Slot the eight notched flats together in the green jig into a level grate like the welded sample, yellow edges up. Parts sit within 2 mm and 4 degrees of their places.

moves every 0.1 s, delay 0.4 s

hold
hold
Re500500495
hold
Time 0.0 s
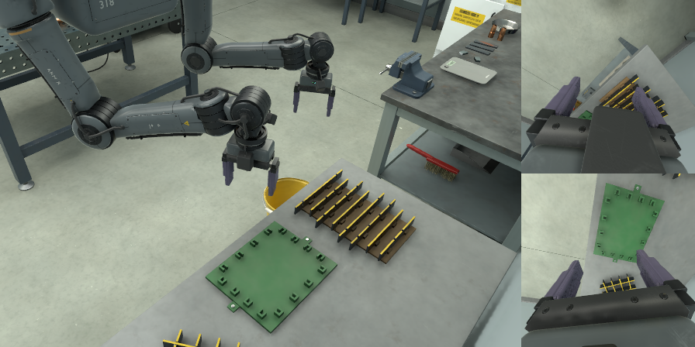C541 R505676442503600502595498469094e418647459 L552693550501600498599498483094e464653564

Re500499494
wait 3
B500500501
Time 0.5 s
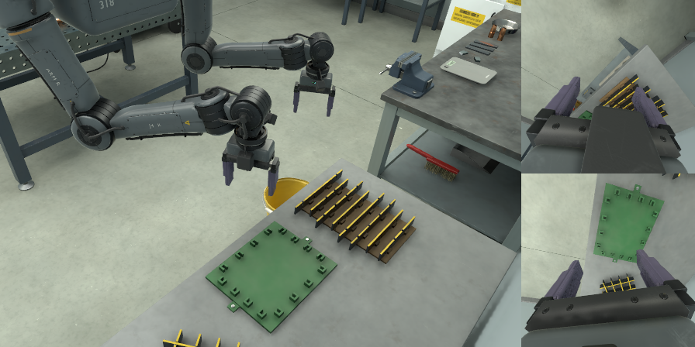C541 R505676441503600501595498469094e418647458 L552693550501600498599498483094e464653564

B500500506
B500500513
B500499521
B500499528
B500499536
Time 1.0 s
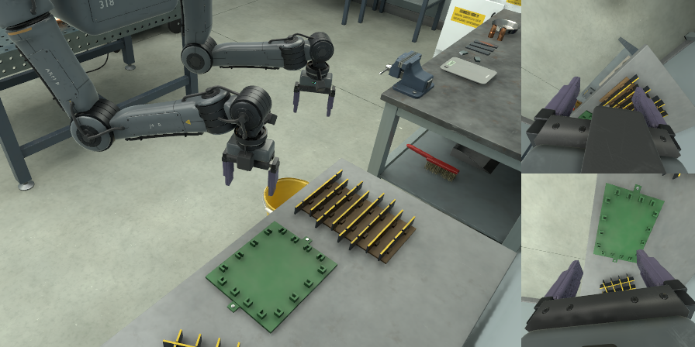C541 R505676442503600501595498469094e418646457 L552693550501600498599498483094e464653564

B501499543
B501499549
B500499555
B500499560
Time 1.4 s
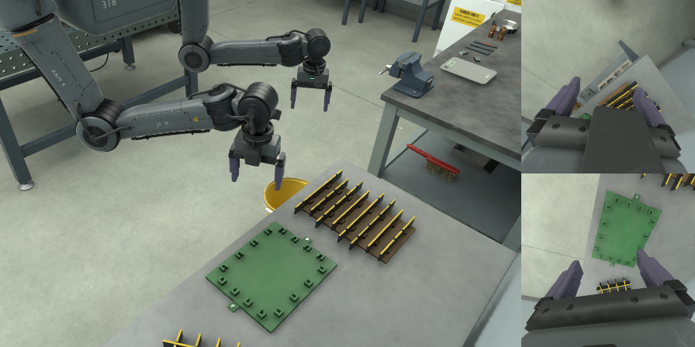C541 R509676447503600502597498475094e422646457 L550693558501600498599498489094e461653566

B500499565
B501499570
B501499574
B501498576
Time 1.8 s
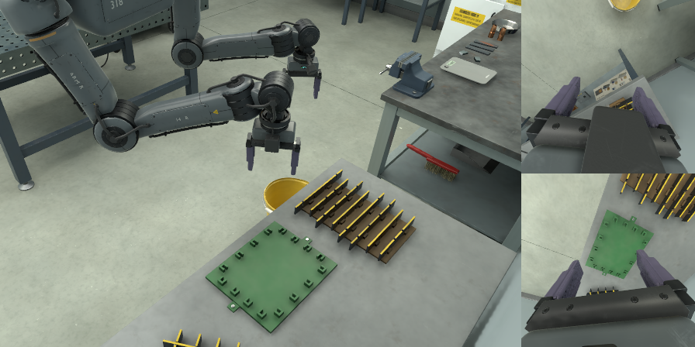C541 R519676460502600502599498489094e431646457 L543693576502600498600498504094e453653571

B500498578
B500498580
B501499581
B501499581
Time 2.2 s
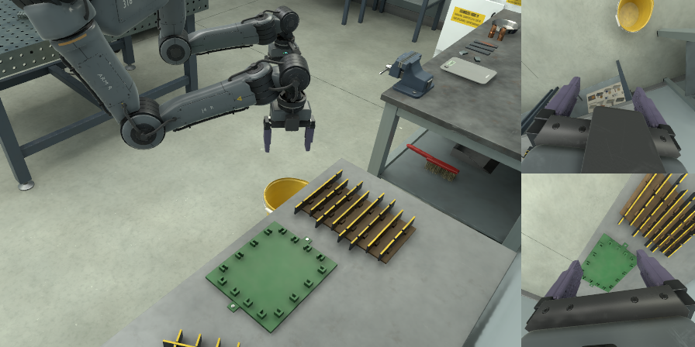C541 R529676483502600502599498511094e444646461 L528693601502600499597498525094e441653577

B501498581
B500498579
B500498577
B500499574
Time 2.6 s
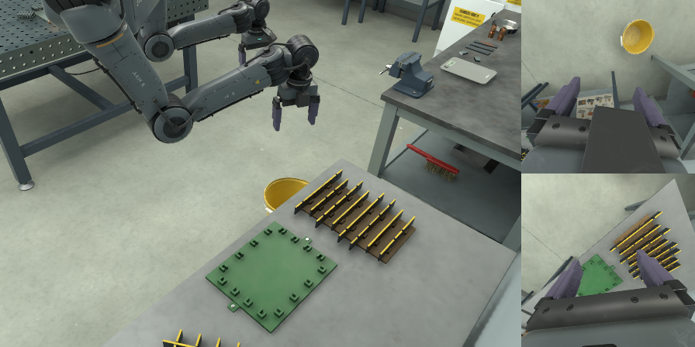C541 R534676510501600503594498535094e457646468 L504693624502600499588498548094e426653580

B501499571
B501499567
B501498562
B500498556
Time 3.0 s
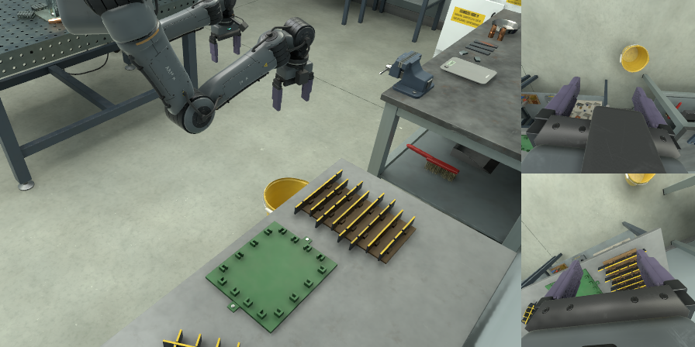C541 R532676541500600503581498559094e470646481 L472693643503600500571498570094e407653578

B500499550
B500500544
B500500537
B500499530
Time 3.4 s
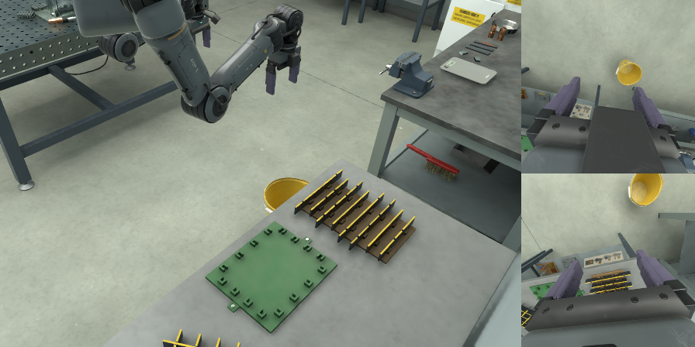C541 R526676560500600503569498573094e476646489 L449693650503600500557498582094e399653575

B500499523
B500499515
B500500508
hold
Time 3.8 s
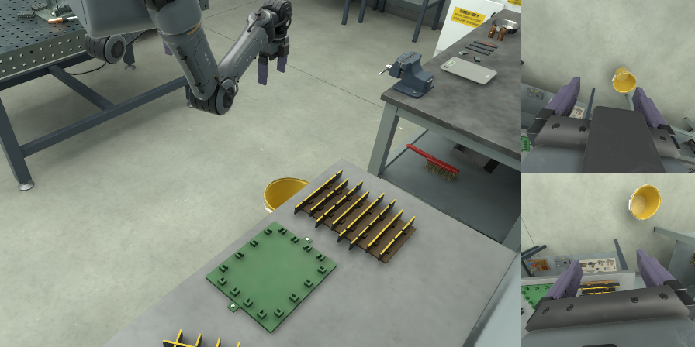C541 R519676575499600503558498582094e479646496 L430693652502600501545498589094e391653571

hold
hold
hold
hold
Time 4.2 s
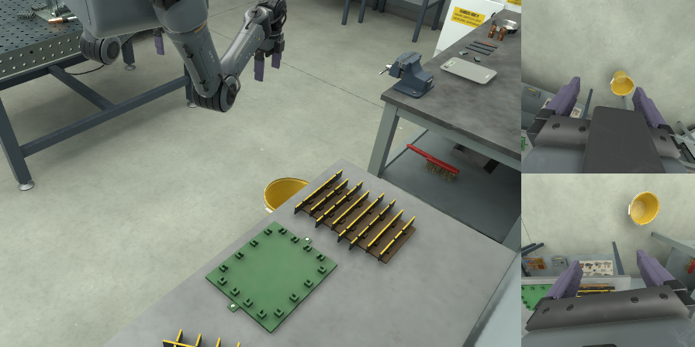C541 R516676579499600503553498584094e480646499 L423693652502600501541498591094e388653570

R500501500 L500501500
R500505500e500505500 L500505500e500505500
R500512500e500512500 L500512500e500512500
R500519500e500518500 L500519500e500518500
R500524500e499521499 L500524500e501520499
R500524500e499521499 L500524500e501521499
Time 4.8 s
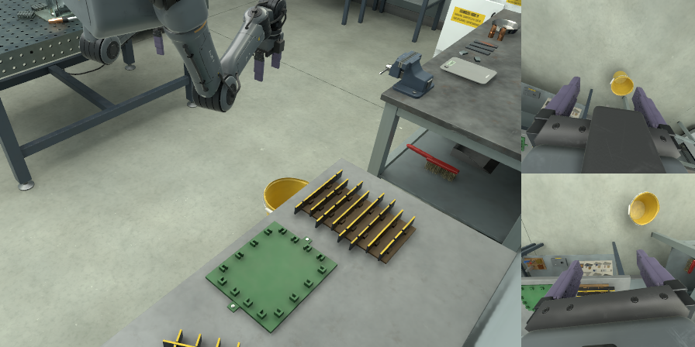C541 R516676579499600503553498584094e480646499 L423693652502600501541498591094e388653570

R500522500e500521500 L500521500e500520499
R500521500e500520500 L500520500e500520500
R500519500e500520500 L500519500e500520500
R500519499e500520500 L500519500e500520500
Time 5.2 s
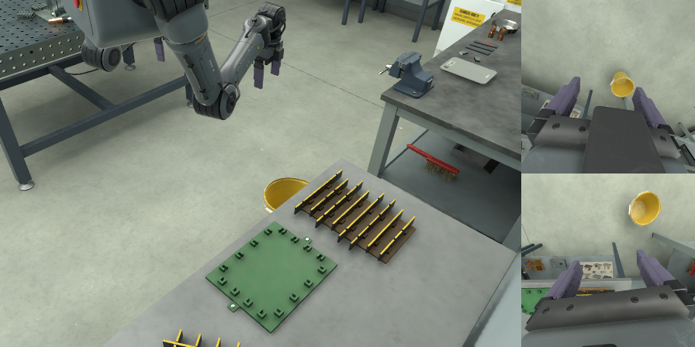C541 R516685579499600503553498584094e480656499 L423702652502600501541498591094e388662569

R500519500e500520500 L500520500e500520500
R500518500e501520500 L500518500e499520501
R500512500e502518501 L500512500e498519502
R500505500
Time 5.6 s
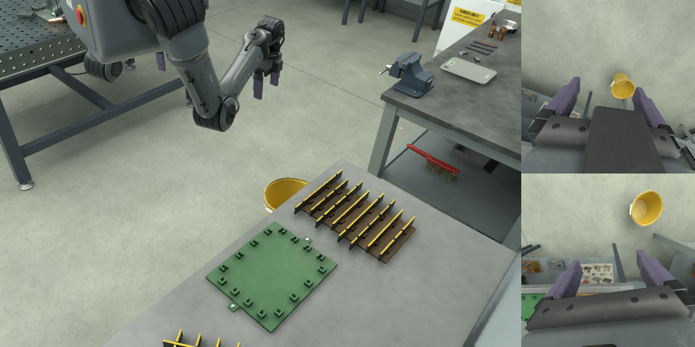C541 R516694579499600503553498584094e480665499 L423711652502600501541498591094e388671569

hold
hold
hold
hold
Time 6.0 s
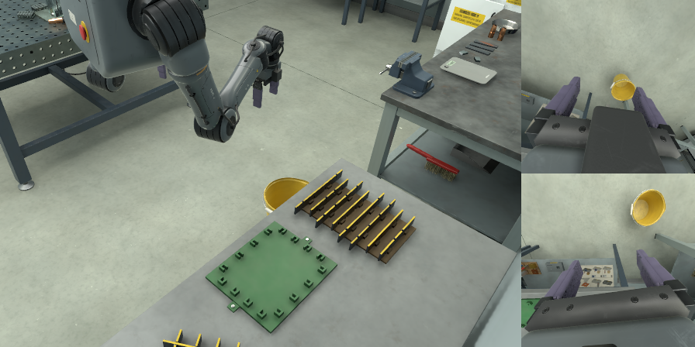C541 R516701579499600503553498584094e480671499 L423718652502600501541498591094e388678570

hold
R502500500500499499500
R505501500500496498500
R510502500501493495500
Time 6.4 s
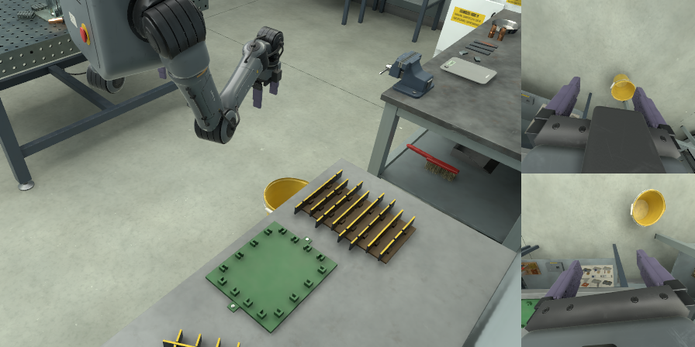C541 R516701579499600503553498584094e480672499 L423718652502600501541498591094e388678570

R515502500501489493500
R519502499500485491500
R523502499500481489500
R527503499500478487500e519499486
R530503498499474485500e523498483
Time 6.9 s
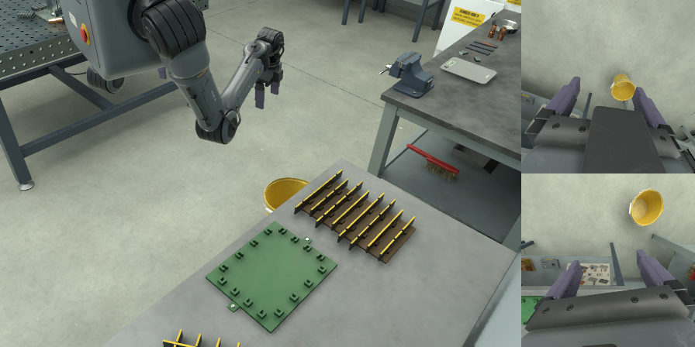C541 R519701579503600504548495587094e481672498 L423718652502600501541498591094e388678570

R532502498497471483500
R534500498495468482500
R535500497493465481500
R536500496490463480500
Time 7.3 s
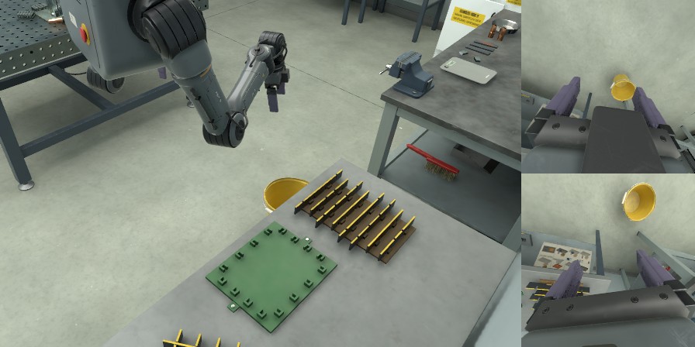C541 R528702579518598506521490597094e487672493 L423718652502600501541498591094e388678570

R536500495488461479500e529490475
R535500493486460478500e528488472
R532501490483458478500e527486471
R530502488480458478500e527483470
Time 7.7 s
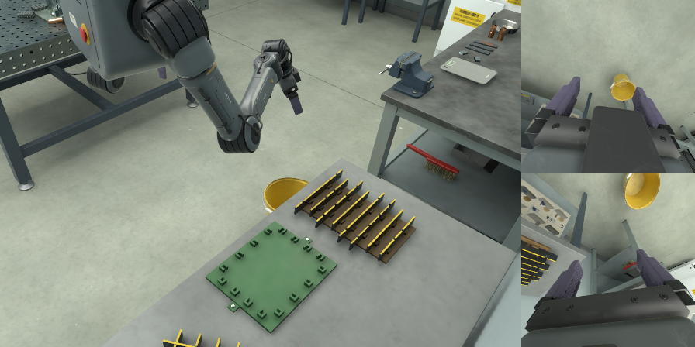C541 R543703577540591512470500595094e498670484 L423718652502600501541498591094e388678570

R529504486478458478500e526480470
R527506482476458478500e525478469
R524508477475458479500e523477467
R521509473474459480500e520475467
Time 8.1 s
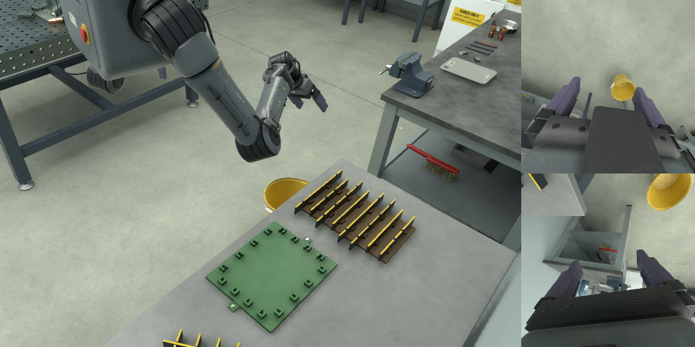C541 R559703573557579523426537556094e510664472 L423718652502600501541498591094e388678570

R519510469474460481500e517473468
R517512465473461483500e515472468
R515513461474463485500e512472469
R512513457475464486500e509472469
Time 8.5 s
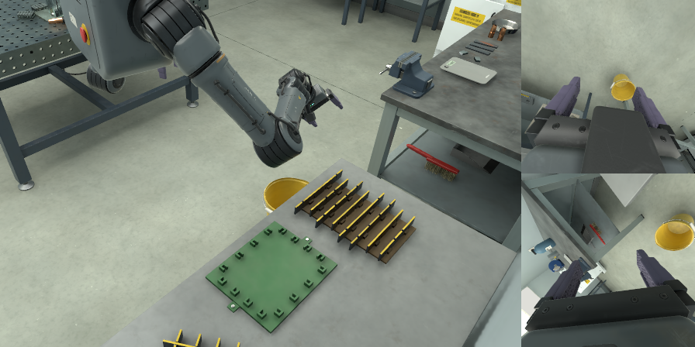C541 R570706565563570534430570485094e521655457 L423718652502600501541498591094e388679570

R510512455477466488500
R508511454478469490500
R506510453480471491500
R503509453482473493500
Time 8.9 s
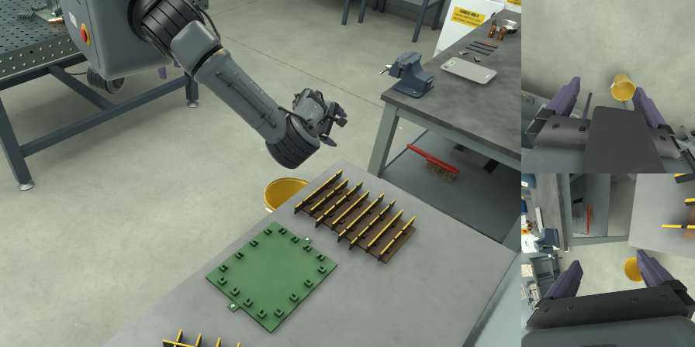C541 R578711546556571542483559421094e528639439 L423718652502600501541498591094e388678570

R502507454483475494500
R501505457486478496500
R499504461488480497500
R498503465490483498500
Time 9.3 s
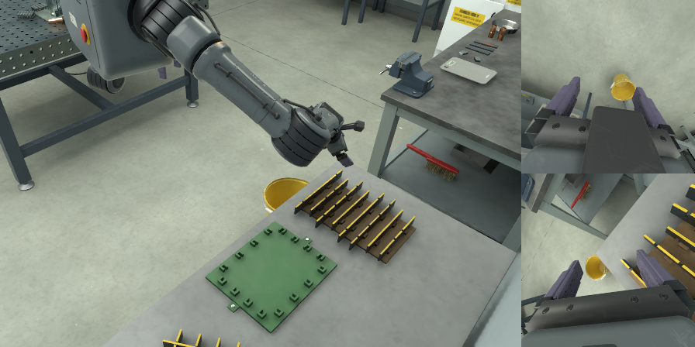C541 R580715528548577542526533409094e529630430 L423718652502600501541498591094e388678570

R498502470492486499500
R498501476493489499500
R498501482495492499500
R498501487497494500500
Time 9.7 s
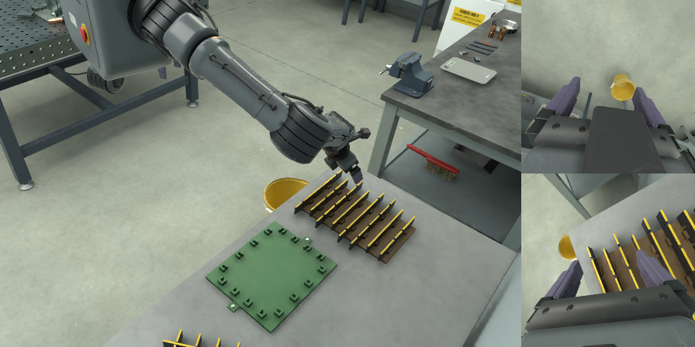C541 R580718509539584539558510419094e527621421 L423718652502600501541498591094e388678570

R499501493498497500500
hold
R500500500500500500500
hold
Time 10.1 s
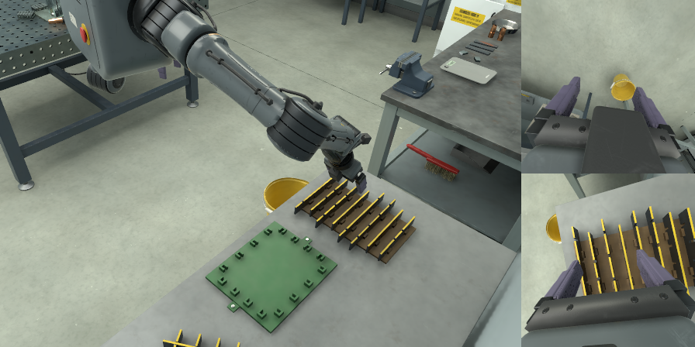C541 R578719498534587536572501431094e525616417 L423718652502600501541498591094e388678570

hold
R500505500500500500460
R500509500500500500460e503501504
R499510500500500500460e503502505
R501509501
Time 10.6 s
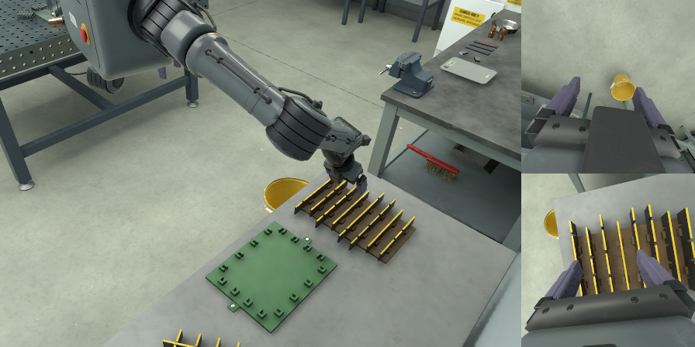C541 R578719496533588536574500433094e525615416 L423718652502600501541498591094e388678570

R500511500500500500460
R499511500500500500460
R500510500500500500472
R500509500
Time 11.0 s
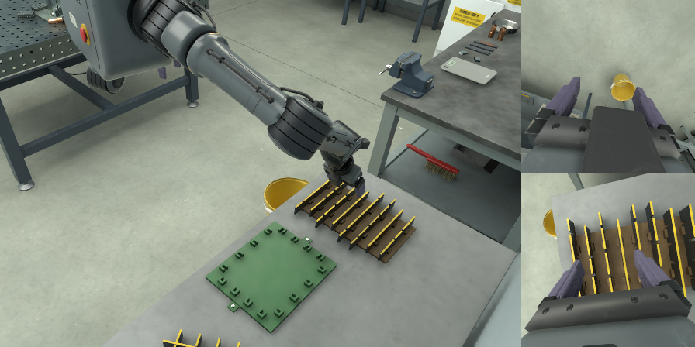C541 R578722496533588536574500433080e526616417 L423718652502600501541498591094e388678570

R500506500
hold
hold
hold
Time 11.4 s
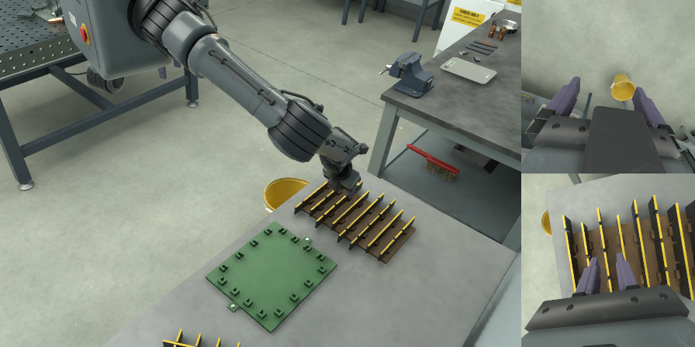C541 R578727496532588536574500433023e526618419 L423718652502600501541498591094e388678570

R498508502
R496516504
R496521504
R499521501
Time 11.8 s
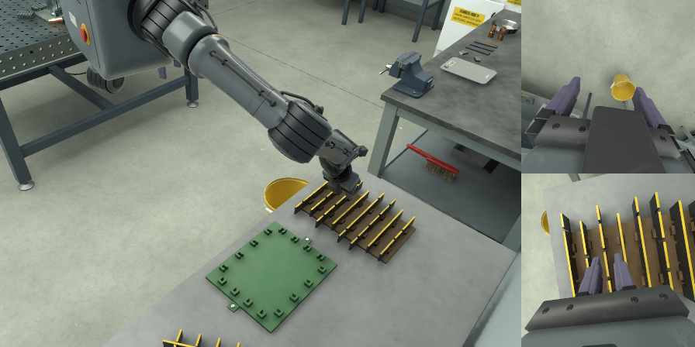C541 R578728496532588536574500433023e526619420 L423718652502600501541498591094e388678570

R500517500
R500512500500500500477
R500507500
hold
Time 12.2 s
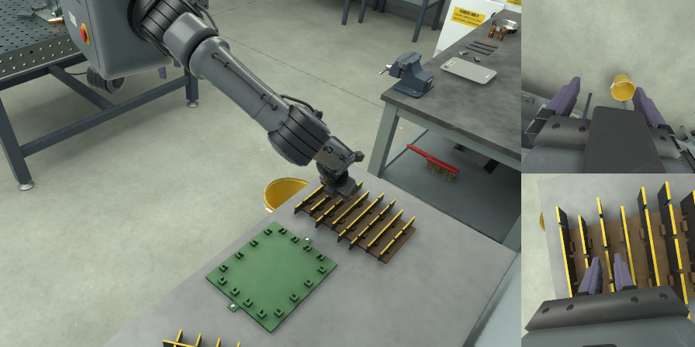C541 R577735497532588536574500433023e526623422 L423718652502600501541498591094e388678570

R500500500
hold
hold
hold
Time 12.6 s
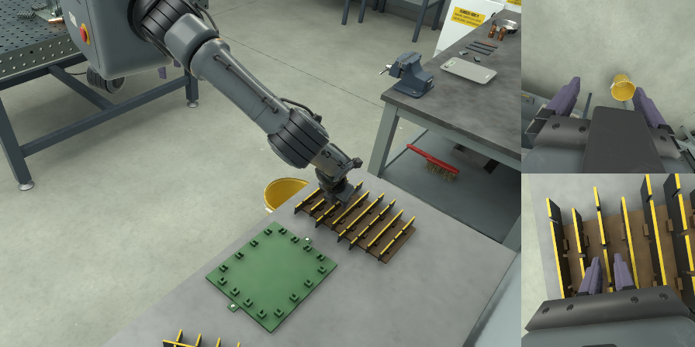C541 R577740497532588536574500433023e526627424 L423718652502600501541498591094e388678570

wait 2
R500491500
R500481499
R500470499
R495464495
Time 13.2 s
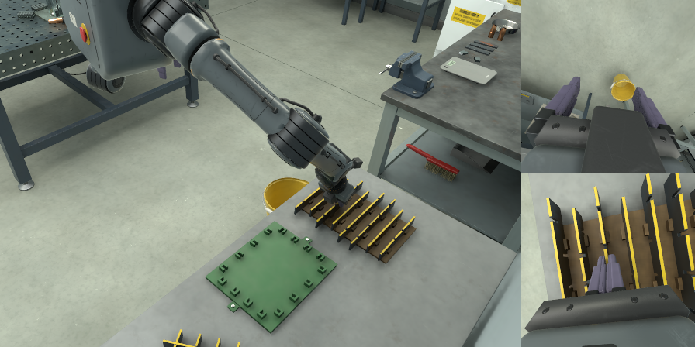C541 R577740497532588536574500433004e526627424 L423718652502600501541498591094e388678570

R483468486
R472475476
R465484471500500501500
R463491469499500501500
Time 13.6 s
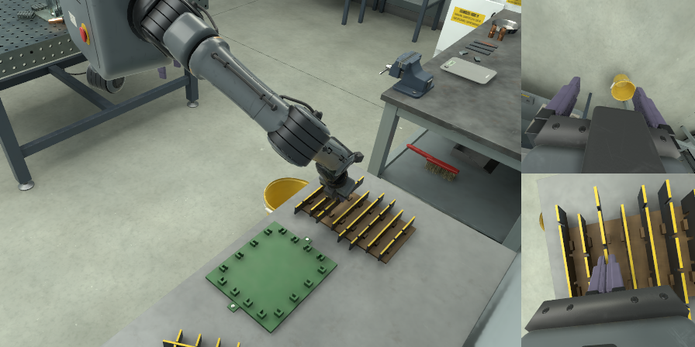C541 R576732497532588536574500433004e526622421 L423718652502600501541498591094e388678570

R463495469
R462498468
R461500467500500501500
R461500468
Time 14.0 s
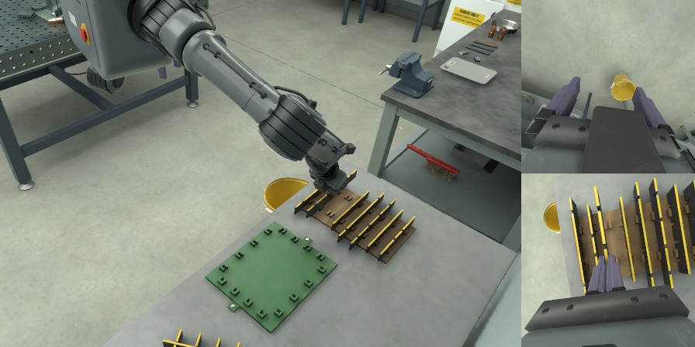C541 R565721488532588535574500433004e520610410 L423718652502600501541498591094e388678570

R462500468499500501500
R462500468
R462500468
R462502468
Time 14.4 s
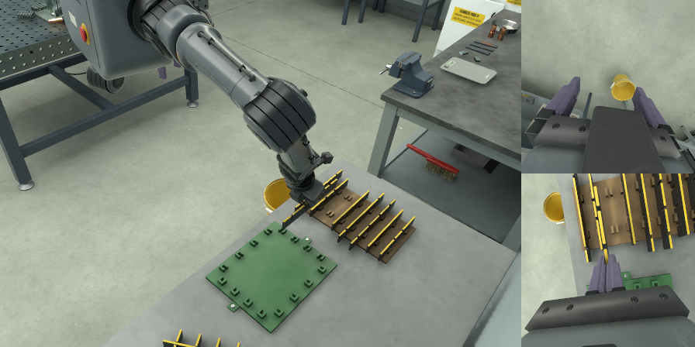C541 R545720473531589535574500433004e513597401 L423718652502600501541498591094e388678570

R462506468499500501500
R464510470
R470516475
R478521482
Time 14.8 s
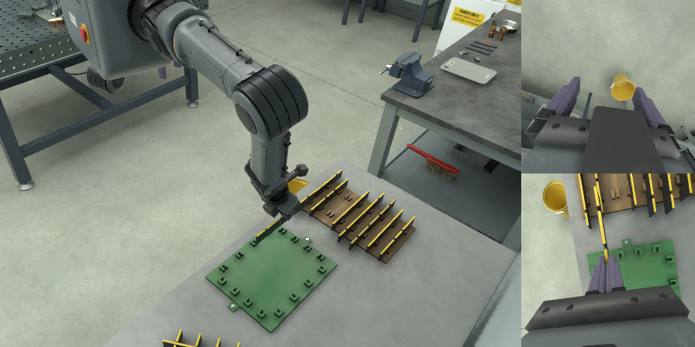C541 R529720461531589534574500433004e510592400 L423718652502600501541498591094e388678570

R487521490
R495517496
R499510498
hold
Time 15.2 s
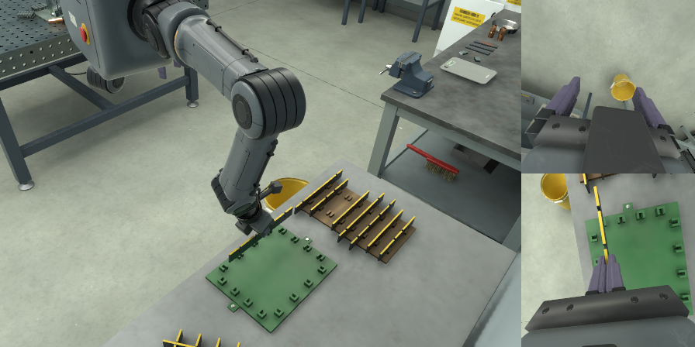C541 R513725449530589533574500433004e509593399 L423718652502600501541498591094e388678570

hold
hold
hold
R500500500
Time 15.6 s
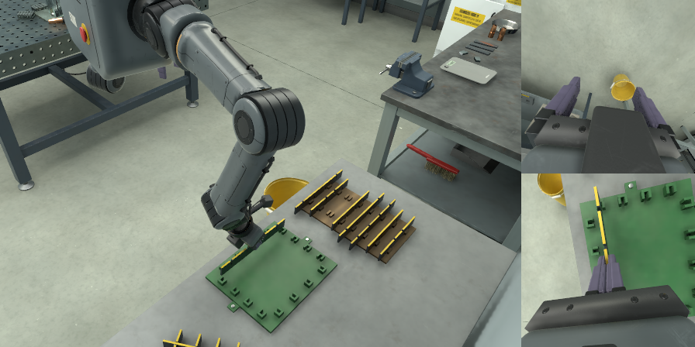C541 R510732446530589533574500433004e510601400 L423718652502600501541498591094e388678570

R500501500
R500503500
R500504500
R500504500
R500503500
R500503500
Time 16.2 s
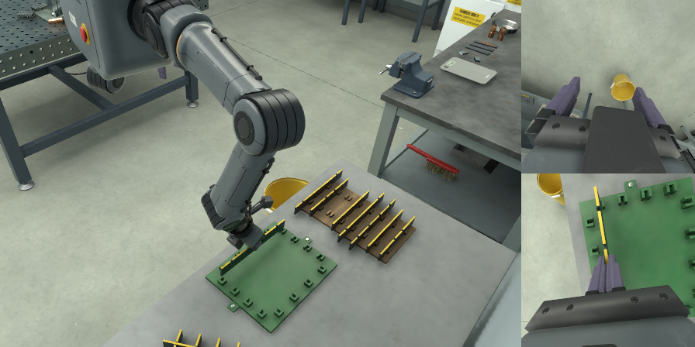C541 R510733446530590533574500433004e510601400 L423718652502600501541498591094e388678570

R500504500
R501504501
R501504501
R501504501500500499500
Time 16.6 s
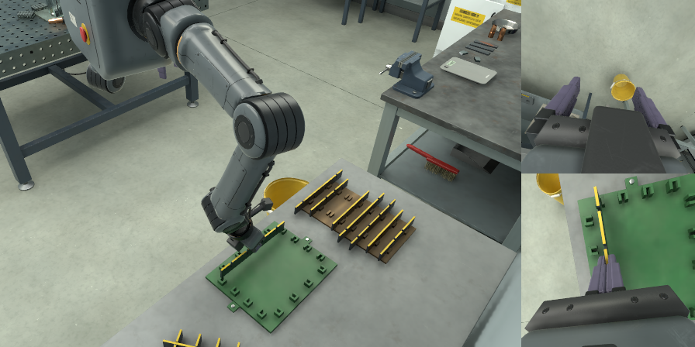C541 R510735446530590533574500433004e510603400 L423718652502600501541498591094e388678570

R500503500501500499500
R500503500502500499500
R500503500502500498500
R499504499
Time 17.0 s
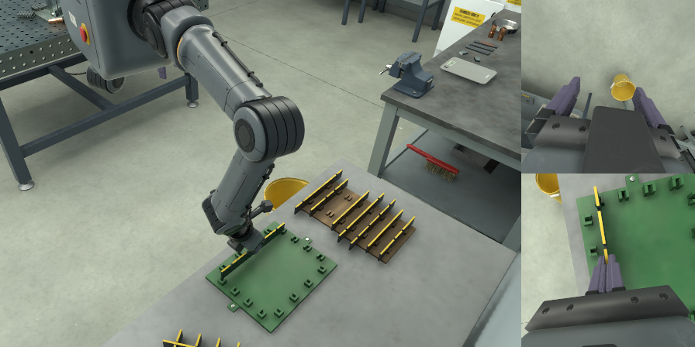C541 R510737446530590533574500433004e510606401 L423718652502600501541498591094e388678570

R499504499501500499500
hold
hold
hold
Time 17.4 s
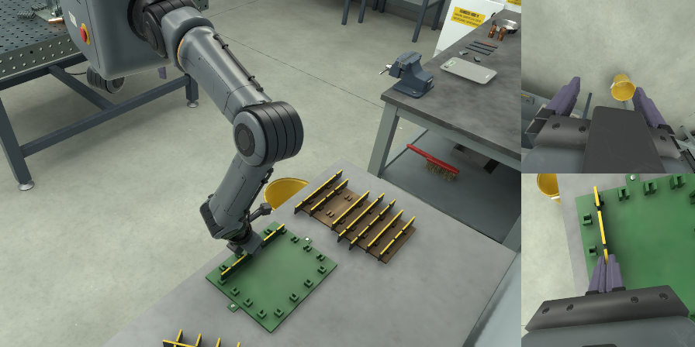C541 R510739446532588535574500433004e510608401 L423718652502600501541498591094e388678570

R500501500500500500519
R500500500
hold
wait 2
R500497500
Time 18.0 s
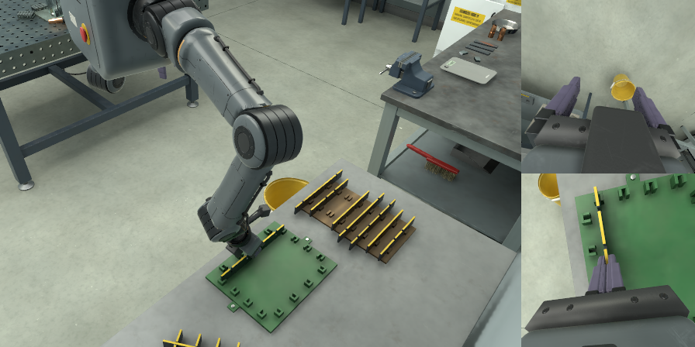C541 R510739446533588536574500433004e510610401 L423718652502600501541498591094e388678570

R500488500
R502478500
R510470503
R519467507
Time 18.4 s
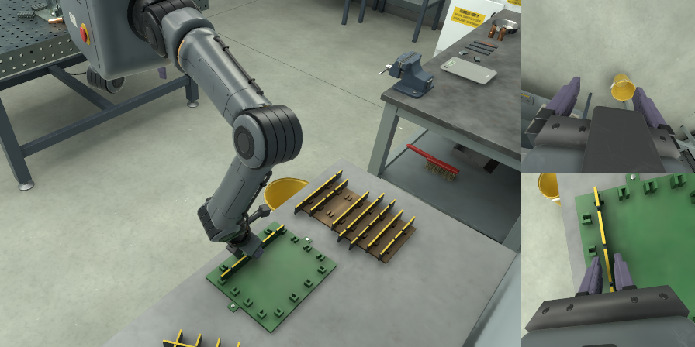C541 R510739446533587536574500433023e510610401 L423718652502600501541498591094e388678570

R530474512
R540482516e497479498
R545490518e496489497
R546494518501500500500
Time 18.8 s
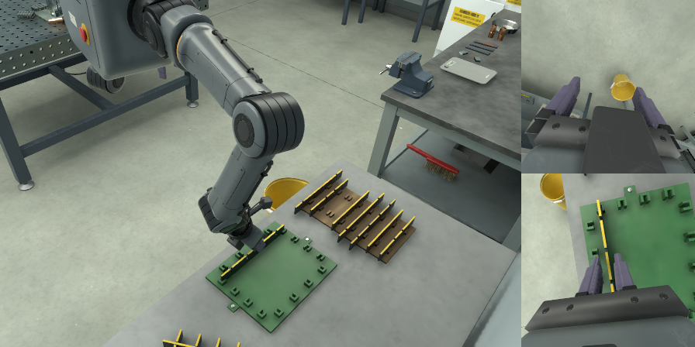C541 R512731447533588536574500433023e510601400 L423718652502600501541498591094e388678570

R546497518
R546499518500500499500
R547500519
R546500519501500500500
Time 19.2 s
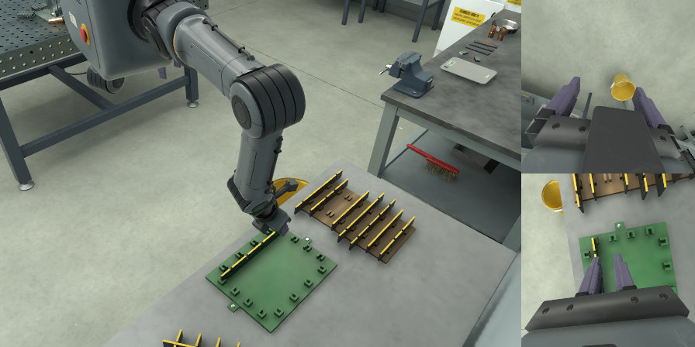C541 R528722452533587536574500433023e509591399 L423718652502600501541498591094e388678570

R546500518501500500500
R546500518
R546500519500500499500
R547500519
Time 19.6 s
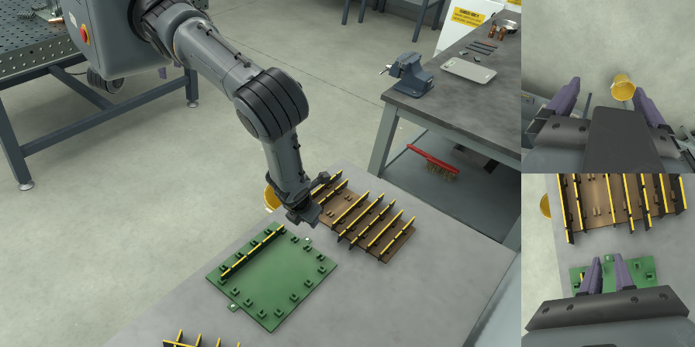C541 R549721460534587536574500433023e511594400 L423718652502600501541498591094e388679570

R546501518
R545502517
R542505517501500499500
R537509515
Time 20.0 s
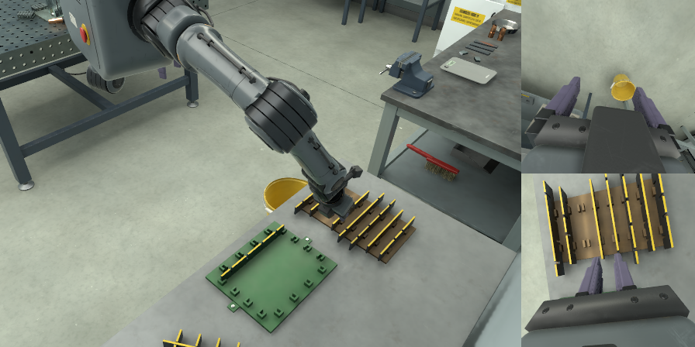C541 R570721467534586537574500433023e516602404 L423718652502600501541498591094e388679570

R526512510
R515513506
R507509502
hold
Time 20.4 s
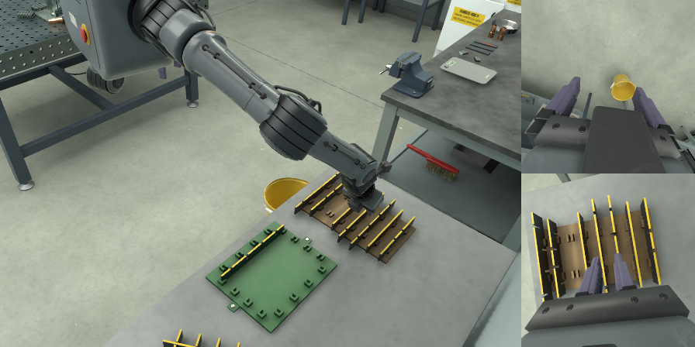C541 R591723474534586538574500433023e522613413 L423718652502600501541498591094e388679570

hold
hold
R499509500
R499518501
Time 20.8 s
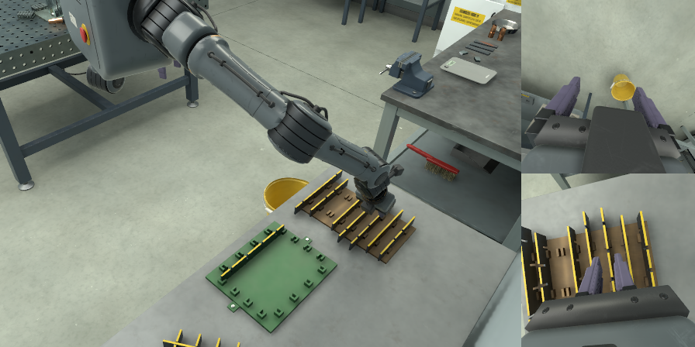C541 R599728477535586538574500433023e526619419 L423718652502600501541498591094e388679570

R499521501
R500520500
R500517499e503508510
R499512500500500500476
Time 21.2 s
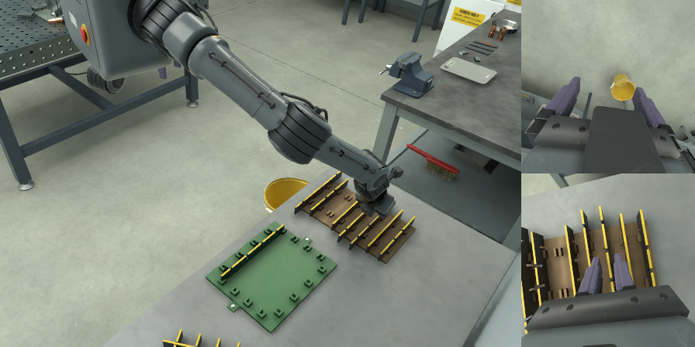C541 R599730477535586538574500433023e526620420 L423718652502600501541498591094e388679570

R500506501
R500503499
hold
hold
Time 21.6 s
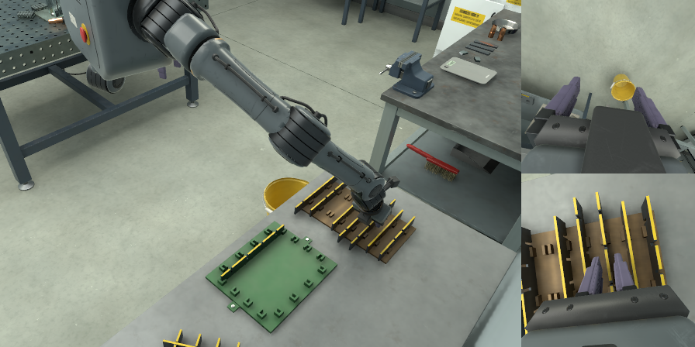C541 R599739477535586538574500433023e527625424 L423718652502600501541498591094e388678570

hold
hold
hold
R500491501
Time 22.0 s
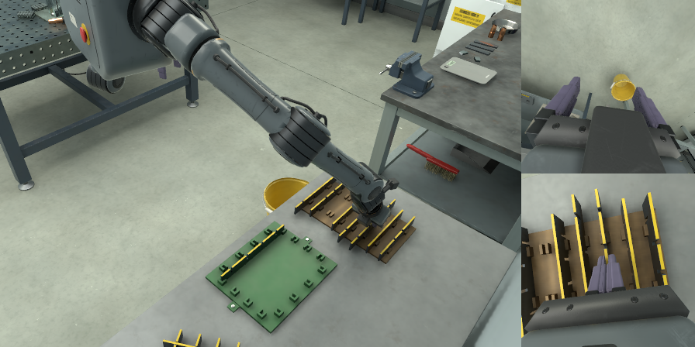C541 R599740477535586538574500433004e527626425 L423718652502600501541498591094e388678570

R500481500
R499470499
R495464494
R485467484
R474474475500500501500
R466484469
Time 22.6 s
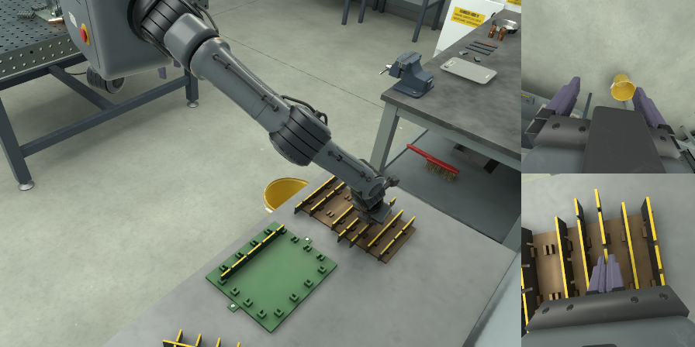C541 R599736477535586538574500433004e527624423 L423718652502600501541498591094e388678570

R464491467
R464496466499500500500
R464498466499500501500
R464499465
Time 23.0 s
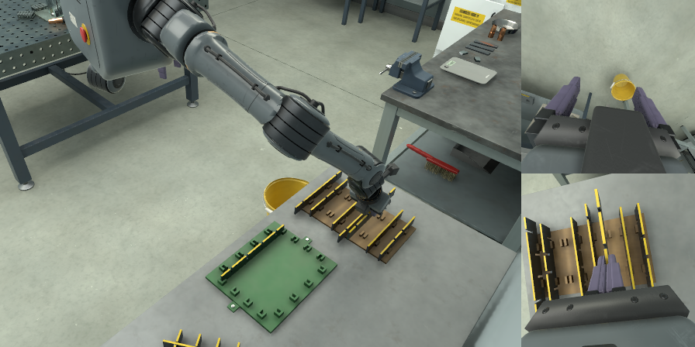C541 R592722471534586538574500433004e522611412 L423718652502600501541498591094e388678570

R463500465
R463500466
R464500466499500501500
R464500466
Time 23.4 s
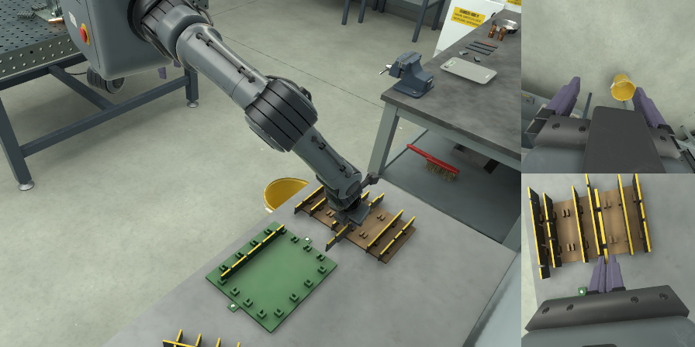C541 R575720457534587537574500433004e514599403 L423718652502600501541498591094e388678570

R464502466
R464507466
R466513468
R473519474499500500500
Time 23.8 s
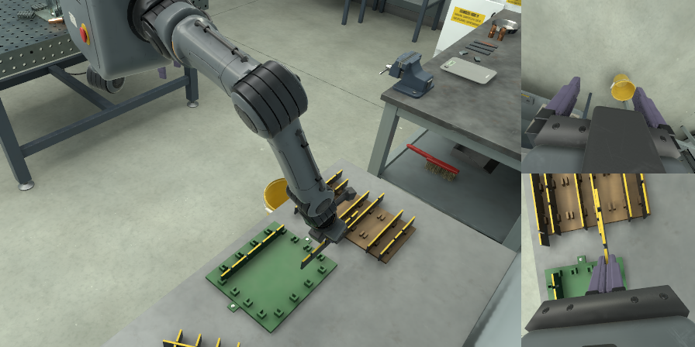C541 R556720440533587536574500433004e509588399 L423718652502600501541498591094e388678570

R480523482
R489522490
R496518496
R499510499
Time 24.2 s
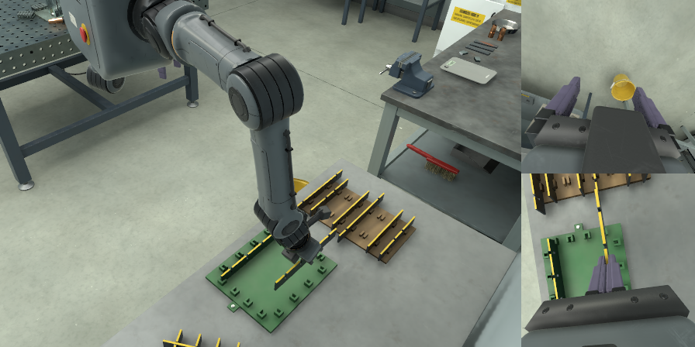C541 R540724426533587536574500433004e508589399 L423718652502600501541498591094e388678570

R500503499
hold
hold
hold
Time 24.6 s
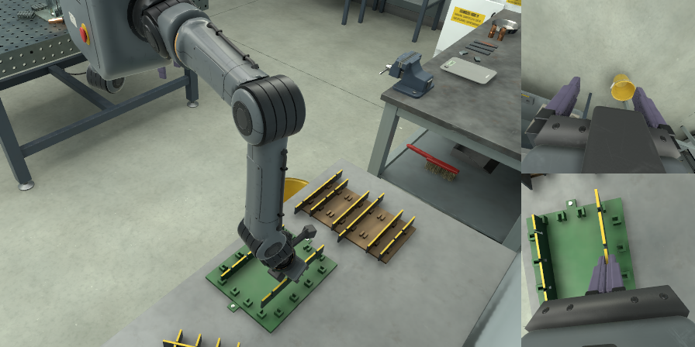C541 R535733423533588536574500433004e510596399 L423718652502600501541498591094e388678570

R500500500
R501501499
R501502499
R500502500
R500503500
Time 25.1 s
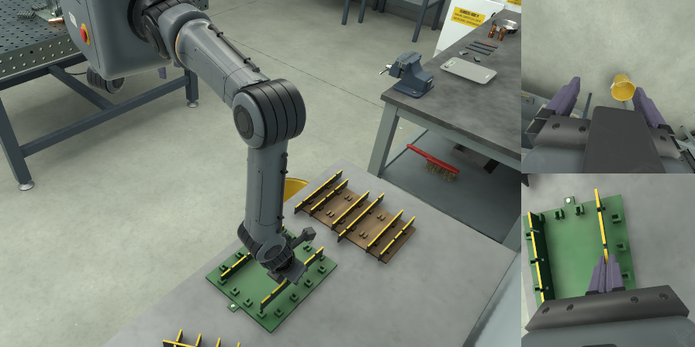C541 R535734423533588535574500433004e510597400 L423718652502600501541498591094e388678570

R500503500
R501503501
R501504501
R501504501
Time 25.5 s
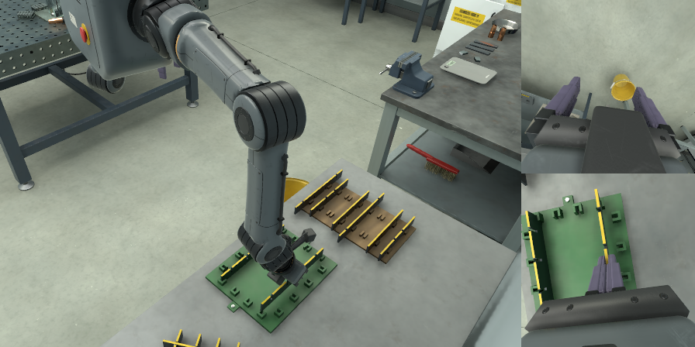C541 R535735423533588535574500433004e510598400 L423718652502600501541498591094e388678570

R501503500501500499500
R500503499502500499500
R500503499502500499500
R499504499501500499500
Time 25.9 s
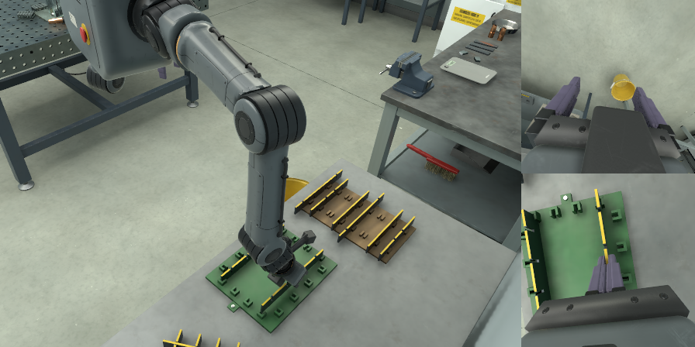C541 R536737423533588535574500433004e510600400 L423718652502600501541498591094e388678570

R499504499501500499500
hold
hold
R500501500
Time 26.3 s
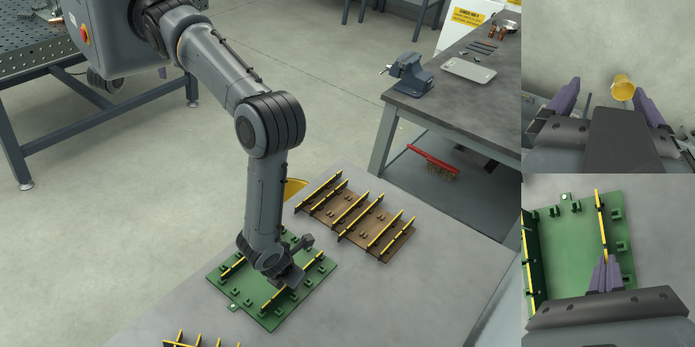C541 R536739423534586537574500433004e511603401 L423718652502600501541498591094e388678570

hold
R500502500500500500519
R500501500
R500500500
R500499500
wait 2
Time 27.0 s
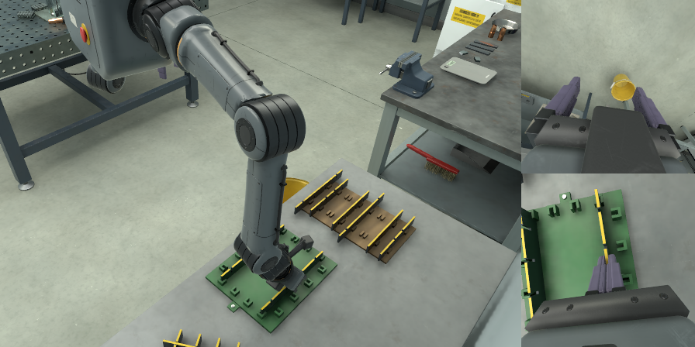C541 R536739423535585539574500433004e511604401 L423718652502600501541498591094e388678570

R500498500
R500488500
R501477502
R505469511
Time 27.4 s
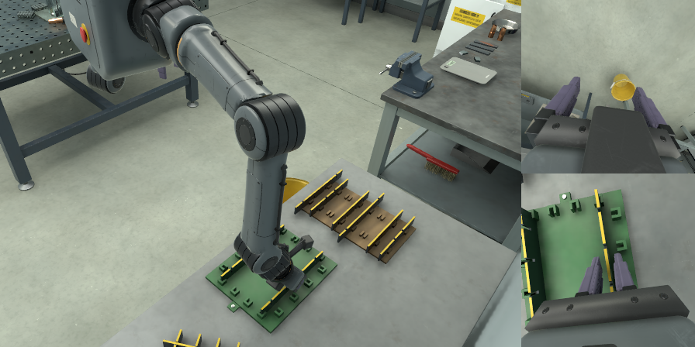C541 R536739423535586538574500433023e511604401 L423718652502600501541498591094e388678570

R508467522
R512474534499500501500e492477495
R516484543
R518491549
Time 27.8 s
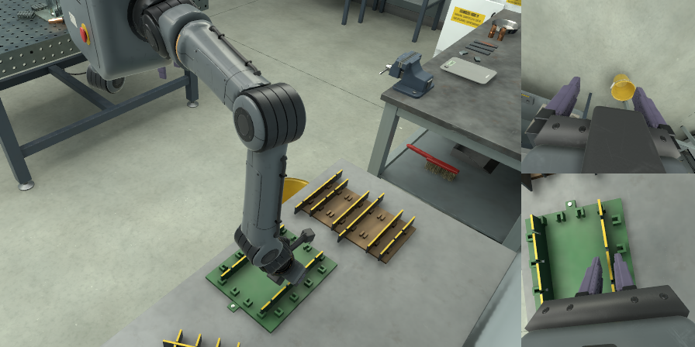C541 R536732424535586538574500433023e510599400 L423718652502600501541498591094e388678570

R517496548499499501500
R517499549
R518500549499500501500
R518500549
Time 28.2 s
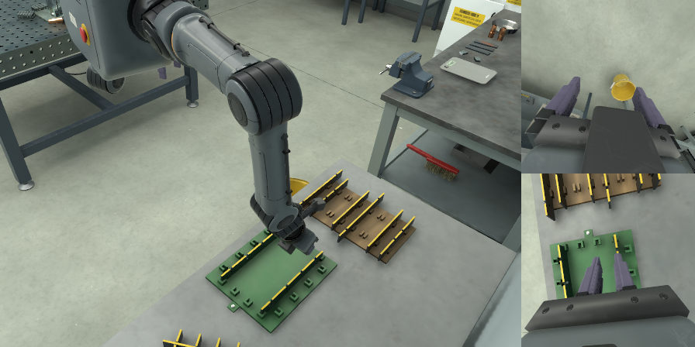C541 R543722440535586537574500432023e508589398 L423718652502600501541498591094e388679570

R518500548
R518500548499500501500
R517500549
R518501549
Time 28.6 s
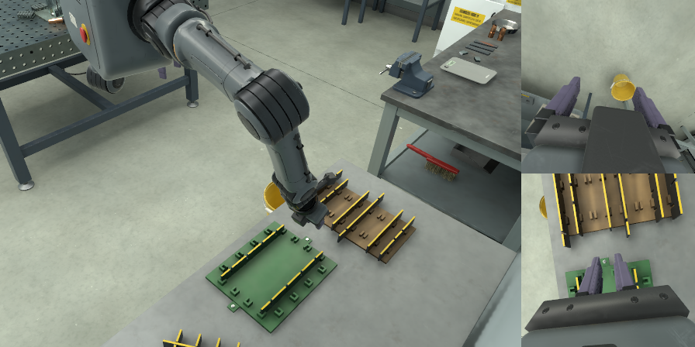C541 R552722461533587536574500433023e511594400 L423718652502600501541498591094e388678570

R517503547499500501500
R516506544
R515509540
R510512529
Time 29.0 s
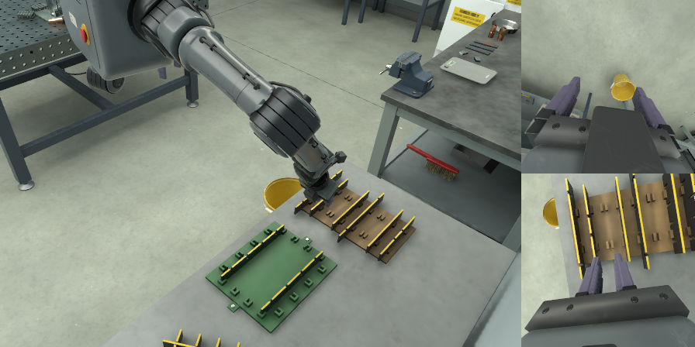C541 R560722482532588536574500433023e517605406 L423718652502600501541498591094e388678570

R506514517
R503509507
hold
hold
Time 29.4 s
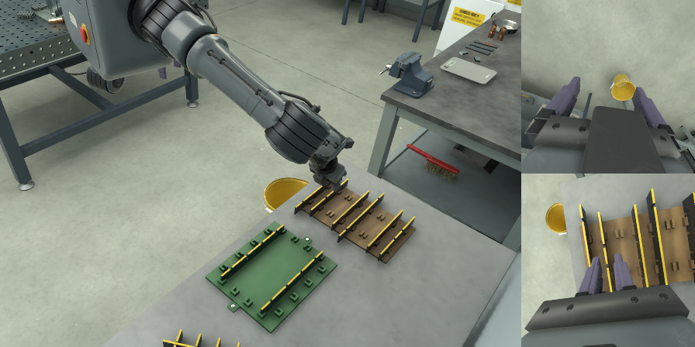C541 R568725501531588535574500433023e525618417 L423718652502600501541498591094e388678570

hold
hold
R500509500e502503505
R500518501e503508509
R499521502
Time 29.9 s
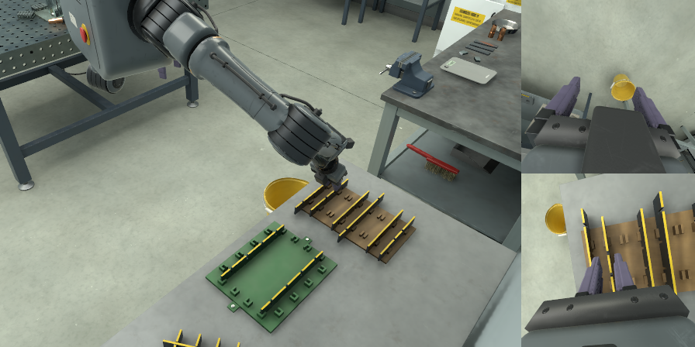C541 R569728504531588535574500433023e526622421 L423718652502600501541498591094e388678570

R499521500
R499517499
R500512500500500500476
R501507500
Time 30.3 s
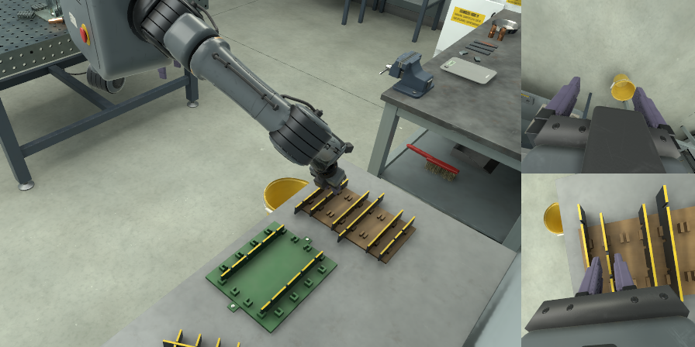C541 R569733504531588535574500433023e527624423 L423718652502600501541498591094e388679570

R500503500
hold
hold
hold
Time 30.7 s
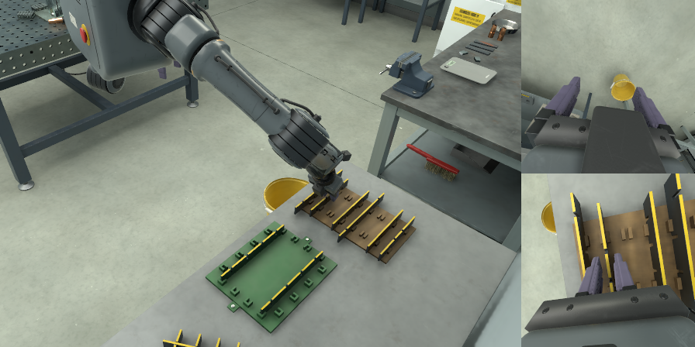C541 R569740504531588535574500433023e527628426 L423718652502600501541498591094e388679570

hold
hold
hold
R500490500
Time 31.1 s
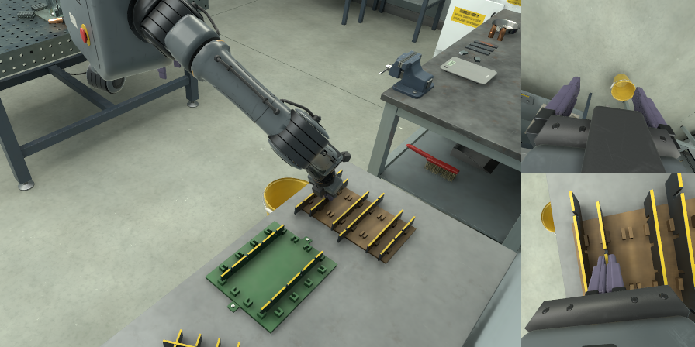C541 R569740504531588535574500433005e527628426 L423718652502600501541498591094e388679570

R500479499
R499469498500501500500
R496465493500502500500
R490469484500507500500
R486477474500512501500
R483487471500516501500
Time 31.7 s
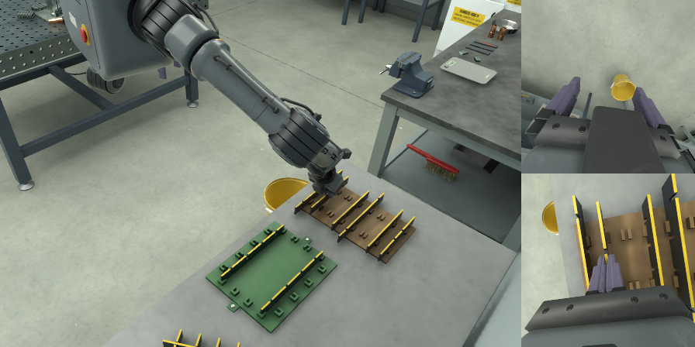C541 R569736504531588535574500433004e527626424 L423718652502600501541498591094e388679570

R484492473500518500500
R484495473500518501500
R485497472500518501500
R485498472500518500500
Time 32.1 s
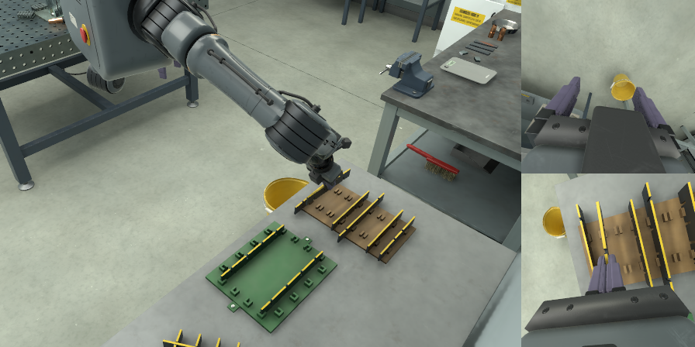C541 R565723497534589531567500425004e524616415 L423718652502600501541498591094e388679570

R483499472500517501500
R483499472500517501500
R484500472499518500500
R484500472499518500500
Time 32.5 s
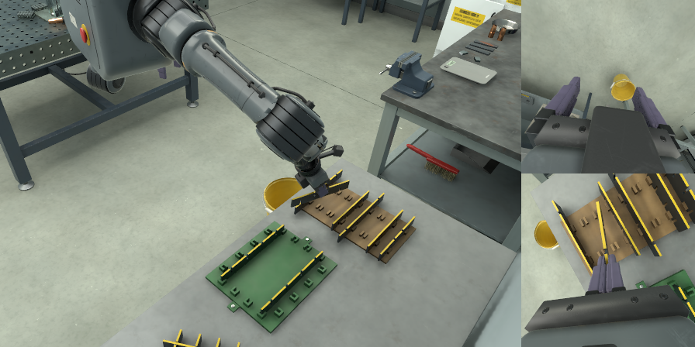C541 R556720483542589519540501408004e519609408 L423718652502600501541498591094e388679570

R483500472500518501500
R483500471500518501500
R483500472500518501500
R483500472500518501500
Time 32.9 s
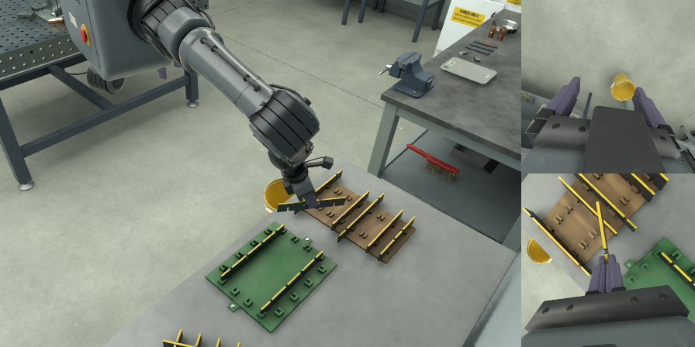C541 R549720472544589508517501401004e517606406 L423718652502600501541498591094e388679570

R483499471500517500500
R483499471499517500500
R482500472499518501500
R482501472500518501500
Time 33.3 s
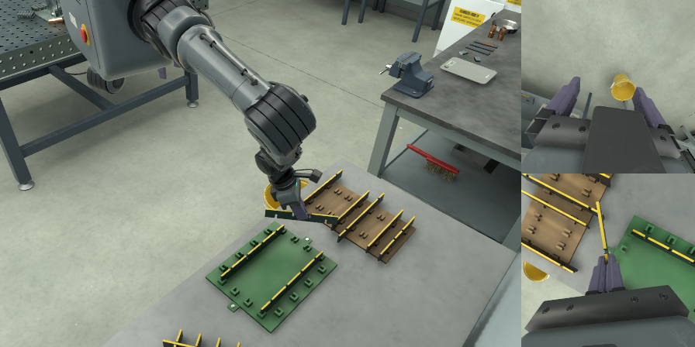C541 R541720460544590496489501401004e515603404 L423718652502600501541498591094e388679570

R482502471500518501500
R482503471500518501500
R481504471499517500500
R481509471499513500500
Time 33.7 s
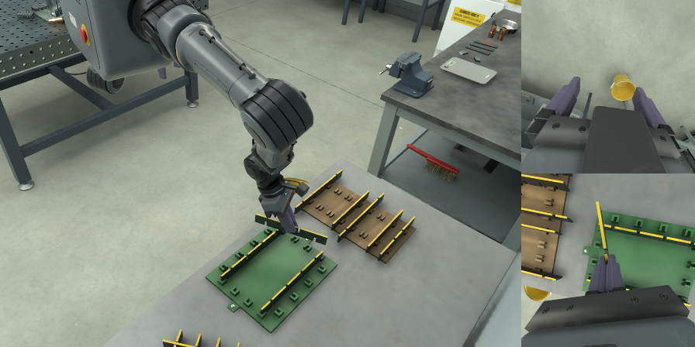C541 R533720448540590484462500407004e513600402 L423718652502600501541498591094e388679570

R483514473500508500500
R488516481
R494516491
R498510498
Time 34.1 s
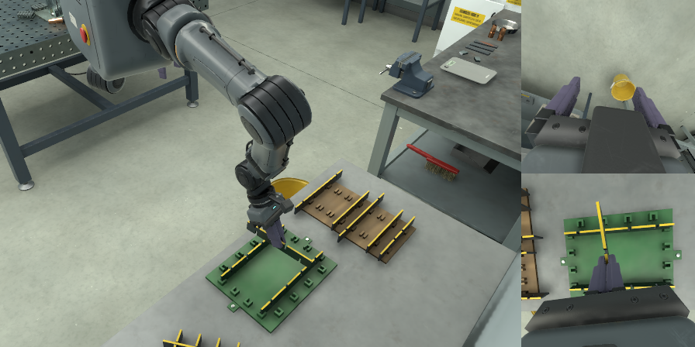C541 R524722435534590474438500421004e512598401 L423718652502600501541498591094e388679570

hold
hold
hold
R500500500
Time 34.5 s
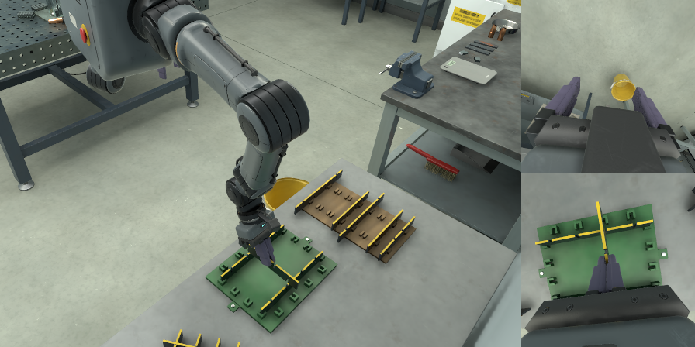C541 R518729427532590471433500426004e512600401 L423718652502600501541498591094e388679570

hold
R499501500
R499502501
R499504500
R500505500
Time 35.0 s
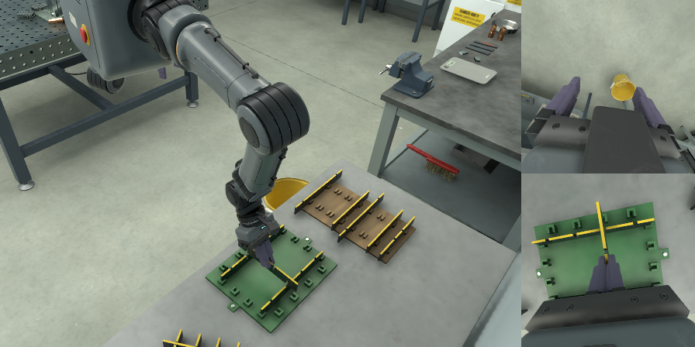C541 R518730427532590471433500426004e512601401 L423718652502600501541498591094e388679570

R500505500
R500505500
R500504500
R500504500
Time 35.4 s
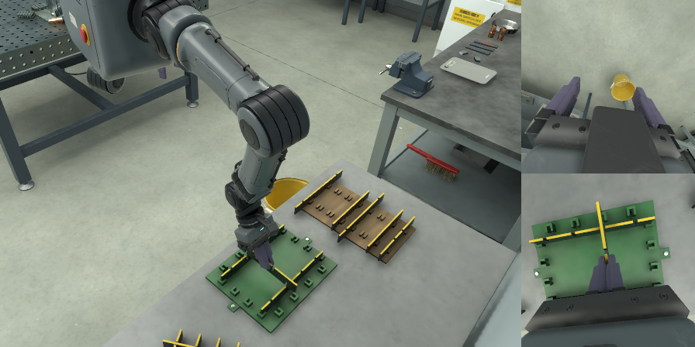C541 R518731427532590471433500426004e512602401 L423718652502600501541498591094e388679570

R500505500
R499506500
R500505500
R501504499
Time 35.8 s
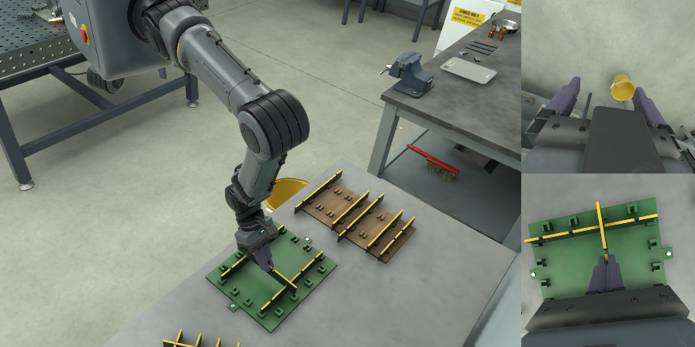C541 R518734427532590471433500426004e512604402 L423718652502600501541498591094e388679570

R501505498500500501500
R501505499
R501504500
R500504500498500498500
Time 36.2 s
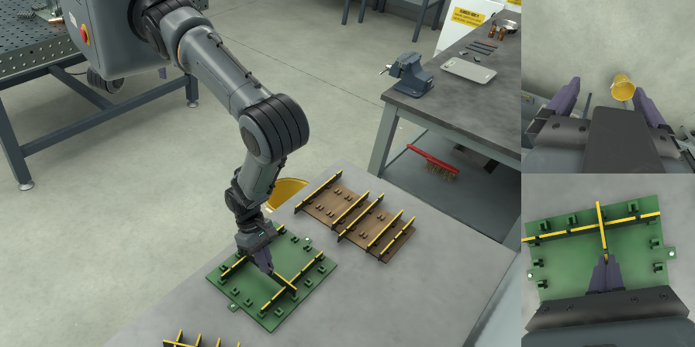C541 R518736427533590471433500426004e513606402 L423718652502600501541498591094e388679570

R500503500498500497500
R500503500498500498500
R500504500
R500503500499500499500
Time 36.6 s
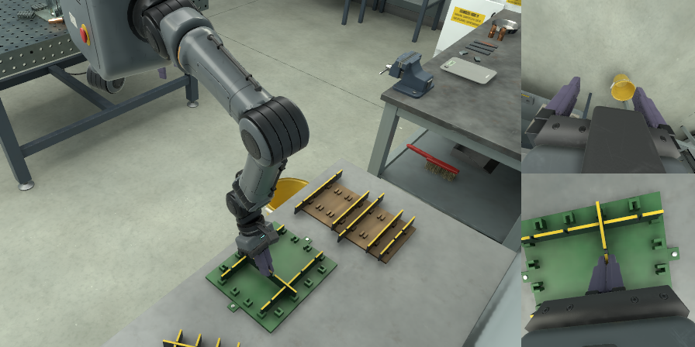C541 R518738427532590471433500426004e513608403 L423718652502600501541498591094e388679570

hold
hold
R500501500500500499519
R500500500
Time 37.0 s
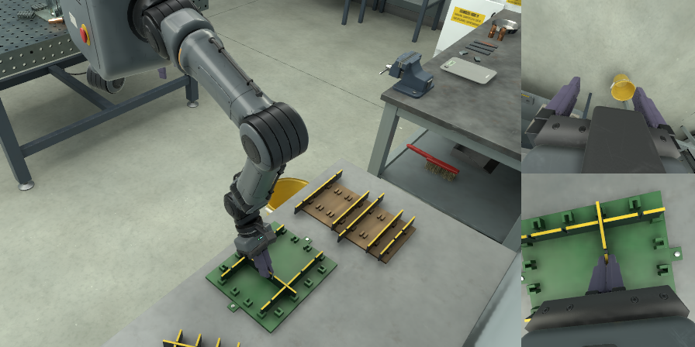C541 R518740427534589468433499426004e513611404 L423718652502600501541498591094e388679570

R500499500
hold
hold
R499498500
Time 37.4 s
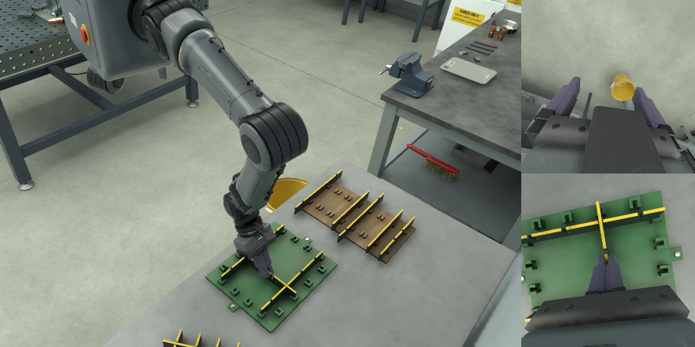C541 R518740427534589469433500426004e513611404 L423718652502600501541498591094e388679570

R499488500
R502477500
R512469504500497500500
R521467508500493500500
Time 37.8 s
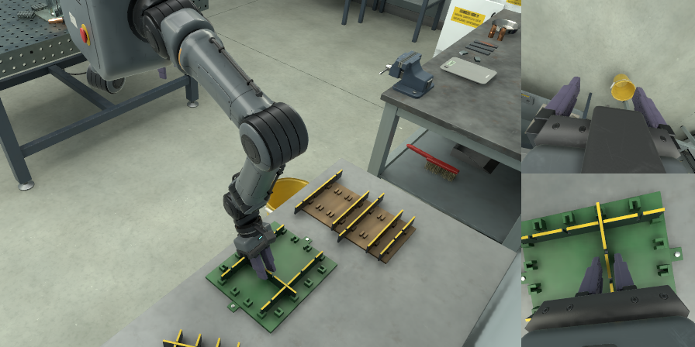C541 R518739427535588468433500426023e513611404 L423718652502600501541498591094e388679570

R529474511500488499500
R534484514500484499500
R535491515500482499500
R536494515500482499500 L500500500
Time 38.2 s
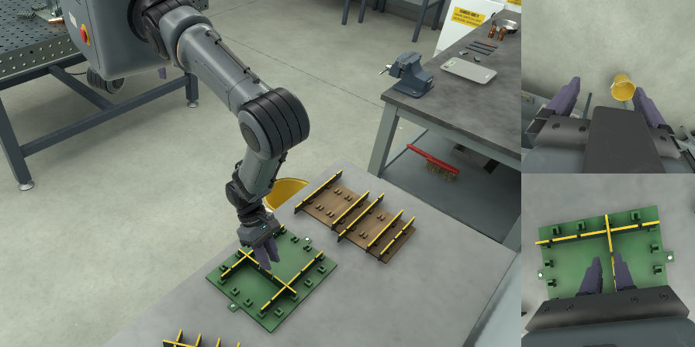C541 R521729428536588470435500424023e512603402 L423718652502600501541498591094e388679570

R537497515500482499500
R536499516500482499500
R535499516500482499500
R535499515501482499500
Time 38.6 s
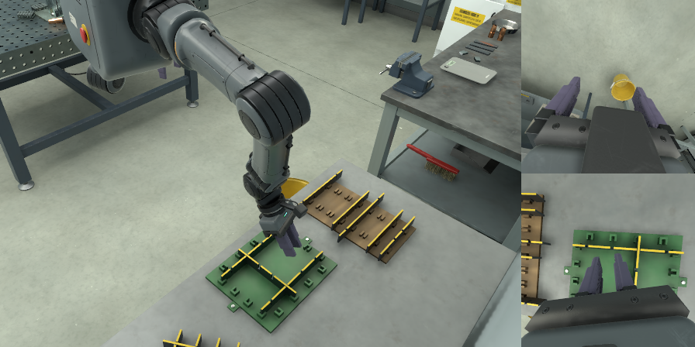C541 R536722434543588479456501410023e512595401 L423718652502600501541498591094e388679570

R536500515501482499500
R535500515500482499500
R534500516500482499500
R534499516501482499500
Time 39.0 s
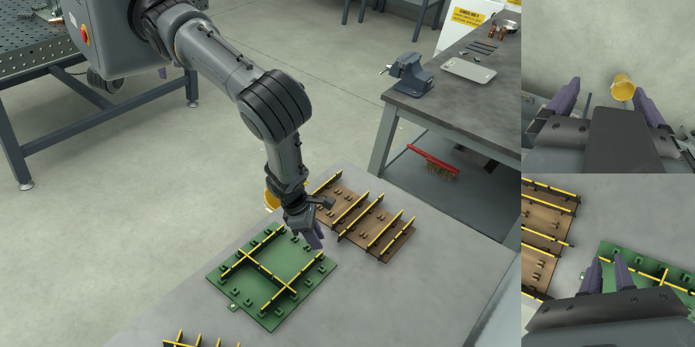C541 R553721440548587492482501402023e512595401 L423718652502600501541498591094e388679570

R535499515501482499500
R535500515500482499500
R534500515500482499500
R533499515500482499500
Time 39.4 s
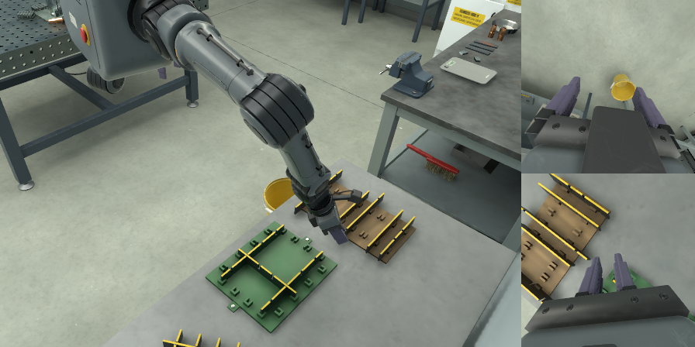C541 R568721446550586506511501401023e513597402 L423718652502600501541498591094e388679570

R534499515500482498500
R534500515500483499500e510515513
R533502515500483499500e513516517
R534502515501482499500
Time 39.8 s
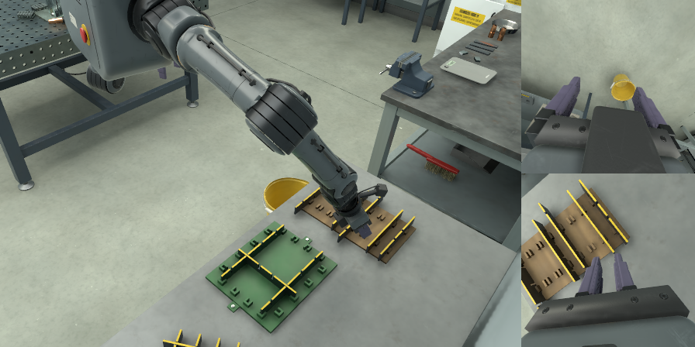C541 R584721452547586520538501407023e516602404 L423718652502600501541498591094e388679570

R534506514500484499500
R534509514500487499500
R525512512500492500500
R516513507
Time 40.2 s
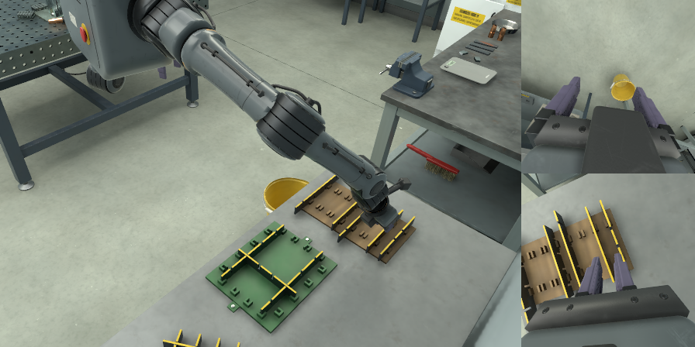C541 R600722459542585533562500421023e520610410 L423718652502600501541498591094e388678570

R507510502
R502503500
hold
hold
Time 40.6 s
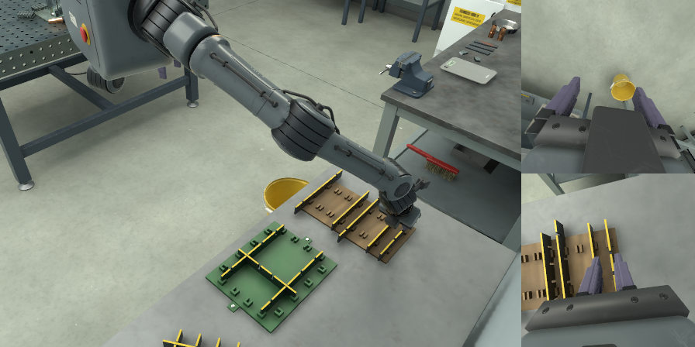C541 R613726464536584540574500433023e528620422 L423718652502600501541498591094e388678570

R500509500
R500518500
R499522501500499500500
R499520500
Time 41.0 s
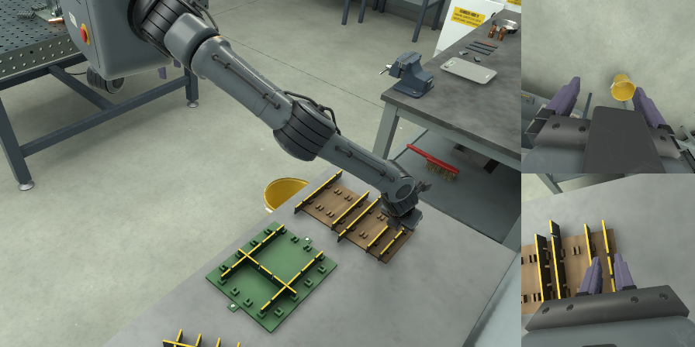C541 R614728464536585540574500433023e529622425 L423718652502600501541498591094e388678570

R500516499
R500512499500500500476
R500507500
R500503501
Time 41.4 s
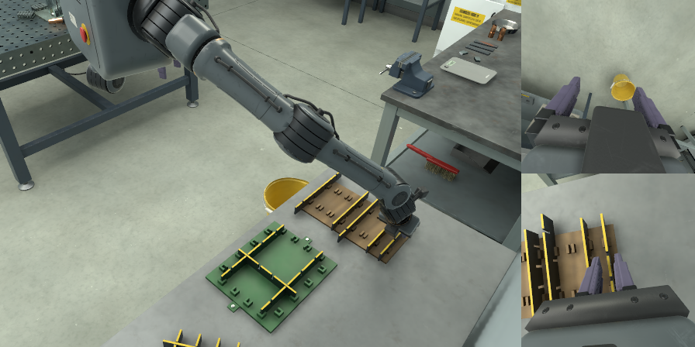C541 R614735464536584540574500433023e529627429 L423718652502600501541498591094e388678570

hold
hold
R500500500
hold
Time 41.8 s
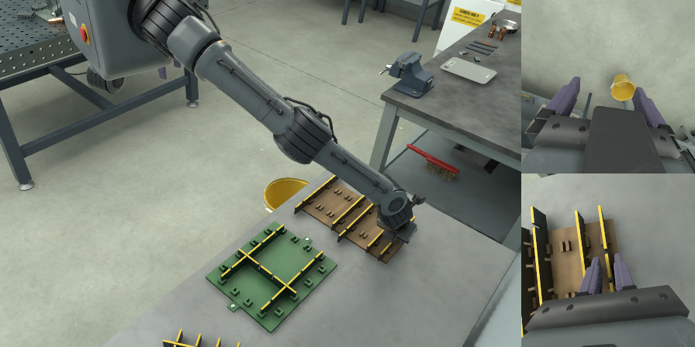C541 R614740464536584540574500433023e530631433 L423718652502600501541498591094e388678570

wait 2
R500490500
R500479500
R498469499
R492464497500502500500
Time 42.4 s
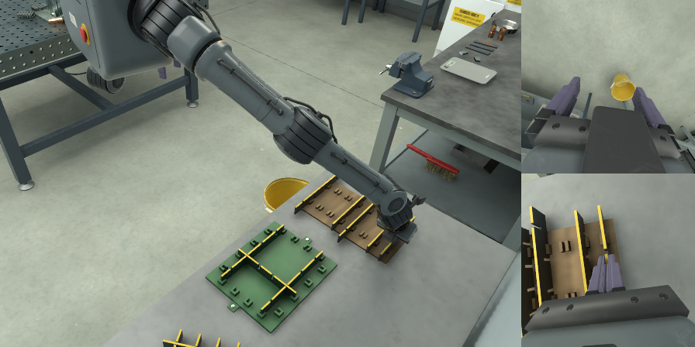C541 R614740464536584540574500433004e530631434 L423718652502600501541498591094e388678570

R482468494500508500500
R474478491501513501500
R471486491501515501500
R471491491500517500500
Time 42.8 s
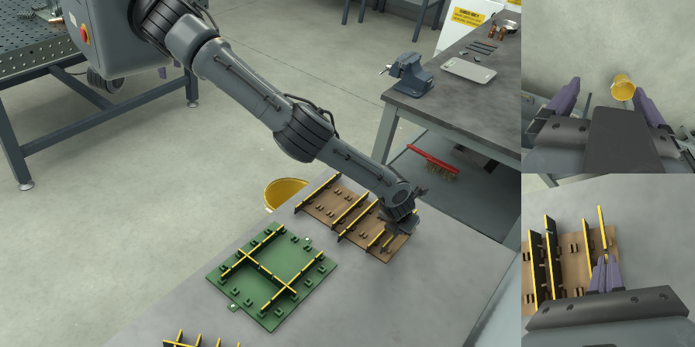C541 R613730463536585539574500433004e529625427 L423718652502600501541498591094e388678570

R472495490500518500500
R471497489501517501500
R471498490501517501500
R472499490500518501500
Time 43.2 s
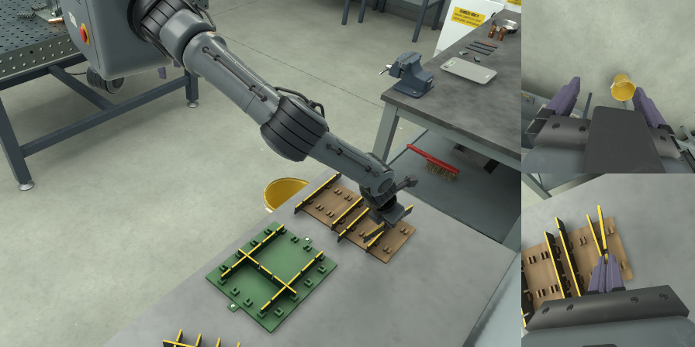C541 R600720460544585529556500417004e521610410 L423718652502600501541498591094e388678570

R471501489500518501500
R471500489500518501500
R470500489499517501500
R470500489499517501500
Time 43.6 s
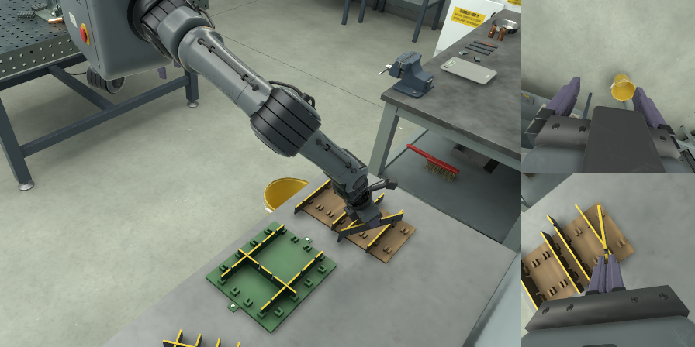C541 R588720456549585519534501406004e518605406 L423718652502600501541498591094e388678570

R470500490500518500500
R471500489500518500500
R470500489500518501500
R470500490500518501500
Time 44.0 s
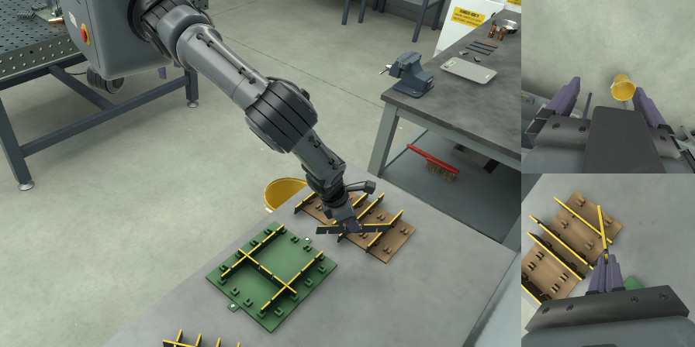C541 R575720452551586504507501400004e515601404 L423718652502600501541498591094e388678570

R470500490500518501500
R469500490500517501500
R469501489500517501500
R469502489499518501500
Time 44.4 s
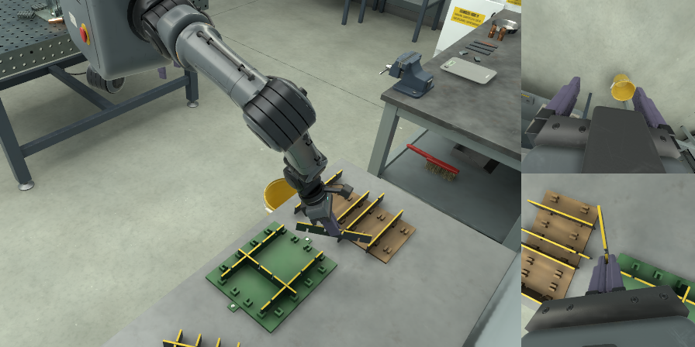C541 R561720447550586490479501402004e514600403 L423718652502600501541498591094e388678570

R469503490499518501500
R468505490500517500500
R467510489500513500500
R469515490500508501500
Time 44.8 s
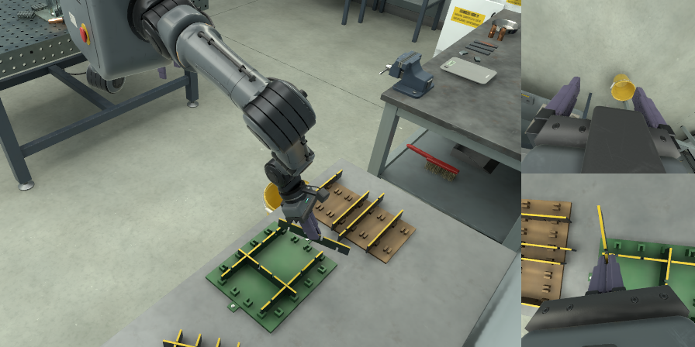C541 R547720443544587477453501412004e515601403 L423718652502600501541498591094e388678570

R479517494500504501500
R490516497
R497510499
hold
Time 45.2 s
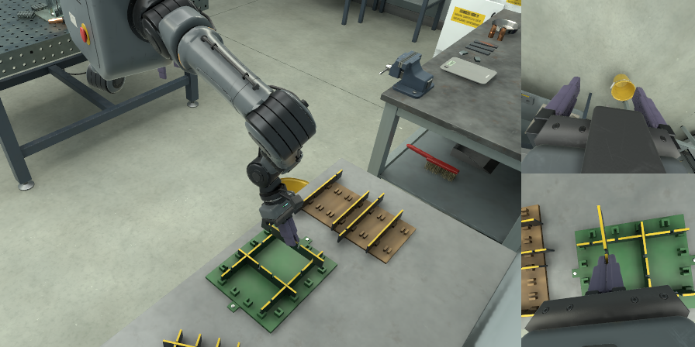C541 R532724439538587468435500424004e515606405 L423718652502600501541498591094e388678570

hold
hold
hold
R501501500
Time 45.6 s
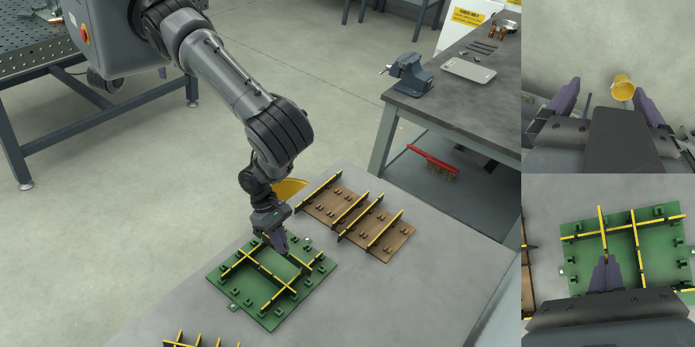C541 R528729438537587467433500426004e515610405 L423718652502600501541498591094e388678570

R501503500
R500504500
R499504500
R500505500
R500505500
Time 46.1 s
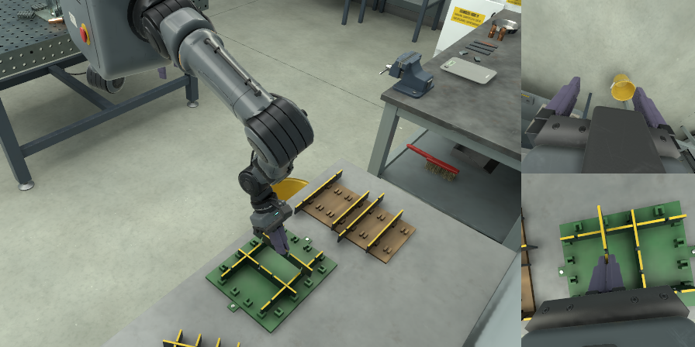C541 R528730438537587467433500426004e515610405 L423718652502600501541498591094e388678570

R500505500e503503504
R500504500
R500504500
R499505500
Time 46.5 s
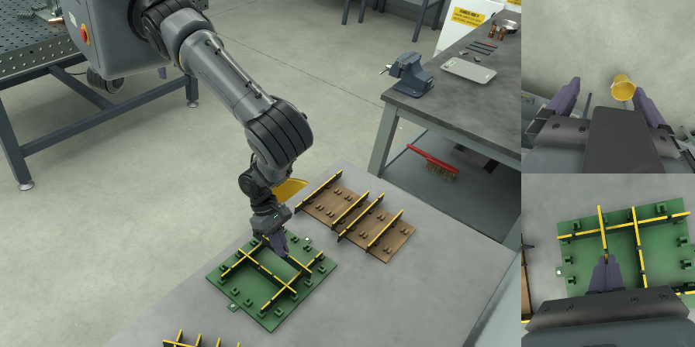C541 R528732438537587467433500426004e515612406 L423718652502600501541498591094e388678570

R500505500
R501505499
R501505499
R501504499
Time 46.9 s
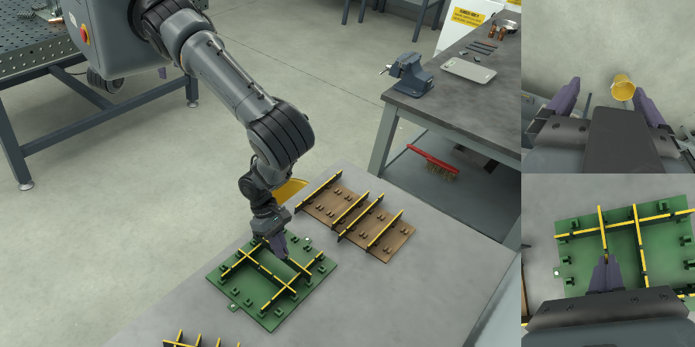C541 R528734438537587467433500426004e516613407 L423718652502600501541498591094e388678570

R501504499499500499500
R501504499498500498500
R500503500498500498500
R500503500498500498500
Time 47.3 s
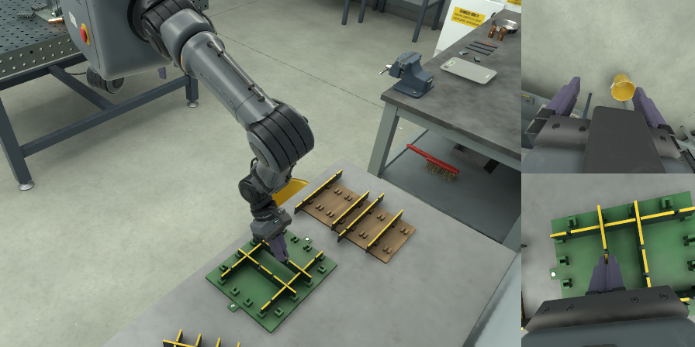C541 R528737438536587467433500426004e516615408 L423718652502600501541498591094e388678570

R500504500498500498500
R500503500
hold
hold
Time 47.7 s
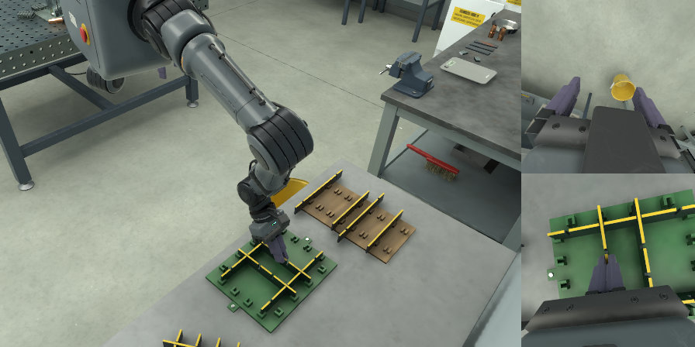C541 R528739438538585465433500426004e516617409 L423718652502600501541498591094e388678570

R500502500500500500519
R500500500
hold
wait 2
R500498500
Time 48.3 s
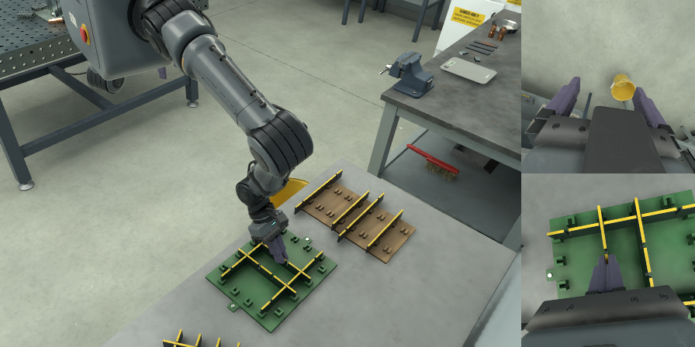C541 R528739438540584464433500426004e516619409 L423718652502600501541498591094e388678570

R500488500
R501477501
R504471508500496500500
R508470517500492500500
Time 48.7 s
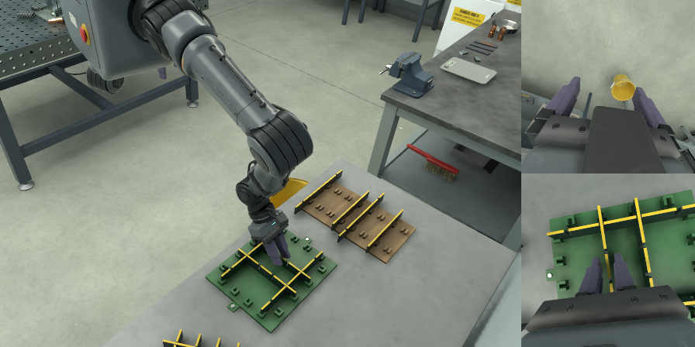C541 R528739438540584464433500426023e516619409 L423718652502600501541498591094e388678570

R510478522500488501500
R511487525500484501500
R512492526500483501500
R512494526500482501500
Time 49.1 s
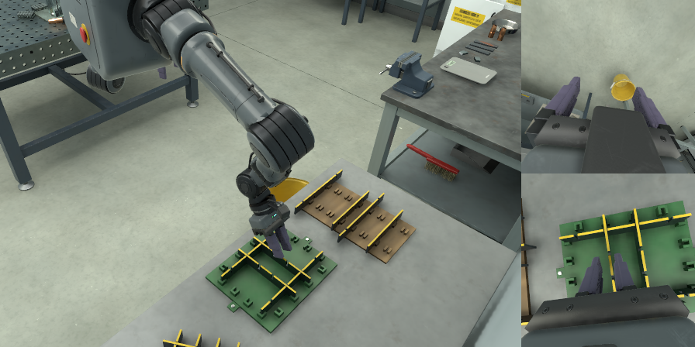C541 R529730440541584465435500424023e516614407 L423718652502600501541498591094e388678570

R512496528500482501500
R512497528500482501500
R512498528500482501500
R512499528500482501500
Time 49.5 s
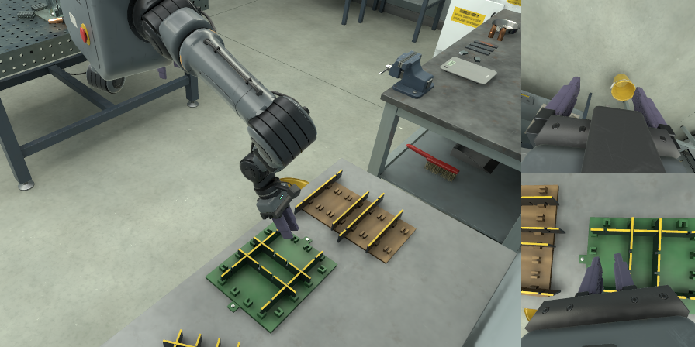C541 R534723450546585474453499412023e517610406 L423718652502600501541498591094e388678570

R512500528501483501500
R511500527501483501500
R511500527500482500500
R511500527500482500500
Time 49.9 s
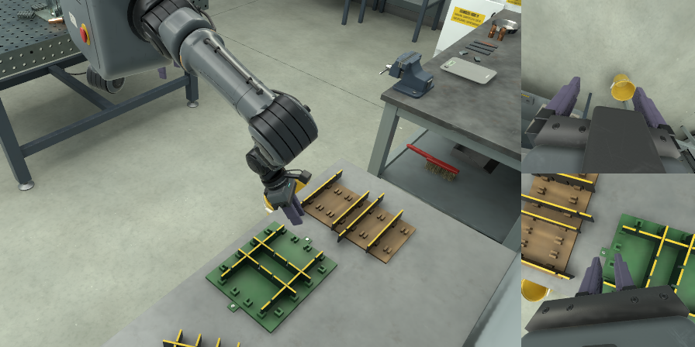C541 R540722462550586487479498402023e517610407 L423718652502600501541498591094e388678570

R511500527500482501500
R511500527500482501500
R511500527500483501500
R510500527500483501500
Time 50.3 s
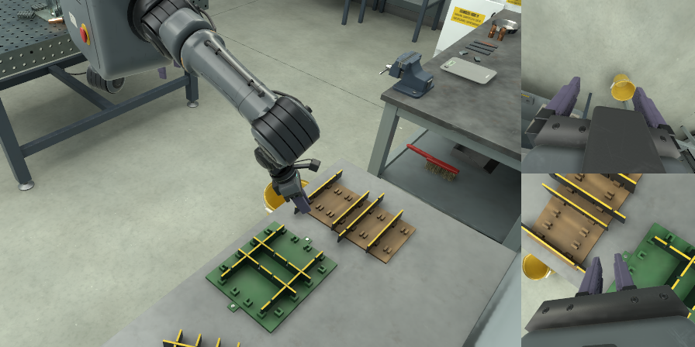C541 R546722474550586501506498400023e518612408 L423718652502600501541498591094e388678570

R510500527500482502500
R510501527500482501500
R510502527501483501500
R510503526500483501500
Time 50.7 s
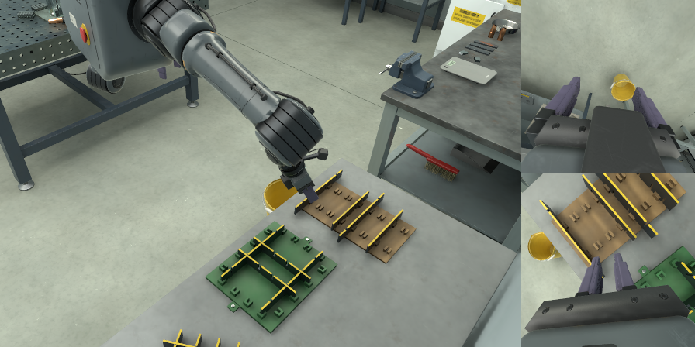C541 R551722486547587515533498406023e520614411 L423718652502600501541498591094e388678570

R510505527500483501500e510507516
R511508528500485501500
R509511522500491501500
R505513515500496501500
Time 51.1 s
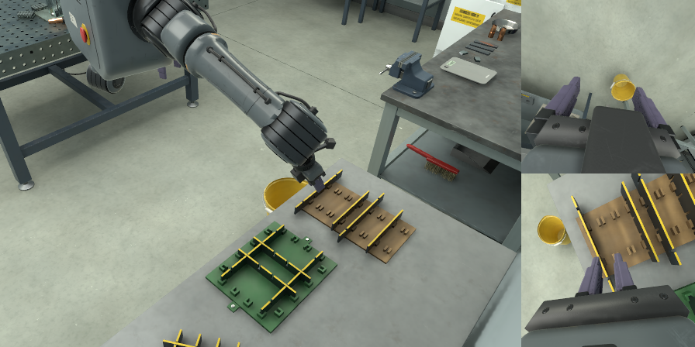C541 R556723498540588527557499418023e523617415 L423718652502600501541498591094e388678570

R502509507
R501503501
hold
hold
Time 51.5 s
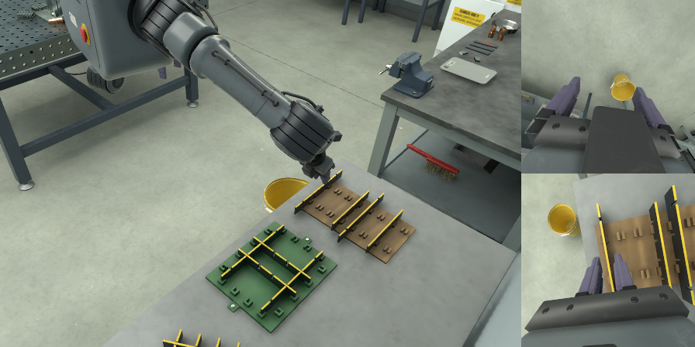C541 R561726509532588534573500432023e527621422 L423718652502600501541498591094e388678570

R500509500
R500518500
R499521501
R500520500
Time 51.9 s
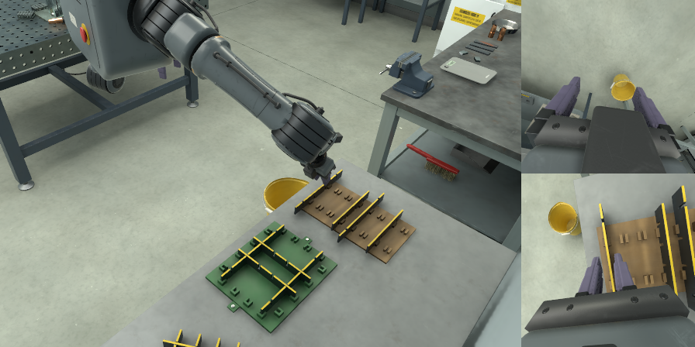C541 R562728511531588535574500433023e528623424 L423718652502600501541498591094e388678570

R501516500
R500511500500500500476
R500506500
R500503500
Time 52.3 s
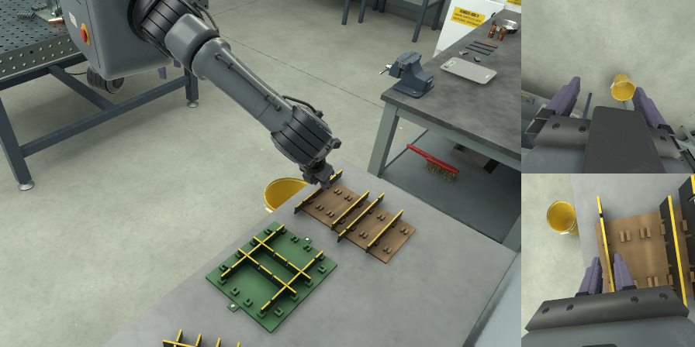C541 R562735511531589534574500433023e528627427 L423718652502600501541498591094e388678570

hold
hold
hold
hold
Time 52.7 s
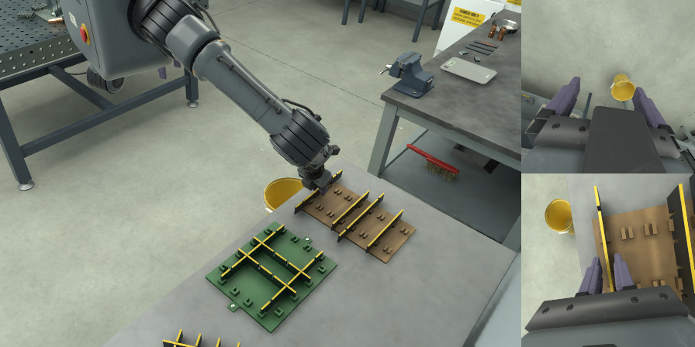C541 R562740511531589535574500433020e528630429 L423718652502600501541498591094e388678570

R500491500
R500481499
R500470498
R497465494
R490468482
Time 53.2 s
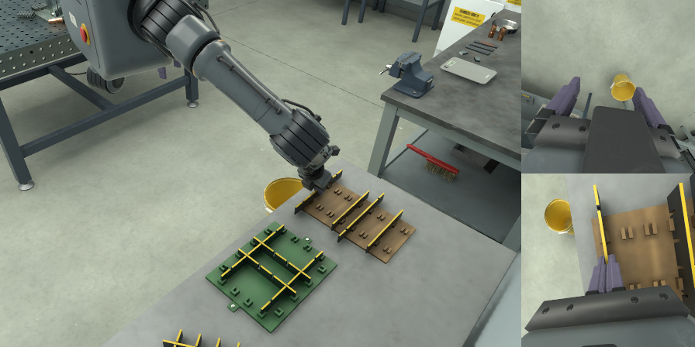C541 R562740511531589534574500433004e528629428 L423718652502600501541498591094e388678570

R484474469
R479483461
R477491458
R476496458499500501500
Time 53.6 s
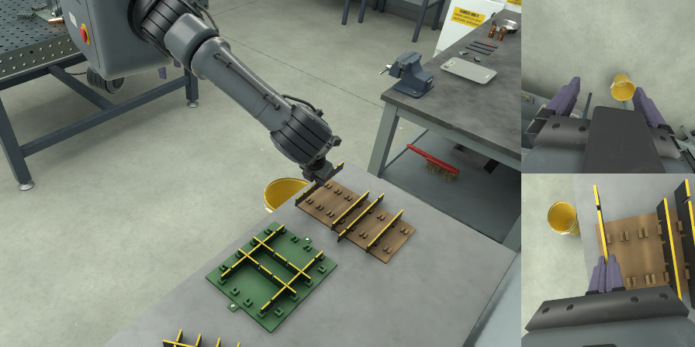C541 R561729509531589534574500433004e527623423 L423718652502600501541498591094e388678570

R476498457
R477499457
R477500456499500501500
R477500456
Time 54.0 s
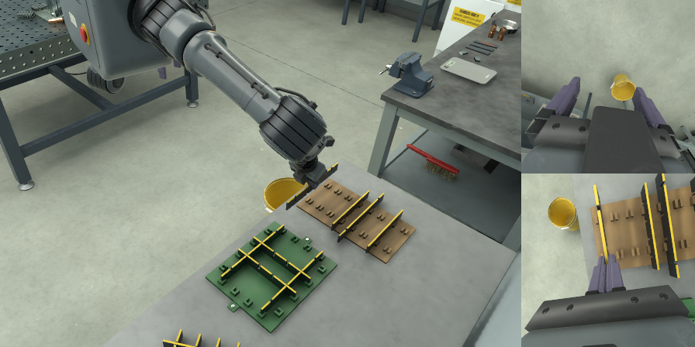C541 R552721494531588535574500433004e521611410 L423718652502600501541498591094e388678570

R477500457
R476500456
R476501456499500501500
R477503457
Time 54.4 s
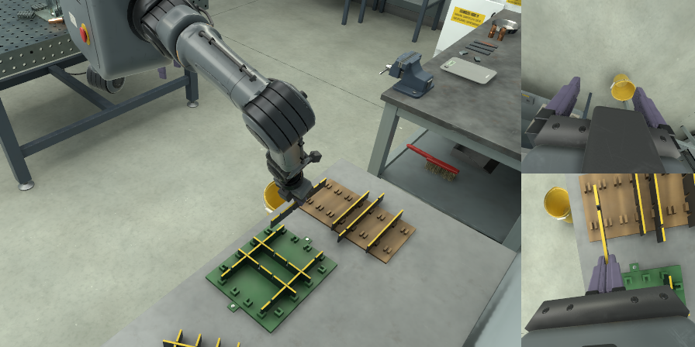C541 R540720475530589533574500433004e514599402 L423718652502600501541498591094e388678570

R478506459e493494496
R480510464
R485514472
R490517482
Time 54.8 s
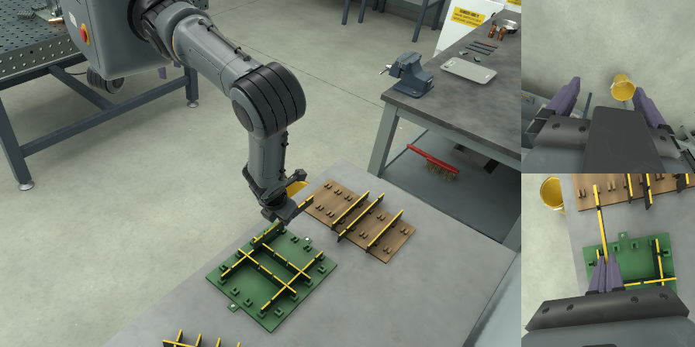C541 R529721456529590532574500433004e509590399 L423718652502600501541498591094e388678570

R495516492499500500500
R499509498
R500502499
hold
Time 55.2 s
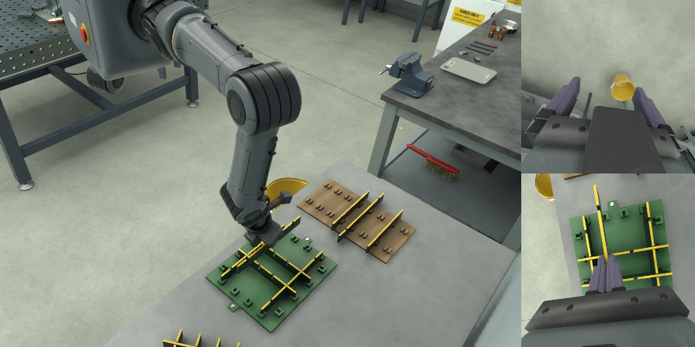C541 R520725440529590532574500433004e508590398 L423718652502600501541498591094e388678570

hold
hold
R501500500
R501501500
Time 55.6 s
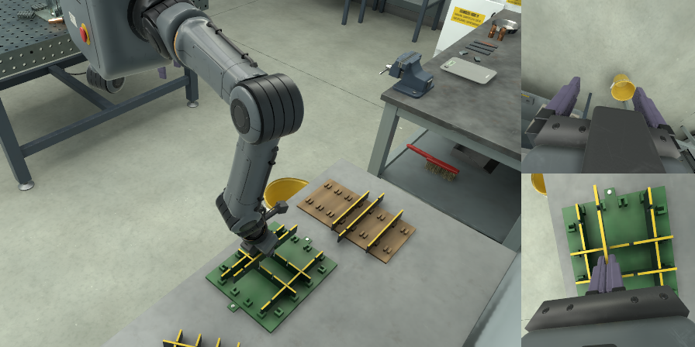C541 R518730438529590532574500433004e509594399 L423718652502600501541498591094e388678570

R501503500
R500504500
R500504500
R500504499
R500505499
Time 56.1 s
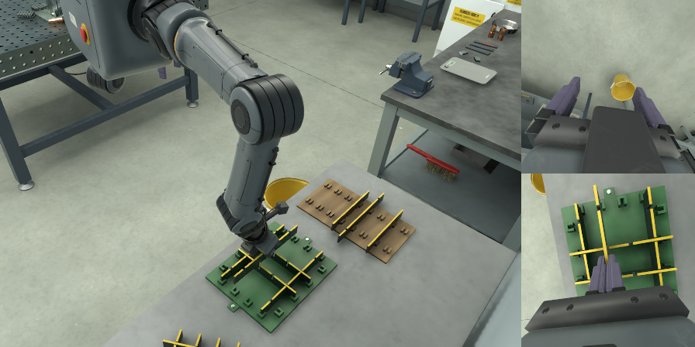C541 R519730438529590532574500433004e509594399 L423718652502600501541498591094e388678570

R500505500
R500505500
R500504500
R500504499
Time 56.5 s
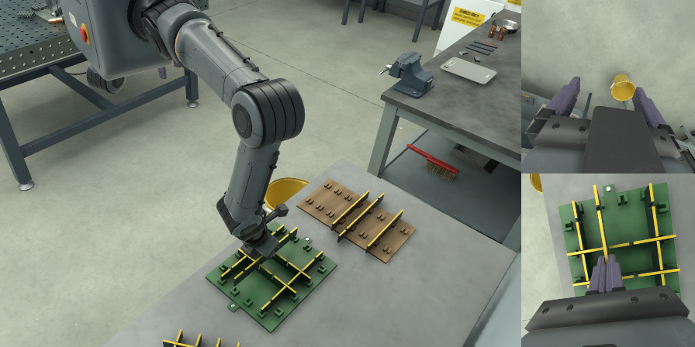C541 R519733438529590532574500433004e510597399 L423718652502600501541498591094e388678570

R500505500
R501504501
R501504501
R501504501
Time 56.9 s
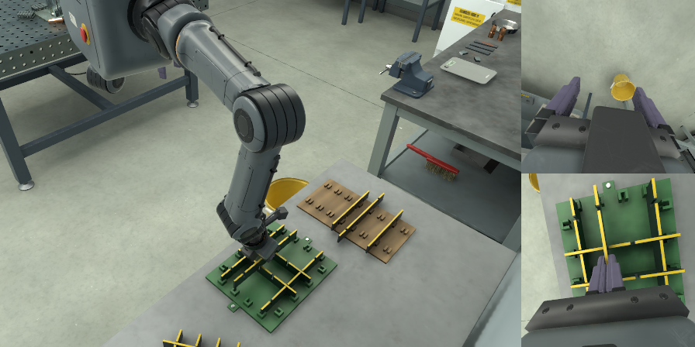C541 R519735438529590532574500433004e510599400 L423718652502600501541498591094e388678570

R500504500501500499500
R500504500502500498500
R500503499
R500503499502500499500
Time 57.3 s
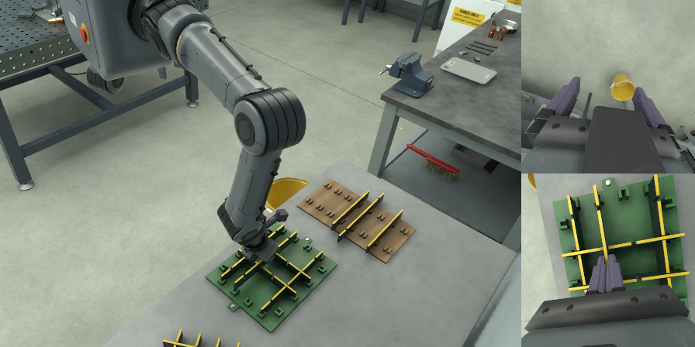C541 R519737439529590531574500433004e510601400 L423718652502600501541498591094e388678570

R500503499
R499502499
hold
hold
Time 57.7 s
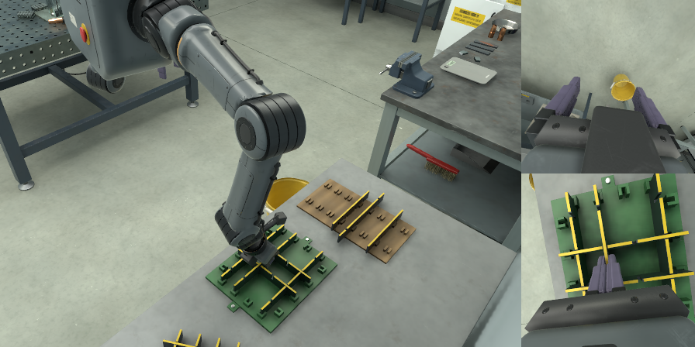C541 R519739438531589533574500433004e511604401 L423718652502600501541498591094e388678570

R500501499500500500519
R500500499
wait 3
R500498500
R500488501
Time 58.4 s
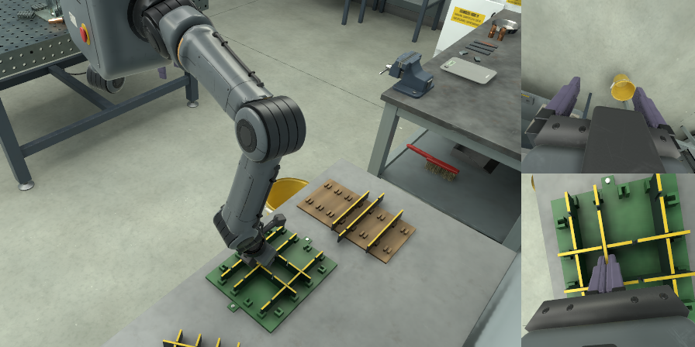C541 R519740438531589534574500433004e511605401 L423718652502600501541498591094e388678570

R502477502
R509469506
R518466512
R529473520
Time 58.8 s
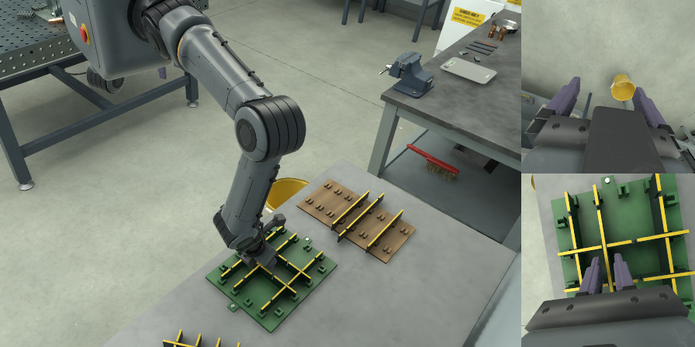C541 R519739438531589534574500433023e511605401 L423718652502600501541498591094e388678570

R537482526501500499500
R541490529
R542495529
R543498529501500500500
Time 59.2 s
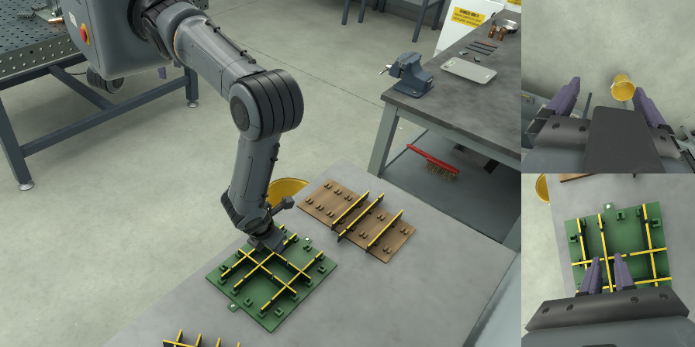C541 R524726442531589534574500433023e509592399 L423718652502600501541498591094e388678570

R542499529
R542500529
R542500529500500499500
R542499529501500499500
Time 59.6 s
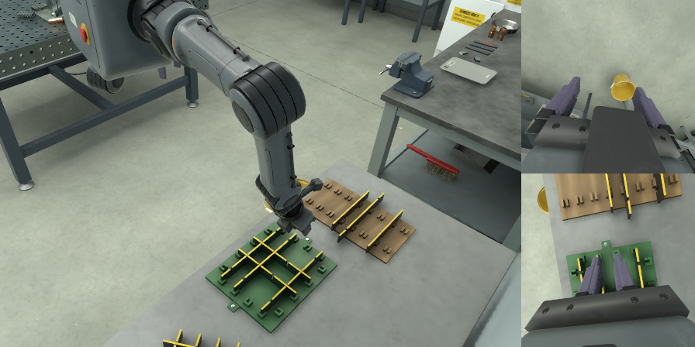C541 R543722454532588535574500433023e509591399 L423718652502600501541498591094e388678570

R542500529
R542501528
R542502528500500499500
R539505526e518520524
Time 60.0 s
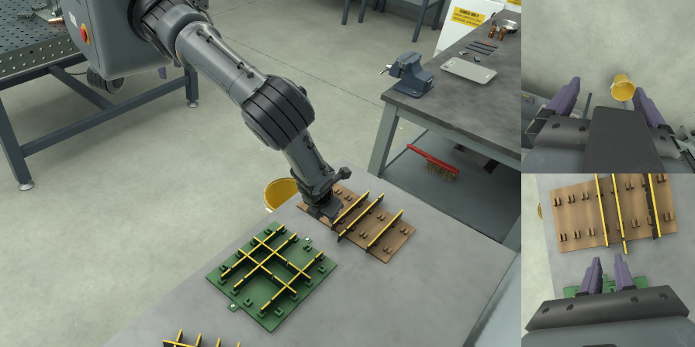C541 R565722467533587536574500433023e515601404 L423718652502600501541498591094e388678570

R534509524e516521525
R525512517e511520521
R513515509500500500500e507514515
R506509504
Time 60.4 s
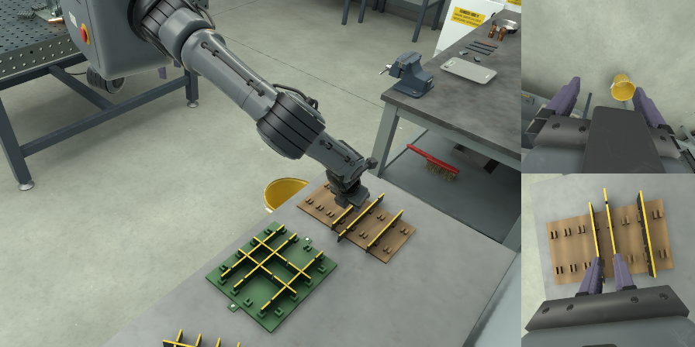C541 R582723477534587537574500433023e520609410 L423718652502600501541498591094e388678570

hold
hold
hold
hold
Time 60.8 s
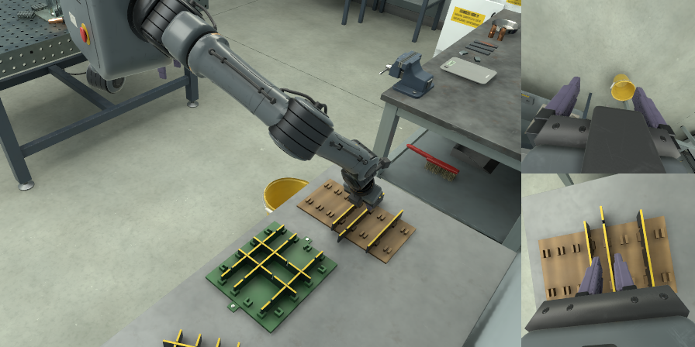C541 R592728484533587537574500433023e526617419 L423718652502600501541498591094e388678570

hold
R499509500
R499518500
R499521501
R500520501
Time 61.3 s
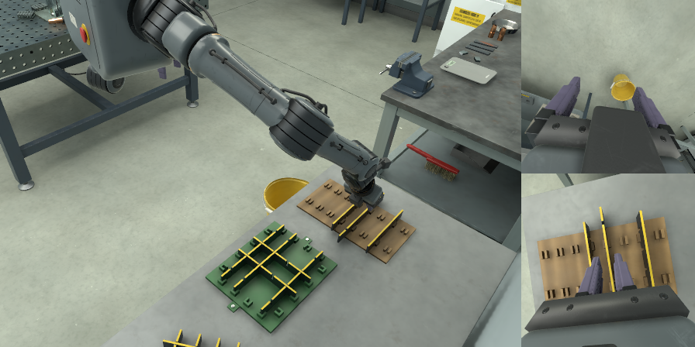C541 R592728484534587537574500433023e527618419 L423718652502600501541498591094e388679570

R500516500
R500512500500500500476
R500507499
R500503500
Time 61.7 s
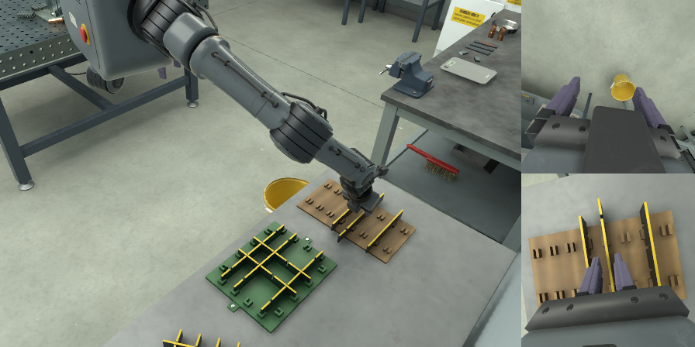C541 R591735484534587537574500433023e527621422 L423718652502600501541498591094e388679570

hold
hold
hold
hold
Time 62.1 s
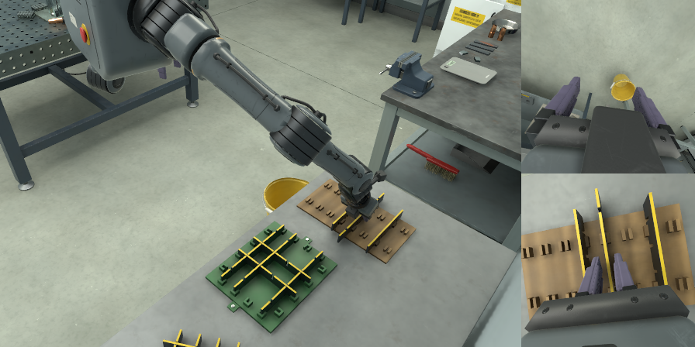C541 R591740484534587537574500433023e527625425 L423718652502600501541498591094e388679570

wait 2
R500491500
R499481499
R499471499
R496465496
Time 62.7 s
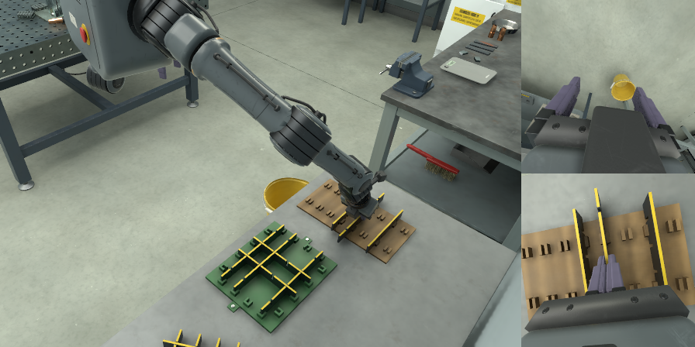C541 R592740484534587537574500433004e527625425 L423718652502600501541498591094e388679570

R486467487
R475474476
R467483470
R464490468500500501500
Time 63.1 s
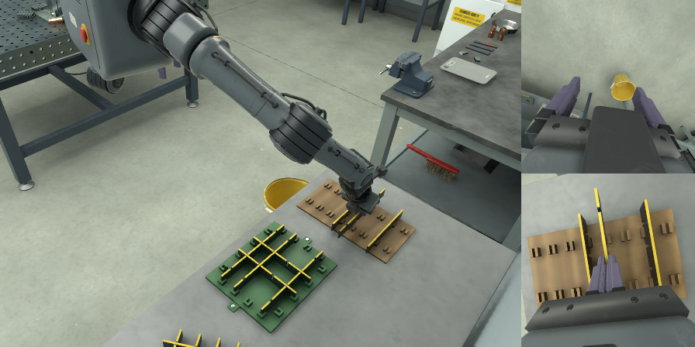C541 R591733483534587537574500433004e527620421 L423718652502600501541498591094e388679570

R464496468
R464498468499500501500
R464499467
R464500467
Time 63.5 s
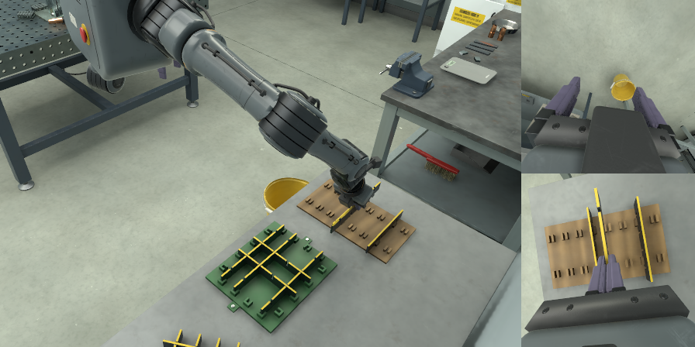C541 R581721475534587537574499433004e520608409 L423718652502600501541498591094e388679570

R464500467
R464500467499500501500
R464501467
R464501467
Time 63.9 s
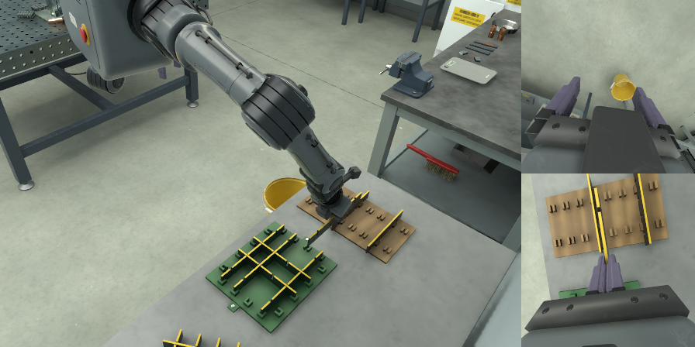C541 R564720461533587536574500433004e513597402 L423718652502600501541498591094e388679570

R464503467e493491496
R466506468499500501500e493498496
R471511474e499504499
R476515479
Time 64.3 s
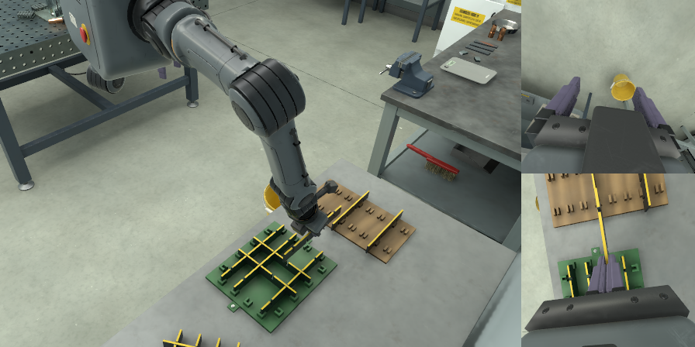C541 R547720447532588535574500432004e508589399 L423718652502600501541498591094e388679570

R485516487
R493515493
R498509498
hold
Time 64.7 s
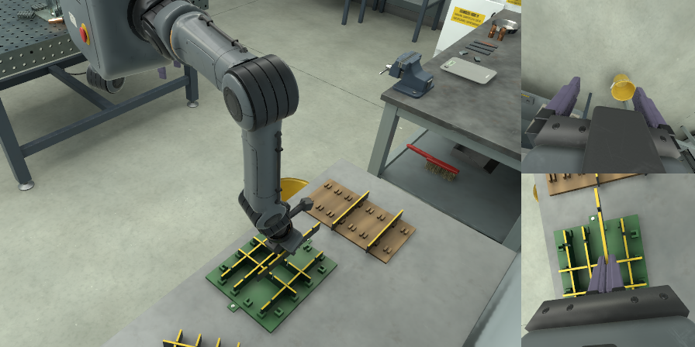C541 R532723434532588534574500433004e506587398 L423718652502600501541498591094e388678570

hold
hold
hold
hold
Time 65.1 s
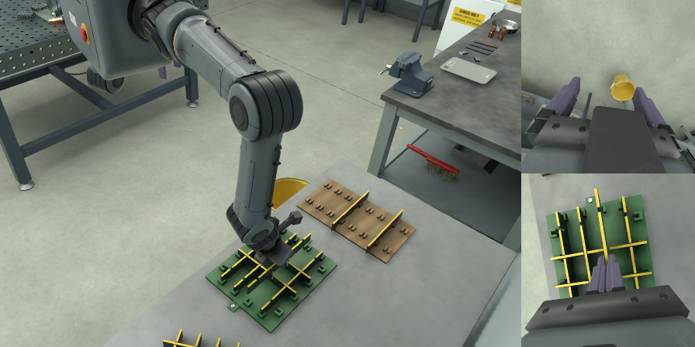C541 R527730431531589534574500433004e508593398 L423718652502600501541498591094e388678570

R501500500
R501502500
R500503500
R499504499
R500505499
R500505500
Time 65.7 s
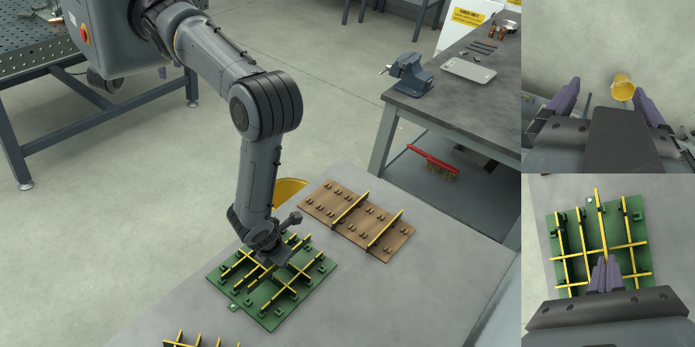C541 R527730431531589534574500433004e508593398 L423718652502600501541498591094e388678570

R500504500
R500504500
R500505500
R500505500
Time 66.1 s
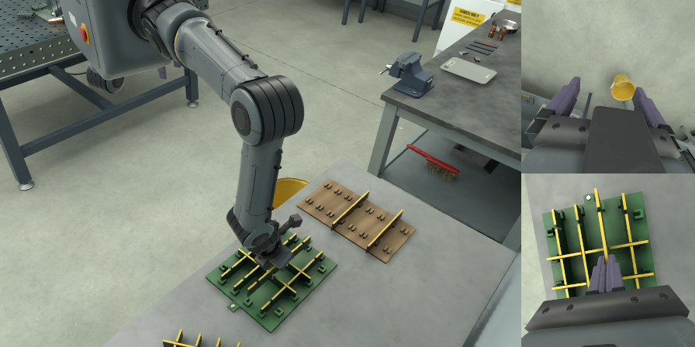C541 R527732431531589534574500433004e509595399 L423718652502600501541498591094e388678570

R500504499
R500504499
R501504501
R501505502
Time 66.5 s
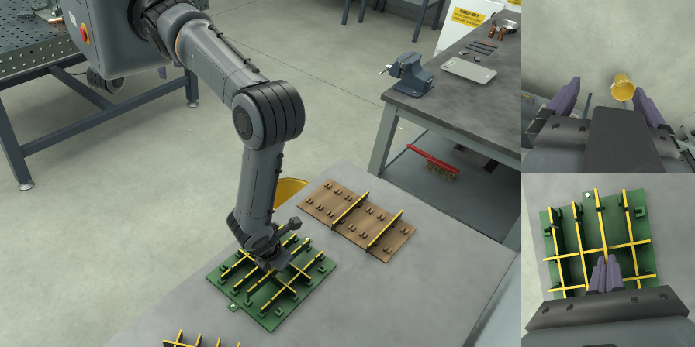C541 R527735431531589534574500433004e510598400 L423718652502600501541498591094e388678570

R501507502500500500500
R501506500500500499500
R501503500501500498500
R500503500
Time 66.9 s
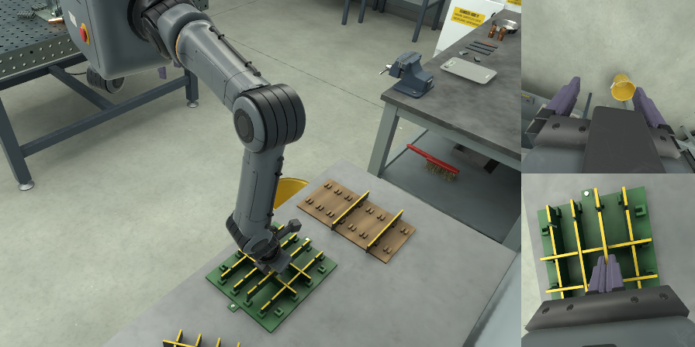C541 R527736431532588535574500433004e510599400 L423718652502600501541498591094e388678570

R500503499502500499500
R500503499502500499500
R500502499
hold
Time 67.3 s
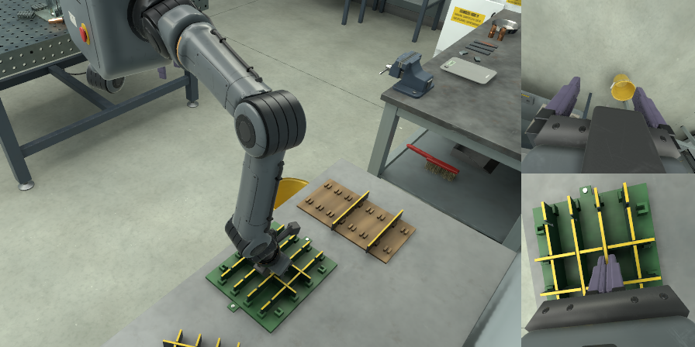C541 R527739431533588535574499433004e511602401 L423718652502600501541498591094e388678570

hold
R500501499500500499519
R500500499
R500500499500500500500
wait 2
R500498500
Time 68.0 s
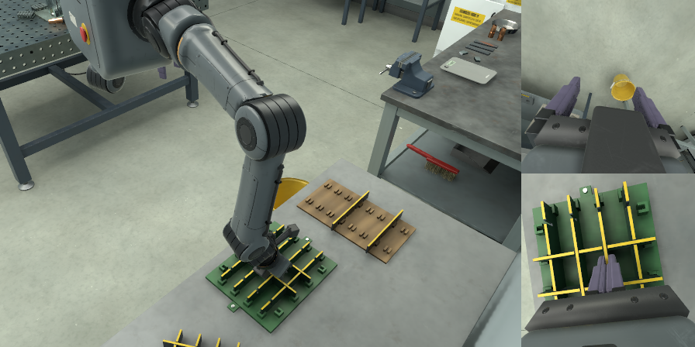C541 R527740431534587537574500433004e511604401 L423718652502600501541498591094e388678570

R500488501
R501478502
R506470506
R513467515
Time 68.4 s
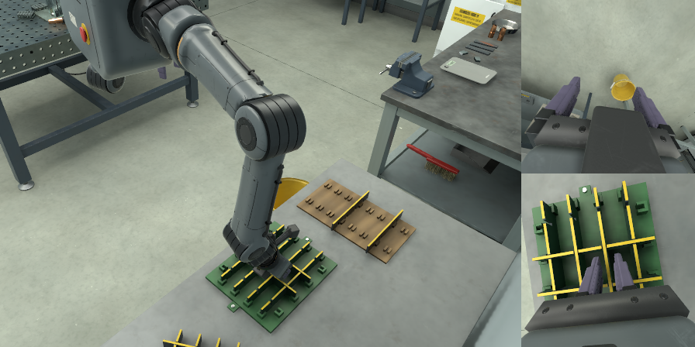C541 R527739431534587537574500433023e511604401 L423718652502600501541498591094e388678570

R522473525
R528482533
R531490537501500500500
R532495537501500499500
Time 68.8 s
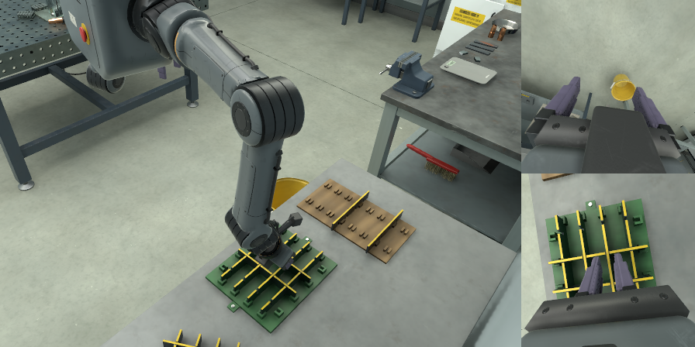C541 R529729433534587537574500433023e509596399 L423718652502600501541498591094e388678570

R532498537
R533499537
R533499538501500500500
R533499538
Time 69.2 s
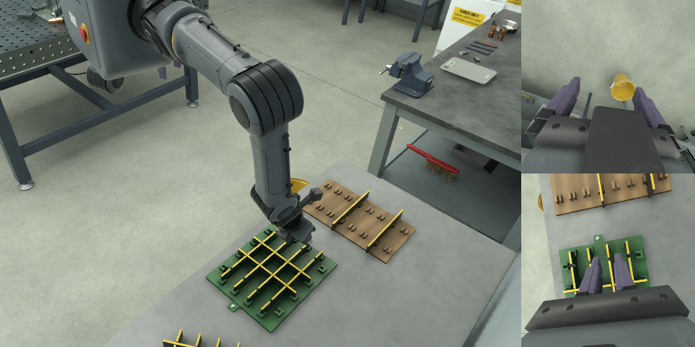C541 R543722447534586537574500433023e508589398 L423718652502600501541498591094e388678570

R532500537
R532500537
R532501537500500499500
R532503537501500499500
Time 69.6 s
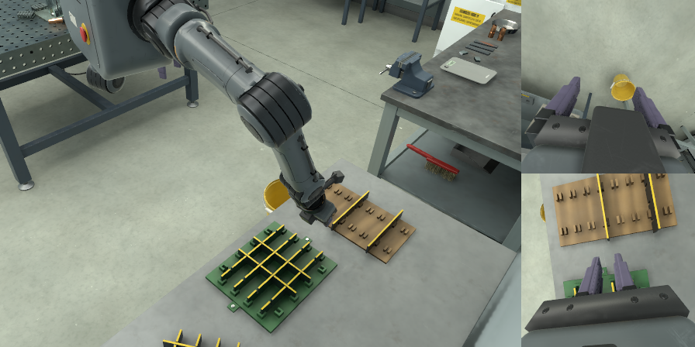C541 R558721463535586538574500433023e512596401 L423718652502600501541498591094e388678570

R530506534e517522523
R526509530
R519511521
R510514512
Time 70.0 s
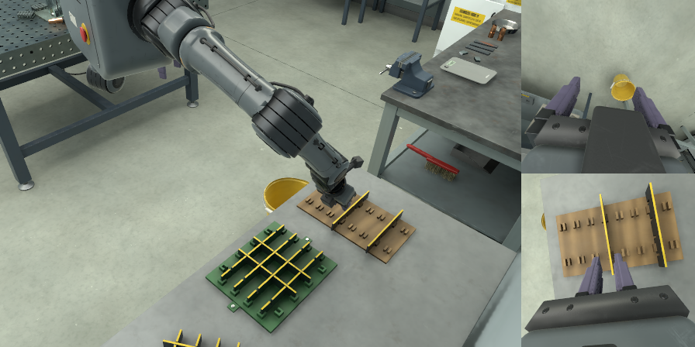C541 R573722479535585539574500433023e518606407 L423718652502600501541498591094e388678570

R504509505
hold
hold
R500500500
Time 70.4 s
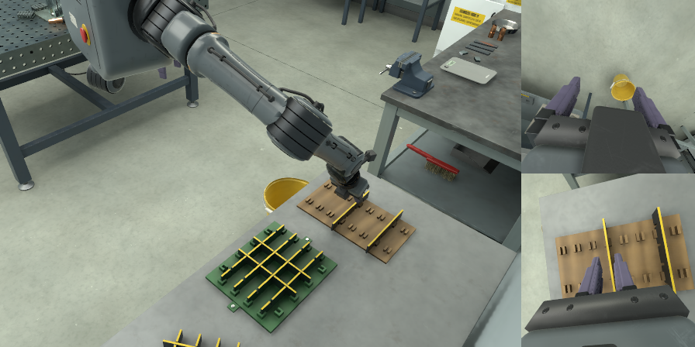C541 R583726490535585539574500433023e525615417 L423718652502600501541498591094e388679570

R500501500
R500509500
R500517500
R499521501
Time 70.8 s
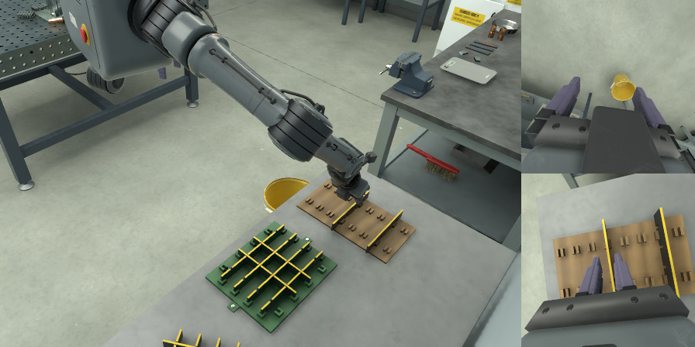C541 R584728491536585539574500433023e526618418 L423718652502600501541498591094e388679570

R500520500
R500516500
R500511500500500500476
R500507499
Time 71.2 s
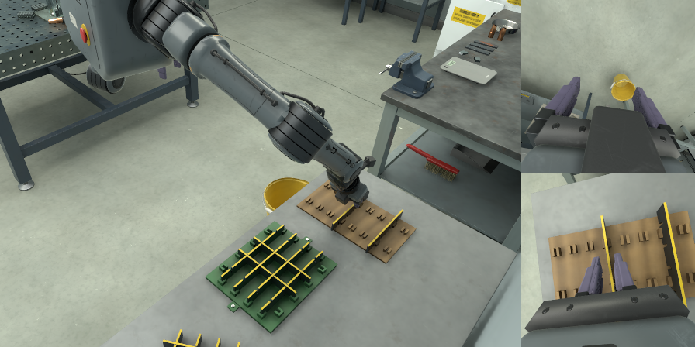C541 R584733491535585539574500433023e526620420 L423718652502600501541498591094e388679570

R500504499
hold
hold
hold
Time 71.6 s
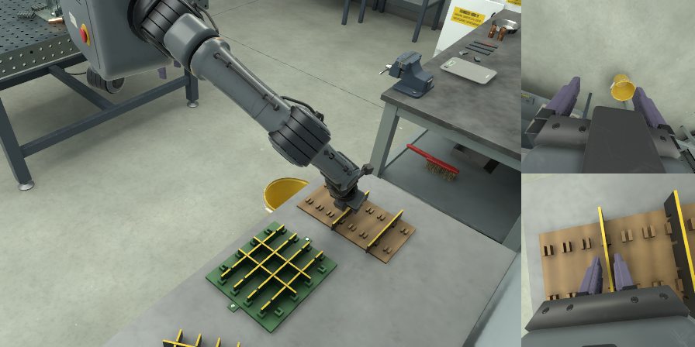C541 R584739491535585539574500433023e527625423 L423718652502600501541498591094e388679570

hold
hold
R500490500
R499479500
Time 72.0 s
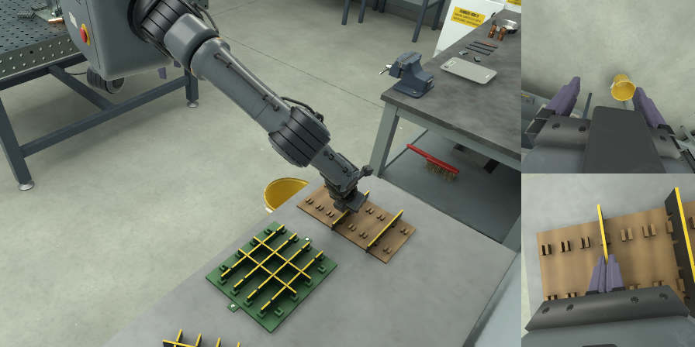C541 R584740491535585539574500433004e527625424 L423718652502600501541498591094e388679570

R498468498
R494463493500502500500
R486467483500507500500
R477477475500512500500
R474487472501515501500
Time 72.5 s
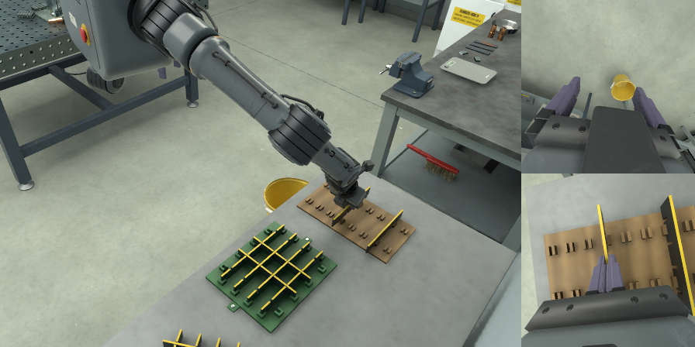C541 R584734491535585539574500433004e526622421 L423718652502600501541498591094e388679570

R475493473501517501500
R476496473500518501500
R476498472500518501500
R475499472500518500500
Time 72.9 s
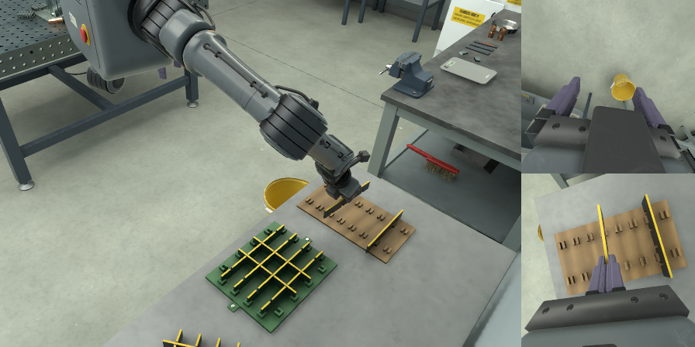C541 R574721481541585533562500421004e520609409 L423718652502600501541498591094e388679570

R475500472500518500500
R475500472500518501500
R475500472500518501500
R474500471499518501500
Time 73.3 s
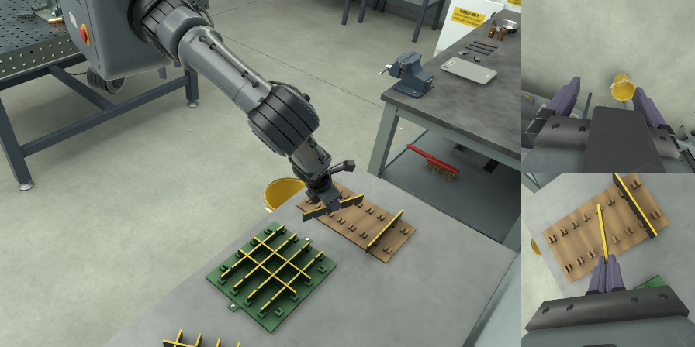C541 R564720470547585522541501409004e517604405 L423718652502600501541498591094e388679570

R474500472499518501500
R474500472500518500500
R474500472500518500500
R474500471500518501500
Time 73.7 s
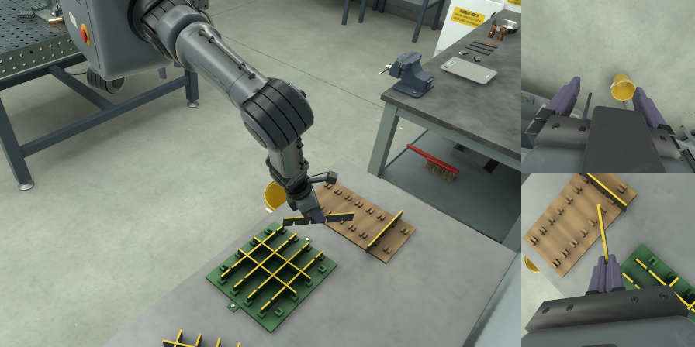C541 R552720458550586508513501401004e513600402 L423718652502600501541498591094e388679570

R474500472500518501500
R473500472500518501500
R473500472500518501500
R473500472500518501500
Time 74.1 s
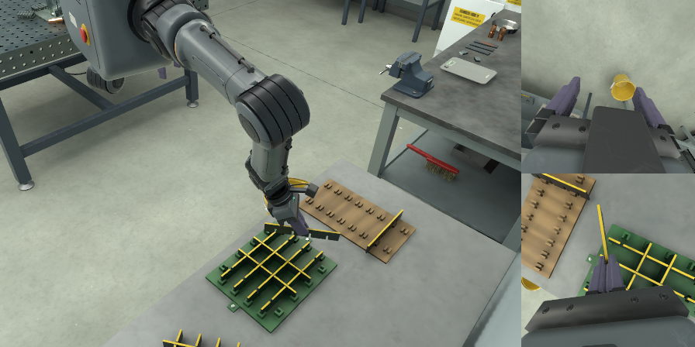C541 R540720446550586493485501401004e512597401 L423718652502600501541498591094e388679570

R473501472499518500500
R472503471499518501500
R471505472500517501500
R472509472500512500500
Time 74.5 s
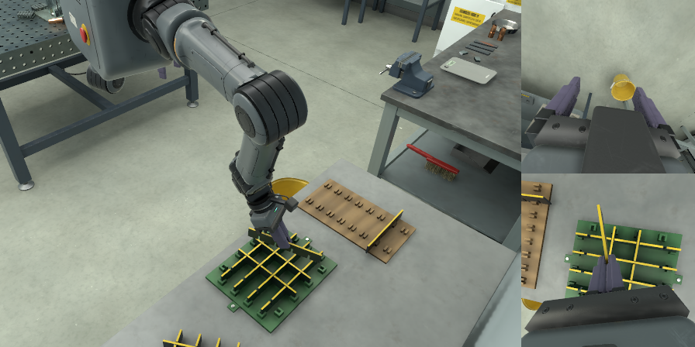C541 R528720434545587480458501409004e510594400 L423718652502600501541498591094e388679570

R475514475500507500500
R484517483
R492516493
R497510498
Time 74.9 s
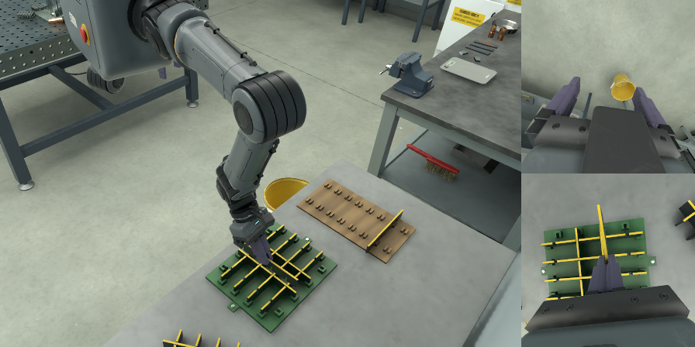C541 R515722422538587469436501423004e510594399 L423718652502600501541498591094e388679570

hold
hold
hold
hold
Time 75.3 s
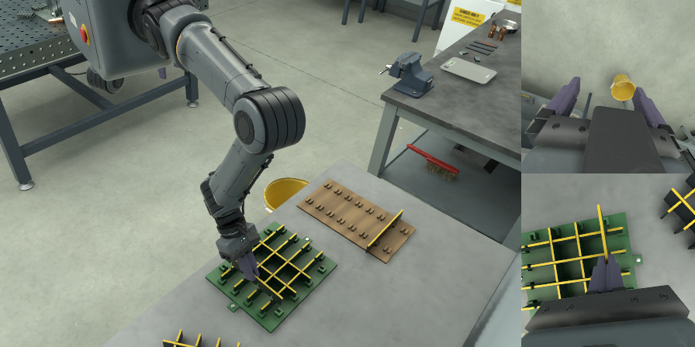C541 R508729416536587468433500426004e510601400 L423718652502600501541498591094e388679570

R500500500
R499501500
R499503500
R500504500
R500505500
R500505500
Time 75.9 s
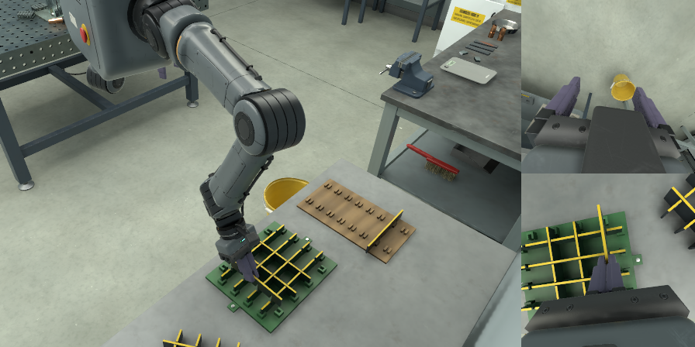C541 R508730416536587468433500426004e510601400 L423718652502600501541498591094e388679570

R500505500
R500505500
R500505500
R500504500
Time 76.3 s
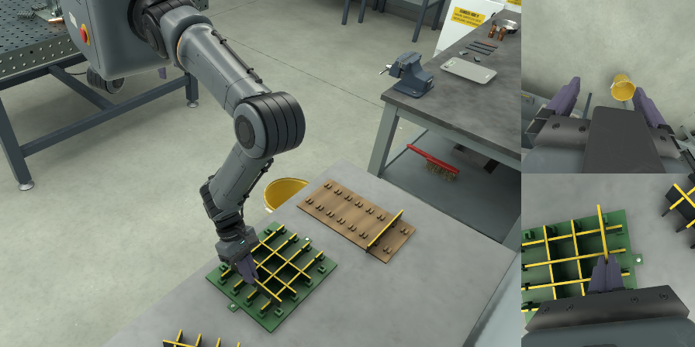C541 R508732416536587468433500426004e510603400 L423718652502600501541498591094e388679570

R500504500
R500505500
R501505500
R501505499500500501500
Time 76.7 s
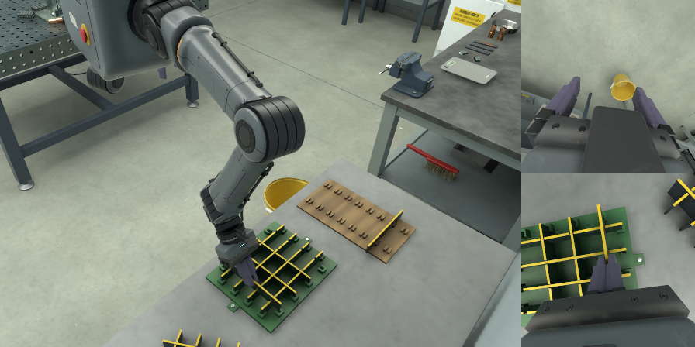C541 R508734416536587468433500426004e511606401 L423718652502600501541498591094e388679570

R501504499
R501503500499500499500
R500503500498500498500
R499503500498500498500e503509505
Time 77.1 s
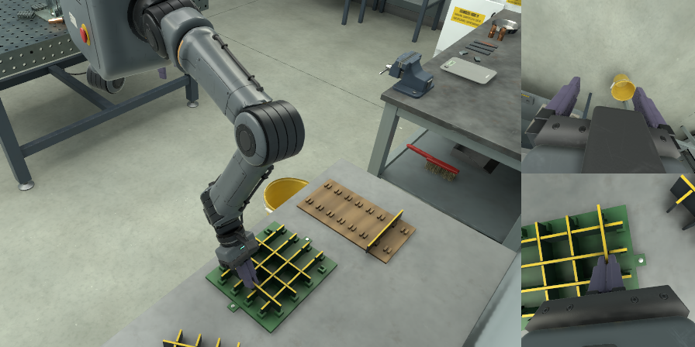C541 R508736416537587467433500426004e511608401 L423718652502600501541498591094e388679570

R499504500499500498500
R500504501499500498500
hold
hold
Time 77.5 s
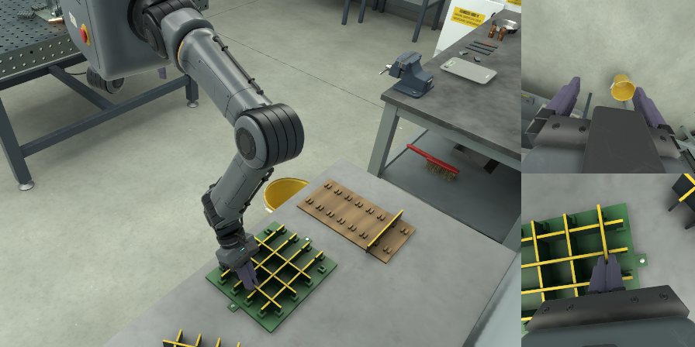C541 R508738416537586466433500426004e511610402 L423718652502600501541498591094e388679570

R499501500
hold
R499502500500500500519
R499501500
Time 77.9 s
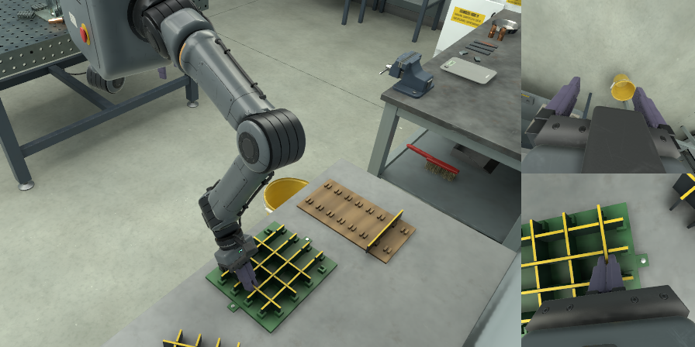C541 R508739416539585465433500426004e512613404 L423718652502600501541498591094e388678570

R499500500
hold
hold
hold
R501498500
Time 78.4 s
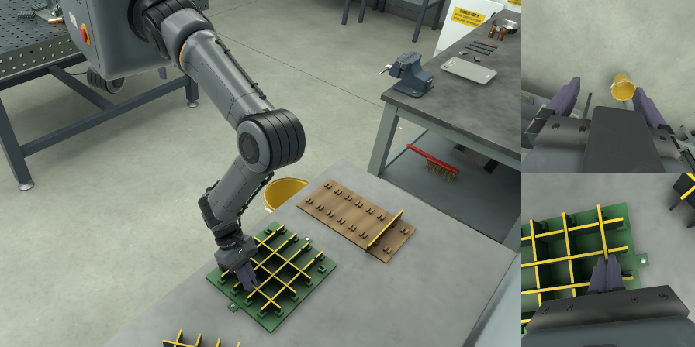C541 R508739416539585465433500426004e512613404 L423718652502600501541498591094e388678570

R500488500
R502476501
R511468506500497500500
R522466512500493500500
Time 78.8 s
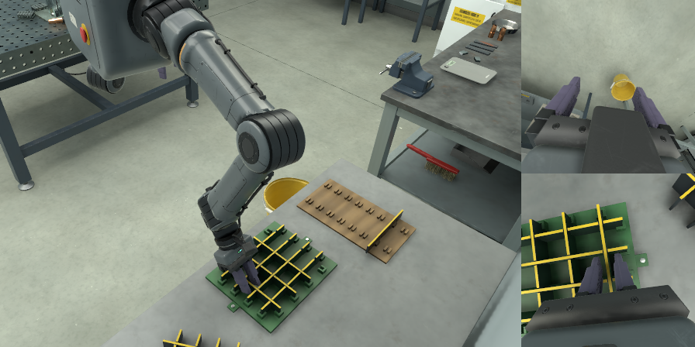C541 R508739416539585465433500426023e512613404 L423718652502600501541498591094e388678570

R530474517500489500500
R535484520500484500500
R536492522500482500500
R537496522500482500500
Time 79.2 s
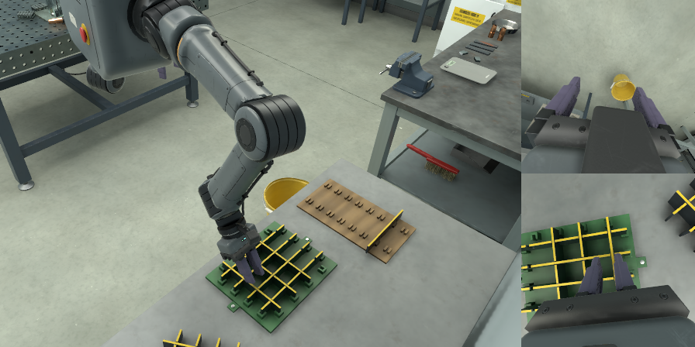C541 R513726419541585467437500423023e510601400 L423718652502600501541498591094e388678570

R537498522500482500500
R537499522500482500500
R537499522500481500500
R536499522501481500500
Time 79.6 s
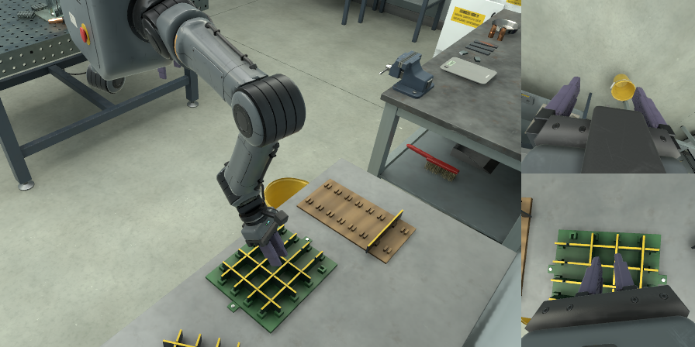C541 R527722426547585476455500411023e510595399 L423718652502600501541498591094e388678570

R536500522501482500500
R536500523500482500500
R536500523500482500500
R535500522500482500500
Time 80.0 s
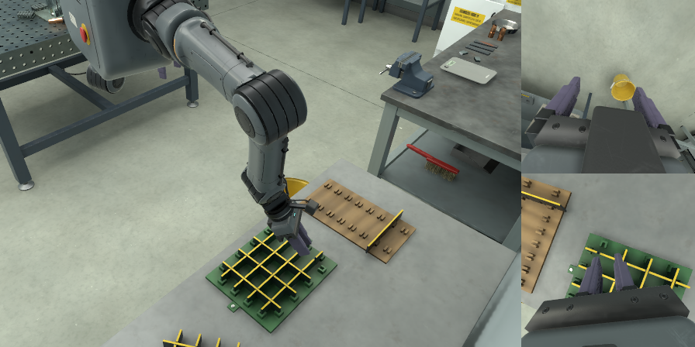C541 R544721435552585490483500402023e510594400 L423718652502600501541498591094e388678570

R535499522500482500500
R535499522500482500500
R535500522500482500500
R534500522500482500500
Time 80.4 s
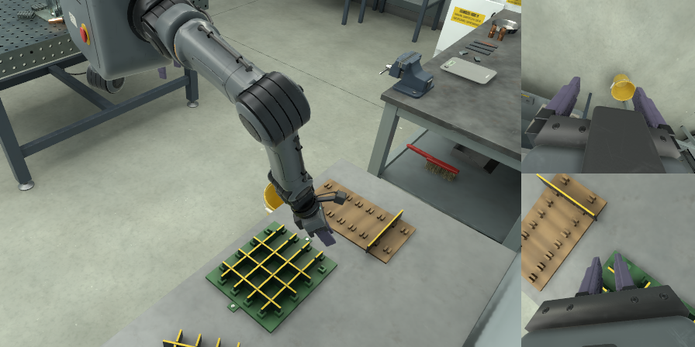C541 R560721445553585505511500401023e512596401 L423718652502600501541498591094e388678570

R534499522501482500500
R534500521501482500500
R535501521500482500500
R534502522500482500500
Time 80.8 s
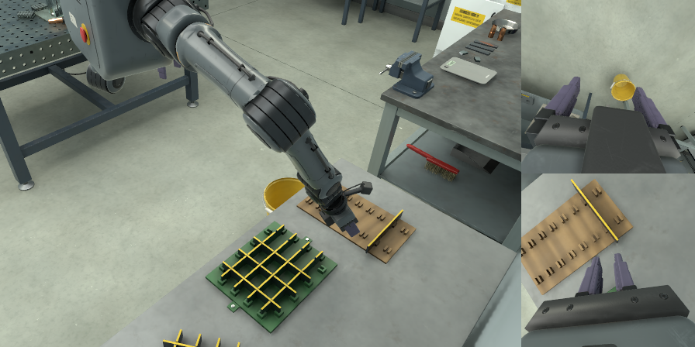C541 R576721454549585520538499408023e514600403 L423718652502600501541498591094e388678570

R534505521500484500500e519520525
R534509520500488500500
R527511516500493500500
R515514509
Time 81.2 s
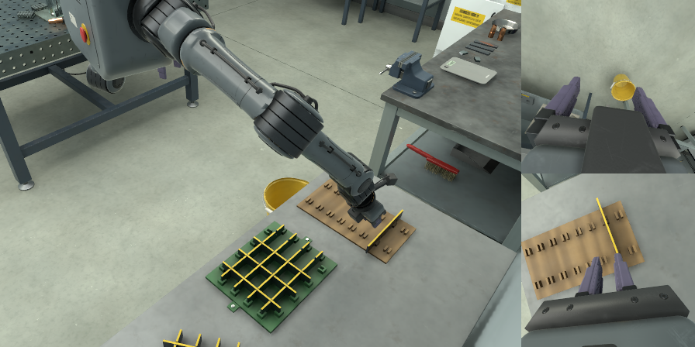C541 R592722463541585533562500422023e519607408 L423718652502600501541498591094e388678570

R506510503
R502504501500500499500
hold
R499500499
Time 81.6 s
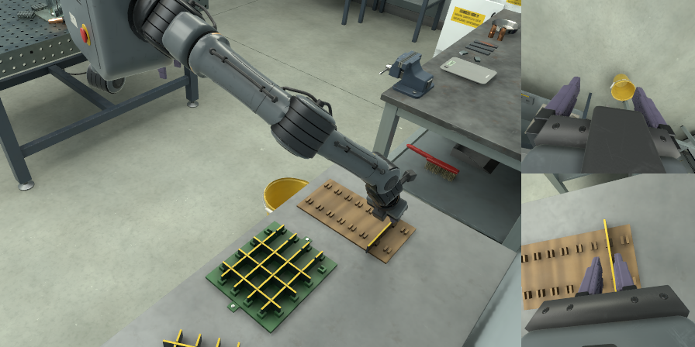C541 R606726470535585540574501433023e527616419 L423718652502600501541498591094e388679570

hold
R500501500
R500509500
R499517500
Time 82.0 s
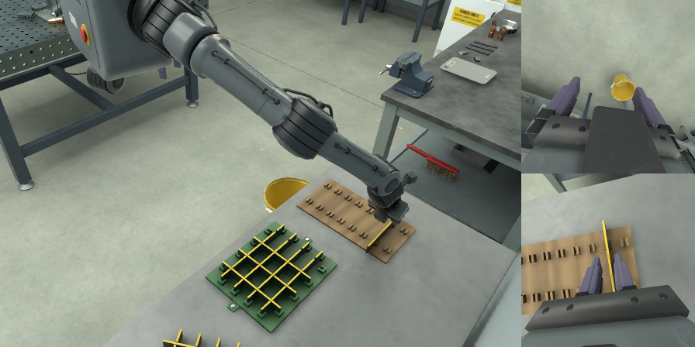C541 R607728471536585540574500433023e528619422 L423718652502600501541498591094e388679570

R499520500
R500520500
R500517500
R500512500500500500476
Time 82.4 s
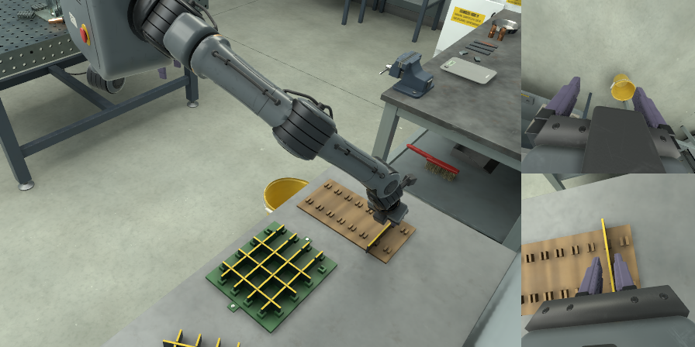C541 R606731470536585539574500433023e528620423 L423718652502600501541498591094e388679570

R500506500
R501503500
R500501500
hold
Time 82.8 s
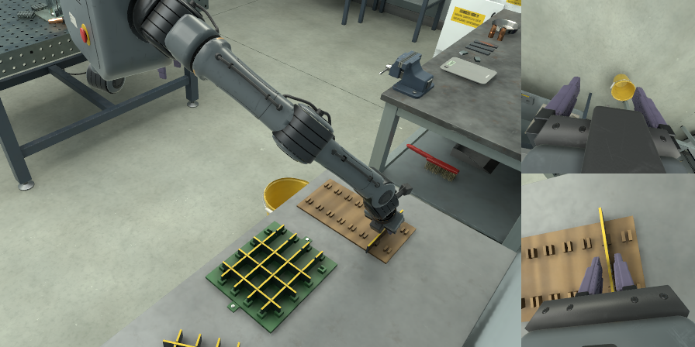C541 R606739471536585540574500433023e529626427 L423718652502600501541498591094e388679570

hold
hold
hold
R500490500
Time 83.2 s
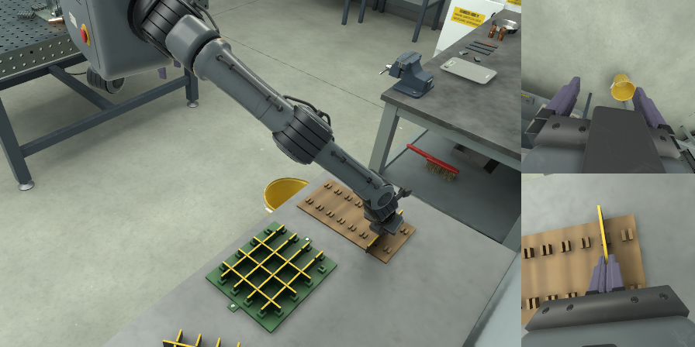C541 R606740471536585540574500433004e529627428 L423718652502600501541498591094e388679570

R500480500
R498470499500500500500
R494465498500502500500
R487469495500507501500
R480478493500513501500
R478487492500516500500
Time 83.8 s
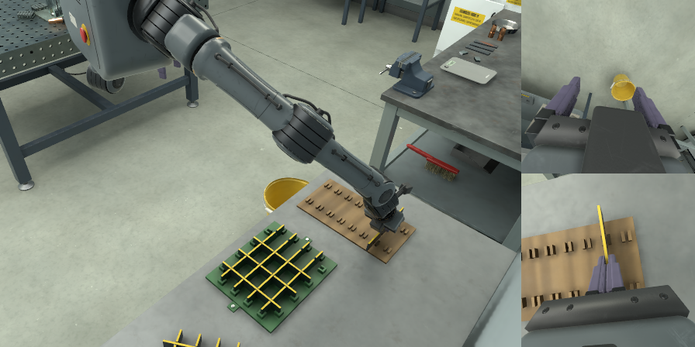C541 R606736471536585539574500433004e529624426 L423718652502600501541498591094e388679570

R478492492500517500500
R478494492501517501500
R478496492501518501500
R478497491500518501500
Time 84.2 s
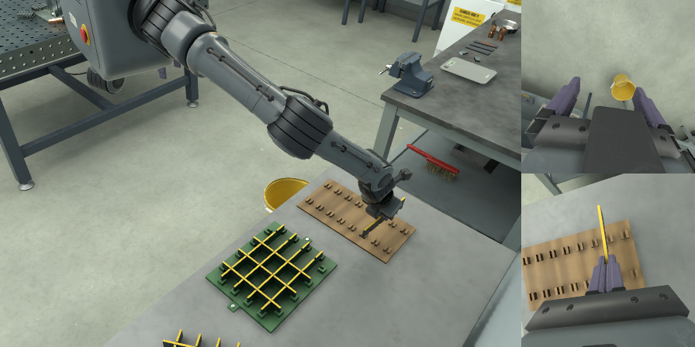C541 R600723469539585535566500425004e524613415 L423718652502600501541498591094e388679570

R478498491500517501500
R478499491500517500500
R477500491499518500500
R476500492500518501500
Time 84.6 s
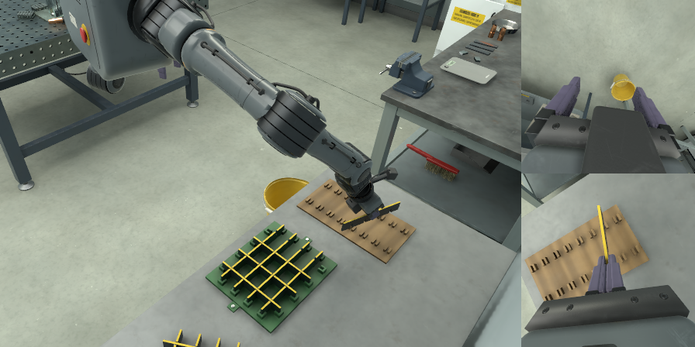C541 R590720466547585523543501410004e520608409 L423718652502600501541498591094e388679570

R477499492500517501500
R477500490500517501500
R477500491500518501500
R476500491500518501500
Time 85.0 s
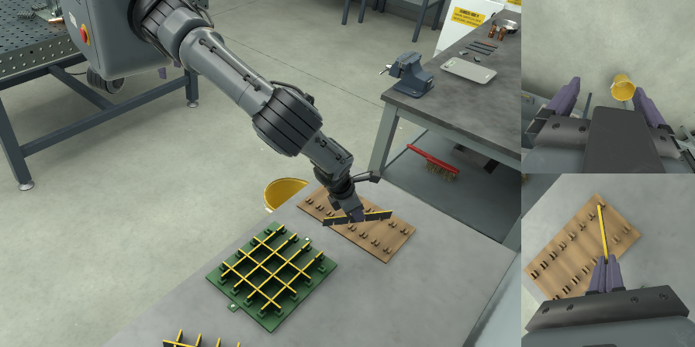C541 R580720462551586509517501401004e518606407 L423718652502600501541498591094e388679570

R476500492500518501500
R476501492499518501500
R476501492499517500500
R476501492500517500500
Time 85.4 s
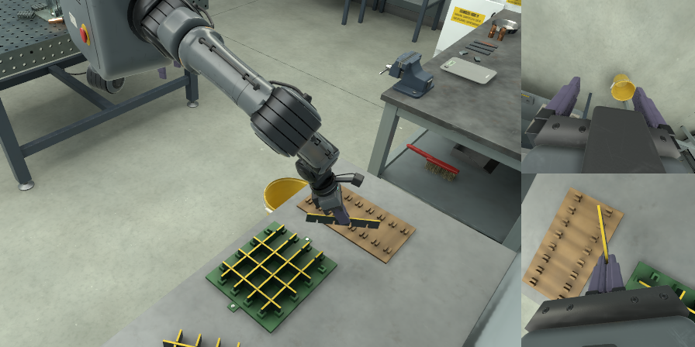C541 R569720458550586496490501401004e518605406 L423718652502600501541498591094e388679570

R475502491500518501500
R475504492500518501500
R475505492500517501500
R473509491499514501500
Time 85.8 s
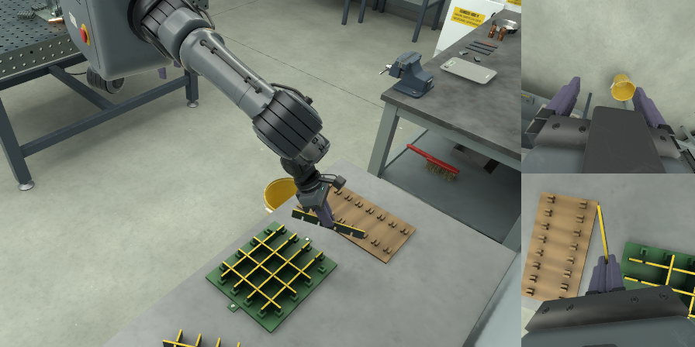C541 R558720455547587482463501407004e519608408 L423718652502600501541498591094e388679570

R473514491499509500500
R481517495500505500500
R490516497
R497510499
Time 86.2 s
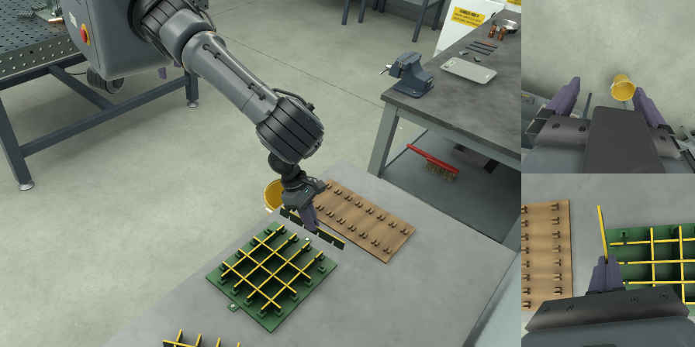C541 R547722452540587471440501420004e520613411 L423718652502600501541498591094e388679570

hold
hold
hold
hold
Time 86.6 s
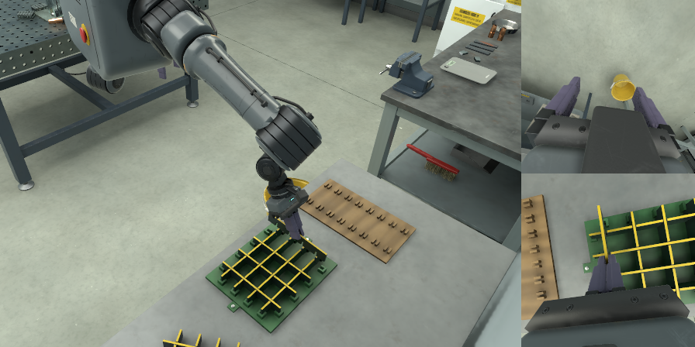C541 R538728449537587467432500426004e520618413 L423718652502600501541498591094e388679570

R501500500
R501501500
R500503500
R500505500
R500505500
R500504499e503499503
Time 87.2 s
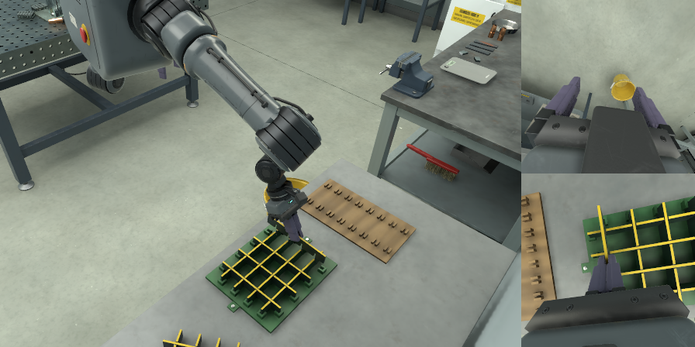C541 R538729449536587467433500426004e520619413 L423718652502600501541498591094e388679570

R500504500e503500503
R501505500
R500506500
R500505500
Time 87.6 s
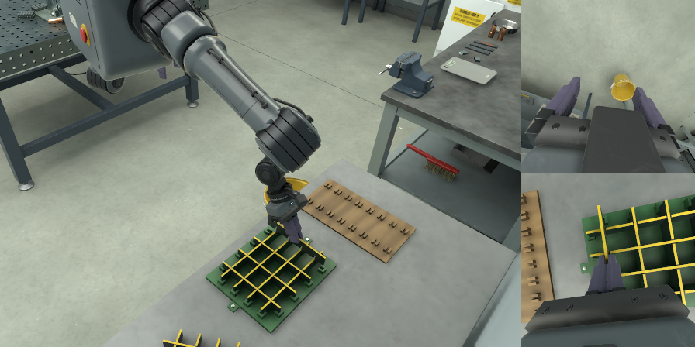C541 R538732449536587467433500426004e520620413 L423718652502600501541498591094e388679570

R499504500
R500504500
R501505500
R501505499
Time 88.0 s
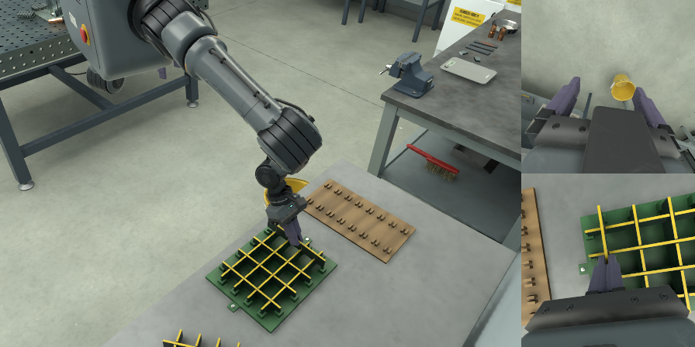C541 R538734449536587467433500426004e521620414 L423718652502600501541498591094e388679570

R501504499
R501503499499500499500
R500503500498500498500
R500503500498500498500
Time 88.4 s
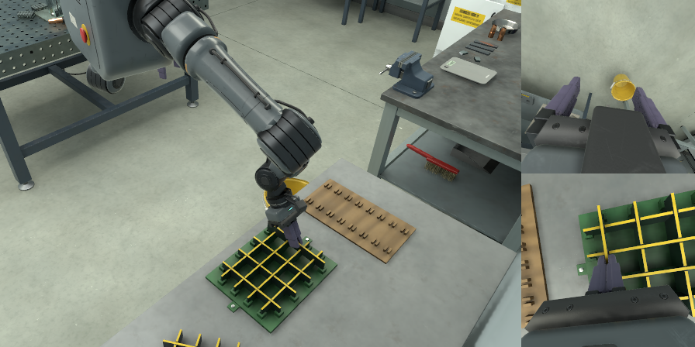C541 R538736449536587467433500426004e521621415 L423718652502600501541498591094e388679570

R500504500498500498500
R500504500
R500502500499500499500
hold
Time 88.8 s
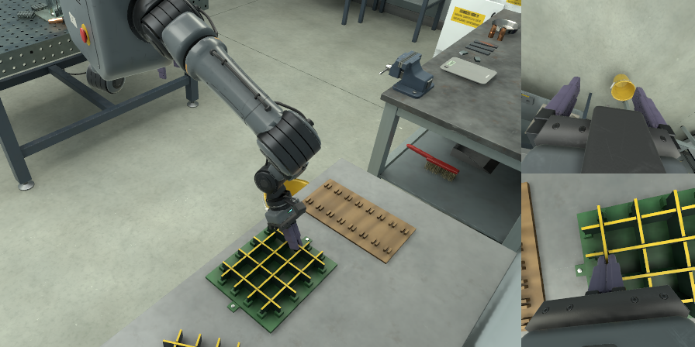C541 R538738449538586466433500426004e521623416 L423718652502600501541498591094e388679570

hold
R500501500500500500519
R500500500
hold
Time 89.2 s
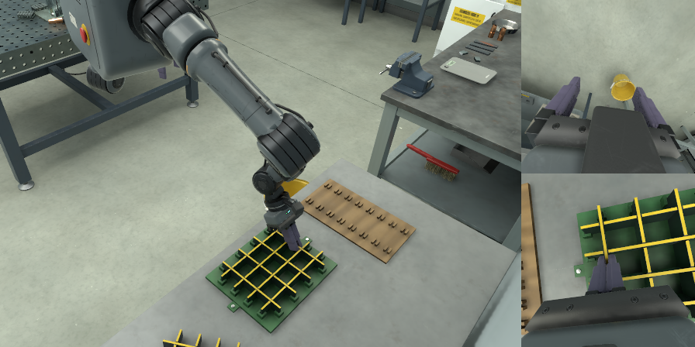C541 R538739449539585464433500426004e521625417 L423718652502600501541498591094e388679570

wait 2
R499498500
R499488500
R501476500
R504464497
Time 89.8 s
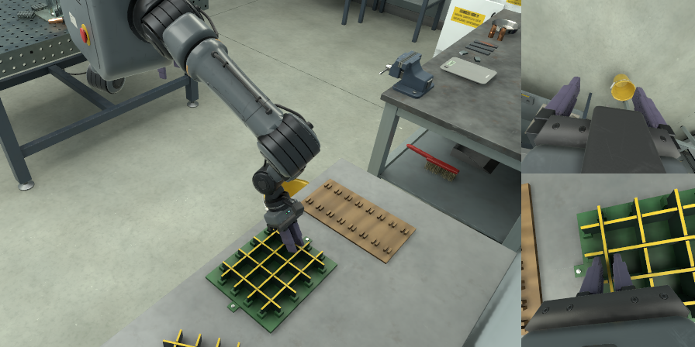C541 R539739449539584464433500426023e521625417 L423718652502600501541498591094e388679570

R507458494500500500540
R513459489500500500540
R518463486499500500540
R517471486499500500540
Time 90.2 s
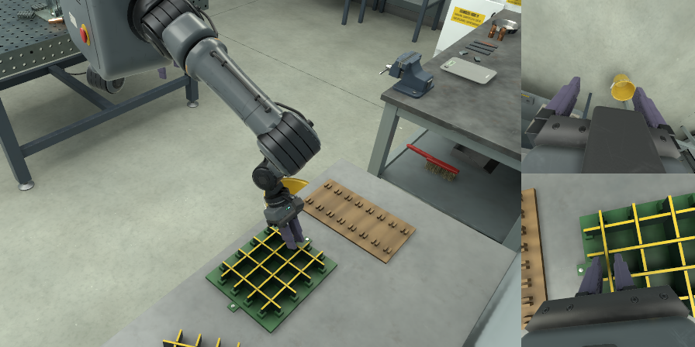C541 R538734449539585464433500426023e521623416 L423718652502600501541498591094e388679570

R513480490500500500540
R506490494500500500540
R502497498500500500535
hold
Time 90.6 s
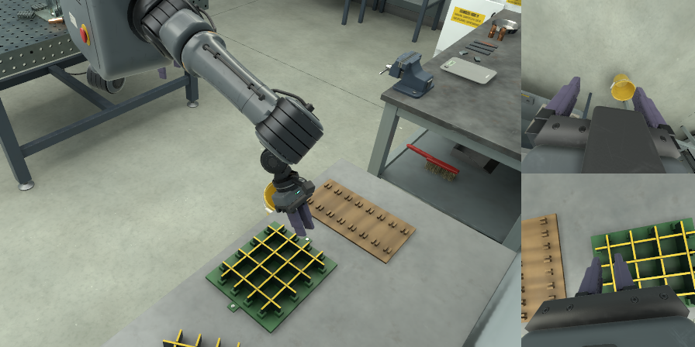C541 R543716445540585464433500426030e520611409 L423718652502600501541498591094e388679570

hold
hold
hold
hold
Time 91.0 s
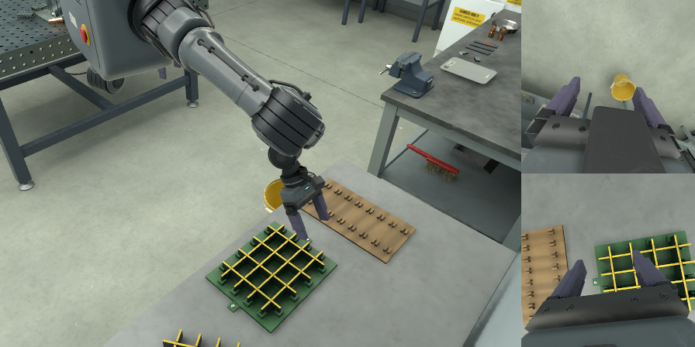C541 R547710442540585464433500426093e518605407 L423718652502600501541498591094e388679570

hold
hold
hold
hold
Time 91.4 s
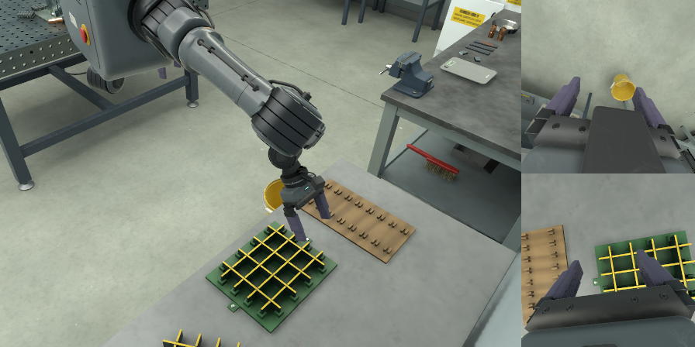C541 R547710442540585464433500426094e518605407 L423718652502600501541498591094e388679570

hold
hold
hold
hold
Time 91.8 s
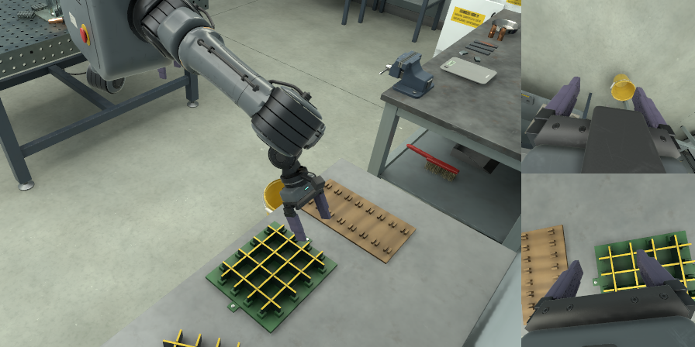C541 R547710442540585464433500426094e518605407 L423718652502600501541498591094e388679570

done
